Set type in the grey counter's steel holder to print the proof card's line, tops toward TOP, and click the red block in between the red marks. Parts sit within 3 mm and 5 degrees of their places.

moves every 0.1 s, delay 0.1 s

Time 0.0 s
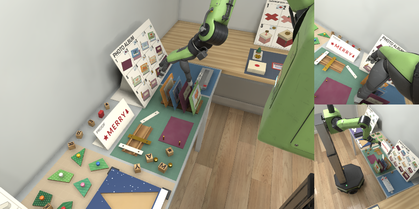C543 R517622417500600500412500547096t515488623i521606624m504606625r487607622e564510431

hold
Rm500498500
Ri498500500m500481499r500489501
Ri496500500m500456485r500458494
Ri495500500m502445462r502436467
Rm502458456r503449447
Ri498500500m502482468r502477457
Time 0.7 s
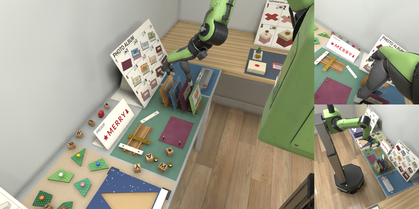C543 R517622417500600500412500547076t515488623i517605624m505553600r488550603e564510431

Rr501496479
Rm500499494r500499493
Rm500500496r500500495
R500498500r500501496
R500492500e500492500
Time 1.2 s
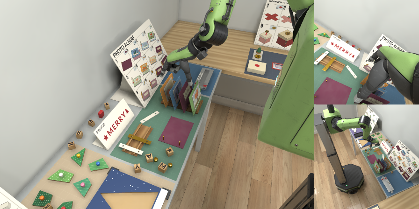C543 R517622417500600500412500547072t515488623i516605624m506544575r490540567e564510431

R500483500e499483500
R500475500e502477501
R500470499e508476502
R500470499e508476502
R501473500e504476501
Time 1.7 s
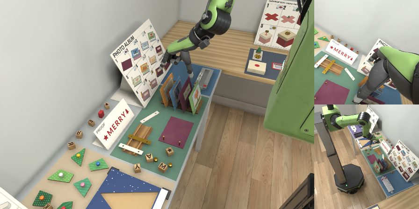C543 R517612416499600500411499546072t515488623i516605624m506544575r490540566e565502431

R501475501e501477500
R500476500e500477500
R500477500e498477500
R500480500e493477499
R500487500e493484498
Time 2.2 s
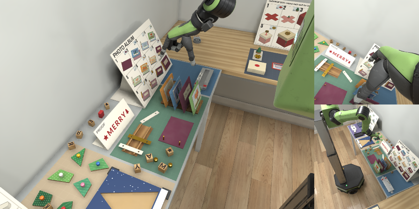C543 R517600416499600500411499547072t515488623i516605624m506544575r490540566e565489431

hold
hold
hold
R500500500
hold
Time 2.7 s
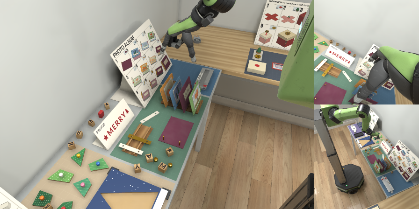C543 R517597417500600500412500547072t515488623i516605624m506544575r490540566e564485431

B500500501
B499500506
B498500513
B497500522
B496500529
R499499499 B495500537
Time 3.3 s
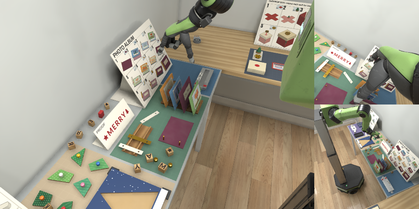C543 R514597414500600500410500544072t515488623i516605624m506544575r490540566e560485430

B494500543
R499500499 B493500550
B492500557
B491499563
B490499568
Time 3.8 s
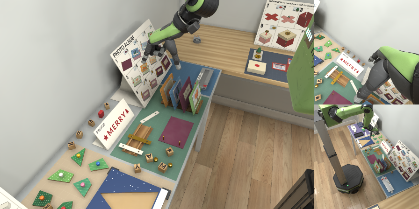C543 R501597401500600500404500529072t515488623i516605624m506544575r490540566e544485424

R500499499 B489499572
R500499499 B489499575
B489499579
B488499583
B488499586
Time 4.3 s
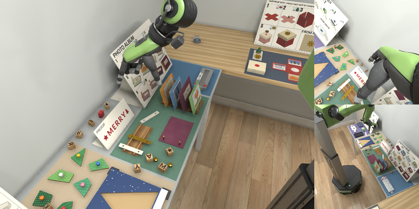C543 R484597376500600500400500503072t515488623i516605624m506544575r490540566e520485409

B488499588
B487499589
B487499589
B487499589
B488499588
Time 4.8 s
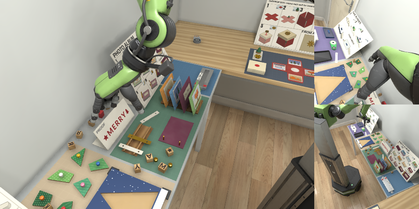C543 R474597342500600500404500472072t515488623i516605624m506544575r490540566e497485384

B488499586
B488499585
B488499582
B489499578
B489499573
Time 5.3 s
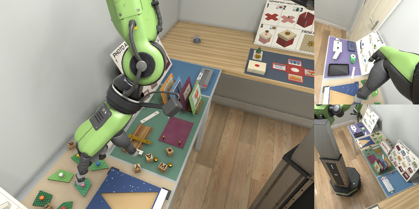C543 R474597306500600500417500445072t515488623i516605624m506544575r490540566e484485354

B490499568
B491499563
B492499558
B493499552
B494499546
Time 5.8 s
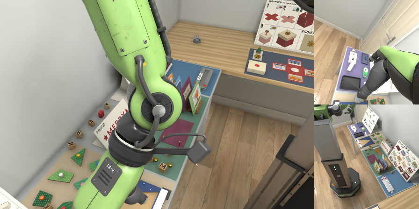C543 R482597280500600500432500426072t515488623i516605624m506544575r490540566e480485328

R500500501 B494499538
B495500531
B497500523
B498500517
R499500500 B499500509
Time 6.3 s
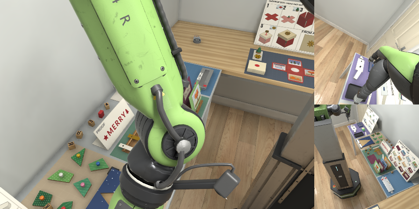C543 R489597267500600500442500418072t515488623i516605624m506544575r490540566e481485315

hold
hold
R499500501500501500500t500501500i500499500
R491501503498505500500t500509501i500491501
R481503506496510500500t500512501i500488501
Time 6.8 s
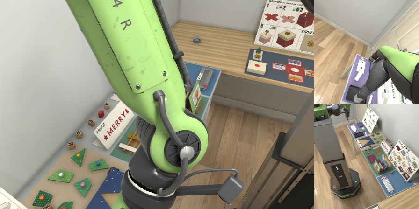C543 R490597266500600500444500417071t515488623i516605624m506544575r490540566e481485314

R472505511494515500500t500515501i500484501
R467507517493519501500t500513500i500486500
R462510524492522501500t500513500i500487500
R461513530492524501500t500514500i500487500
R463516536493525501500t500508500i500497500
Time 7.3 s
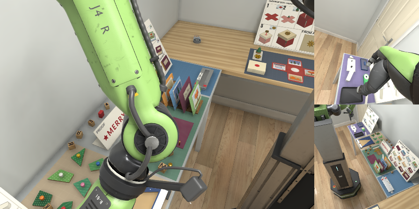C543 R476601272497599489423491436041t515508624i516583625m506544575r490540566e478495331

R466518540494525501500t500509499i500491499m500500499r500500499
R470520544495525500500t499500500i500497500r500500499
R475521547495525500500t500502500i500496500r500499500
R481523549497524500500t500503500i500496500r500500501
R487524549498523500500t502519496i502482496m500500498r500500498
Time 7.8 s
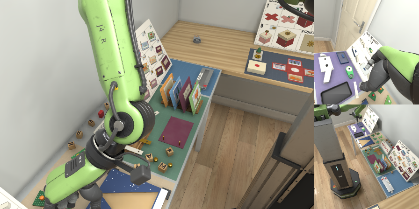C543 R460609290491598481405486472026t515518624i516574625m506544574r490540565e482513358

R492525550499522499500t501503500i500497500m500500501r500501500
R496527550499522499500t500497501i499505501
R501528550499521499500r500500501
R506528550500520498500
R510528549501519498500
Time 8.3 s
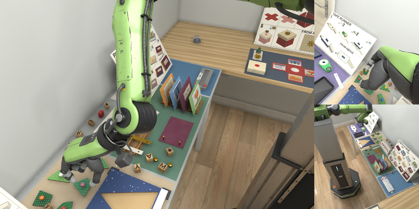C543 R455624318485597482402488516021t515521624i516572625m506544574r490541566e493529376

R514528547501519498500
R519529545501519497500
R522528543502518497500
R525528542502518497500
R528528540502517496500
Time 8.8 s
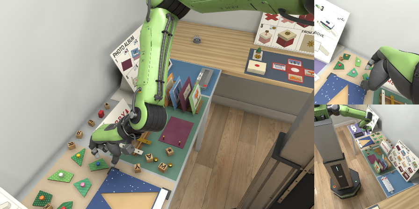C543 R462638342485598489412492547023t515520625i515573625m506544575r490540566e508542387

R532528539503516496500
R535528536503516495500
R538527533503516495500
R540526531503515495500
R542525529503515495500
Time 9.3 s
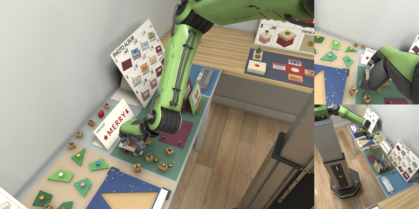C543 R479653362490599497429495571023t515520625i515573625m506544575r490540566e526554392

R542524527503514495500
R542523522503513494500
R540521518503511494500
R535518514502509495500
R529515511502508496500
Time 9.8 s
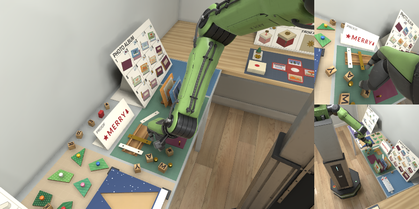C543 R500664375499600503448497585023t515520625i515573625m506544575r490540566e542563393

R523512507502506497500
R517510504501504497500
R510506502
hold
hold
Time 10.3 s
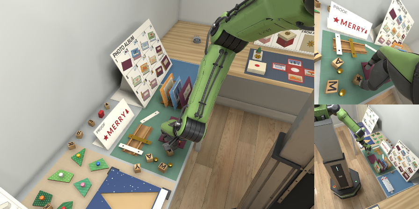C543 R511670378505600505456498590023t515520625i515573625m506544575r490540566e549567391

R500500500
R500501500
R500506499501501499500
R500511499
R500514498500501498500
R500514499500500498500
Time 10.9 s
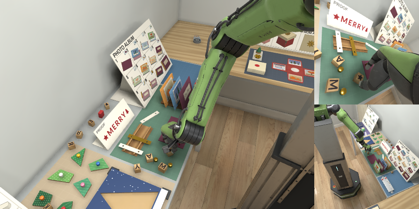C543 R511673378507600505457498590023t515520625i515573625m506544575r490540566e550569390

R499514499500500498500
R500513500500500498500
R500511500500500498500
R500508500
R500504500
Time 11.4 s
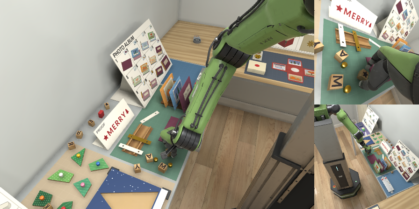C543 R511680378510599505456500590023t515520625i515573625m506544575r490540566e551574385

hold
hold
Rt500506500i500496500
R500500500t500507500i500495500
hold
Rt500505500i500495500
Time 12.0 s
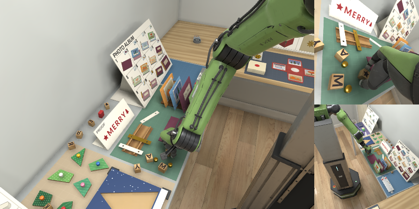C543 R511681378511599505457500590018t515524625i515570625m506544574r490540566e551575385

Rt500505500i500495500
Ri500495500
Rt500505500i500495500
Rt500503499i500496499m500500499
R500499500t500505498i500494498m500500497r500500497
R500494500500500501500
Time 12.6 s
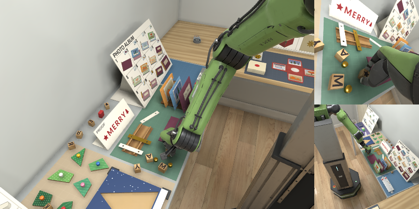C543 R511681378511599505457500590010t515530625i515565626m506544574r490540566e551575384

R500488500500500502500t500509498i501492498m500500497r500500497
R500483500500500502500i501493499m500500497r500500497
R499481499500500503500
R499481499500500503500t501508498m500500497r500501498
R501484497499500503500
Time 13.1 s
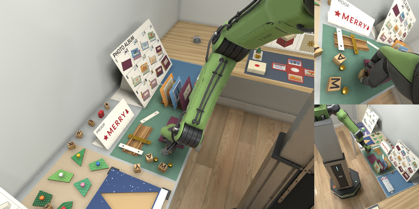C543 R511674378507600505457498590009t515530624i515565626m506544570r490540561e550571388

R505487492498502502500i501492498m500500497r500501498
R509488486498504502500
R514488479497506502500
R518488475495507502500
R519489474495508502500
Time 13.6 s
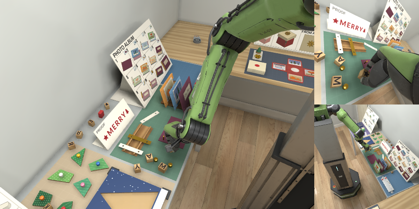C543 R514667372503600502461499592009t515530624i515565626m506544566r490542559e551567391

R517489475495508502500
R514491478496507501500
R512492483497506501500
R507495490
R503498496499501500500
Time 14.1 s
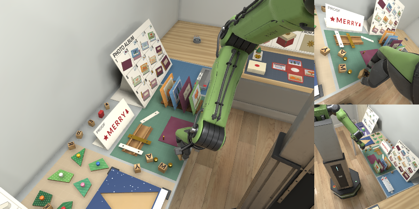C543 R521662361500600494473506596009t515530624i515565626m506544566r490542559e556569391

hold
hold
hold
B494500501
B485500501
R501500501 B473500500
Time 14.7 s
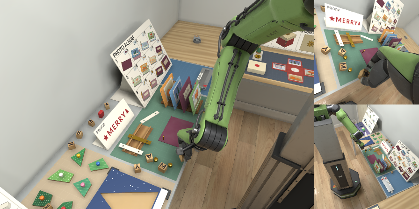C543 R522661360500600493474506596009t515530624i515565626m506544566r490542559e557569391

B463500500
B453500500
B445500500
B438500500
B433500501
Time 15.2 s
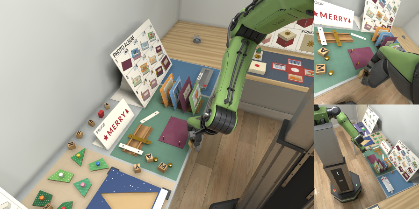C543 R533661376500600493474506596009t515530624i515565626m506544566r490542559e568569408

B430500501
B429500501
Rt500507499 B429500501
B432500501
B436500501
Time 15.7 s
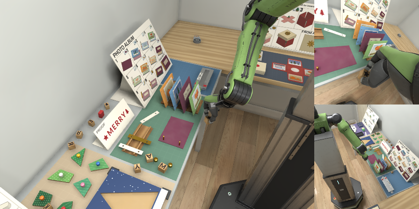C543 R553661406500600493474507596009t515530624i515565626m506544566r490542559e588569437

B443500500
B450500500
B459500500
B470500501
B481500500
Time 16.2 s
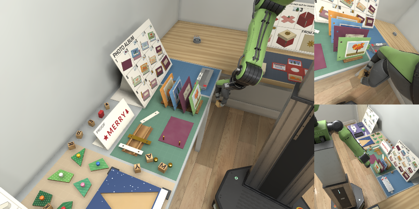C543 R569661429500600493473507596009t515530625i515565626m506544566r490542559e604569460

hold
B498500494
B501500483
B501500469
R502500502 B501500457
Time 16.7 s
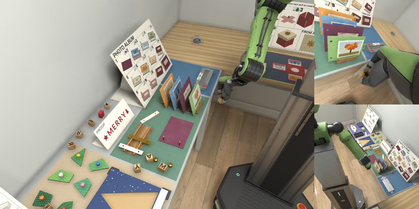C543 R572661434500600493475506597009t515530625i515565626m506544566r490542559e608569465

B501500446
B501500437
B502500429
B502500424
B502500419
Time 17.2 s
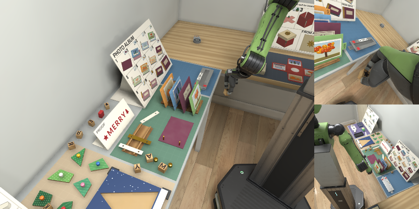C543 R581661447499600493492507599009t515530625i515565626m506544566r490542559e623569472

B502500418
B502500418
B501500422
B501500426
B501500433
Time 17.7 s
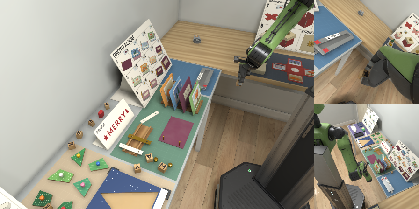C543 R600661465497600494520507598009t515530625i515565626m506544566r490542559e648569477

B502500441
B501500451
B501500462
B501500476
B501500489
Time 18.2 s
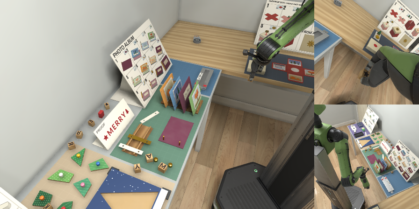C543 R618661474496600495541507591009t515530625i515565626m506544566r490542559e665569476

R499500499
hold
hold
R500500500
hold
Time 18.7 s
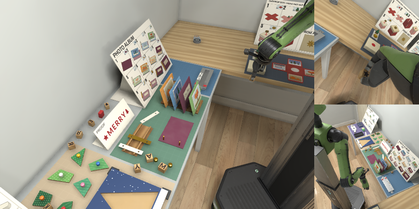C543 R620661475496600495543507590009t515530625i515565626m506544566r490542559e667569476

hold
R495498508500494500500
R489497516500488501500
R484495523499482501500
R481495525499478500500
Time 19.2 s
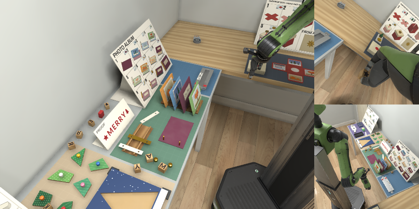C543 R617661479495600494534507594009t515530625i515565626m506544566r490542559e665567479

R476494526499474500500
R473494525499472499500
R471495523498471499500
R470497521498471499500
R469499520499471498500
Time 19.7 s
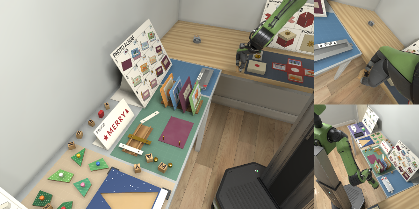C543 R605658491501600490487510599009t515530625i515565626m506544566r490542559e656556492

R467501520499470498500
R466503520500470499500
R465506521501471499500
R464508524502471499500
R465510526504471500500
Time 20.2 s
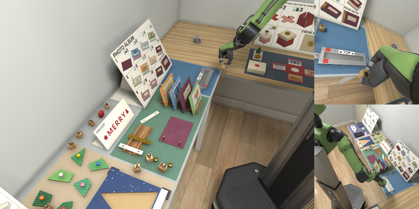C543 R590660501508599492443512582009t515530625i515565626m506544566r490542559e644551499

R468510526505474501500
R472510524505477501500
R478510520505481502500
R483510516505485502500t502507498
R489510511504490502500
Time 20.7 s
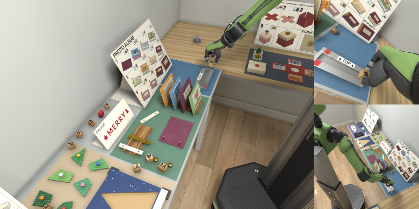C543 R576665514509600504414506550009t515530625i515565626m506544566r490542559e638557497

R493511508502494502500
R497515505
R499519502501500501500
R500518500
R500514500501500500500
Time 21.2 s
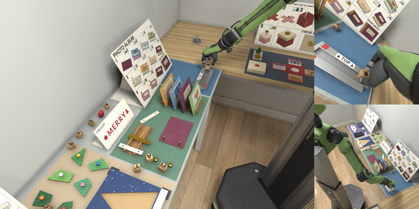C543 R573673518506599508409502541009t516530625i515565626m506544566r490542559e637566491

R500508500
hold
Rt499507498
hold
R500500500
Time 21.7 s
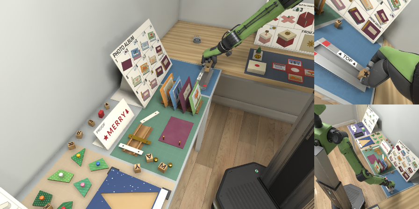C543 R573676518506599509409501541009t515530625i515565626m506544566r490542559e636571488

R500500501
R500501502501499500500
R500502502
R501503501
R501504500
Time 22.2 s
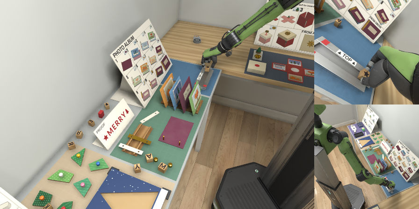C543 R573676518506599510409501540009t515530625i515565626m506544566r490542559e636571487

R501504501
R500504501
R500503501
R500503501
R501502501
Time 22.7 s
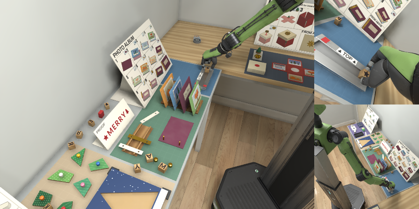C543 R573678519505599510409501540009t515530624i515565626m506544566r490542559e635573486

hold
R500502500
R500502500500500500500
hold
hold
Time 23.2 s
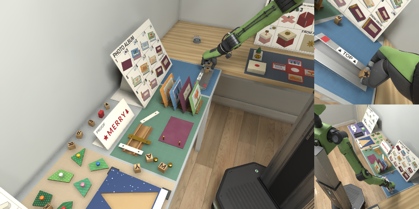C543 R573679519505599510409500540009t515530625i515564626m506544566r490542559e634574485

Rt501506499i501494499
Rt500502500i500498500
Rt500499500i500501500
Rt500498500i500503500
Rt500497500i500504500
Rt500496500i500506500
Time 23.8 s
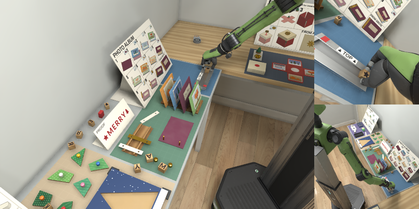C543 R573679519505599510409500540012t515527625i515565626m506544566r490542559e634574485

Rt500493499i499509500m500499503r500499503
Rt500493499i499509500m500500505r500499505
Ri499508500m500500505r500499505
Rt500499500m500500505r500500504
R500499500t500501500i500503500m500500502r500500503
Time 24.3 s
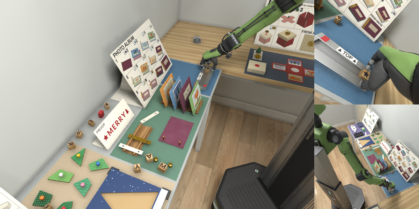C543 R574679519505599510409500540023t514520624i515573625m506544571r490540563e634574485

R500494500m500500502
R500489501i501499500
R501483501i500497500
R500479500499500499500i500496500m500500501
R500479500
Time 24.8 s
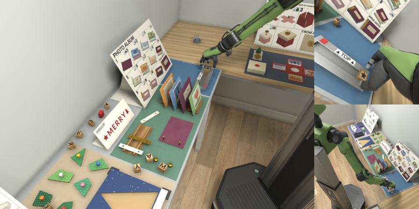C543 R574675519506599510409501540023t515521624i515575625m506543574r490540566e636570488

R500482499499501499500
R500487496498503500500
R501492491497506500500
R502496484496511501500
R502498479495515501500
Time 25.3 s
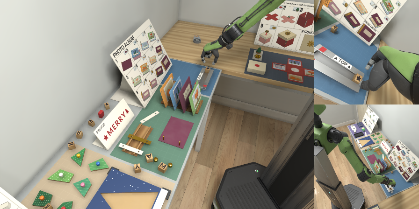C543 R573667518507600507410503544022t515521624i515573625m506543574r490540566e637561495

R502499473493519502500
R503499469492523503500
R504498467492525503500
R505497466492527504500
R506496465493528504500
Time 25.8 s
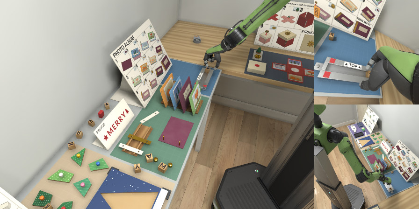C543 R574666504502600493431506572022t515521624i515573625m506543574r490540566e641563493

R507495464493528504500
R507494464493527504500
R508493463493527504500
R509493462493528503500
R510493460493528503500
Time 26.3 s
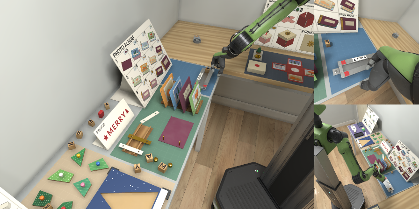C543 R576664488490598484468512594022t515521624i515573625m506543574r490540566e646568487

R510494459493527502500
R509495457493527501500
R506498458494527500500
R502501461495528499500
R498504461495528497500
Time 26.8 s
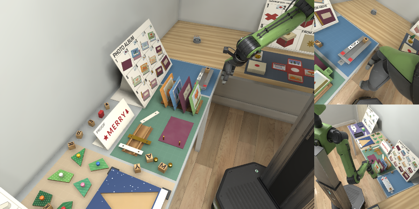C543 R580660465476595481520524595022t515521624i515573625m506543574r490540566e651580474

R495505460495527496500
R493505458496526495500
R491504458496524494500
R490502459496521493500
R491500463497517494500
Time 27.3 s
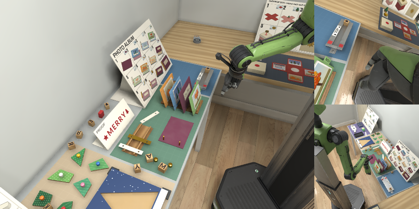C543 R578662445474595486563528573022t515521624i515573625m506543574r490540566e643594452

R492499469498513494500
R494499475498509495500
R496499485499505497500
R499499494
hold
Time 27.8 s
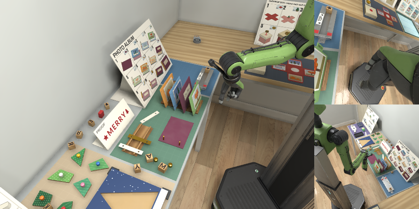C543 R574662431479597487579524557022t515521624i515573625m506543574r490540566e634599439

hold
hold
B506500508
B515500522
R498500499500500500500 B527501539
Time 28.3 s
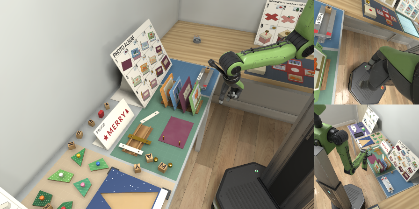C543 R574662430480597487579524557022t515521624i515573625m506543574r490540566e633599438

R496501498 B537502554
B545503564
B549503570
B551503573
B550503573
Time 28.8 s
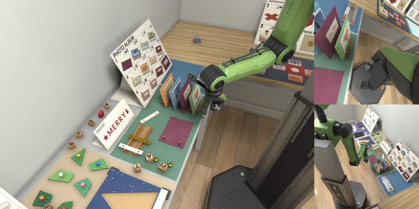C543 R548662407483597483567524571022t515521624i515573625m506543574r490540566e606599427

B547503569
B541503560
B533502547
B523501531
B511501514
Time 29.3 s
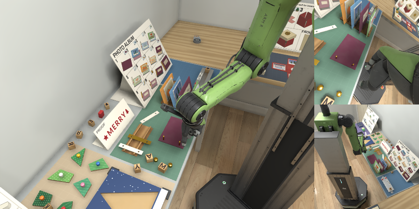C543 R525662375487597480549524584022t515521624i515572625m506543574r490540566e577599407

hold
hold
R498504496501503499500 B500500500
R492509488502505498500t501504500i501495500m500500499r500500499
R487511482503507497500t500502500i500498500m500501500r500499500
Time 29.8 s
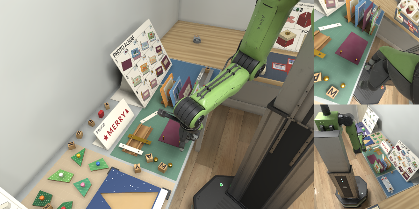C543 R523662371487597480548524584022t515521624i515573625m506543574r490540566e573599403

R486512480504507496500t500502500i500497500r500500499
R484510481504507496500t500505499i500495499m500500498r500500498
R483508482503505496500t500501500i500498500m500500501r500500501
R479504485503502497500t500499500i500502500m500500501r500500501
R477502489503500497500t500498501
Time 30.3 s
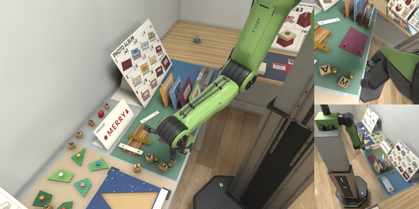C543 R516668362492599487558515580014t515526624i516567625m506544573r490540565e561600389

R477502495503498496500
R480503499503497494500
R485503502503497493500
R490503504503498494500
R495503505503498495500
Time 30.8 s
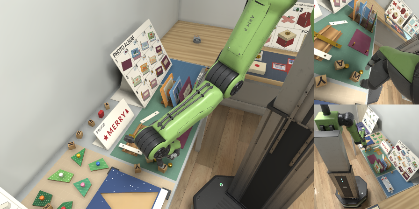C543 R506669359500600492557507582018t515524624i515570625m506544574r490540566e548597380

R497502505502499496500
hold
hold
R500500500
hold
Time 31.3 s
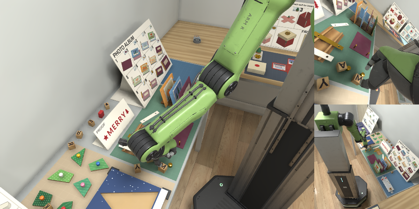C543 R504670361507600495556500583018t515524624i515571625m506544574r490540566e543596378

R500501500
R499503500500500499500
R499507499
R498509498
R499509498499500499500
R499508499
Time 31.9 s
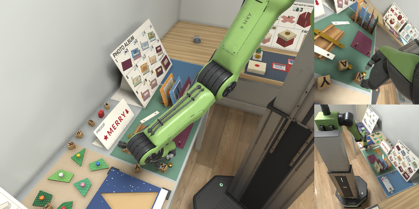C543 R504673361508600495556499583018t515524624i515571625m506544574r490540566e542595377

R500509499
R500510500
R500509499500500499500
R500508499
R501508499
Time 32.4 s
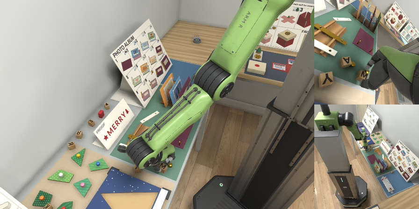C543 R503678361510599495556499583018t515524624i515571625m506544574r490540566e539593374

R501507500499500500500
R500506500
hold
R500501500
hold
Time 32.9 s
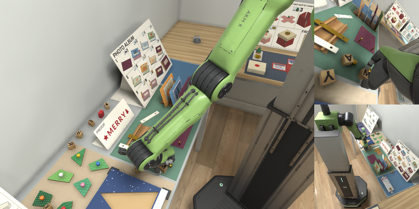C543 R504681361510599494556500583018t515524624i515571625m506544574r490540566e537592372

hold
Rt500506500i499496500
hold
Rt500506500i500496500
Rt500505500i500495500
Rt500504500
Rt500501499i500498499
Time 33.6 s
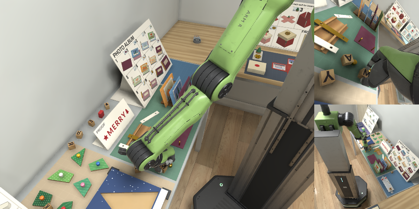C543 R504681361510599494556500583011t515529625i515567625m506544574r490540566e537592372

Rt501505498i501495498m500500498r500500498
Rm500500497r500500497
R500498500t501507498i501495499
R500495500500500500500t500506499m500500497r500500497
R500490500m500500497r500500497
R499486500501500501500m500500497
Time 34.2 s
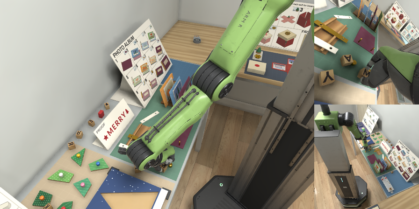C543 R504679361510599494556500583009t515531624i515566625m507544571r490540562e538592372

R499483501
R499482501m500500497r500501499
R500485501
R502489502500500501500
R507494505499499502500
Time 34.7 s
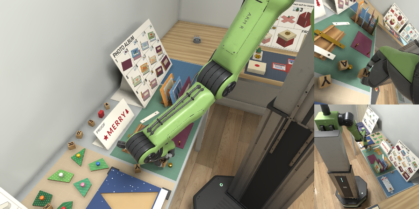C543 R503671361508600495555499583009t515531624i515566625m507544566r490541560e542595377

R512497508498499504500
R518499512498499505500
R523499515497499505500
R527498516496498505500
R528496515496498506500
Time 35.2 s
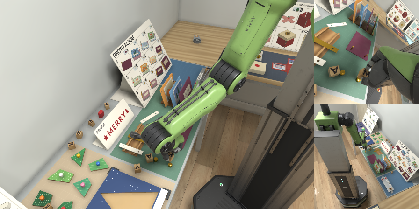C543 R511670366501600492553506584009t515531624i515566625m507544566r490541560e553599387

R527494514496499505500
R525493513496499505500
R521493511497499504500
R518493509497499503500
R512495506
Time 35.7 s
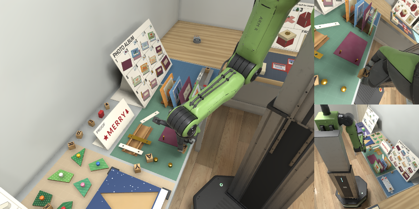C543 R524667373492599485550517585009t515531624i515566625m507544566r490541560e570600401

R506498503
R501499500500500500500
hold
hold
hold
hold
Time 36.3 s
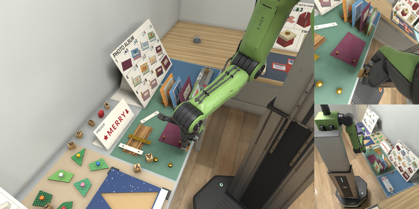C543 R526665374491598484550518585009t515531624i515566625m507544566r490541560e573599404

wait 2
B499500497
B494500487
B487500472
B479501456
B473501443
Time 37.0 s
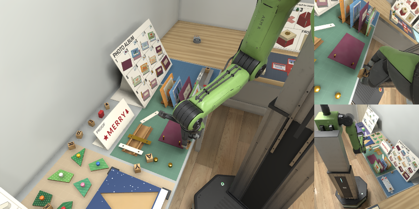C543 R527666378491598484553518583009t515531624i515566625m507544566r490541560e576599406

R502500502 B468502434
B465502428
R501500500 B463502424
B463503424
B464503425
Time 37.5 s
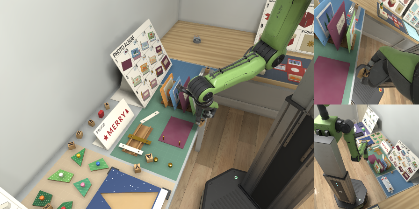C543 R546666407488598487570518569009t515531624i515566625m507544566r490541560e600599423

B467502432
B472502443
B478501454
B484501467
R498500499 B491500483
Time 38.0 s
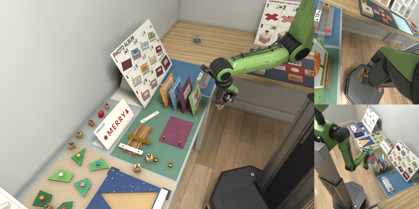C543 R571666430485598490584518551009t515531624i515566625m507544566r490541560e627599433

hold
R498500499
Rt501505499r500501499
hold
hold
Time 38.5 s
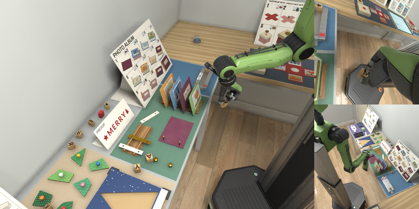C543 R574666432484598490586518548009t515531624i515566625m507544566r490541560e630599434

R501500502500499500500
R500500509500495502500
R499499517499489505500
R500498524499483507500
R501497528500479508500
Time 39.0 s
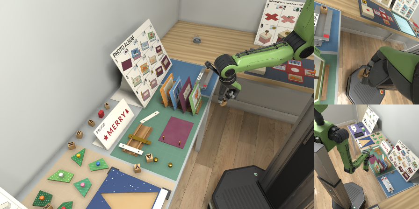C543 R574666436482598489581521554009t515531624i515566625m507544566r490542559e632599437

R501495530500476508500
R501493529501473507500
R502492528502471505500
R503492526502470504500
R504493525503470503500
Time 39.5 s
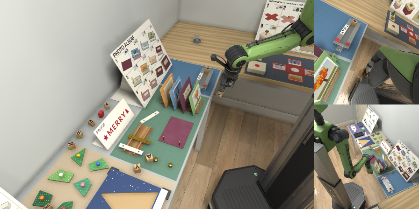C543 R574663450478595480548529583009t515531624i515566625m507544566r490542559e643592452

R506494524503471502500
R509496526504471499500
R510499527505471497500
R510503531506471496500
R509506533506471496500
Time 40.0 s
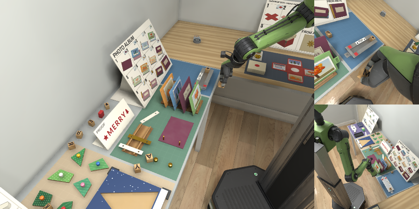C543 R579661462489597477498523597009t515531624i515566625m507544566r490542559e650580468

R505507536506471496500
R499508537506472497500
R493509539506472498500
R489508541507471499500
R485506544507471500500
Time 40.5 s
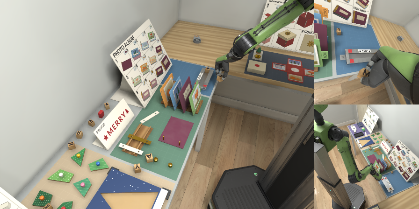C543 R581665481505599486451514586009t515531624i515566625m507544566r490542559e649569481

R483504545507472501500
R483502543507475501500
R484500539507477502500
R486499533506481502500
R489500527505485502500
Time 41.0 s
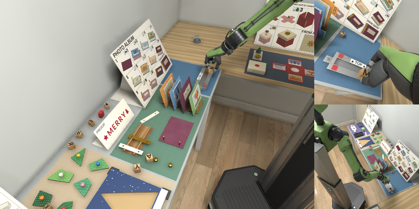C543 R575667501508600500419506559009t515531624i515566625m507544566r490542559e641564488

R493503518504491501500
R495507511503495501500
R498513505502498501500
R500517502501499501500
R500517501
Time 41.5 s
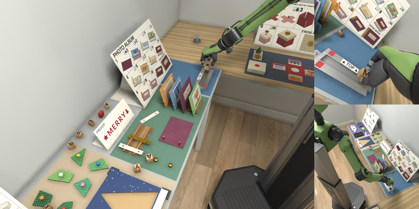C543 R571670512505599509409501541009t515531624i515566625m507544566r490542559e638566487

R500515500
R500509500
hold
R500500500
R500500499500500500500
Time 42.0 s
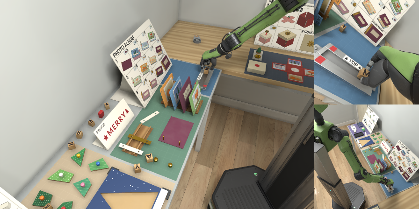C543 R571676512504599510409500541009t515531624i515566625m507544566r490542559e636572482

hold
R500501500
R500502500501500499500
R500503501
R500503501
R500504501
R500504500
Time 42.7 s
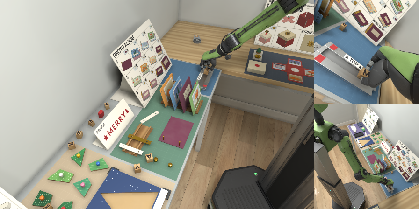C543 R571677512505599511409500541009t515531624i515566625m507544566r490542559e636573481

R500504500
R501503501500500500500
R501502502
R500501502
R500502501
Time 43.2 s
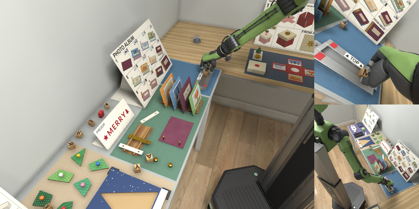C543 R571679513505599511409500541009t515531624i515566625m507544566r490542559e635575480

R500502500
hold
hold
hold
Rt501503499i500497499
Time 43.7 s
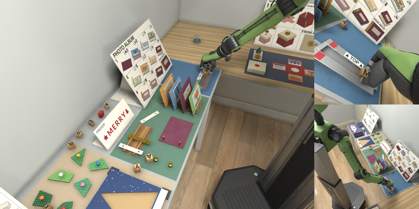C543 R571679513505599511409500541009t515531624i515566625m507544566r490542559e635575480

Rt501500500i500499500
Rt500498500i500501500
R500501500t500497500i500503500
Rt500495500i500504500
Rt500491500i500507500m500500502r500499502
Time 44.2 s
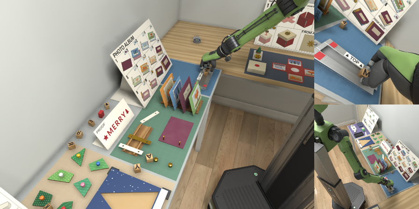C543 R571679513505599511409500541011t515530624i515567625m507544566r490542559e635575480

Rt500490500i500507500m500499505r500499504
Rt500491500i500507500m500500506r500499505
Rt500494500m500500505r500499505
Rt501498500i500500501m500500504
R500498500t500505500i500497500m500500501
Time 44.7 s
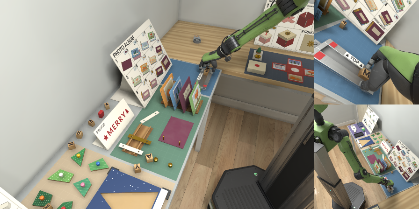C543 R571679513505599511409500541024t515520624i515575625m507544572r490541563e635575480

R500492501t501509500i501495500m500500498r500500498
R500486501i500495499m500500497r500500497
R500480501i500496499m500500497
R500479500499500500500t499495500i499501500m500500503r500500502
R500480500m500500502r500500503
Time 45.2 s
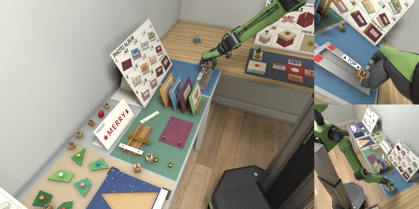C543 R571675513505599511409500541015t516527624i516570625m507544571r490540563e637571484

R498483498499498500500
R495485496499494500500m499500501
R490485493499490501500
R486483490499486503500m500500501
R484482486499482503500
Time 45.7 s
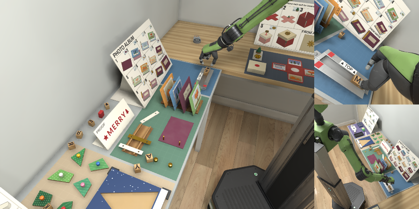C543 R569666512503599510406500534021t515521624i515572625m506543574r490540566e637562490

R482480481499478504500
R482478477498475505500
R482476474497473506500
R485477472497473506500
R488478472498474505500
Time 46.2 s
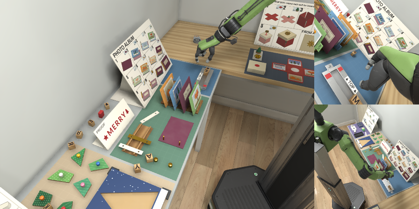C543 R560655502493600506400493496021t515521624i515572625m507543574r490540566e634553496

R492480474498477505500
R494483477497480505500
R496486479497483504500
R497487482498486503500
R499490487498490502500
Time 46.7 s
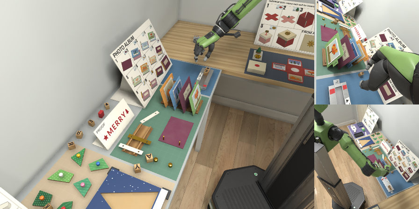C543 R555646490483599498409484461021t515521624i515572625m507543574r490540566e629546500

R500495493499495501500
hold
hold
hold
B504500501
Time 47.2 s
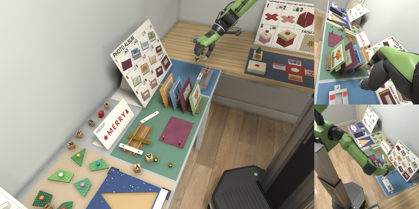C543 R554643486481598495415481451021t515521624i515572625m507543574r490540566e627544501

B514500502
B530500503
R497501499500500500500 B545500505
B555501507
R495501499 B559501508
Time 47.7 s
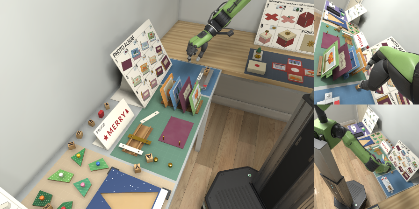C543 R541643483481598494415480450021t515521624i515572625m507543574r490540566e617544498

B558501506
B553500504
B542500503
B528500503
hold
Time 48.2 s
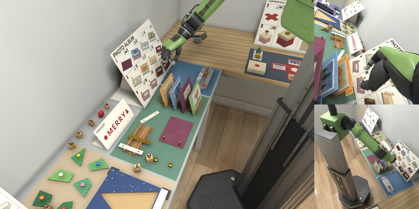C543 R512643476482598494416481449021t515521624i515572625m507543574r490540566e588544493

B504500507
B504500517
B509501531
R496500498 B513501543
B517501554
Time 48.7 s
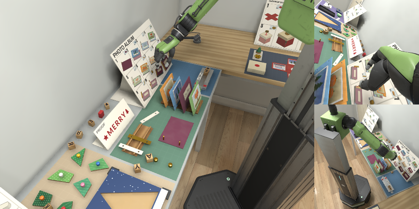C543 R506643471481598493419480445022t515521624i515572625m507543574r490540566e577544490

B520501563
R501499499 B522502572
B523502578
B524502581
R499500498 B524502581
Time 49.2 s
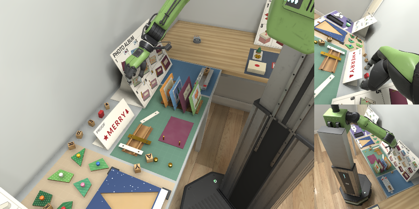C543 R473643437484598489436481426022t515521624i515572625m507543574r490540566e541544478

B525502582
B524502579
B522502573
B520502567
B518502558
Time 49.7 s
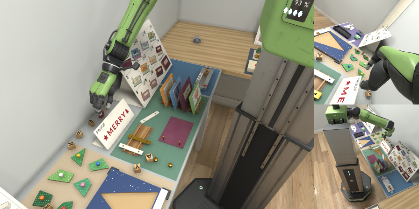C543 R449643394488598485459481411021t515521624i515572625m507543574r490540566e503544451

R501500501 B515501547
B511501536
R501500502 B507501524
B504501513
R501500503
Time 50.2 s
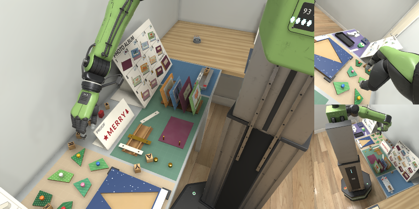C543 R442643371490598483471481406022t515521624i515572625m507543574r490540566e486544432

hold
hold
hold
B500500500
R500504500e500504500
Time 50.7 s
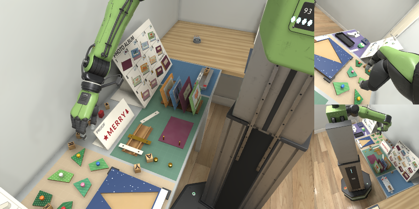C543 R442643370490598483472481406022t515521624i515572625m507543574r490540566e485544431

R500511500e500511500
R500520500e501520500
R500525500e502525501
R500527499e502526501
R500523499e500523500
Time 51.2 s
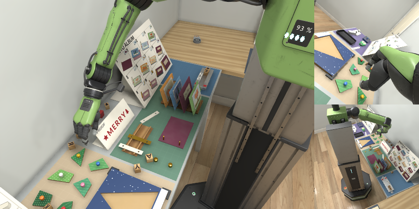C543 R442650371490598483472481406022t515521624i515572625m507543574r490540566e485551431

R500516499e498516499
Re498507499
R500501500
hold
hold
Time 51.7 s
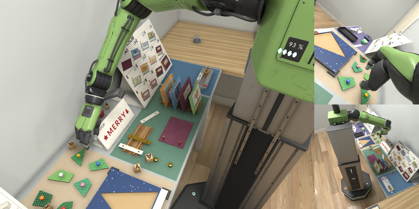C543 R442657370490598483472481406022t515521624i515572625m507543574r490540566e485558431

hold
R490496504501499500500t500503500i500498500
R481492509501498500500t501504500i501497500m500500499
R473492515502500501500t500502500i500498500m499500500
R470494518504503501500t500502500i500498500
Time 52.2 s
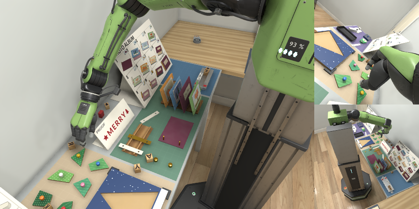C543 R437655373490598484473482405018t515524624i515570625m507543574r490540566e483556430

R471499522505508502500t500504499i500496499m500500498r500500497
R474504525506512503500t500501500i500499500m500500501r500500501
R481510531507513503500t500504500i500496500m500500499r500500499
R488513536508512502500t500497501i500502501m500500502r500500502
R496516542509510501500
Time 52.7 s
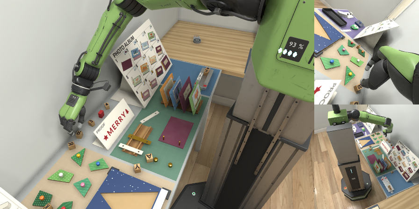C543 R424657387485599496458490410013t515527624i515567625m506543573r490540565e481555429

R502518545510508501500
R508518545510505501500t500499500
R511516542509503502500i499500500
R510515535507502503500
R509515528505501504500
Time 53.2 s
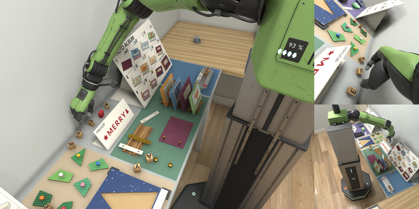C543 R426664407483598512449502414017t515524624i515570626m506543574r490540566e486558432

R506514517503501504500
R503512509502501504500
R501508503
hold
hold
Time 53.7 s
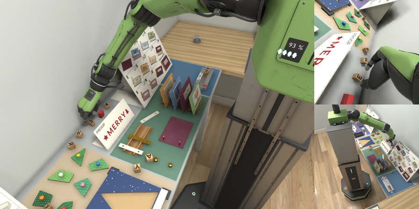C543 R428671416478596518448504415017t515524624i515570626m506543574r490540566e492565433

hold
R499504501500499503500
R498510501501499505500
R498513501501499506500
R499513501502499506500
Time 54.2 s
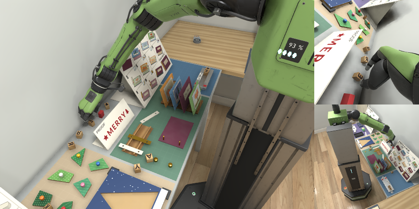C543 R428674417474595518448502414017t515524624i515570626m506543574r490540566e494568432

R499513501502500505500
R498513501502500505500
R498512500501500504500
R499510500501500503500
R500506500
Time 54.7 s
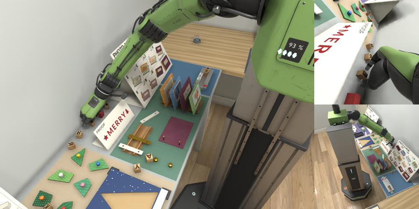C543 R426680417466592520449500414017t515524624i515570626m506543574r490540566e498577429

hold
R500500500500500500500
hold
hold
hold
R500499500
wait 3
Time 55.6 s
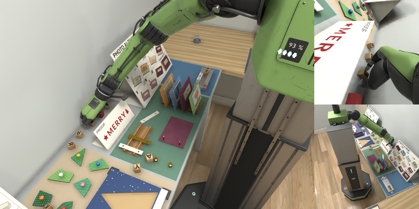C543 R426681417465591521449500414017t515524624i515570626m506543574r490540566e498579428

Rt500505500i500494500
hold
Ri500494500
Rt500504500i501494500
Rt500504500i501494500
Rt500504500i501494500
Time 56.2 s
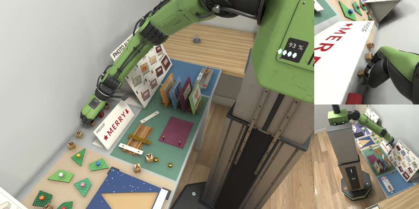C543 R426681417465591521449500414009t515529624i515563626m506543574r490540566e498579428

Rt500502500
Rt500504499i500495498m500500499r500500499
Rt501505498i501494497m500500497r500500497
Rt501508498i501492498
R500496501500500499500m500500497r500500497
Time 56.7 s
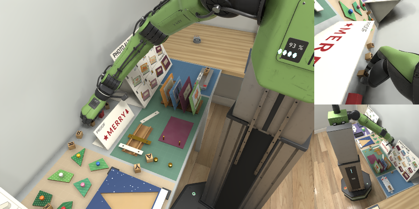C543 R426681417465591521449500414005t515531624i516559625m506543573r490540564e498579428

R500490500499500498500m500500497r500500497
R500484500498500496500m500500497
R502481499498500494500m500500497r500501497
R502480498498500493500
R502482497498500493500m500501498
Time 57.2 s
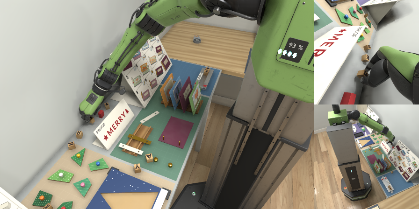C543 R427674417471594519449502414005t515531624i516559626m506543568r490541560e496572431

R501484494498499494500
R499485488497497496500
R497484479496495496500
R496481470494494496500
R497478462493492495500
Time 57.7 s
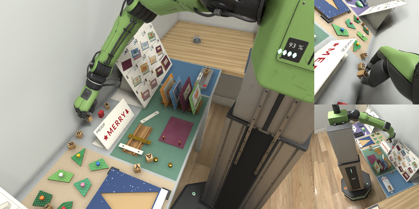C543 R427667412479597513452502412005t515531624i516559626m506544567r490541559e489562433

R499476456491490494500
R503474452491488493500
R507474451491487492500
R512474451491487492500
R516474453492487491500
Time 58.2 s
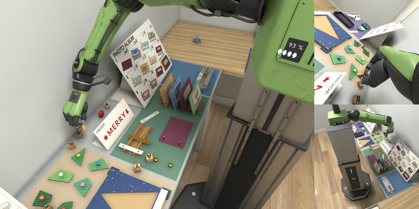C543 R428654387490599495471492405005t515531624i516559626m506544567r490541559e479552429

R519474455493486490500
R521475458494487490500
R521478464495488490500
R521480470496489491500
R520483476496491492500
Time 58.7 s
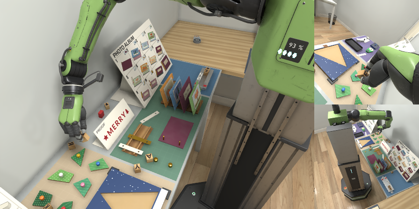C543 R438642365510598484491485402005t515531624i516559626m506544567r490541559e470542422

R518485480497492493500
R514488486498494495500
R507494493
R502498498
hold
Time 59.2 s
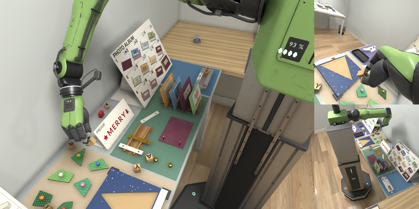C543 R445637357519596482500482402005t515531624i516559626m506544567r490541559e466538417

hold
B499500498
B496500491
B491500480
R501500502 B486500468
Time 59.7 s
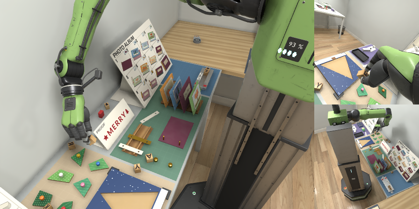C543 R446637360519596482498482402005t515531624i516559626m506544567r490541559e467538419

B481501457
B476501448
B472501440
R501499501 B469502433
B467502425
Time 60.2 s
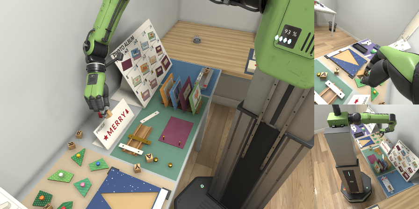C543 R456637392516596479481482403005t515531624i516559626m506544567r490541559e484538443

R501500501 B465503421
Rt500507498m500500499 B463503419
B462503416
B461503417
B462503416
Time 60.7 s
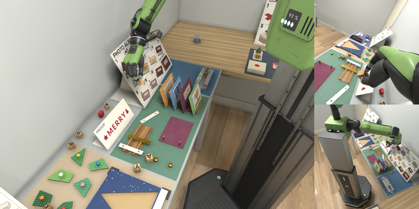C543 R484637440509596475454481413005t515531624i516559626m506545566r490541559e525538480

B463503419
B465503423
B468502429
B471502436
B474502443
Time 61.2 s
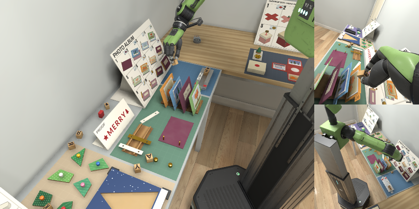C543 R520637473502596473434481427005t515531624i516559626m506545566r490541559e575538503

B478501452
R499500499 B483501463
B487501473
B492501482
R497499498
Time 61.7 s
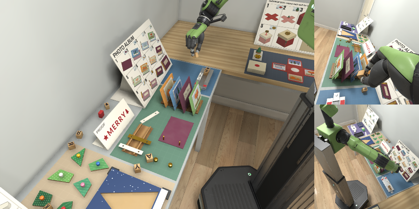C543 R547637489498596473423481439005t515531624i516559626m506545566r490541559e605538510

hold
R498500499
hold
hold
R497504507503504503500 B500500500
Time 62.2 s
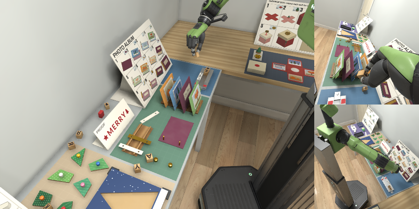C543 R547637489498596473422482440005t515531624i516559626m506545566r490541559e607538510

R491509514507508506500
R487514521511513508500
R487517526513516509500
R489521531515519509500
R490523533517522508500
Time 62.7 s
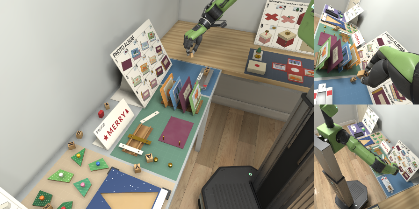C543 R542642498485598488415481450005t515531624i516559626m506545566r490541559e614544510

R494526533518524505500
R498528531518525503500
R503531526516524500500
R507532519514523497500
R510532511511521495500
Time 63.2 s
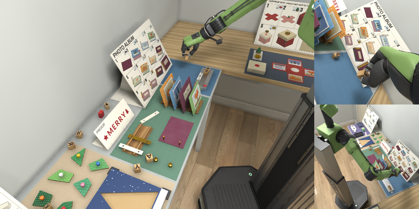C543 R540655515480595524403484482005t515531624i516559626m506545566r490541559e626563502

R510531504508519493500
R509528499505515493500
R508524496503512493500
R506519496502507495500
R503517498501504497500
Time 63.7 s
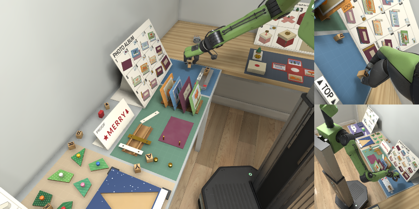C543 R546670518502592539401497513005t515531624i516559626m506545566r490541559e629582490

R501517501t501506499
R501519503
R501518503
R500515503
R500508501
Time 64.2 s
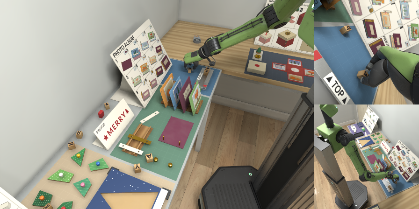C543 R547679519504592539401499515006t515531625i516559626m506545566r490541559e627590483

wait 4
R501501500
hold
hold
Rt501505499i501495498
Rt500502500i500498500
Rt500499500i500501500
Rt500498500i500502500
R500500500500500500500t500496500i500503500
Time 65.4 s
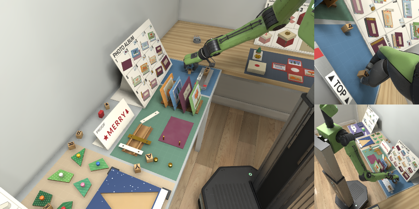C543 R547681519504592539401499515007t515530625i516560626m506545566r490541559e626592482

Rt500496500i499504500
Rt500494499i499509499m500500502r500499503
Rt500497499r500499505
Rt500499500m500498505r500499505
Ri500501500r500500504
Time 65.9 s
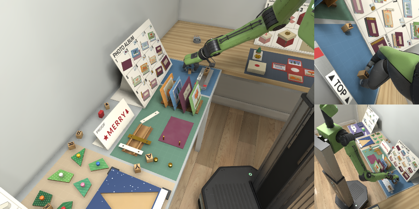C543 R548681519504592539401499515017t515524624i515568625m506544567r490540562e626592482

R499499500m500500505
R499494499m500500502
R499488497m500500502
R500482496m500500502
R500480496
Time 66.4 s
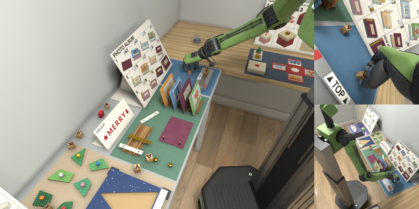C543 R547679518504592539401499515016t515524625i515569625m507543573r490540566e627590483

R500482496500501500500
R500486497500503500500
R499490500498506501500
R500494502497510501500
R500496503496515502500
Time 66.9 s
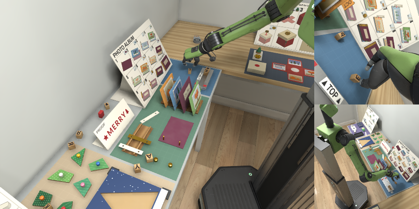C543 R547671517506592538402498519016t515524625i515569625m507543574r490540566e629584488

R499497503495519503500
R499498504495523503500
R499499505495526504500
R499498506495528505500
R499498505495528506500
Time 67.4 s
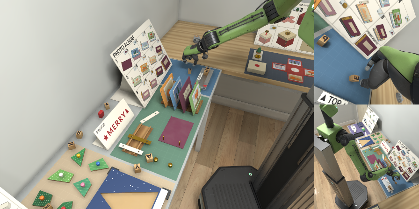C543 R547669519512596527415496552016t515524625i515569625m507543574r490540566e626586487

R500498504496528506500
R500498503496528506500
R500498503497528506500
R501498502497528506500
R501498502498527506500
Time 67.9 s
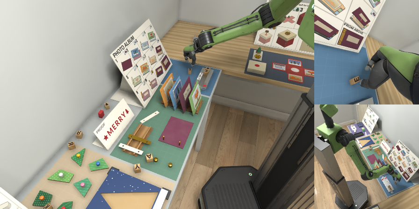C543 R547669520512598514446495584016t515524625i515569625m507543574r490540566e621590485

R502498501498527506500
R502499500499525506500
R501499499499523505500
R501501499500520504500
R501502499500516504500
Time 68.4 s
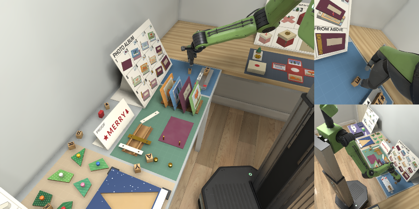C543 R548669520505600507491494599016t515524625i515569625m507543574r490540566e615594481

R502505499500512503500
R502506499499509502500
R500504499
hold
R500500500500500500500
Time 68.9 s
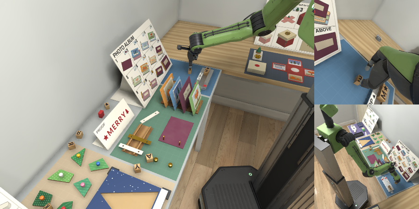C543 R548671519501600505516495599016t515524625i515569625m507543574r490540566e612596479

hold
R500501500
R500504500499500497500
R500508500498499495500
R499511499497498494500
R500512498497498495500
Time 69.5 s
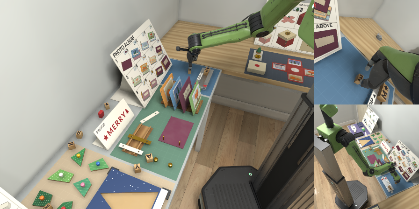C543 R548673520505600503515497599016t515524625i515569625m507543574r490540566e610597478

R500512499497499497500
R501513500498500500500
R500512500498500501500
R501511500
R500506500
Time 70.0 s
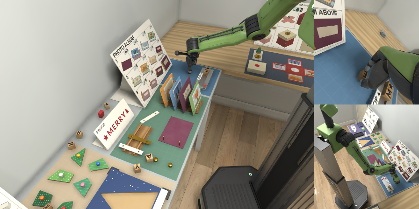C543 R548680519508600498513501599016t515524625i515569625m507543574r490540566e606599475

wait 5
R499499500
hold
hold
R500500500
hold
Rt500506500i500496500
Ri500495500
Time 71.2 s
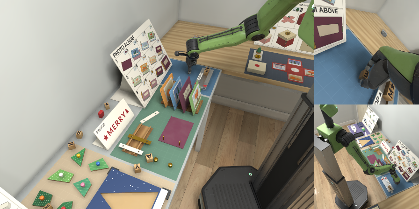C543 R548680519508600498513501599016t515525625i515569625m507543574r490540566e605599474

Rt500506500i500495500
Rt500506500i500495500
Rt501505499i501496499m500500499
Rt501507498i501494498m500500497r500500497
R500499500
R500493500t501509498i501491498m500500497r500500497
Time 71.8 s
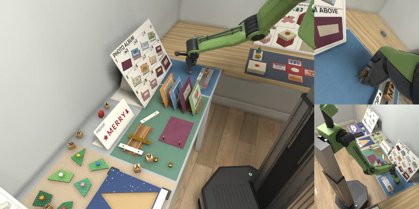C543 R548680519508600498513501599009t515530625i515565625m507543573r490540564e605599474

R500486500502500499500t500508498m500500497r500500497
R500480499503500498500
R500478499503500498500m500500497r500501497
R501481502503498499500
R503485505503495499500
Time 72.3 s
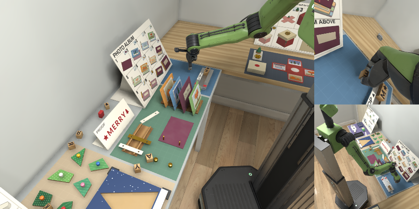C543 R548672519510599502513497599009t515530625i515565626m507543568r490541560e607598477

R507490509503490499500m500501498
R509492512504486500500
R511494512503480500500
R512494511503476500500
R512495506502473499500
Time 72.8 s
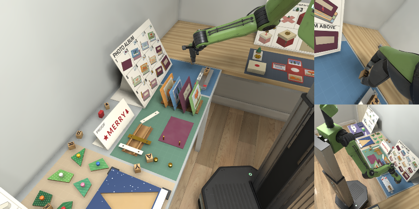C543 R551668524510599509493491599009t515530625i515565626m507544566r490541559e617592483

R512495500501471498500
R512496493499470498500
R512498488498470497500
R513500482496471497500
R514501477495472497500
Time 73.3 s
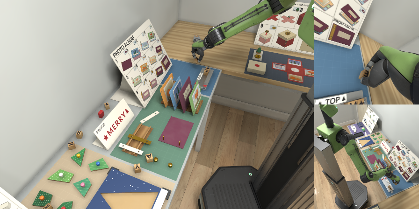C543 R558665523507599515440492580009t515530625i515565626m507544566r490541559e630578493

R516502474494474496500
R516503474494477496500
R515503477494481497500
R513503481495485498500
R510505486496489499500
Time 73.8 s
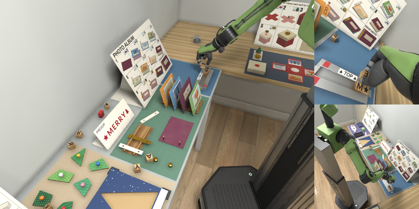C543 R565667510507599508413502549009t515530625i515565626m507544566r490541559e636567498

R508508491498493500500
R505513497499497501500
R503516499
R502517500500500501500t502509498
R501514500500500501500
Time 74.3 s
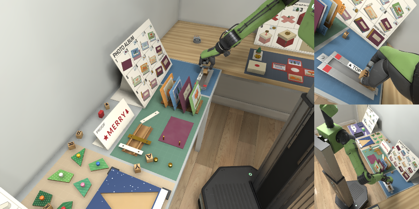C543 R568673507506600506409503542009t515530625i515565626m507544566r490541559e639570495

R500509500
hold
R499501500500500500500
hold
hold
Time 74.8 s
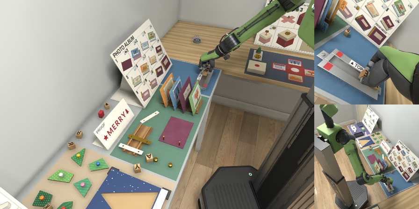C543 R568676507505600506409502541009t515530625i515565626m507544566r490541559e640575492

R501500500501499500500
hold
R501502501501499500500
R501503501
R501504501
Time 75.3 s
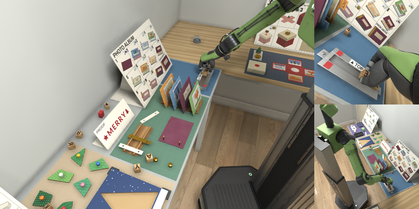C543 R568676508505600507408502540009t516530625i515565626m507544566r490541559e640575491

R500504500
R500504500
R501503501
R501503502
hold
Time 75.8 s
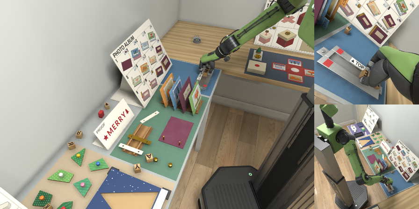C543 R569678508505600507408501540009t516530625i515565626m507544566r490541559e640577490

R500502501t500508498
hold
R500501500
hold
hold
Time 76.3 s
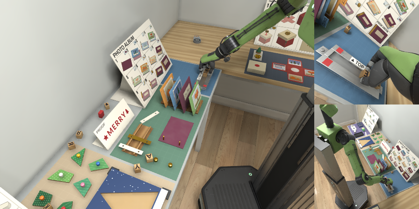C543 R569679508505600508408501540009t515530625i515565626m507544566r490541559e640578489

Rt500504499i500496499
Rt500501500i500501500
Rt500499500i500502500
Rt500498500i500503500
Rt500496500i500504500
Rt500492499i500508500m500500502r500500502
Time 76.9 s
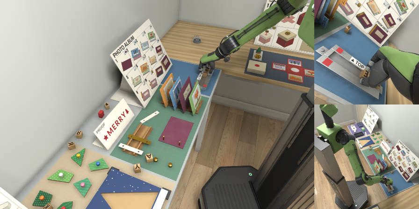C543 R569679508505600508408501540012t515528625i515566626m507544566r490541559e640578489

Ri500509500m500498504r500499504
Rt500496500i500508500m500500506r500499505
Rt500499500i500506500m499500505r500499504
Rm499501504r500500503
R500497500i499502500
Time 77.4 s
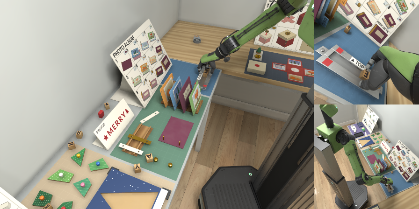C543 R569679508505600508408501540024t515521625i515576625m506544572r490540565e640578489

R500490500i499500500r500500501
R500483501499500499500i500496500
R500479501499500498500
R500479501i500496500
R500482500500500498500
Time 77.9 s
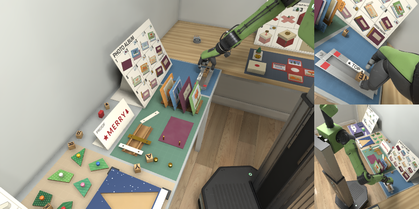C543 R569672509506600507408503540023t515521624i515574625m506544574r490540566e639571494

R498486497500502498500
R495488493499505500500
R490488488499508501500
R486487484499512503500
R482484478498516504500
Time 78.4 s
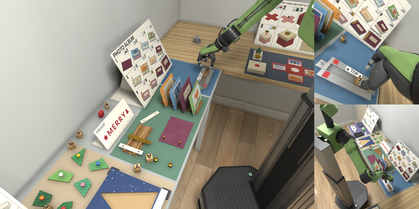C543 R566665506507600505412504547022t515521624i515573625m506544574r490540566e636564499

R480480474498519505500
R479475472497521506500
R481472471497522507500
R483470471496523508500
R486469472496522507500
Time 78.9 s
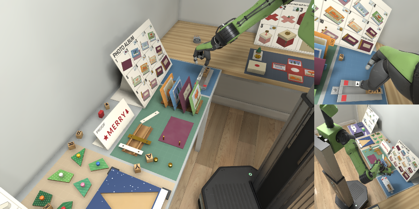C543 R555653492497600500434498575022t515521624i515573625m506544574r490540566e636570497

R490470476497520507500
R493472479497518506500
R495476483497515505500
R497481487498512504500
R499487491498508502500
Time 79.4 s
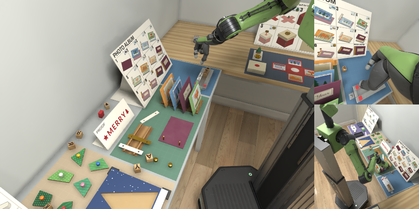C543 R551639481485599497462497593022t515521624i515573625m506544574r490540566e634578492

R500494496
hold
R500500500500500500500
R500500500
B501500503
B505500510
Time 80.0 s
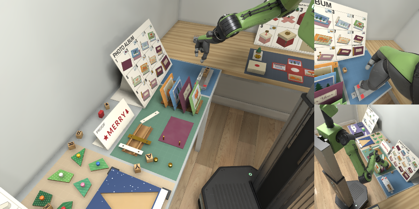C543 R550637479483599496467498594022t515521624i515573625m506544574r490540566e633580490

B511500521
B517500534
R496501499 B522501545
B527501555
B531502563
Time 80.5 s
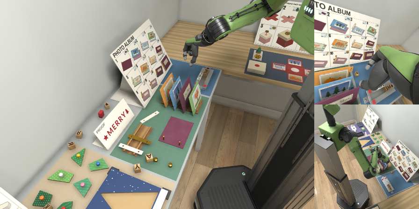C543 R533637470484598494457498590022t515521624i515573625m506544574r490540566e618580490

B535502570
R499500499500499500500 B538503576
B540503580
B541503583
R500499498 B542503583
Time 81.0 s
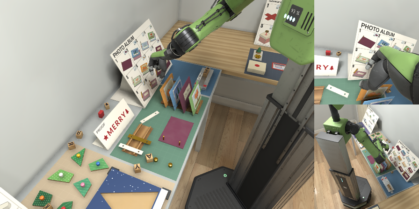C543 R495637438486598490434498575022t515521624i515573625m506544574r490540566e574580481

B541503582
B540503580
B538503576
R501500500 B535503570
B531502561
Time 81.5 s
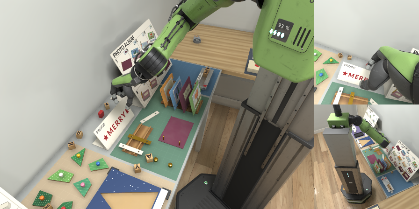C543 R465637394489599487416498554022t515521624i515573625m506544574r490540566e528581457

B527502552
B522501543
R501499502 B516501532
B510501521
B505501510
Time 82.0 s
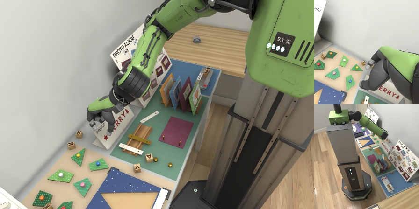C543 R454637366491599485408498540022t515521624i515573625m506544574r490540566e504580436

R501499502500501500500
hold
hold
hold
hold
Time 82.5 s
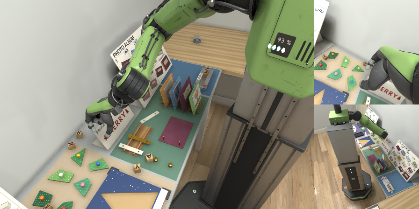C543 R454636365491599485408498540022t515521624i515573625m506544574r490540566e502580434

R492505504500505501500 B500500500
R483510509499510501500
R475514513499515502500
R470516516499519503500
R466519520498523503500
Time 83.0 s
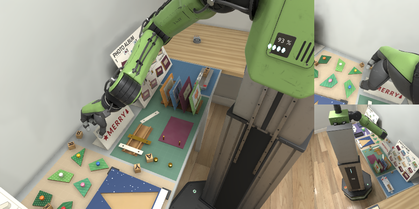C543 R446641369487598486416497553022t515521624i515573625m506544574r490540566e501583432

R464521524498525504500
R465522527498527504500
R467522529498527504500
R471522529498528504500
R474522529499528504500
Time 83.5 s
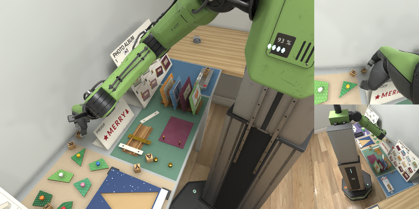C543 R430651381477597490444495583022t515521624i515573625m506544574r490540566e499590423

R480522528499527504500
R484522527499526504500
R489520524499523503500
R493518520500521502500
R497516515500517501500
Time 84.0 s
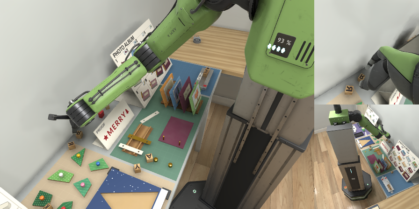C543 R419664396468595502491495600022t515521624i515573625m506544574r490540566e494595411

R499514511500513501500
R500511508500508500500
R500509505500505500500
R500505502
R500502500500501500500
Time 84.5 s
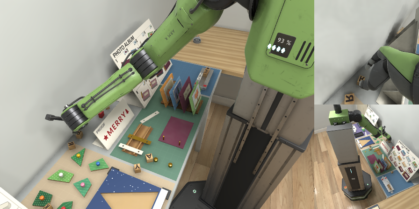C543 R419671401469595507509496599022t515521624i515573625m506544574r490540566e491597403

hold
hold
R500504501500500499500
R499508501499500498500
R499511500499500498500
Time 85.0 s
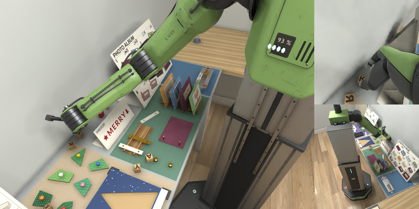C543 R419671401469595507510496599022t515521624i515573625m506544574r490540566e491597402

R498510500499500498500
R499511501499500498500
R498510500499500498500
R499510500499500498500
R498509500499500499500
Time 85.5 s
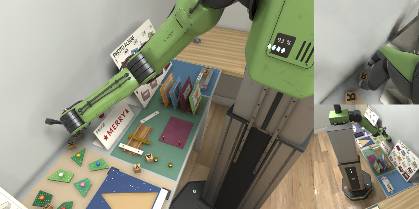C543 R418677401474596505510498599022t515521624i515573625m506544574r490540566e489598398

R499508500499500499500
R499506500499500499500
R500503500
hold
hold
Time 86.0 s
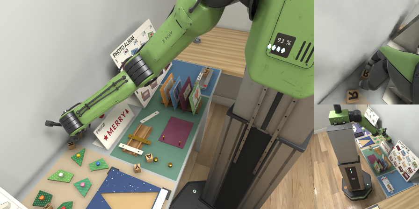C543 R417681401475597503510500600022t515521624i515573625m506544574r490540566e488598395

hold
Rt500505500i500495500
hold
Rt500505500i500495500
Rt500504500i500495500
Rt500504500i500495500
Rt500504500i500495500
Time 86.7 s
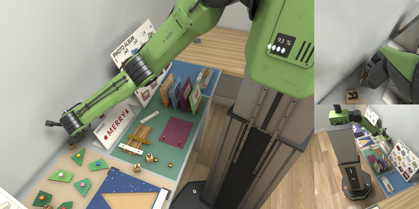C543 R417681401475597503510500600014t515527624i515568626m506544574r490540566e488598395

Rt500505500i500494500
Rt500502499i500497499
Rt501505498i501494498m500500498r500500498
Rm500500497r500500497
R500498500t501508498i501493498
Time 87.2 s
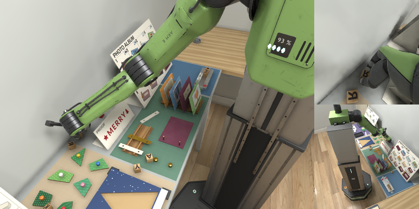C543 R417681401475597503510500600010t515528624i515564625m506544573r490540565e488598395

R500493500501500501500t500508499m500500497r500500497
R501487499502500502500t500507499m500500497r500500497
R503482499502500503500
R504480499502500504500m500500497r500501498
R505480500502500504500
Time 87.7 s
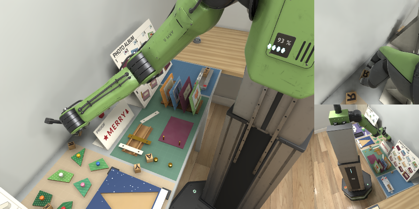C543 R418675401472596505510497599010t515529625i516564625m506544569r490540561e490598398

R506481500502500504500
R508481500502498504500
R512480499502497504500
R517477498501495505500
R521476496501494506500
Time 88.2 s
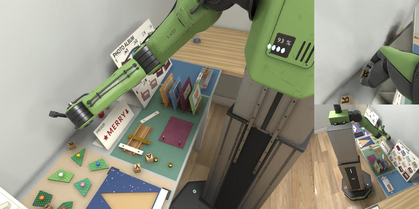C543 R422665401465593508507494600010t515529625i515564625m506544567r490541560e494596409

R526475495500494505500
R530475494500494504500
R533475492499493503500
R536474491498493503500
R539474491498493502500
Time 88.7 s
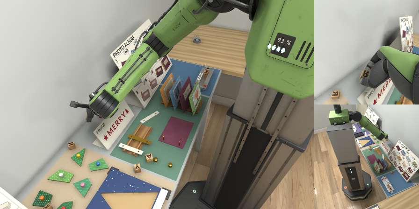C543 R436651397456590503496495600010t515529625i515564625m506544567r490541560e501590424

R541474492497493501500
R542475492497493500500
R540476493497493499500
R536478494497494498500
R530482495497496498500
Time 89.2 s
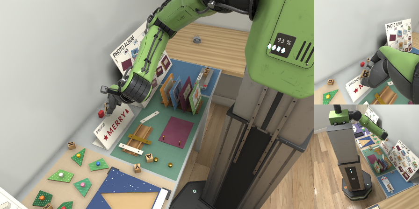C543 R457638393456589493483500599010t515529625i515564625m506544567r490541560e506579437

R525485496498497498500
R517490498
R508495499
hold
hold
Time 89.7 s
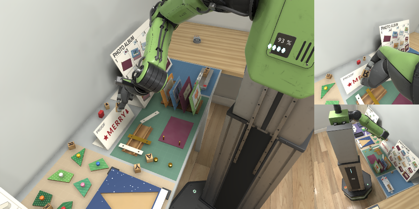C543 R466632392458590489480503598010t515529625i515564625m506544567r490541560e507575441

R500500500500500500500
B500500498
B501500494
B502500487
B504500479
B505500471
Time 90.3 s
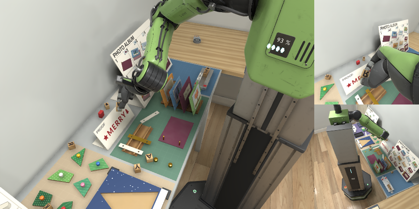C543 R467632393458590489481503598010t515529625i515564625m506544567r490541560e509575442

B506500464
B507500458
B508500452
B509500445
R500500500 B510499439
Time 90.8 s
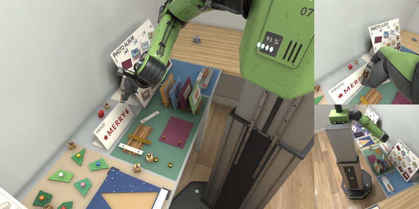C543 R469632403457590494492503600010t515529625i515564625m506544567r490541560e518575448

R501500501 B511499435
B512499430
B513499425
B514499421
B514499418
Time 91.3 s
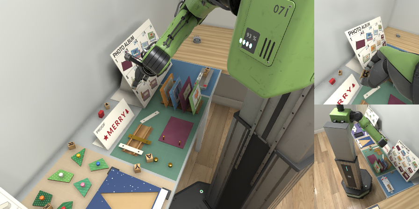C543 R478632423456590504515503599010t515529625i515564625m506544567r490541560e536574456

B514499415
B515499412
B515499411
R500500500 B515499409
B515499409
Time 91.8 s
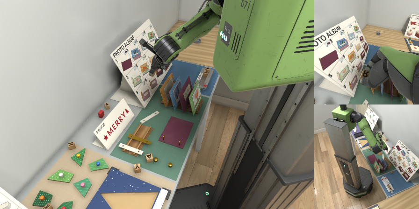C543 R498632447460590518546503589010t515529625i515564625m506544567r490541560e561574459

B516499409
B515499410
B515499411
B515499413
B515499415
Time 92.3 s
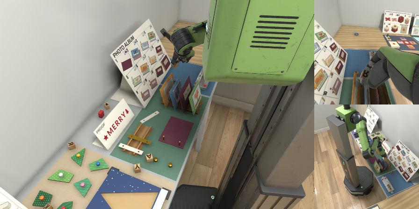C543 R524632462468590530572503570010t515529625i515564625m506544567r490541560e587574454

B513499419
B513499422
B512499427
Rt501508498i500494499r500501499 B512499432
B511499437
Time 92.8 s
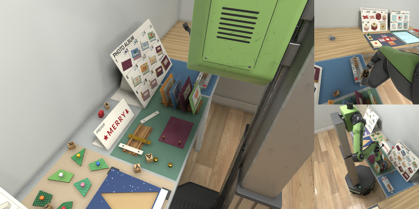C543 R550632469477590537588503547010t515529625i515564625m506544567r490541560e608574443

B510499443
R499500500 B508499449
B507499456
B507499462
B506499469
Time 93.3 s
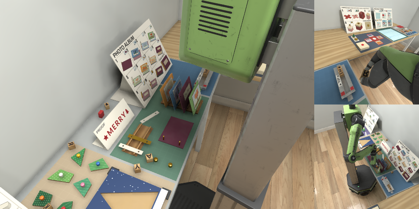C543 R568632469485590541596503528009t515530624i515564626m506544567r490542559e621574432

B504499476
B502499484
R499499500 B501499491
hold
hold
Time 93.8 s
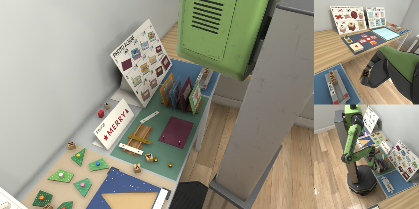C543 R576632468489590542598503521009t515530624i515564626m506544567r490542559e625575427

hold
R501505509501503499500 B500500500
R502512518502506498500
R503517526503510498500
R503520530503512498500
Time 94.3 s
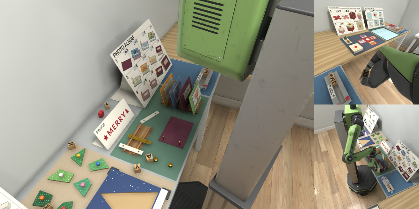C543 R576634471491590544599501517009t515530624i515564626m506544567r490542559e623577427

R503523533502513498500
R502525534501514498500
R500526532500515499500
R497526530499515499500
R494525526497515500500
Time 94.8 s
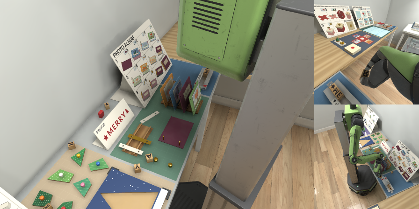C543 R578647488505589546600498493009t515530624i515564626m506544567r490542559e610590429

R491525523496514500500
R488524519495513501500
R485523515494511502500
R483521511494510502500
R483518508494508502500
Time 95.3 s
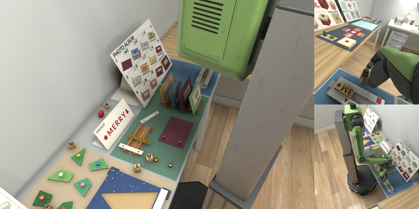C543 R574660499514592536595498469009t515530624i515564626m506544567r490542559e589600436

R484515505495506502500
R485513503496504502500t500506499i501492498
R490511502497503502500
R494511502498502502500
R498514502498501502500
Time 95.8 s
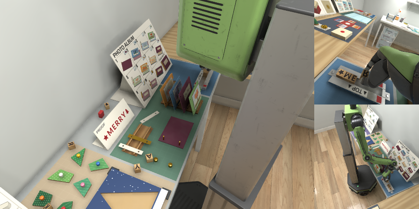C543 R566668502514595526591498459010t515529625i515564626m506544567r490542559e575602441

R500516502498500502500
R501516501
R501513500499500501500
R500507500
hold
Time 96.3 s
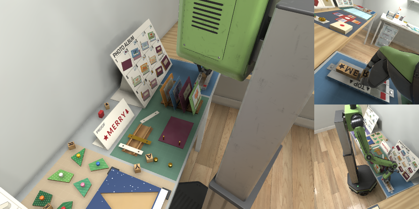C543 R566675502512597523591499459010t515529625i515564626m506544567r490542559e571602442

hold
R500500500500500500500
hold
R501501501
R502502502500499500500
R502502503
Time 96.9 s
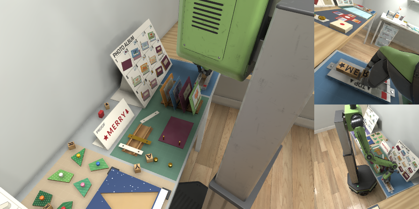C543 R566676502511597523591499458010t515529625i515564626m506544567r490542559e570602443

R501503502
R500504501500500500500
R500505500
R500504501500500501500
R501503501
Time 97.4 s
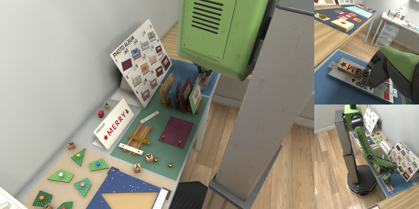C543 R567678503510597523591500459010t515529625i515564626m506544567r490542559e569602443

R501502501
R500501501
R500502501
R500502501
R500501500499500500500
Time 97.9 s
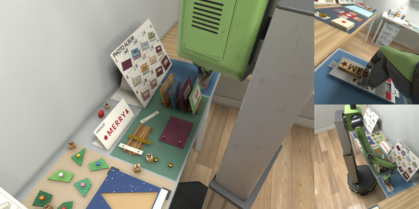C543 R567679504510597523591501459010t515529625i515564626m506544567r490542559e568602444

R500501500
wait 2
Rt500503499i501496499
Rt500499500i500499500
Rt500498500i500501500
Rt500497500i500503500
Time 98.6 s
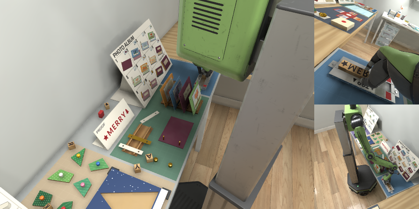C543 R567679504510597522591500459011t515529624i515565626m506544567r490542559e568602444

Rt500496500i500504500
Rt500492500i500508500m500500502r500499502
Rt500491500i500509500r500499504
Rt500492500m500500502r500499505
Rt500495500i500505499m500500502r500499505
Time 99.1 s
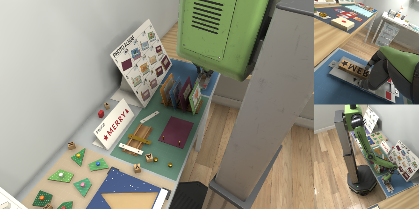C543 R567679504510597522591500459020t515522624i515571626m506544568r490541561e568602444

Ri499503499m500499505
R501497500t500499500m500499505r500499502
R500492500501500499500t500506500i500495500m500500503r500499500
R500485500502500498500t500508499i501493500m500500498r500500497
R500479499503500498500i501493500m500500497
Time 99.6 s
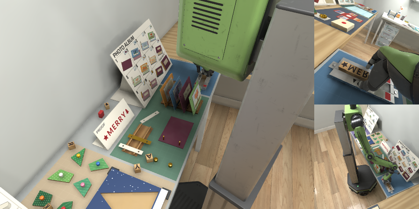C543 R567677504510597523591500459022t515521624i515574625m506543573r490540565e569602444

R500477499503500498500t500499500i500501500m500500501r500500501
R501479500503500498500i499502501r500500503
R502481500503499498500
R503482499505497499500
R504481497507495500500
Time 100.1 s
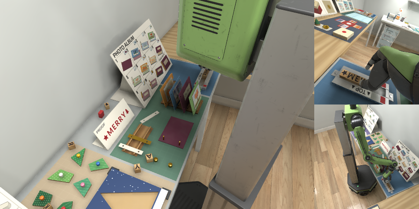C543 R567667504513595528592499460020t515523624i515573626m506543573r490540566e575602442

R506478495508494500500m500500501
R505475492509492501500
R502474488509491502500t500499500
R500473485509490502500
R498474482508490503500
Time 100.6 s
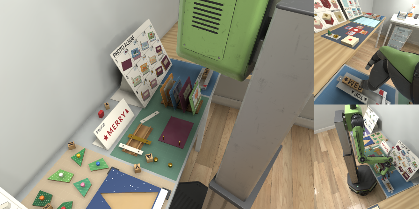C543 R569654501507589544596505473021t515522624i515573626m506543574r490540566e590600436

R496475480506490503500
R496478480505490503500
R496481482504492503500
R496485485503493503500
R496490489
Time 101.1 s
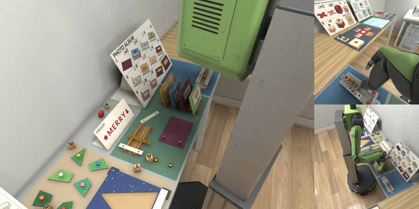C543 R567642491494584553599513490021t515521624i515573626m506543574r490540566e604594431

R498495494500498501500
hold
hold
R500500501500500500500
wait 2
R500498500
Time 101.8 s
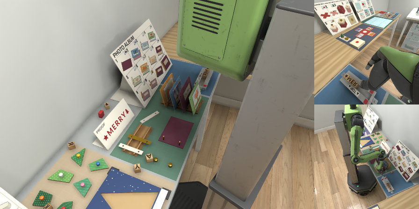C543 R566641489492584554599514493021t515521624i515573626m506543574r490540566e607592430

R500496500e500496500
R500496500e500495500
hold
hold
hold
B499500503
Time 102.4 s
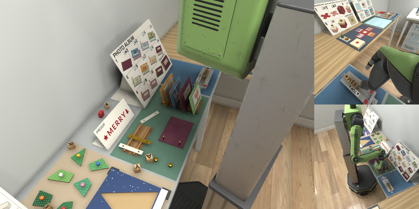C543 R566639489492584554599514493021t515521624i515573626m506543574r490540566e607591430

B497500511
B493500523
R499499499 B489500535
B485499546
B482499556
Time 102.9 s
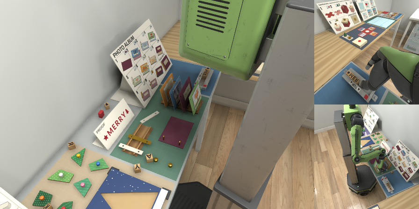C543 R560639489489584553599514499021t515521624i515573626m506543574r490540566e605591432

R499500500 B479499564
B477499571
B476498577
B475498582
B474498583
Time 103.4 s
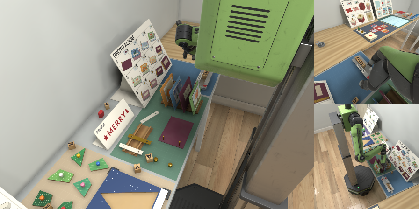C543 R538639483477584549597514522021t515521624i515573626m506543574r490540566e594591438

B474498582
R500500500 B474498581
B475498578
B476498574
B479498568
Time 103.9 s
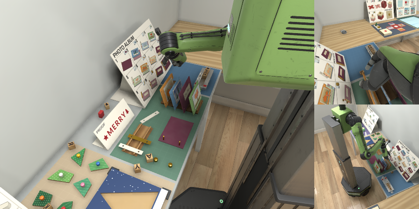C543 R513639469464584540586514549021t515521624i515573626m506543574r490540566e580591442

B481499558
R500500500 B484499549
B487499539
B491499530
R500500500 B495499517
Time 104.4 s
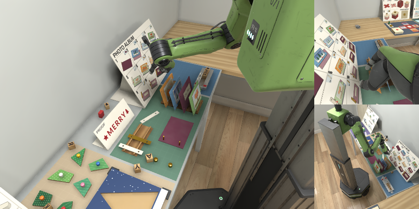C543 R498639455456584532575514565021t515521624i515573626m506543574r490540566e569591442

B499500508
R500501500 B500500509
B500500520
B500500533
R500499499 B501500545
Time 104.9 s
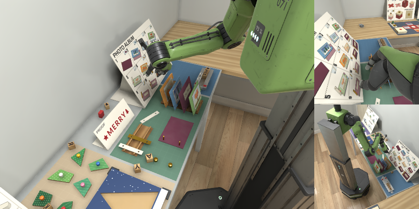C543 R495639452455584530572514568021t515521624i515573626m506543574r490540566e566591442

R499499499 B501500555
B500500564
R499500499 B500500571
B501500576
B501500580
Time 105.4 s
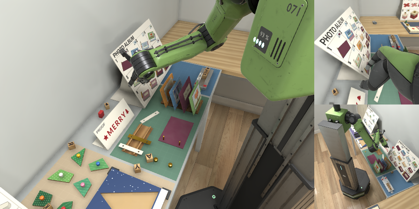C543 R474639432450584520556514582021t515521624i515573626m506543574r490540566e547591437

R499500499 B501500583
B501500584
B501500582
B500500579
B500500572
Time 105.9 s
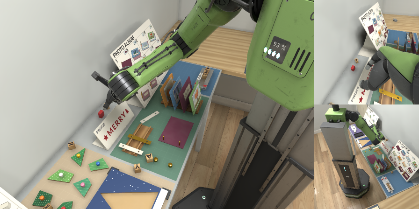C543 R453639398446584505530514594021t515521624i515573626m506543574r490540566e521591424

B501500566
B501500557
R500500500 B501500548
B500500537
R501500501 B500499525
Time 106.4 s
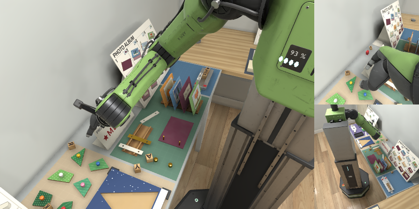C543 R445639369446584493508514599021t515521624i515573626m506543574r490540566e505591409

B500499512
R501500502
hold
hold
hold
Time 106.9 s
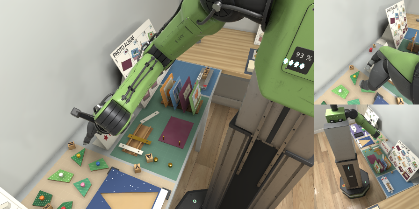C543 R444639363447584490504514599021t515521624i515573626m506543574r490540566e502591406

R493507502501497499500 B500500500
R485514505503495498500
R477521509504492497500
R474524511505491496500
R470528516506489495500
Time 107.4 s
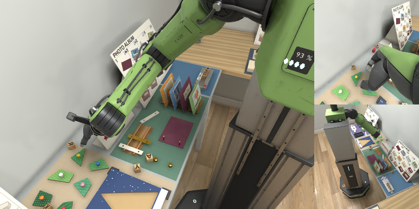C543 R439644365449586490498510599021t515521624i515573626m506543574r490540566e501591406

R468530520506488495500
R468530524506487495500
R470529527506487495500
R473525527506488495500
R477522526506490496500
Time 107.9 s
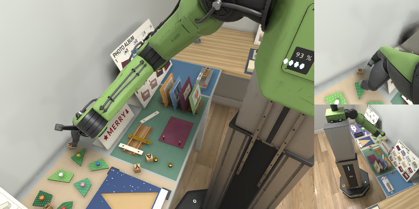C543 R423660376460591490477501597021t515521624i515573626m506543574r490540566e497590405

R482518522505492496500
R488515518504494497500
R492512512502496497500
R495510507501497498500
R498505503
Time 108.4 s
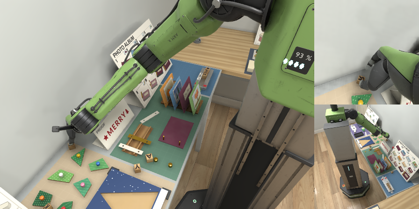C543 R415669386468594492465496593021t515521624i515573626m506543574r490540566e494590402

hold
hold
hold
hold
R499504500500500499500
R498509500500500498500
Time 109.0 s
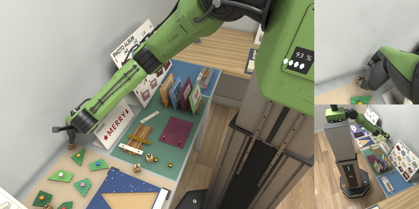C543 R414671387469595492463496593021t515521624i515573626m506543574r490540566e494590401

R498512499500500497500
R499511500500500497500
R499510500
R499510500500500498500
R498509499500500498500
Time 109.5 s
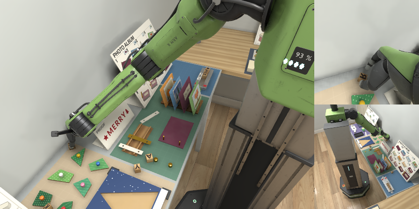C543 R414677387473596491463498593021t515521624i515573626m506543574r490540566e493593397

R498509499500500498500
R499508499
R500506500499500499500
R500503500
hold
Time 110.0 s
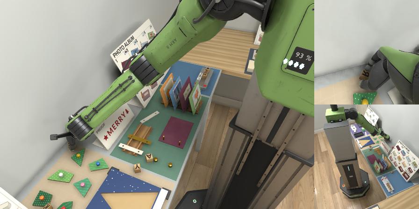C543 R413681387476596491463500593021t515521624i515573626m506543574r490540566e492595392

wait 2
Rt500504501i500493500
hold
Rt500504500i500493499
Rt500506500i501493500
Rt500506500i501494500
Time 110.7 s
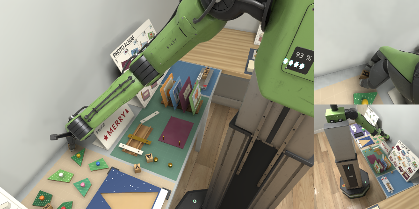C543 R413681387476596490463500593014t515525625i515566626m506543574r490540566e492595392

hold
Rt500505500i501493500
Rt500504498i500495498m500500499r500500499
Rt500506498i500493498m500500497r500500497
hold
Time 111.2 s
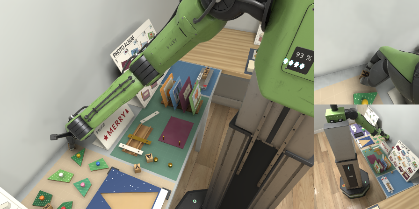C543 R413681387475596491463500593007t515529625i516561627m506543574r490540566e492595392

R500497500m500500497r500500497
R500492500501500501500m500500497r500500497
R501486501501500503500
R503482501501500504500m500500497r500501498
R504480501501500504500
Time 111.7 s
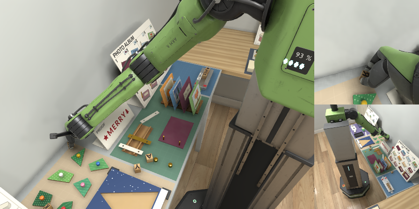C543 R413678387474596491463498593008t515529625i515560626m506544570r490540561e493594395

R504481501500500504500
R503484499499497504500m500501498r500501499
R503486496499492503500
R505488491498485502500
R508489486497479501500
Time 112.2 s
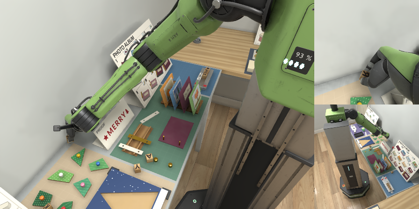C543 R414669387468594490459495591008t515529624i515560626m506545567r490542559e495589404

R514491481496475500500
R520493477495473498500
R527495475495471497500
R532498475496470495500
R536501477497470495500
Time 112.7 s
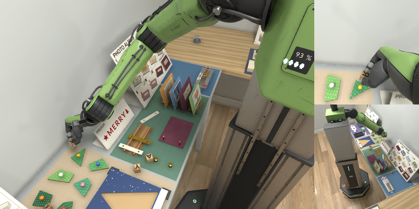C543 R423664376477593471424502565008t515529624i515560626m506545566r490542559e497578417

R540504480497470494500
R541506485498470495500
R539508492500470496500
R535508500502470498500
R531507508502471499500
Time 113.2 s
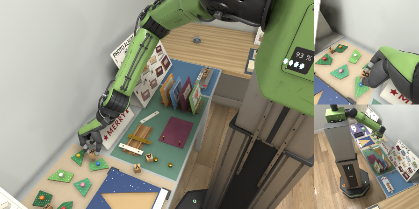C543 R443666366504593464402510517008t515529624i515560626m506545566r490542559e500571424

R525505514502473500500
R520504517503475501500
R514504518502479502500
R511505515501484502500
R508507512501489503500
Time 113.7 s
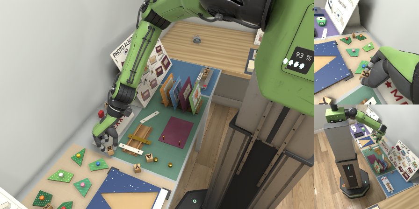C543 R455669372517595472404510475008t515529624i515560626m506545566r490542559e501565428

R506510507500494503500
R504514502500499504500
R503518498500501505500
R503519497500501504500
R502517496500501504500
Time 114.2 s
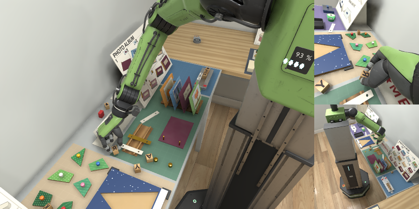C543 R458676376514596475407504463008t515529624i515560626m506545566r490542559e507571427

R502513497
hold
hold
hold
Rt500503499i500497499
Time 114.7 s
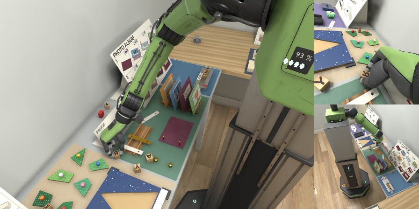C543 R459681375510596475407501464008t515529624i515560626m506545566r490542559e512578424

Rt499500500i500499500
Rt500498500i500502500
Rt500497500i499503500
Rt500496500i499504500
Rt500493500i499510500m500500502r500499502
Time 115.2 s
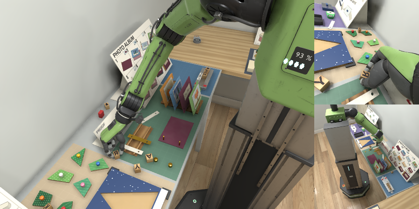C543 R459681375510596475407501464011t515527625i515562626m506545566r490542559e512578424

R500500499t501497500i500508500m500498504r500499504
Rm500499505r500499505
Rt500501500m500499505r500499504
R500500500500500500500t500501500m500500502
R499496501m500500502r500500502
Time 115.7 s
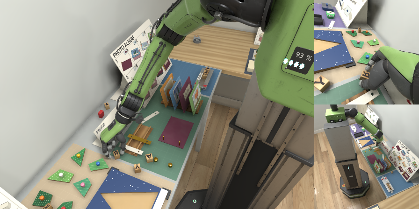C543 R459681375510596475407501464019t515523625i515571626m507543571r490541564e512578424

R499490502500500498500m500500502r500500501
R498484503500499497500
R498479503500499496500
R497479502500499495500
R498481500500499495500
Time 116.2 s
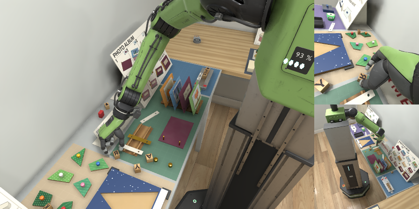C543 R458677376513596475407503463019t515523625i515571626m507543574r490540566e507571427

R499485497501501496500
R501487491502504496500
R501489486502508497500
R499490482502512499500
R495492482502515500500
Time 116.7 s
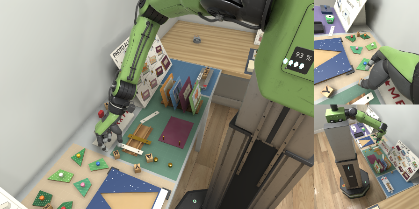C543 R458668373520595476406512468019t515523625i515571626m507543574r490540566e499562429

R491492483501517500500
R486494487500517501500
R481495493501517503500
R475497498502519504500
R469497503504521505500
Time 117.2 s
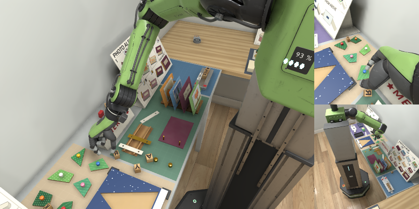C543 R452664366512596474401511496019t515523625i515571626m507543574r490540566e498565427

R466496507506523506500
R465494509507525507500
R469494510507524506500
R475494510506521505500
R480493509505518504500
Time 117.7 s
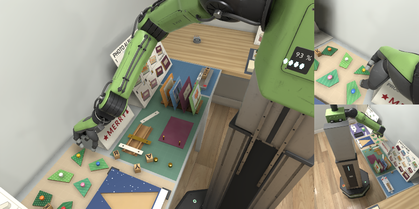C543 R435662370493598482407500536019t515523625i515571626m507543574r490540566e498574421

R485493507504515503500
R490495505503510502500
R495497503
hold
R500499500500500500500
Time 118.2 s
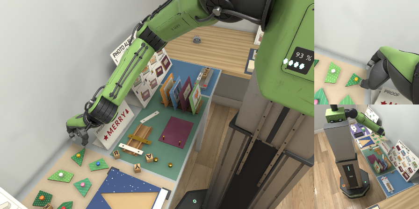C543 R428660374485598490417493556019t515523625i515571626m507543574r490540566e497579416

hold
B500500499
B500500495
B500500493
hold
hold
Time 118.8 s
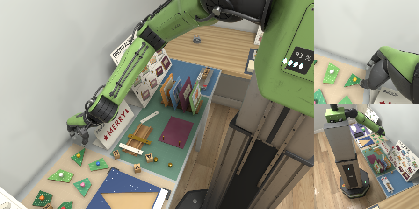C543 R429660375485598491418493557019t515523625i515571626m507543574r490540566e497579417

hold
R506493503500505501500t500499500
R512486506501510502500t500497500i500502500
R518482508502514503500
R521483508502516503500
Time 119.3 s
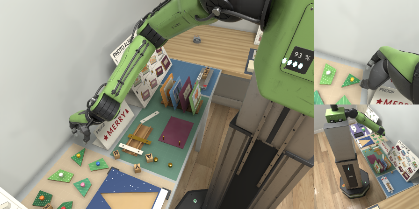C543 R431657377483598492422492562020t515522625i515571626m507543574r490540566e497577419

R524488505503516501500
R524495502503515499500
R525505499504515495500
R527513497504516492500
R529522494504516489500
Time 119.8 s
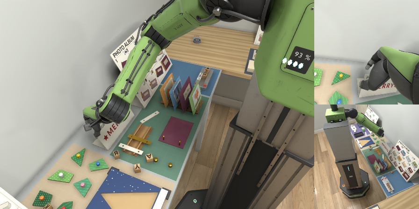C543 R443653380482598502442488580022t515520625i515573626m507543574r490540566e501581418

R528529492503516488500
R524530490502513488500
R519527490501509490500
R513522492500505493500
R508518495499503495500
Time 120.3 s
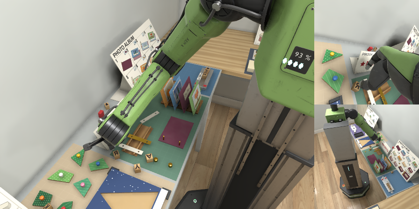C543 R456666376503600508461494592022t515520625i515573626m507543574r490540566e510597404

R504510498
hold
hold
R500500500
R500502500
R500508501499499499500
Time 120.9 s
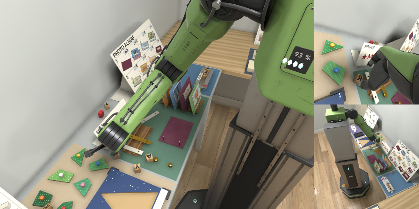C543 R459670375507600507463496593022t515520625i515573626m507543574r490540566e511599400

R501515501499497497500
R501518501499498497500
R501518501498499498500
R501515500498500498500
R501512500
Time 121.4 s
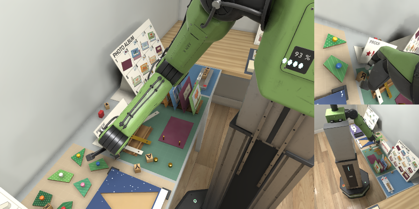C543 R459677375511599505461500592022t515520625i515573626m507543574r490540566e512601398

R500507500
hold
hold
hold
Rt500506500i500493500
hold
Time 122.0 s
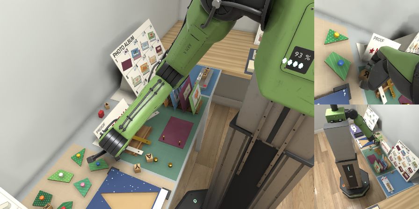C543 R459681375512599504461501592022t515520625i515573626m507543574r490540566e512601397

Rt500506500i500492499
Rt500505500i500492500
Rt500505500i500493500
Rt500501500i500498500
Rt500505499i501495498m500500499r500500499
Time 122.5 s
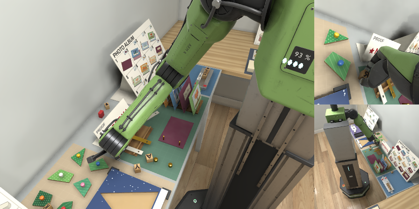C543 R459681375512599504461501592011t515527625i515563627m507543574r490540566e512601397

Rt500506498i501494497m500500497r500500497
R500496500t500509498i501492498
R500488500501499501500m500500497r500500497
R500481500501499502500m500500497r500500497
R499476499502500503500m500500497
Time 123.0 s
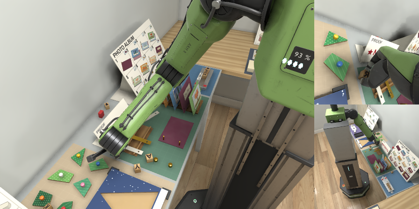C543 R459678375511599505460500592010t515528625i515563626m507543571r490540562e512601398

R497475500502498503500
R495477502502496502500m500500497r500501498
R492478505502491502500
R488476507503486501500
R485474509504480500500
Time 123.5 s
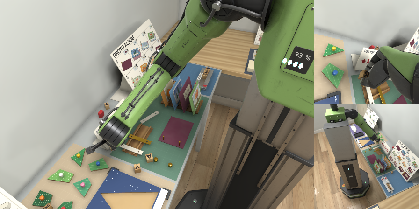C543 R456666377506599509453495588010t515528625i515563626m507543567r490541559e510596404

R484472508505477500500
R485471505505477500500
R486471502504479501500
R487473500503483503500
R487475499502488505500
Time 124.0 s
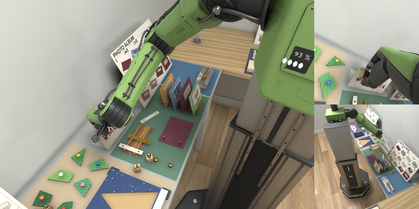C543 R448651380499598518424488563010t515528625i515563626m507543567r490541559e503584416

R484477499499491507500
R479479499497493509500
R476481499496496510500t501507499m500501500
R477485499496498509500
R483490499496499506500
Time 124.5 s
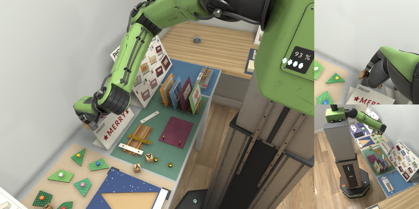C543 R438640379483597515418478554010t515528625i515563626m507544566r490541559e493569421

R492495499498499503500
hold
hold
R500500501
B498500497
R500500500 B493500489
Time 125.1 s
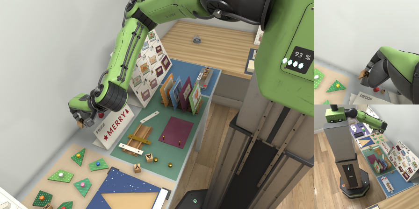C543 R435639379479597512419476553010t515528625i515563626m507544567r490541559e489565422

B484500477
R502499502 B476501465
R503499504 B468501453
B461502443
B454503434
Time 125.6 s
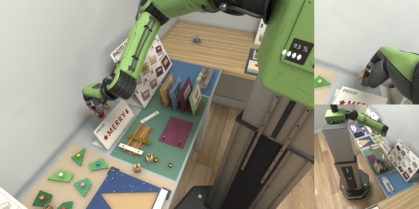C543 R444639398480597514424476560010t515528625i515563626m507544567r490541559e503565436

R501499501 B449503427
B446504423
R502499501 B444504420
B443505417
B443504419
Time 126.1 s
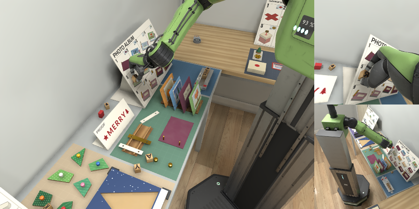C543 R482639450485597519442476578010t515528625i515563626m507544567r490541559e548564470

B445504421
B448504426
B451504430
B457503440
B464502450
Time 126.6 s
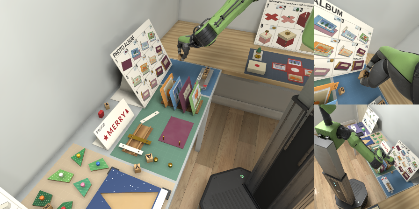C543 R535639490490597522466476591010t515528625i515563626m507544567r490541559e604564492

R498499498 B471502460
B479501471
B488501483
R497500499
hold
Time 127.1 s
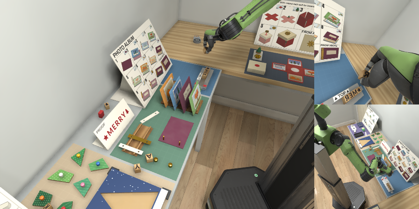C543 R564639504493597523478476595010t515528625i515563626m507544567r490541559e632564497

hold
hold
hold
hold
hold
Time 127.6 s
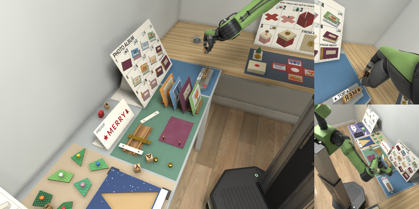C543 R563639504493597523478476595010t515528625i515563626m507544567r490541559e632565497

hold
R499506499499495497500 B500500500
R498513498497490495500t502508498
R498519496496486493500
R497522495495483492500
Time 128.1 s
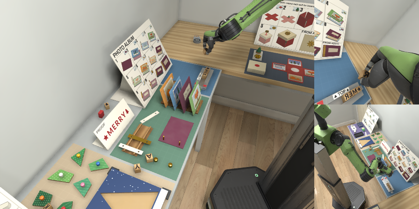C543 R563641504495598521471478593010t515528625i515563626m507544567r490541559e633565497

R497526494495479491500
R498528494495477491500
R499528493496475492500
R500526493497475493500
R501524494498476494500
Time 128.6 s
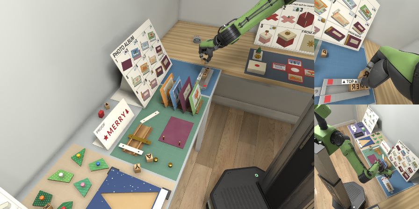C543 R562655501504599513437493577010t516528625i515563626m507544567r490541559e637569494

R501522494498478496500
R501518495499481497500t499507498
R502515496499484498500
R502513497500488499500
R502513498500492500500
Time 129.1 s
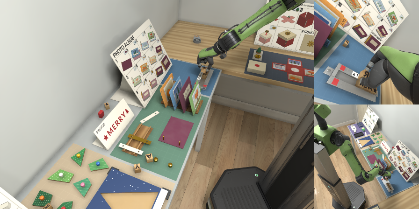C543 R563665498507599513413500549010t515528625i515563626m507544567r490541559e640573491

R500515499500496500500
R500518501
R500518501499500500500
R501516501
R500509500
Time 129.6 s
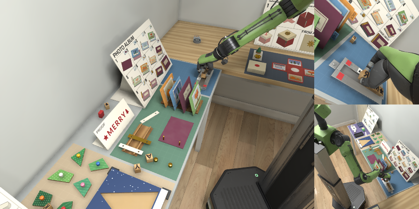C543 R563674498507599513410501543010t515528624i515563626m507544567r490541559e641580485

hold
hold
hold
R501500501
R502501502
R502503502
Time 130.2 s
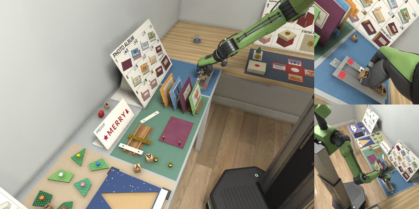C543 R563676498507599513410501543010t515528624i515563626m507544567r490541559e641582483

R502503501
R501504501
R500504501
R500504501
R500503501
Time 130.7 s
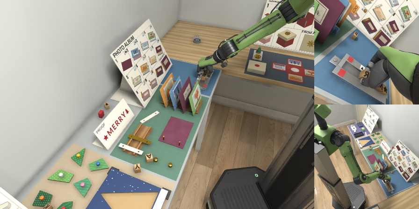C543 R564678499507599513410501543010t515528624i515563626m507544567r490541559e641583483

R501502501
R501502501
R501502501
R500502500
hold
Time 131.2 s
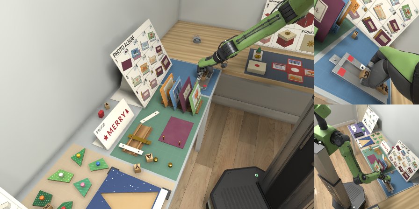C543 R564679499507599513410501543010t515528624i515563626m507544567r490541559e641584482

hold
Rt501504499i501496499
Rt500501500i500501500
Rt500499500i500502500
Rt500498500i500503500
Rt500497500i499505500
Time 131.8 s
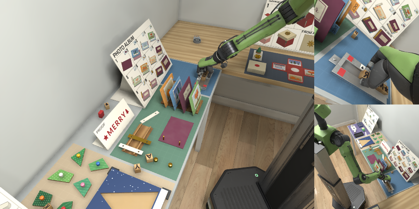C543 R564679499507599513410501543012t515526625i515563626m507544567r490541559e641584482

Rt500493500i499511500m500500502r500500502
Ri499512500r500499504
Rt500498500i500511500m499501503r500499505
Ri500507500m499500502r500499504
Rm500499505r500500503
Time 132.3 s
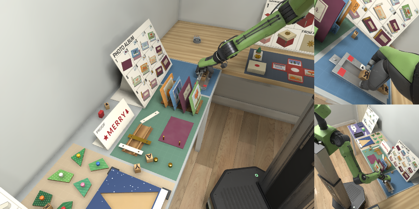C543 R564679499507599513410501543024t515520625i515573625m507545569r490540563e641584482

R500497500m500499504
R500489500t500502499m500499504
R500481501t501506499i501495500m499500500r500500499
R500476501501500500500i501493500m500500497r500500497
R500477500501499500500t500499500i500499500m500500501r500500501
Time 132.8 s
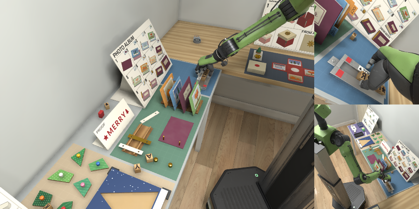C543 R564676499507599513410501543023t515522624i515577625m506543574r490540566e641581485

R499482500501498500500t500496500i500499500m500500502
R497485500501495500500
R492485501502491500500
R488483501504486500500
R484481500506481500500
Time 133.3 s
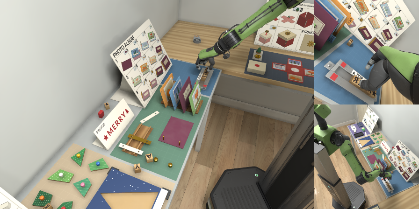C543 R563666500506599515408500538021t515522624i515573625m506543574r490540566e640571492

R482480498507477499500
R480478496507475499500
R480478494507473499500
R480478492508472499500
R480479490508471500500
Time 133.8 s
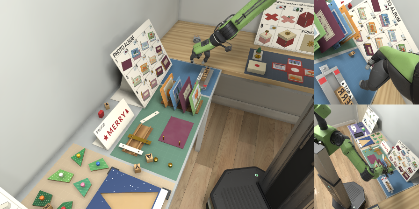C543 R553655499498596528400499497021t515521624i516573625m506543574r490540566e632559500

R481480488508471500500
R484482486507472500500
R486483485507474500500
R488486485506477500500
R490488487505480500500
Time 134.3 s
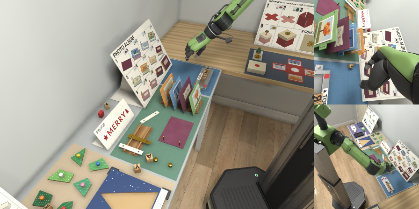C543 R543645494482591536414503449021t515521624i516573625m506543574r490540566e621547504

R492491488504482499500
R494491489504484500500
R496493491503488500500
hold
hold
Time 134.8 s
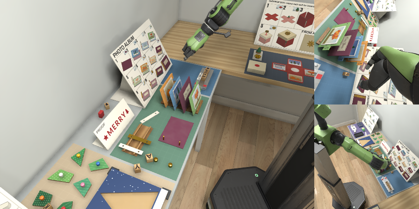C543 R539640488471589536432508427021t515521624i516573625m506543574r490540566e613540505

R500500500
hold
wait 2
B501500505
B504500513
B506500523
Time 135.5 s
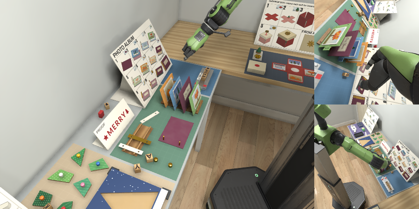C543 R539640487470589536434508425021t515521624i516573625m506543574r490540566e612539505

B509500532
R498500498 B511500541
B514501549
B516501557
R499500499 B518501564
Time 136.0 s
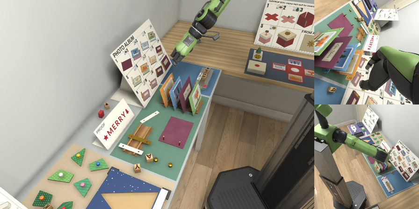C543 R524640475467589533442508419021t515521624i516573625m506543574r490540566e593539499

R499500499500499500500 B520501570
R499500499 B521501576
B522502581
B523502584
B524502586
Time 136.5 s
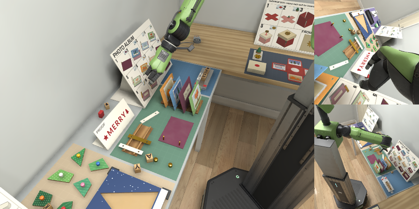C543 R492640437459589522467508406021t515521624i516573625m506543574r490540566e555539481

B524502585
B524502586
B524502585
R501499499 B524502584
B522502580
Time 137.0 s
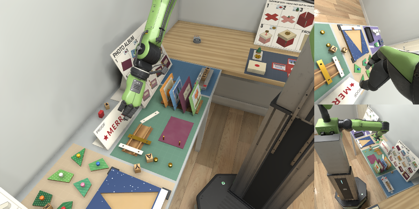C543 R470640385454589508497508400021t515521624i516573625m506543574r490540566e516539446

B521502575
B519502571
B518501564
B516501556
B514501549
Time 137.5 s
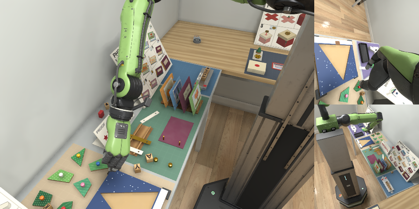C543 R465640337454589496524508403021t515521624i516573625m506543574r490540566e493539408

R500500501 B511501542
B509501533
B506501524
R500500501 B504501513
R500501502500501500500
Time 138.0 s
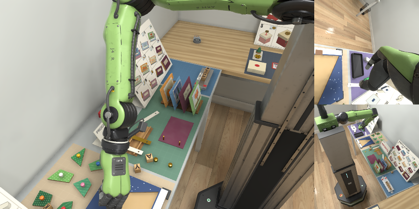C543 R467640312455589490537508407021t515521624i516573625m506543574r490540566e486539386

hold
hold
hold
hold
R502507508500501498500 B500500500
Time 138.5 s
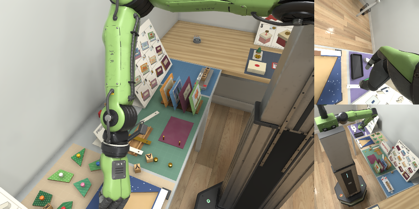C543 R467640311455589490536508407021t515521624i516573625m506543574r490540566e485539385

R503514518501501496500
R504519526501502495500
R505520529501502494500
R507522534501503493500
R509524538501503493500
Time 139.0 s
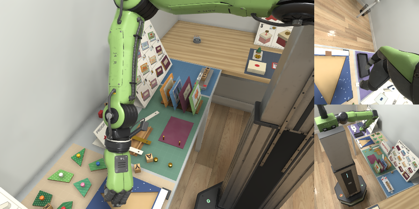C543 R469647320461592492535507406021t515521624i516573625m506543574r490540566e488543390

R511524541501504493500
R512524544501504493500
R513522544501504493500
R514521543501504494500
R514519539500504495500
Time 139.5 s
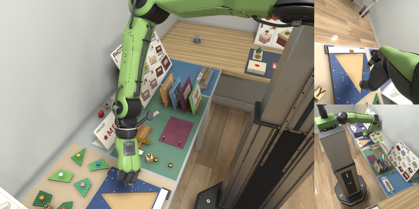C543 R475660341472596495529504405021t515521624i516573625m506543574r490540566e496550400

R513517535500504497500
R512515530500503498500
R510513525499503499500
R507511517499503501500
R505509509499502502500
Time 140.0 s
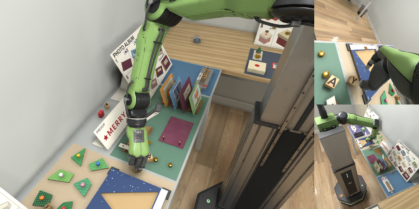C543 R482667357477597496524502403021t515521624i516573625m506543574r490540566e506556409

R502505503
hold
hold
hold
R500504500499500502500
R499508501498500505500
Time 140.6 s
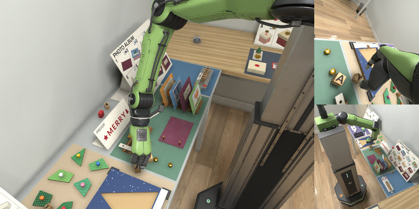C543 R483671360475597495522501402021t515521624i516573625m506543574r490540566e509559411

R499510501498500506500
R499510500498500506500
R499510499498500506500
R499511499499500506500
R499511500499500505500
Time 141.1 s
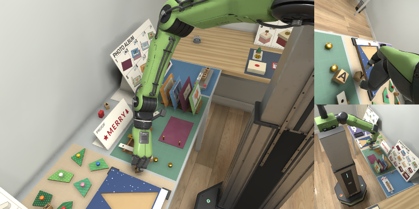C543 R482675360466594492522500402021t515521624i516573625m506543574r490540566e515566412

R499512500499501505500
R499511499499501504500
R500508499499501503500
R500504499499500502500
hold
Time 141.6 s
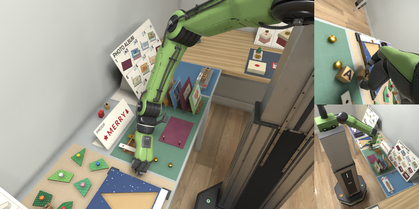C543 R481680360459591491521500402021t515521624i516573625m506543574r490540566e521573412

hold
R500500500
Rt500503500i500497500
Rt500504500i500496500
hold
Rt499503500i499496500
Rt499503500i499496500
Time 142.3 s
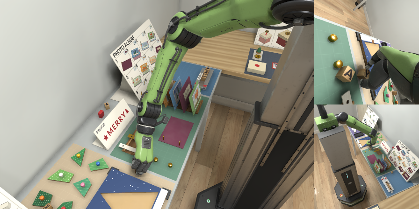C543 R481681360458590491521500402016t515525624i516570625m506543574r490540566e521574412

Ri500496500
Rt500503501i500495500
Rt500503500i500495500
Rt500504500i500495500
Rt500503499i500497499r500500499
R500499500t501505499i501494498m500500497r500500497
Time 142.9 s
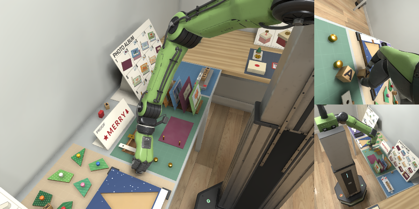C543 R481681360458590491521500402011t515528624i515564626m506543574r490540566e521574412

R500494500501500498500
R500488500501499496500t501507499i501493499m500500497r500500497
R501483501502499493500i501494499m500500497r500500497
R502481501502499491500m500500497
R502482501502499491500m500500497r500500497
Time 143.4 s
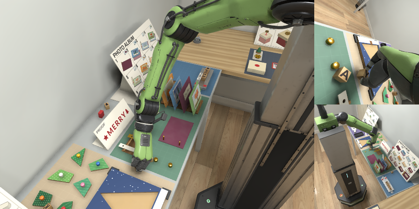C543 R481677360463593492522500402010t515529625i515564626m506544571r490541562e517568412

R501485499502498493500
R501488495502497496500m500500497r500501498
R501491490502496499500
R500492482502495503500
R500491474502493507500
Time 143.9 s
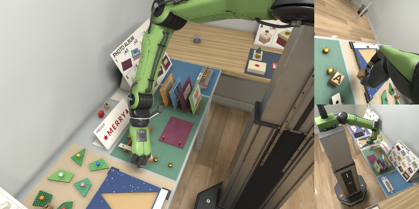C543 R482670359473596494526501403010t515529625i516564626m506544566r490541559e508559411

R500489465501491510500
R500487461501489513500
R501483456501488516500
R502479454502487517500
R504475454502487518500
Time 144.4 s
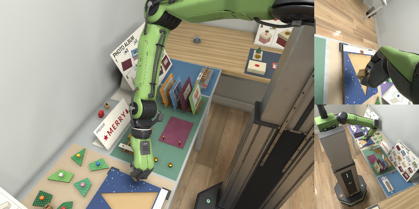C543 R481664341456589491540510409010t515529625i516564626m506544566r490542559e504557406

R504472456502487519500
R505471461502488519500
R505471466502489517500
R505472472502490515500
R505475477503491513500
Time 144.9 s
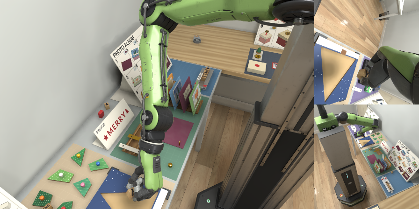C543 R482649320433572482552529420010t515529625i516564626m506544566r490542559e501558402

R504479482502493511500
R503482485502495509500
R502489492501497506500
hold
R501500499
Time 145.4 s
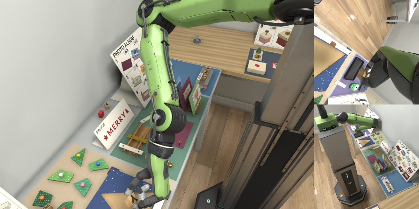C543 R484638311423559477555542428010t515529625i516564626m506544566r490542559e499559400

hold
hold
R500500500
B500500497
B501500491
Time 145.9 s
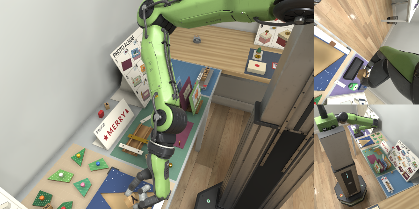C543 R484638311423559476555542428010t515529625i516564626m506544566r490542559e500559400

B502500483
B503500475
B504500468
B505500462
R500500500 B506500456
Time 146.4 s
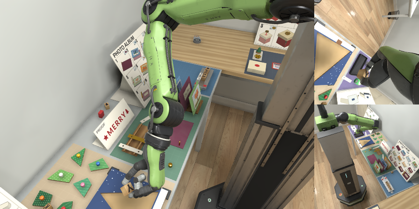C543 R480638320421559482549542424010t515529625i516564626m506544566r490542559e502559406

B507500450
B508500444
B508500439
B509500433
R500500501 B509499428
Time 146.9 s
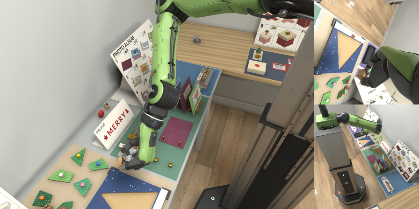C543 R475638339420559496535542416010t515529625i516564626m506544566r490542559e512559421

B510499424
R500500500500501499500 B510499421
B511499418
B511499415
R501500500501500500500 B512499413
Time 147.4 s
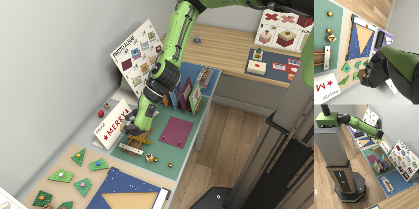C543 R473638375422560520509542409010t515529625i516564626m506544566r490542559e531559441

B512499410
B512499409
B512499409
B512499410
B511499410
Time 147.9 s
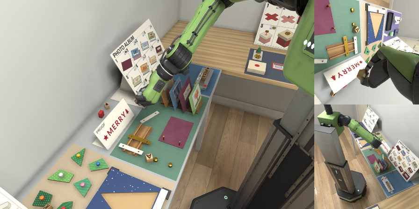C543 R482638408431560542483542411010t515529625i516564626m506544566r490542559e558559456

B511499410
B511499413
B511499416
B511499418
B511499422
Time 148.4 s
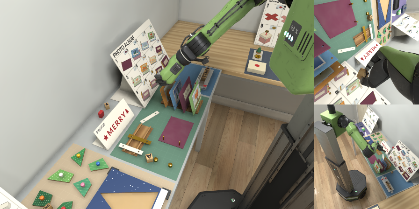C543 R502638440448560561456542421010t515529625i516564626m506544566r490542559e589559462

B510499426
B509499430
B508499435
B508499440
B507499446
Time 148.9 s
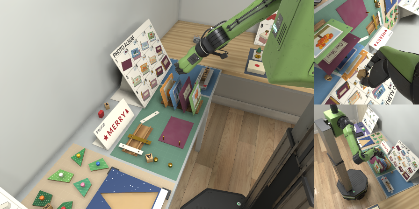C543 R528638462467560573436542436010t515529625i516564626m506544566r490542559e615559459

B507499452
B506500459
R499500500 B505500465
B503500472
R499499499 B502500478
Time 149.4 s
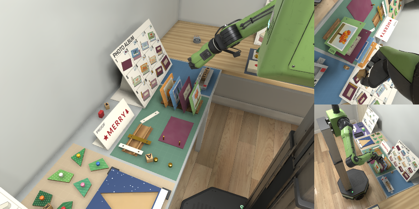C543 R544638471479560577427542447010t515529625i516564626m506544566r490542559e631559454

B502500485
B501500492
hold
hold
R500500501500501500500
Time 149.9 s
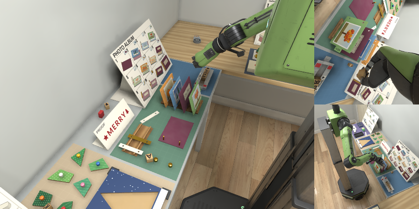C543 R548638472481560578425542450010t515529625i516564626m506544566r490542559e635558453

R502504506498506502500
R504508512496511503500
R506511516494516505500
R507513518492519506500
R508516520491521508500
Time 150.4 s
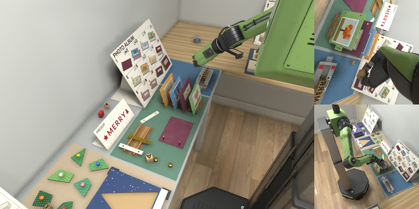C543 R550642477492564576415535461010t515529625i516564626m506544566r490542559e635561451

R509519521491524509500
R510521521490525509500
R510521519490526510500
R510521517490525510500
R509522516490525510500
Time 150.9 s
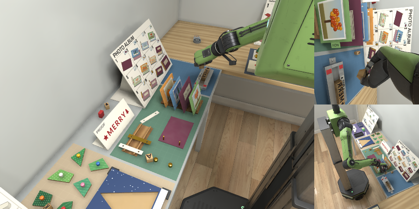C543 R555651486509575565402518493010t515529625i516564626m506544566r490542559e635570446

R508522513491523510500
R507521510491521509500
R506519508493518508500
R505517506494515507500
R503515504495511506500
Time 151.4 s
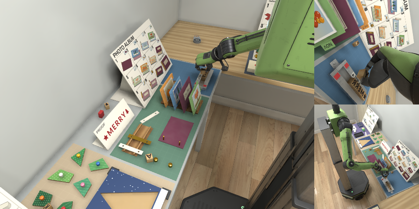C543 R560663492518588545405503532010t515529625i516564626m506544566r490542559e633579440

R502515503496508504500
R501516502498505502500
R500518501
R500518501
R500516501
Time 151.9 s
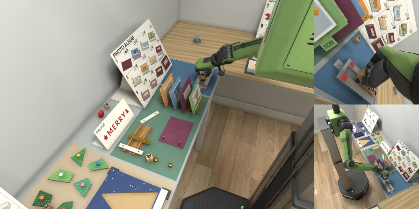C543 R561672493517591539409500542010t515529625i516564626m506544566r490542559e629586435

R500510500
hold
hold
hold
R502500502
R503501503
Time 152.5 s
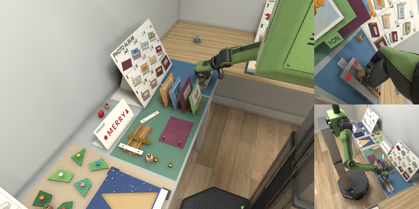C543 R561676493517591539409499542010t515529625i516564626m506544566r490542559e627590433

R503502503
R501503501
R500504500
R500504500
R500504501
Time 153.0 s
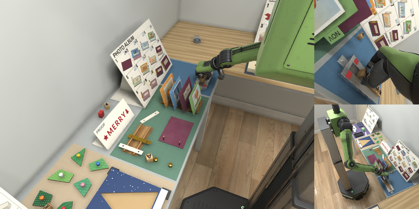C543 R562677494517590539409499542010t515529625i516564626m506544566r490542559e626590433

R501503502
R501502502500500500500
hold
R500502501
R500502500
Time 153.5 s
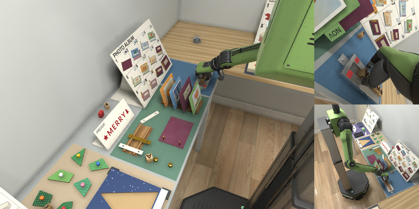C543 R563678495517590539409499542010t515529625i516564626m506544566r490542559e625591433

hold
hold
Rt500505499i500495499
Rt500502500i500498500
Rt500499500i500501500
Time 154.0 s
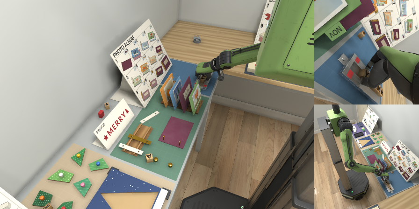C543 R563679495517590539409499542010t515529625i515564626m506544566r490542559e625591432

Rt500498500i500502500
Rt500496500i500503500
Rt500496500i500504500
Rt500494500i500507500m500499503r500499503
Rm500498504r500499505
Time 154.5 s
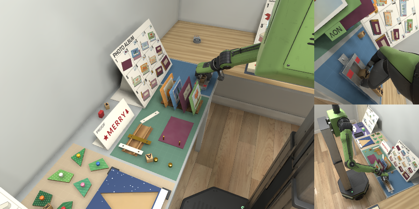C543 R563679495517590539409499542016t515524625i516568626m506544566r490541559e625591432

Ri499503499m500498504r500499505
Rt500499499m500501505r500500504
Rm500502504
Rm500501502
R500499500m500501502r500500501
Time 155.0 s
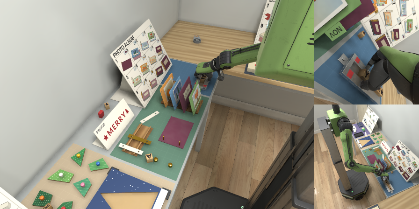C543 R563679495517590539409499542022t515521624i515573625m506543573r490541565e625591432

R500493500
R500485500
R500476501
R500472500500500500500
R497471500501499500500
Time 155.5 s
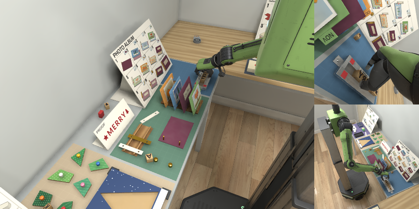C543 R563672495517590539409499542022t515521624i515573625m506544574r490540566e628587435

R493472498501498500500
R486469495502495500500
R481465492503493500500
R478464487502492501500
R477467481501492502500
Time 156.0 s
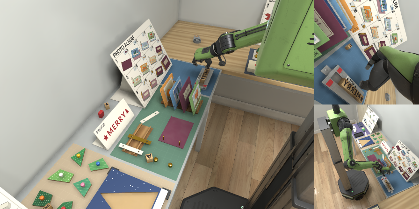C543 R556655493514589543406498535022t515521624i515573625m506544574r490540566e632575444

R479473476498493504500
R481478473495495506500
R484485469492497508500
R486489467489498509500
R491493467489497508500
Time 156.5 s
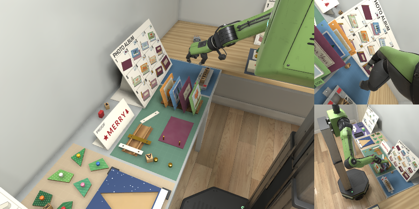C543 R546644479501593537404491526022t515521624i515573625m506544574r490540566e633566450

R495494470492496504500
R500495473496494500500
R503495478499493498500
R503497487500495498500
R502499495
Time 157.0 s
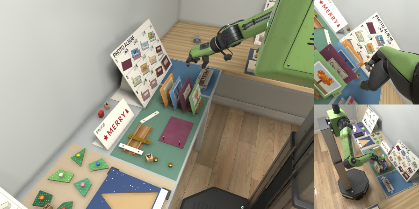C543 R544641465495596528402490519022t515521624i515573625m506544574r490540566e635562451

hold
hold
R500499500
B501500505
B503500515
R499500500500499500500 B506500529
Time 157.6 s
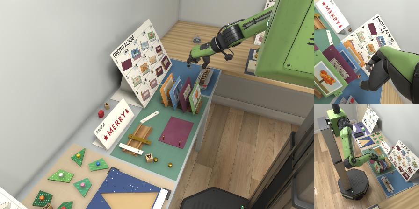C543 R544641465495596528402490518022t515521624i515573625m506544574r490540566e634561452

B508500541
R498500500 B510500551
B512501560
B513501568
B514501575
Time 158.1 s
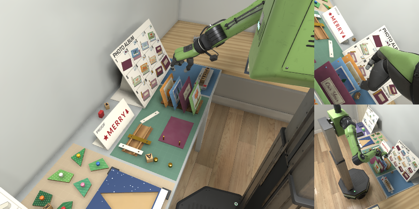C543 R522641459491596527401490502022t515521624i515573625m506544574r490540566e614561460

R499500499 B515501579
B517501582
B517501583
B517501584
B516501581
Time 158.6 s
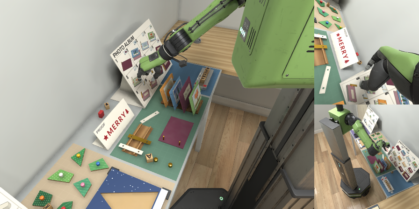C543 R485641439484596523404490475022t515521624i515573625m506544574r490540566e573561465

B515501577
B513501570
B512501563
B511501554
B509501543
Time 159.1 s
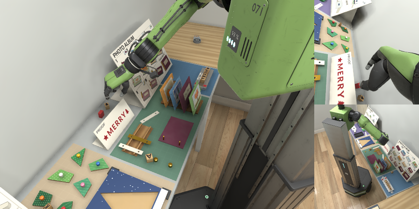C543 R457641412478596518414490450022t515521624i515573625m506544574r490540566e535561460

B506500532
B504500521
R501500501
R501500501
hold
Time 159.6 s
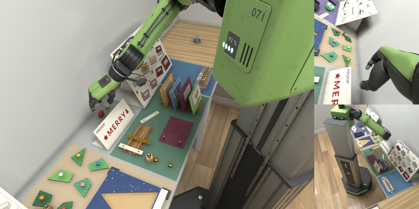C543 R448641399476596516420490441022t515521624i515573625m506544574r490540566e520561455

hold
hold
hold
R497505509500505499500
R495511519500511498500
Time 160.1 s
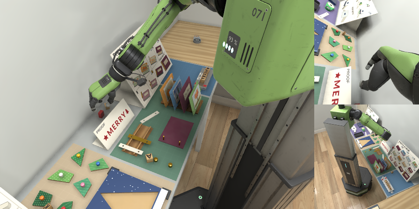C543 R448641399477596516419490442022t515521624i515573625m506544574r490540566e520561455

R493516529500517498500
R492519535500521497500
R493520539499525497500
R495519541499527497500
R497517539498529498500
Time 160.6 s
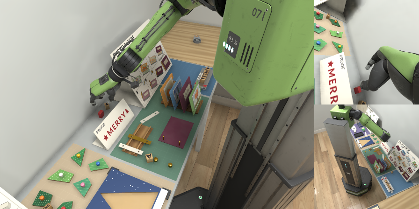C543 R445649415486597521405493469022t515521624i515573625m506544574r490540566e523565454

R497514536497529499500
R497512532496529501500
R496510529495529502500
R496509525494529504500
R495508522494528505500
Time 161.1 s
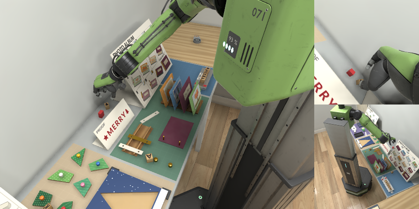C543 R445657433497598518402494520022t515521624i515573625m506544574r490540566e524571451

R495508519493528505500
R494508517493528506500
R495508515493527507500
R495508512493526507500
R495509510493525507500
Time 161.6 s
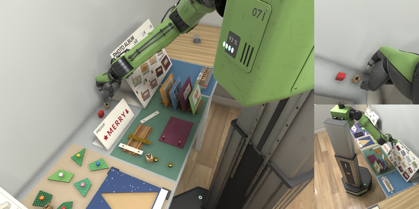C543 R442661441495600508422491562022t515521624i515573625m506544574r490540566e524578446

R496510508494522506500
R497511506495519505500
R498511505495516504500
R499512503496511502500
R499512502498507500500
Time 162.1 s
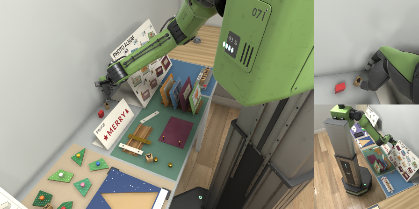C543 R440667445486599500453493588022t515521624i515573625m506544574r490540566e523586439

R499508500
R499502500500501500500
hold
hold
R500505500499500499500
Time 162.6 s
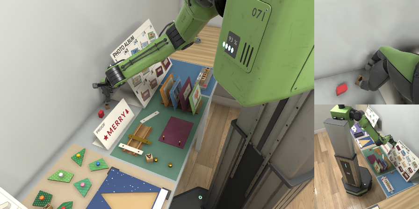C543 R440671446485599498461495592022t515521624i515573625m506544574r490540566e522589437

R500511500
R500515499499500498500
R500514499499500498500
R499513499499500499500
R499512500499500499500
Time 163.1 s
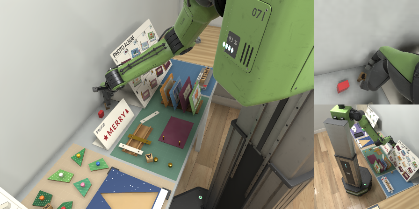C543 R440677445487599496461498592022t515521624i515573625m506544574r490540566e520592433

R499509500499500499500
R500507500
R500504500
hold
hold
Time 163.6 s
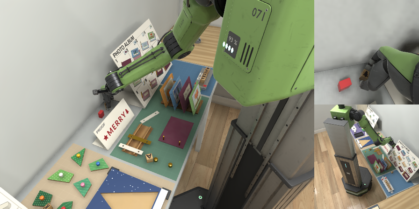C543 R439681445488599495461500592022t515521624i515573625m506544574r490540566e519594430

hold
Rt500504500i500495500
hold
R500500500i500495500
Rt500503500i500495500
Rt500503500i500495500
Ri500495500
Rt500503500i500495500
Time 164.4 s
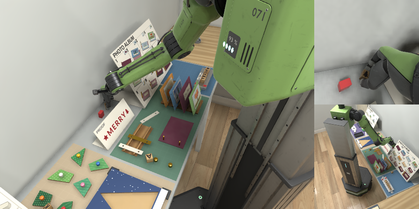C543 R439680446488599495461500592015t515525624i515567625m506544574r490540566e519594430

Rt500503500i501495500
R500496500t500501500i500497499
R500490500501500501500t501505499i501494498m500500497r500500498
R501484500502500502500r500500497
R502479500502500503500t501507499i501494499m500500497
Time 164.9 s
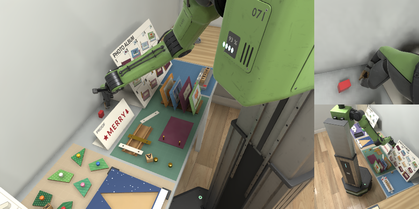C543 R439678446488599496461499592011t515526624i515562625m506544573r490541565e519594431

R503478500m500500497r500500497
R503481500502498502500m500500497r500500497
R503484498503495499500m500500497
R503485495504490497500m500500497r500501498
R504485493506486495500
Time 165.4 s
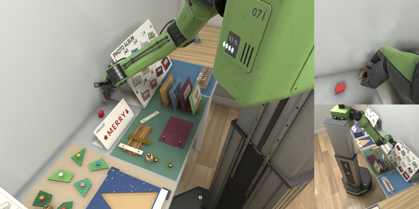C543 R441668445486599500457494590011t515527625i515562626m506544568r490541561e522587438

R506485491507482493500
R508484489508478491500
R510485487510475490500
R510484486510474489500
R509484485510474490500
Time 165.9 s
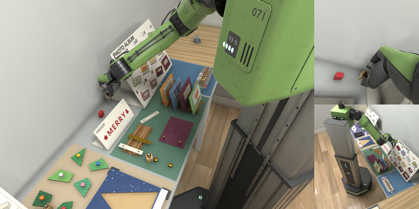C543 R445660441498599511426491567011t515527625i515562626m506544567r490542560e525580445

R508483484510474490500
R507481484511474491500
R503478484511474492500
R499475483511475494500
R496473481511477496500
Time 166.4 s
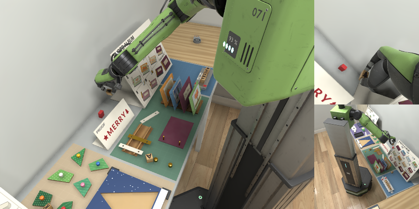C543 R448649434503595531403495525011t515527625i515562626m506544567r490542560e523570451

R494471480510481497500
R493473481509485499500
R494477483507489500500
R496484489504493500500
R498492495502497500500
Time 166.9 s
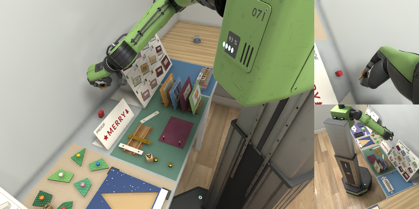C543 R444636425496589546400497496011t515527625i516562626m506544567r490542560e517562454

hold
hold
hold
B498500500
B492500501
B482500501
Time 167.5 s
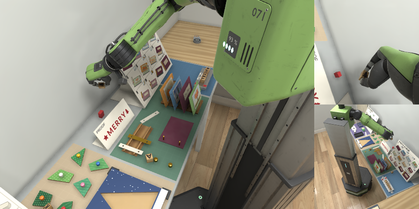C543 R444635425495588547400497495011t515527625i516562626m506544567r490542560e516561455

B472500500
B463500500
B455500500
B447500500
B440500501
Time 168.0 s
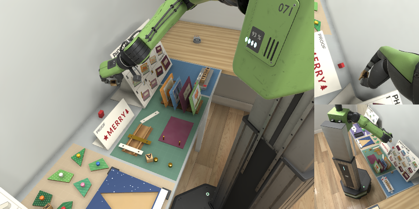C543 R457635430495588547400497495011t515527625i515562626m506544567r490542560e529561460

B435500501
B431500502
R501499500 B428500502
B426500502
B427500502
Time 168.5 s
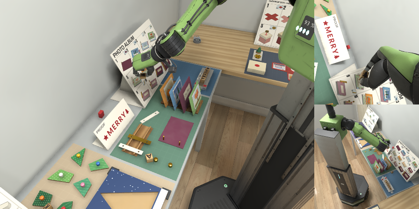C543 R488635442495588547400497494011t515527625i516562626m506544567r490542560e560561473

B427500502
B429500503
B433500502
B439500502
B445500502
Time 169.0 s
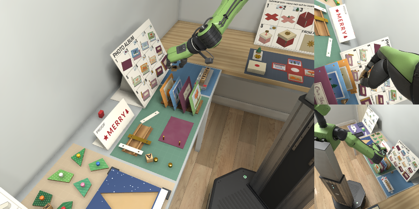C543 R522634456494588546400497494011t515527625i516562626m506544567r490542560e593561487

B452500502
B460500501
B469500500
B478500500
B488500500
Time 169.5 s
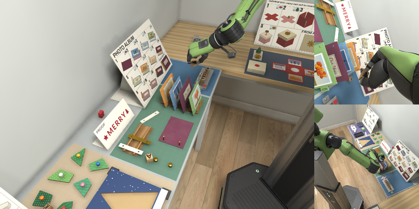C543 R541634464494588546400497493011t515527625i516562626m506544567r490542560e614561496

hold
hold
hold
hold
hold
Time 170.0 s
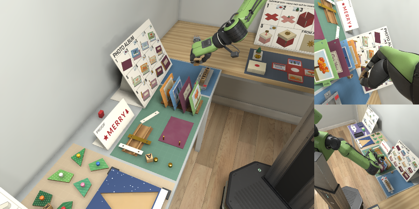C543 R545635466494588547400497493011t515527625i515562626m506544567r490542560e616561497

R504501505
R506503509499501499500
R509508513497502499500
R512513515494503498500
R514520519492504497500
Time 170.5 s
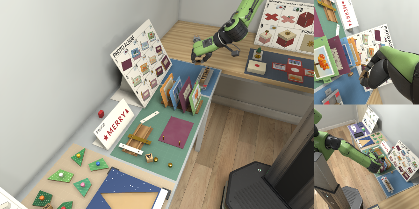C543 R547636469496589545400498495011t515527625i516562626m506544567r490542560e613554499

R515526523491506496500
R516531529490509496500
R517533533489511497500
R516531531487513498500
R514528527486514500500
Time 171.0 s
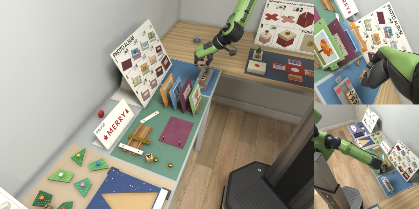C543 R555650481505595530400504507011t515527625i516562626m506544567r490542560e612548501

R509523520485515502500
R505520513485515504500
R502517506486515505500
R500517502487513505500
R500517501489510505500
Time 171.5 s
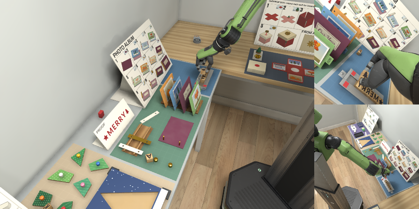C543 R559662489505600502405504531011t515527625i516562626m506544567r490542560e622555500

R500517501492507504500
R500518501495503503500
R500519501498501503500
R501519500499500502500
R501516499
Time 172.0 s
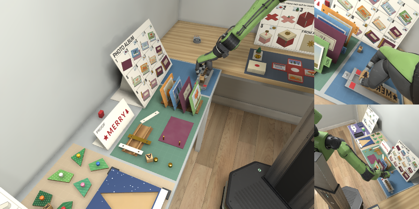C543 R560671490498599489409503541011t515527625i516562626m506544567r490542560e631568496

R500510499500500501500
hold
hold
hold
R500500501
R500501502500501500500
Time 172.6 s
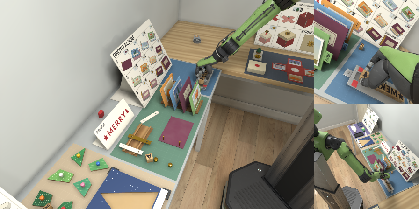C543 R560676489497599489409502541011t515527625i516562626m506544567r490542560e633573492

R501502501
R501503501
R501504501
R500504501
R500504500
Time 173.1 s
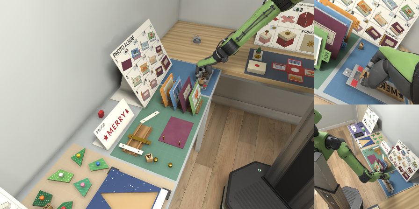C543 R560677490497599489409502541011t515527625i516562626m506544567r490542560e633574492

R500503500
R500503501
R501502502500500500500
hold
R500502500
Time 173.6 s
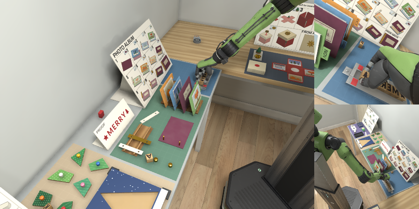C543 R560678490496599489409501541011t515527625i516562626m506544567r490542560e634576491

hold
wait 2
R500500500t500503499i500497499
Rt499500500i500499500
Rt500499500i500502500
Rt500497500i500503500
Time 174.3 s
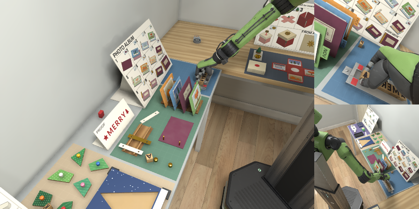C543 R560679491496599489409501542012t515526625i515563626m506544567r490542560e634577490

Rt501496500i500504500
Rt500493500i499510500m500500502r500500502
Rt500496500i500508500r500499504
Rt500499500m500501504r500499505
Rt500501500r500499504
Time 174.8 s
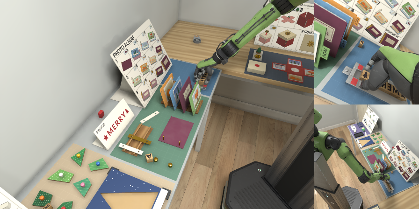C543 R560679491496599489409501542023t515520625i515572626m506544569r490541562e634577490

Rm500499505
R500496500
R500489500500500499500r500500501
R499482501501500498500
R499477501
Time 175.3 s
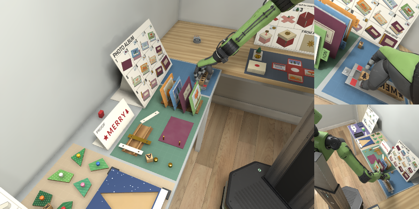C543 R560676491497599489409502542022t515521625i516573626m506543574r490540566e634575492

R499477501501500498500
R499481500502500498500
R498484497503501498500
R497486495505502498500
R496485493507503499500
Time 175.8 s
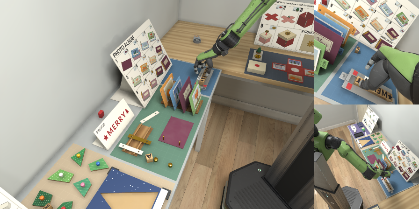C543 R559666491500600493410503543022t515521625i516573626m506543574r490540566e628562498

R495483492509504499500
R495479491510505500500
R496476490512506500500
R498474490513507500500
R501472490513507501500
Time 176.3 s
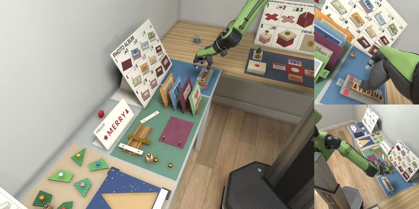C543 R557656487501599510414496550022t515521625i516573626m506543574r490540566e623558499

R503472491511506501500
R504474493510505501500
R504479495509505500500
R504482496507504500500
R503487497505503500500
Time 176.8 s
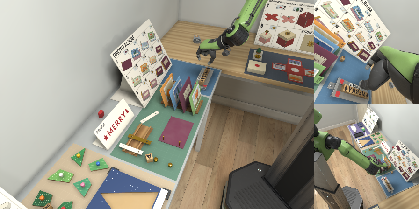C543 R558643484502596528419485557022t515521625i516573626m506543574r490540566e619555500

hold
hold
hold
R500500500
B502500500
B508500501
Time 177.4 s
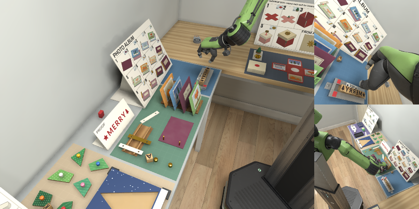C543 R559641484502595531420483558022t515521625i516573626m506543574r490540566e619556499

B517500502
B528500503
B537500504
B545500505
B552500506
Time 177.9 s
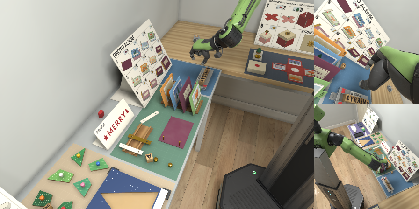C543 R547641478502595531420483557022t515521625i516573626m506543574r490540566e609556495

B559500507
B564501508
B569501508
B572501507
B574500506
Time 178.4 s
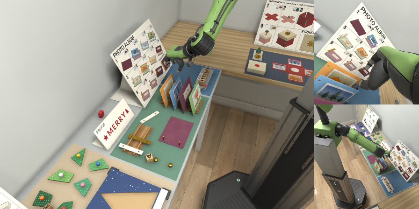C543 R515641462501595531418483555022t515521625i516573626m506543574r490540566e578556481

B574500507
B573501508
B571501509
B567501507
B562500505
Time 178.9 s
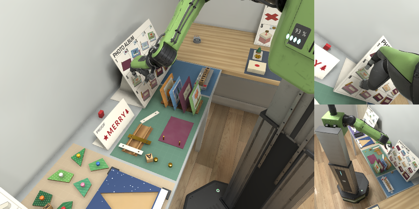C543 R479641442500595531417483553022t515521625i516573626m506543574r490540566e541556463

B557500505
B550500505
B542500506
B534500504
B525500503
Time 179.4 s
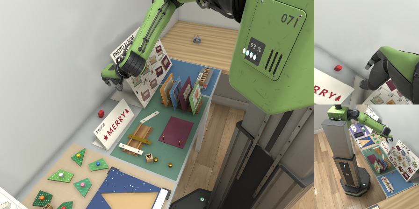C543 R454641428500595531416483551022t515521625i516573626m506543574r490540566e515556449

B515500502
hold
hold
hold
hold
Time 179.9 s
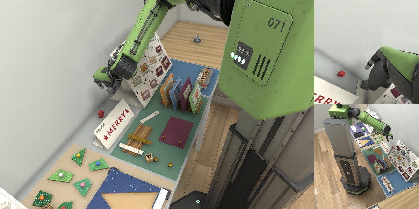C543 R449641425500595531416483551022t515521625i516573626m506543574r490540566e508556446

hold
R495502504499506503500
R492504509497511507500
R490505512495515509500
R489506513495517510500
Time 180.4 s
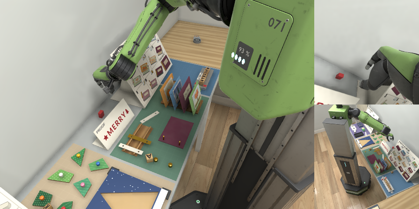C543 R447642427497596529422480560022t515521625i516573626m506543574r490540566e509558445

R488508513494520511500
R487509513494522512500
R489511513493523512500
R490514512493524512500
R492516510492524512500
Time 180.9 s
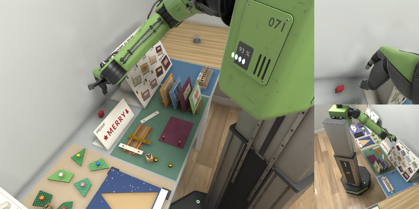C543 R441646433488597522451476583022t515521625i516573626m506543574r490540566e512570441

R493518507492525512500
R495520503492525511500
R496522499492524510500
R497523496492522509500
R497523493493521508500
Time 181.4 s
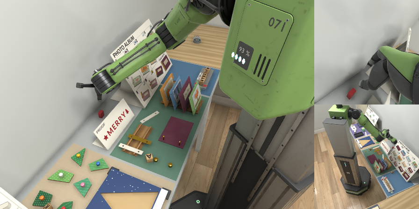C543 R437658435476596515500485599022t515521625i516573626m506543574r490540566e512585430

R498522491493518506500
R499521490494515504500
R499518491495511503500
R499515493496508501500
R500509496
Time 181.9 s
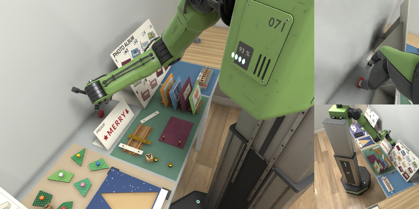C543 R436668431471595512526495596022t515521625i516573626m506543574r490540566e509594419

hold
hold
hold
R499503500500501499500
R498507501500502498500
R498509501499502497500
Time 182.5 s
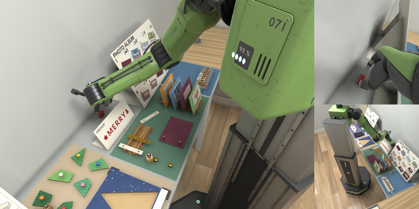C543 R436671430473595512530497595022t515521625i516573626m506543574r490540566e508596416

R499509500499502498500
R500509500499502498500
R499510501499501498500
R499511501499500498500
R498511500498500498500
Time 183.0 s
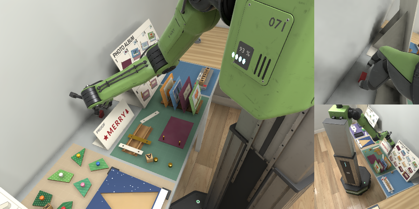C543 R436676431477597511533497594022t515521625i516573626m506543574r490540566e504598412

R499509500
R499506500
R500503500
R500501500500500500500
hold
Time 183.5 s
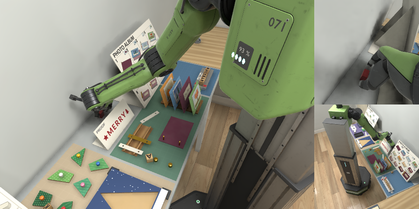C543 R435680431478597509533499594022t515521625i516573626m506543574r490540566e502599409

hold
Rt500506500i500493500
hold
Ri500493500
Rt500505500i500493500
Rt500505500i500493500
Ri500492500
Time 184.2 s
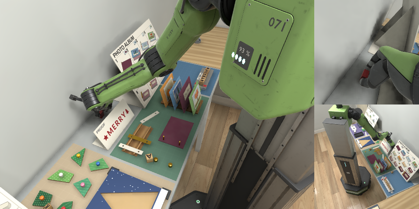C543 R435680431478597509533499594012t515527625i516565626m506543574r490540566e502599409

R500497500t500504499i501494498r500500499
R500492500501500501500t500506498i501492497m500500497r500500497
R501485500502500502500t500507498i501494497
R503480499503500503500m500500497r500500497
R504479498503500503500m500500497r500500497
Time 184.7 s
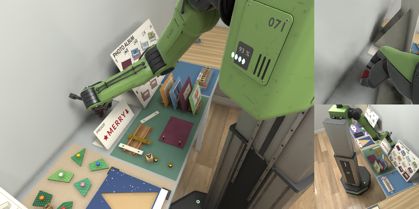C543 R435677431477597510533498594010t515527625i515562626m507543572r490540564e504598411

R503480499503499503500
R498479500502497505500m500500497r500501498
R493477501501493509500
R489475499500488512500
R488474496498484512500m500500498r500501499
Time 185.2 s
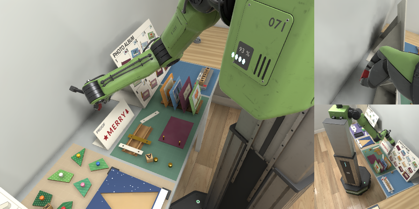C543 R435665431468594513529496596010t515527625i515562625m507544568r490541560e508594419

R490475494498482510500
R493476494499480507500
R497477495502478503500
R502479496505476499500
R506481498507475495500
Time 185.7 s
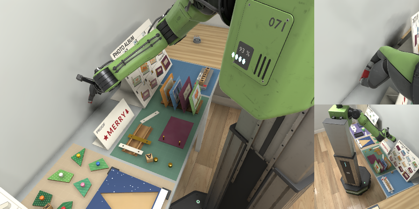C543 R430654428452588500501500600010t515528625i515562625m507544566r490542559e513580434

R509482498509475493500
R511483496509478493500
R512483493507482494500
R513485489505487496500
R514486487503492497500
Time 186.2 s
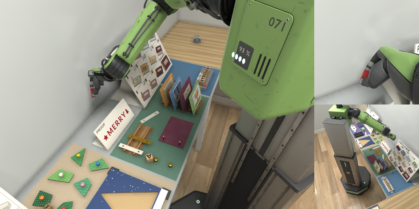C543 R435643426463593494457489590010t515528625i515562625m507544566r490542559e507557445

R514489488501496499500
R512491490499498500500
R509494492
hold
hold
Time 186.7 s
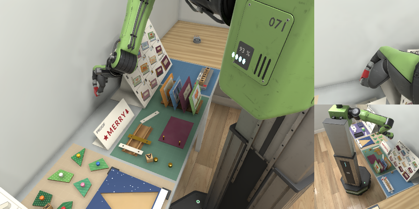C543 R441637420466594492449488585010t515528625i515562625m507544566r490542559e496543445

hold
hold
hold
hold
B495500499
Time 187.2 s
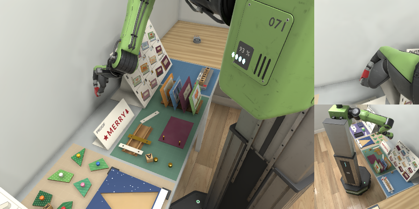C543 R441637420466594492450489586010t515528625i515562625m507544566r490542559e496543445

Rt502507498i501495499 B487500498
B477500497
B468500495
B459500493
B451500492
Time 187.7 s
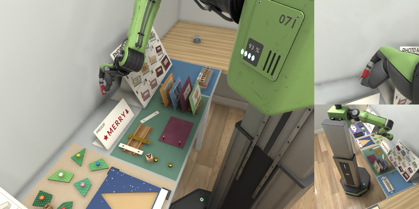C543 R448638424466594493450489586010t516528624i516563626m507544566r490542559e504543450

B444501491
B439501491
B434501491
B430500492
B427501490
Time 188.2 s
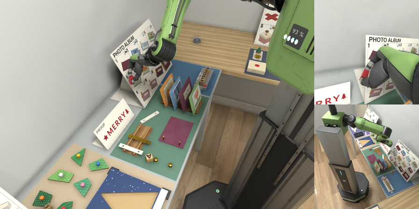C543 R477637442466594494453489587010t516528624i516563626m507544566r490542559e533543465

Rt499505499i500493498 B426501489
B426501488
B427501491
B431501490
B435501491
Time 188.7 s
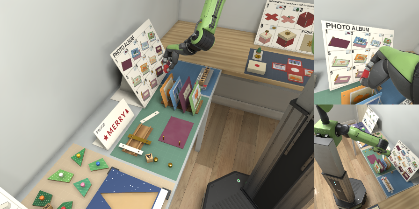C543 R515637462465594495456489589010t515528624i515563626m507544566r490542559e572543483

B441500492
B447500494
B454500494
B462500493
B471500495
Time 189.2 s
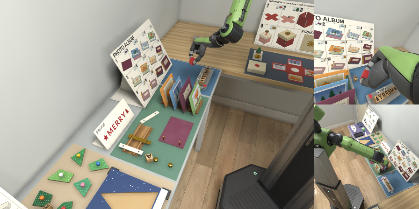C543 R544637477465594496459489590010t515528624i515563626m507544566r490542559e602543496

B481500497
B490500499
hold
hold
hold
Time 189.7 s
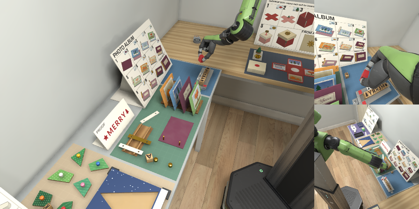C543 R554637481465594496460489591010t515528624i515563626m507544566r490542559e611543500

hold
hold
R500506501500496497500
R498514503499492494500
R498521504499488492500
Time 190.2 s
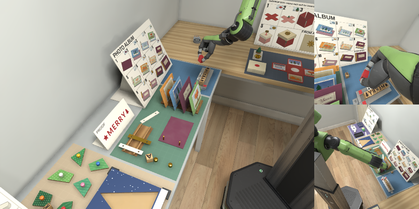C543 R554638481467594496458489590010t515528624i515563626m507544566r490542559e612544500

R499524505499485491500
R501527505499482491500
R501529505499479492500
R502529504499478493500
R503527503499478495500
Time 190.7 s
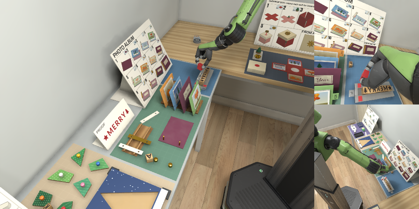C543 R554651484484598487433499574010t515528624i515563626m507544566r490542559e621551500

R504524502499480497500
R504521501499483499500
R504518501499486500500
R504515501499489501500
R503513501499492501500
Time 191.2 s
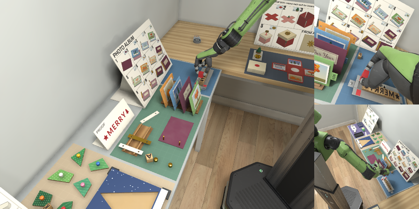C543 R557663485494598482413503549010t515528624i515563626m507544566r490542559e629562498

R502512501500495502500
R501514501499498502500
R501517501499500502500
R502517500499500502500
R501514500500500502500
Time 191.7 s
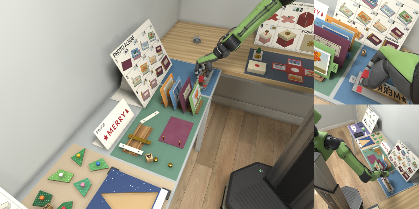C543 R558670485492598480409501541010t515528624i515563626m507544566r490542559e634570494

R500508500
hold
hold
hold
R502501501
R503503503
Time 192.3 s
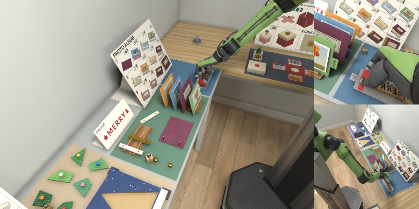C543 R558674485491597480409500541010t515528624i515563626m507544566r490542559e636575491

R503504503
R501503501
R500503499
R500503499
R500504500
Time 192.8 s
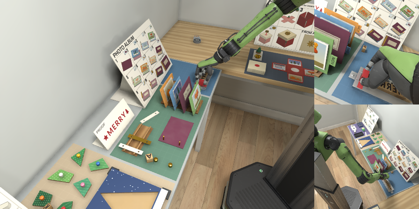C543 R559676486490597480409500541010t515528624i515563626m507544566r490542559e637576490

R500504500
hold
R500501500499500500500
hold
R500500500500500500500
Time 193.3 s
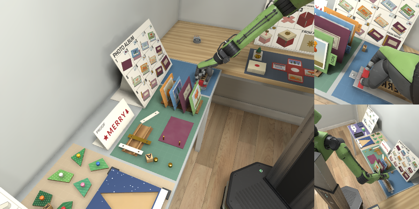C543 R559678486490597479409499541010t515528624i515563626m507544566r490542559e637578489

R500500499
R501501499
R501503499
R501503500
hold
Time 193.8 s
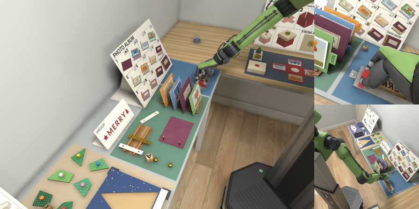C543 R559678486490597480409499541010t515528624i515563626m507544566r490542559e637579488

R501501500
hold
hold
hold
R500499500
R500497500
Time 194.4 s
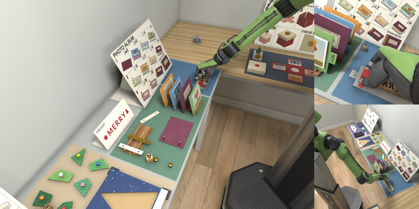C543 R559679486489597480409499541010t515529624i515563626m507544566r490542559e637579488

R500496499
R500495499
hold
hold
hold
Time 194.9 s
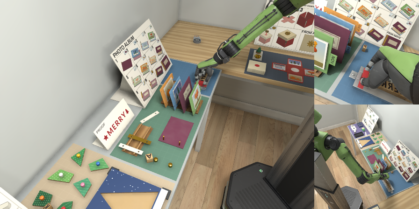C543 R559678486490597480409499541010t515528624i515563626m507544566r490542559e637578489

Rt501504499i501495499
Rt500501500i500498500
Rt500499500i500501500
Rt500498500i500502500
Rt500496500i500503500
Rt500495500i500504500
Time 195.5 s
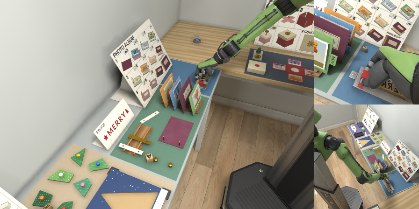C543 R559677486490597480409499541012t514527624i515565626m507544566r490542559e637578489

Rt500492500i500509499m500500502r500499503
Rt501495500r500499505
Rm500500506r500499505
Ri500501500m500500506
R500499500r500499502
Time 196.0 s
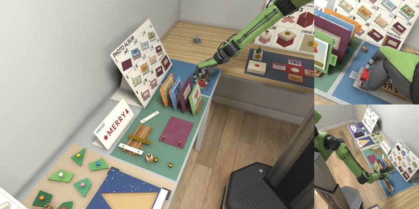C543 R559677486490597480409499541024t515520624i515575625m507543569r490541564e637578489

R500492501500500499500
R499485501m499500501
R499479501500500498500
R499477500501500497500
R500479499502499497500
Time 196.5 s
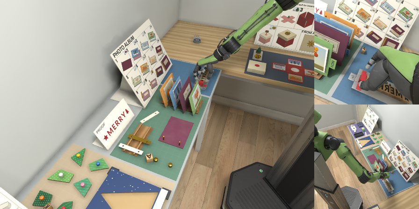C543 R559672486492598480409501541024t515519624i515574625m506543574r490540566e635572493

R502484496502499497500
R509488490501500496500
R516490483500500495500
R523491476500500494500
R529491472500500493500
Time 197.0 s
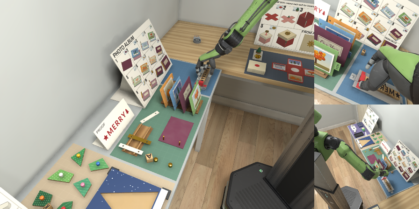C543 R562664483499598482409506541024t515519624i515574625m506543574r490540566e630560499

R531491471500500493500
R529492474499500494500
R525492479499500495500
R521493484499500496500
R512496491500500497500
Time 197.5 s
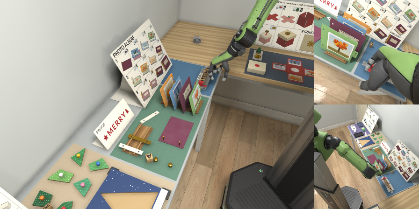C543 R576660469509598481410516541024t515519624i515574625m506543574r490540566e630554501

hold
hold
hold
hold
hold
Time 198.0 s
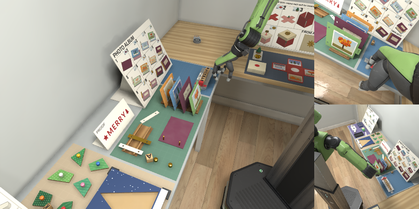C543 R579659467511598481411518541024t515519624i515574625m506543574r490540566e630552501

hold
hold
hold
hold
hold
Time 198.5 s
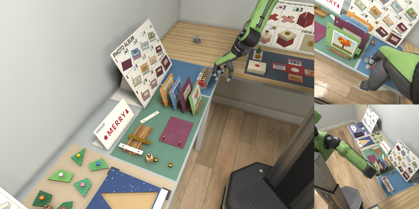C543 R579659467511598481411519541024t515519624i515574625m506543574r490540566e630552501

hold
hold
hold
hold
hold
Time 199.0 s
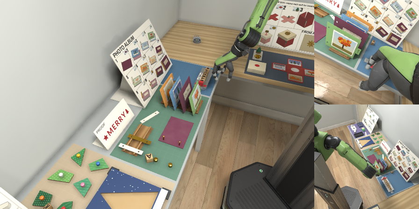C543 R579659467511598481411519541024t515519624i515574625m506543574r490540566e630552501

done
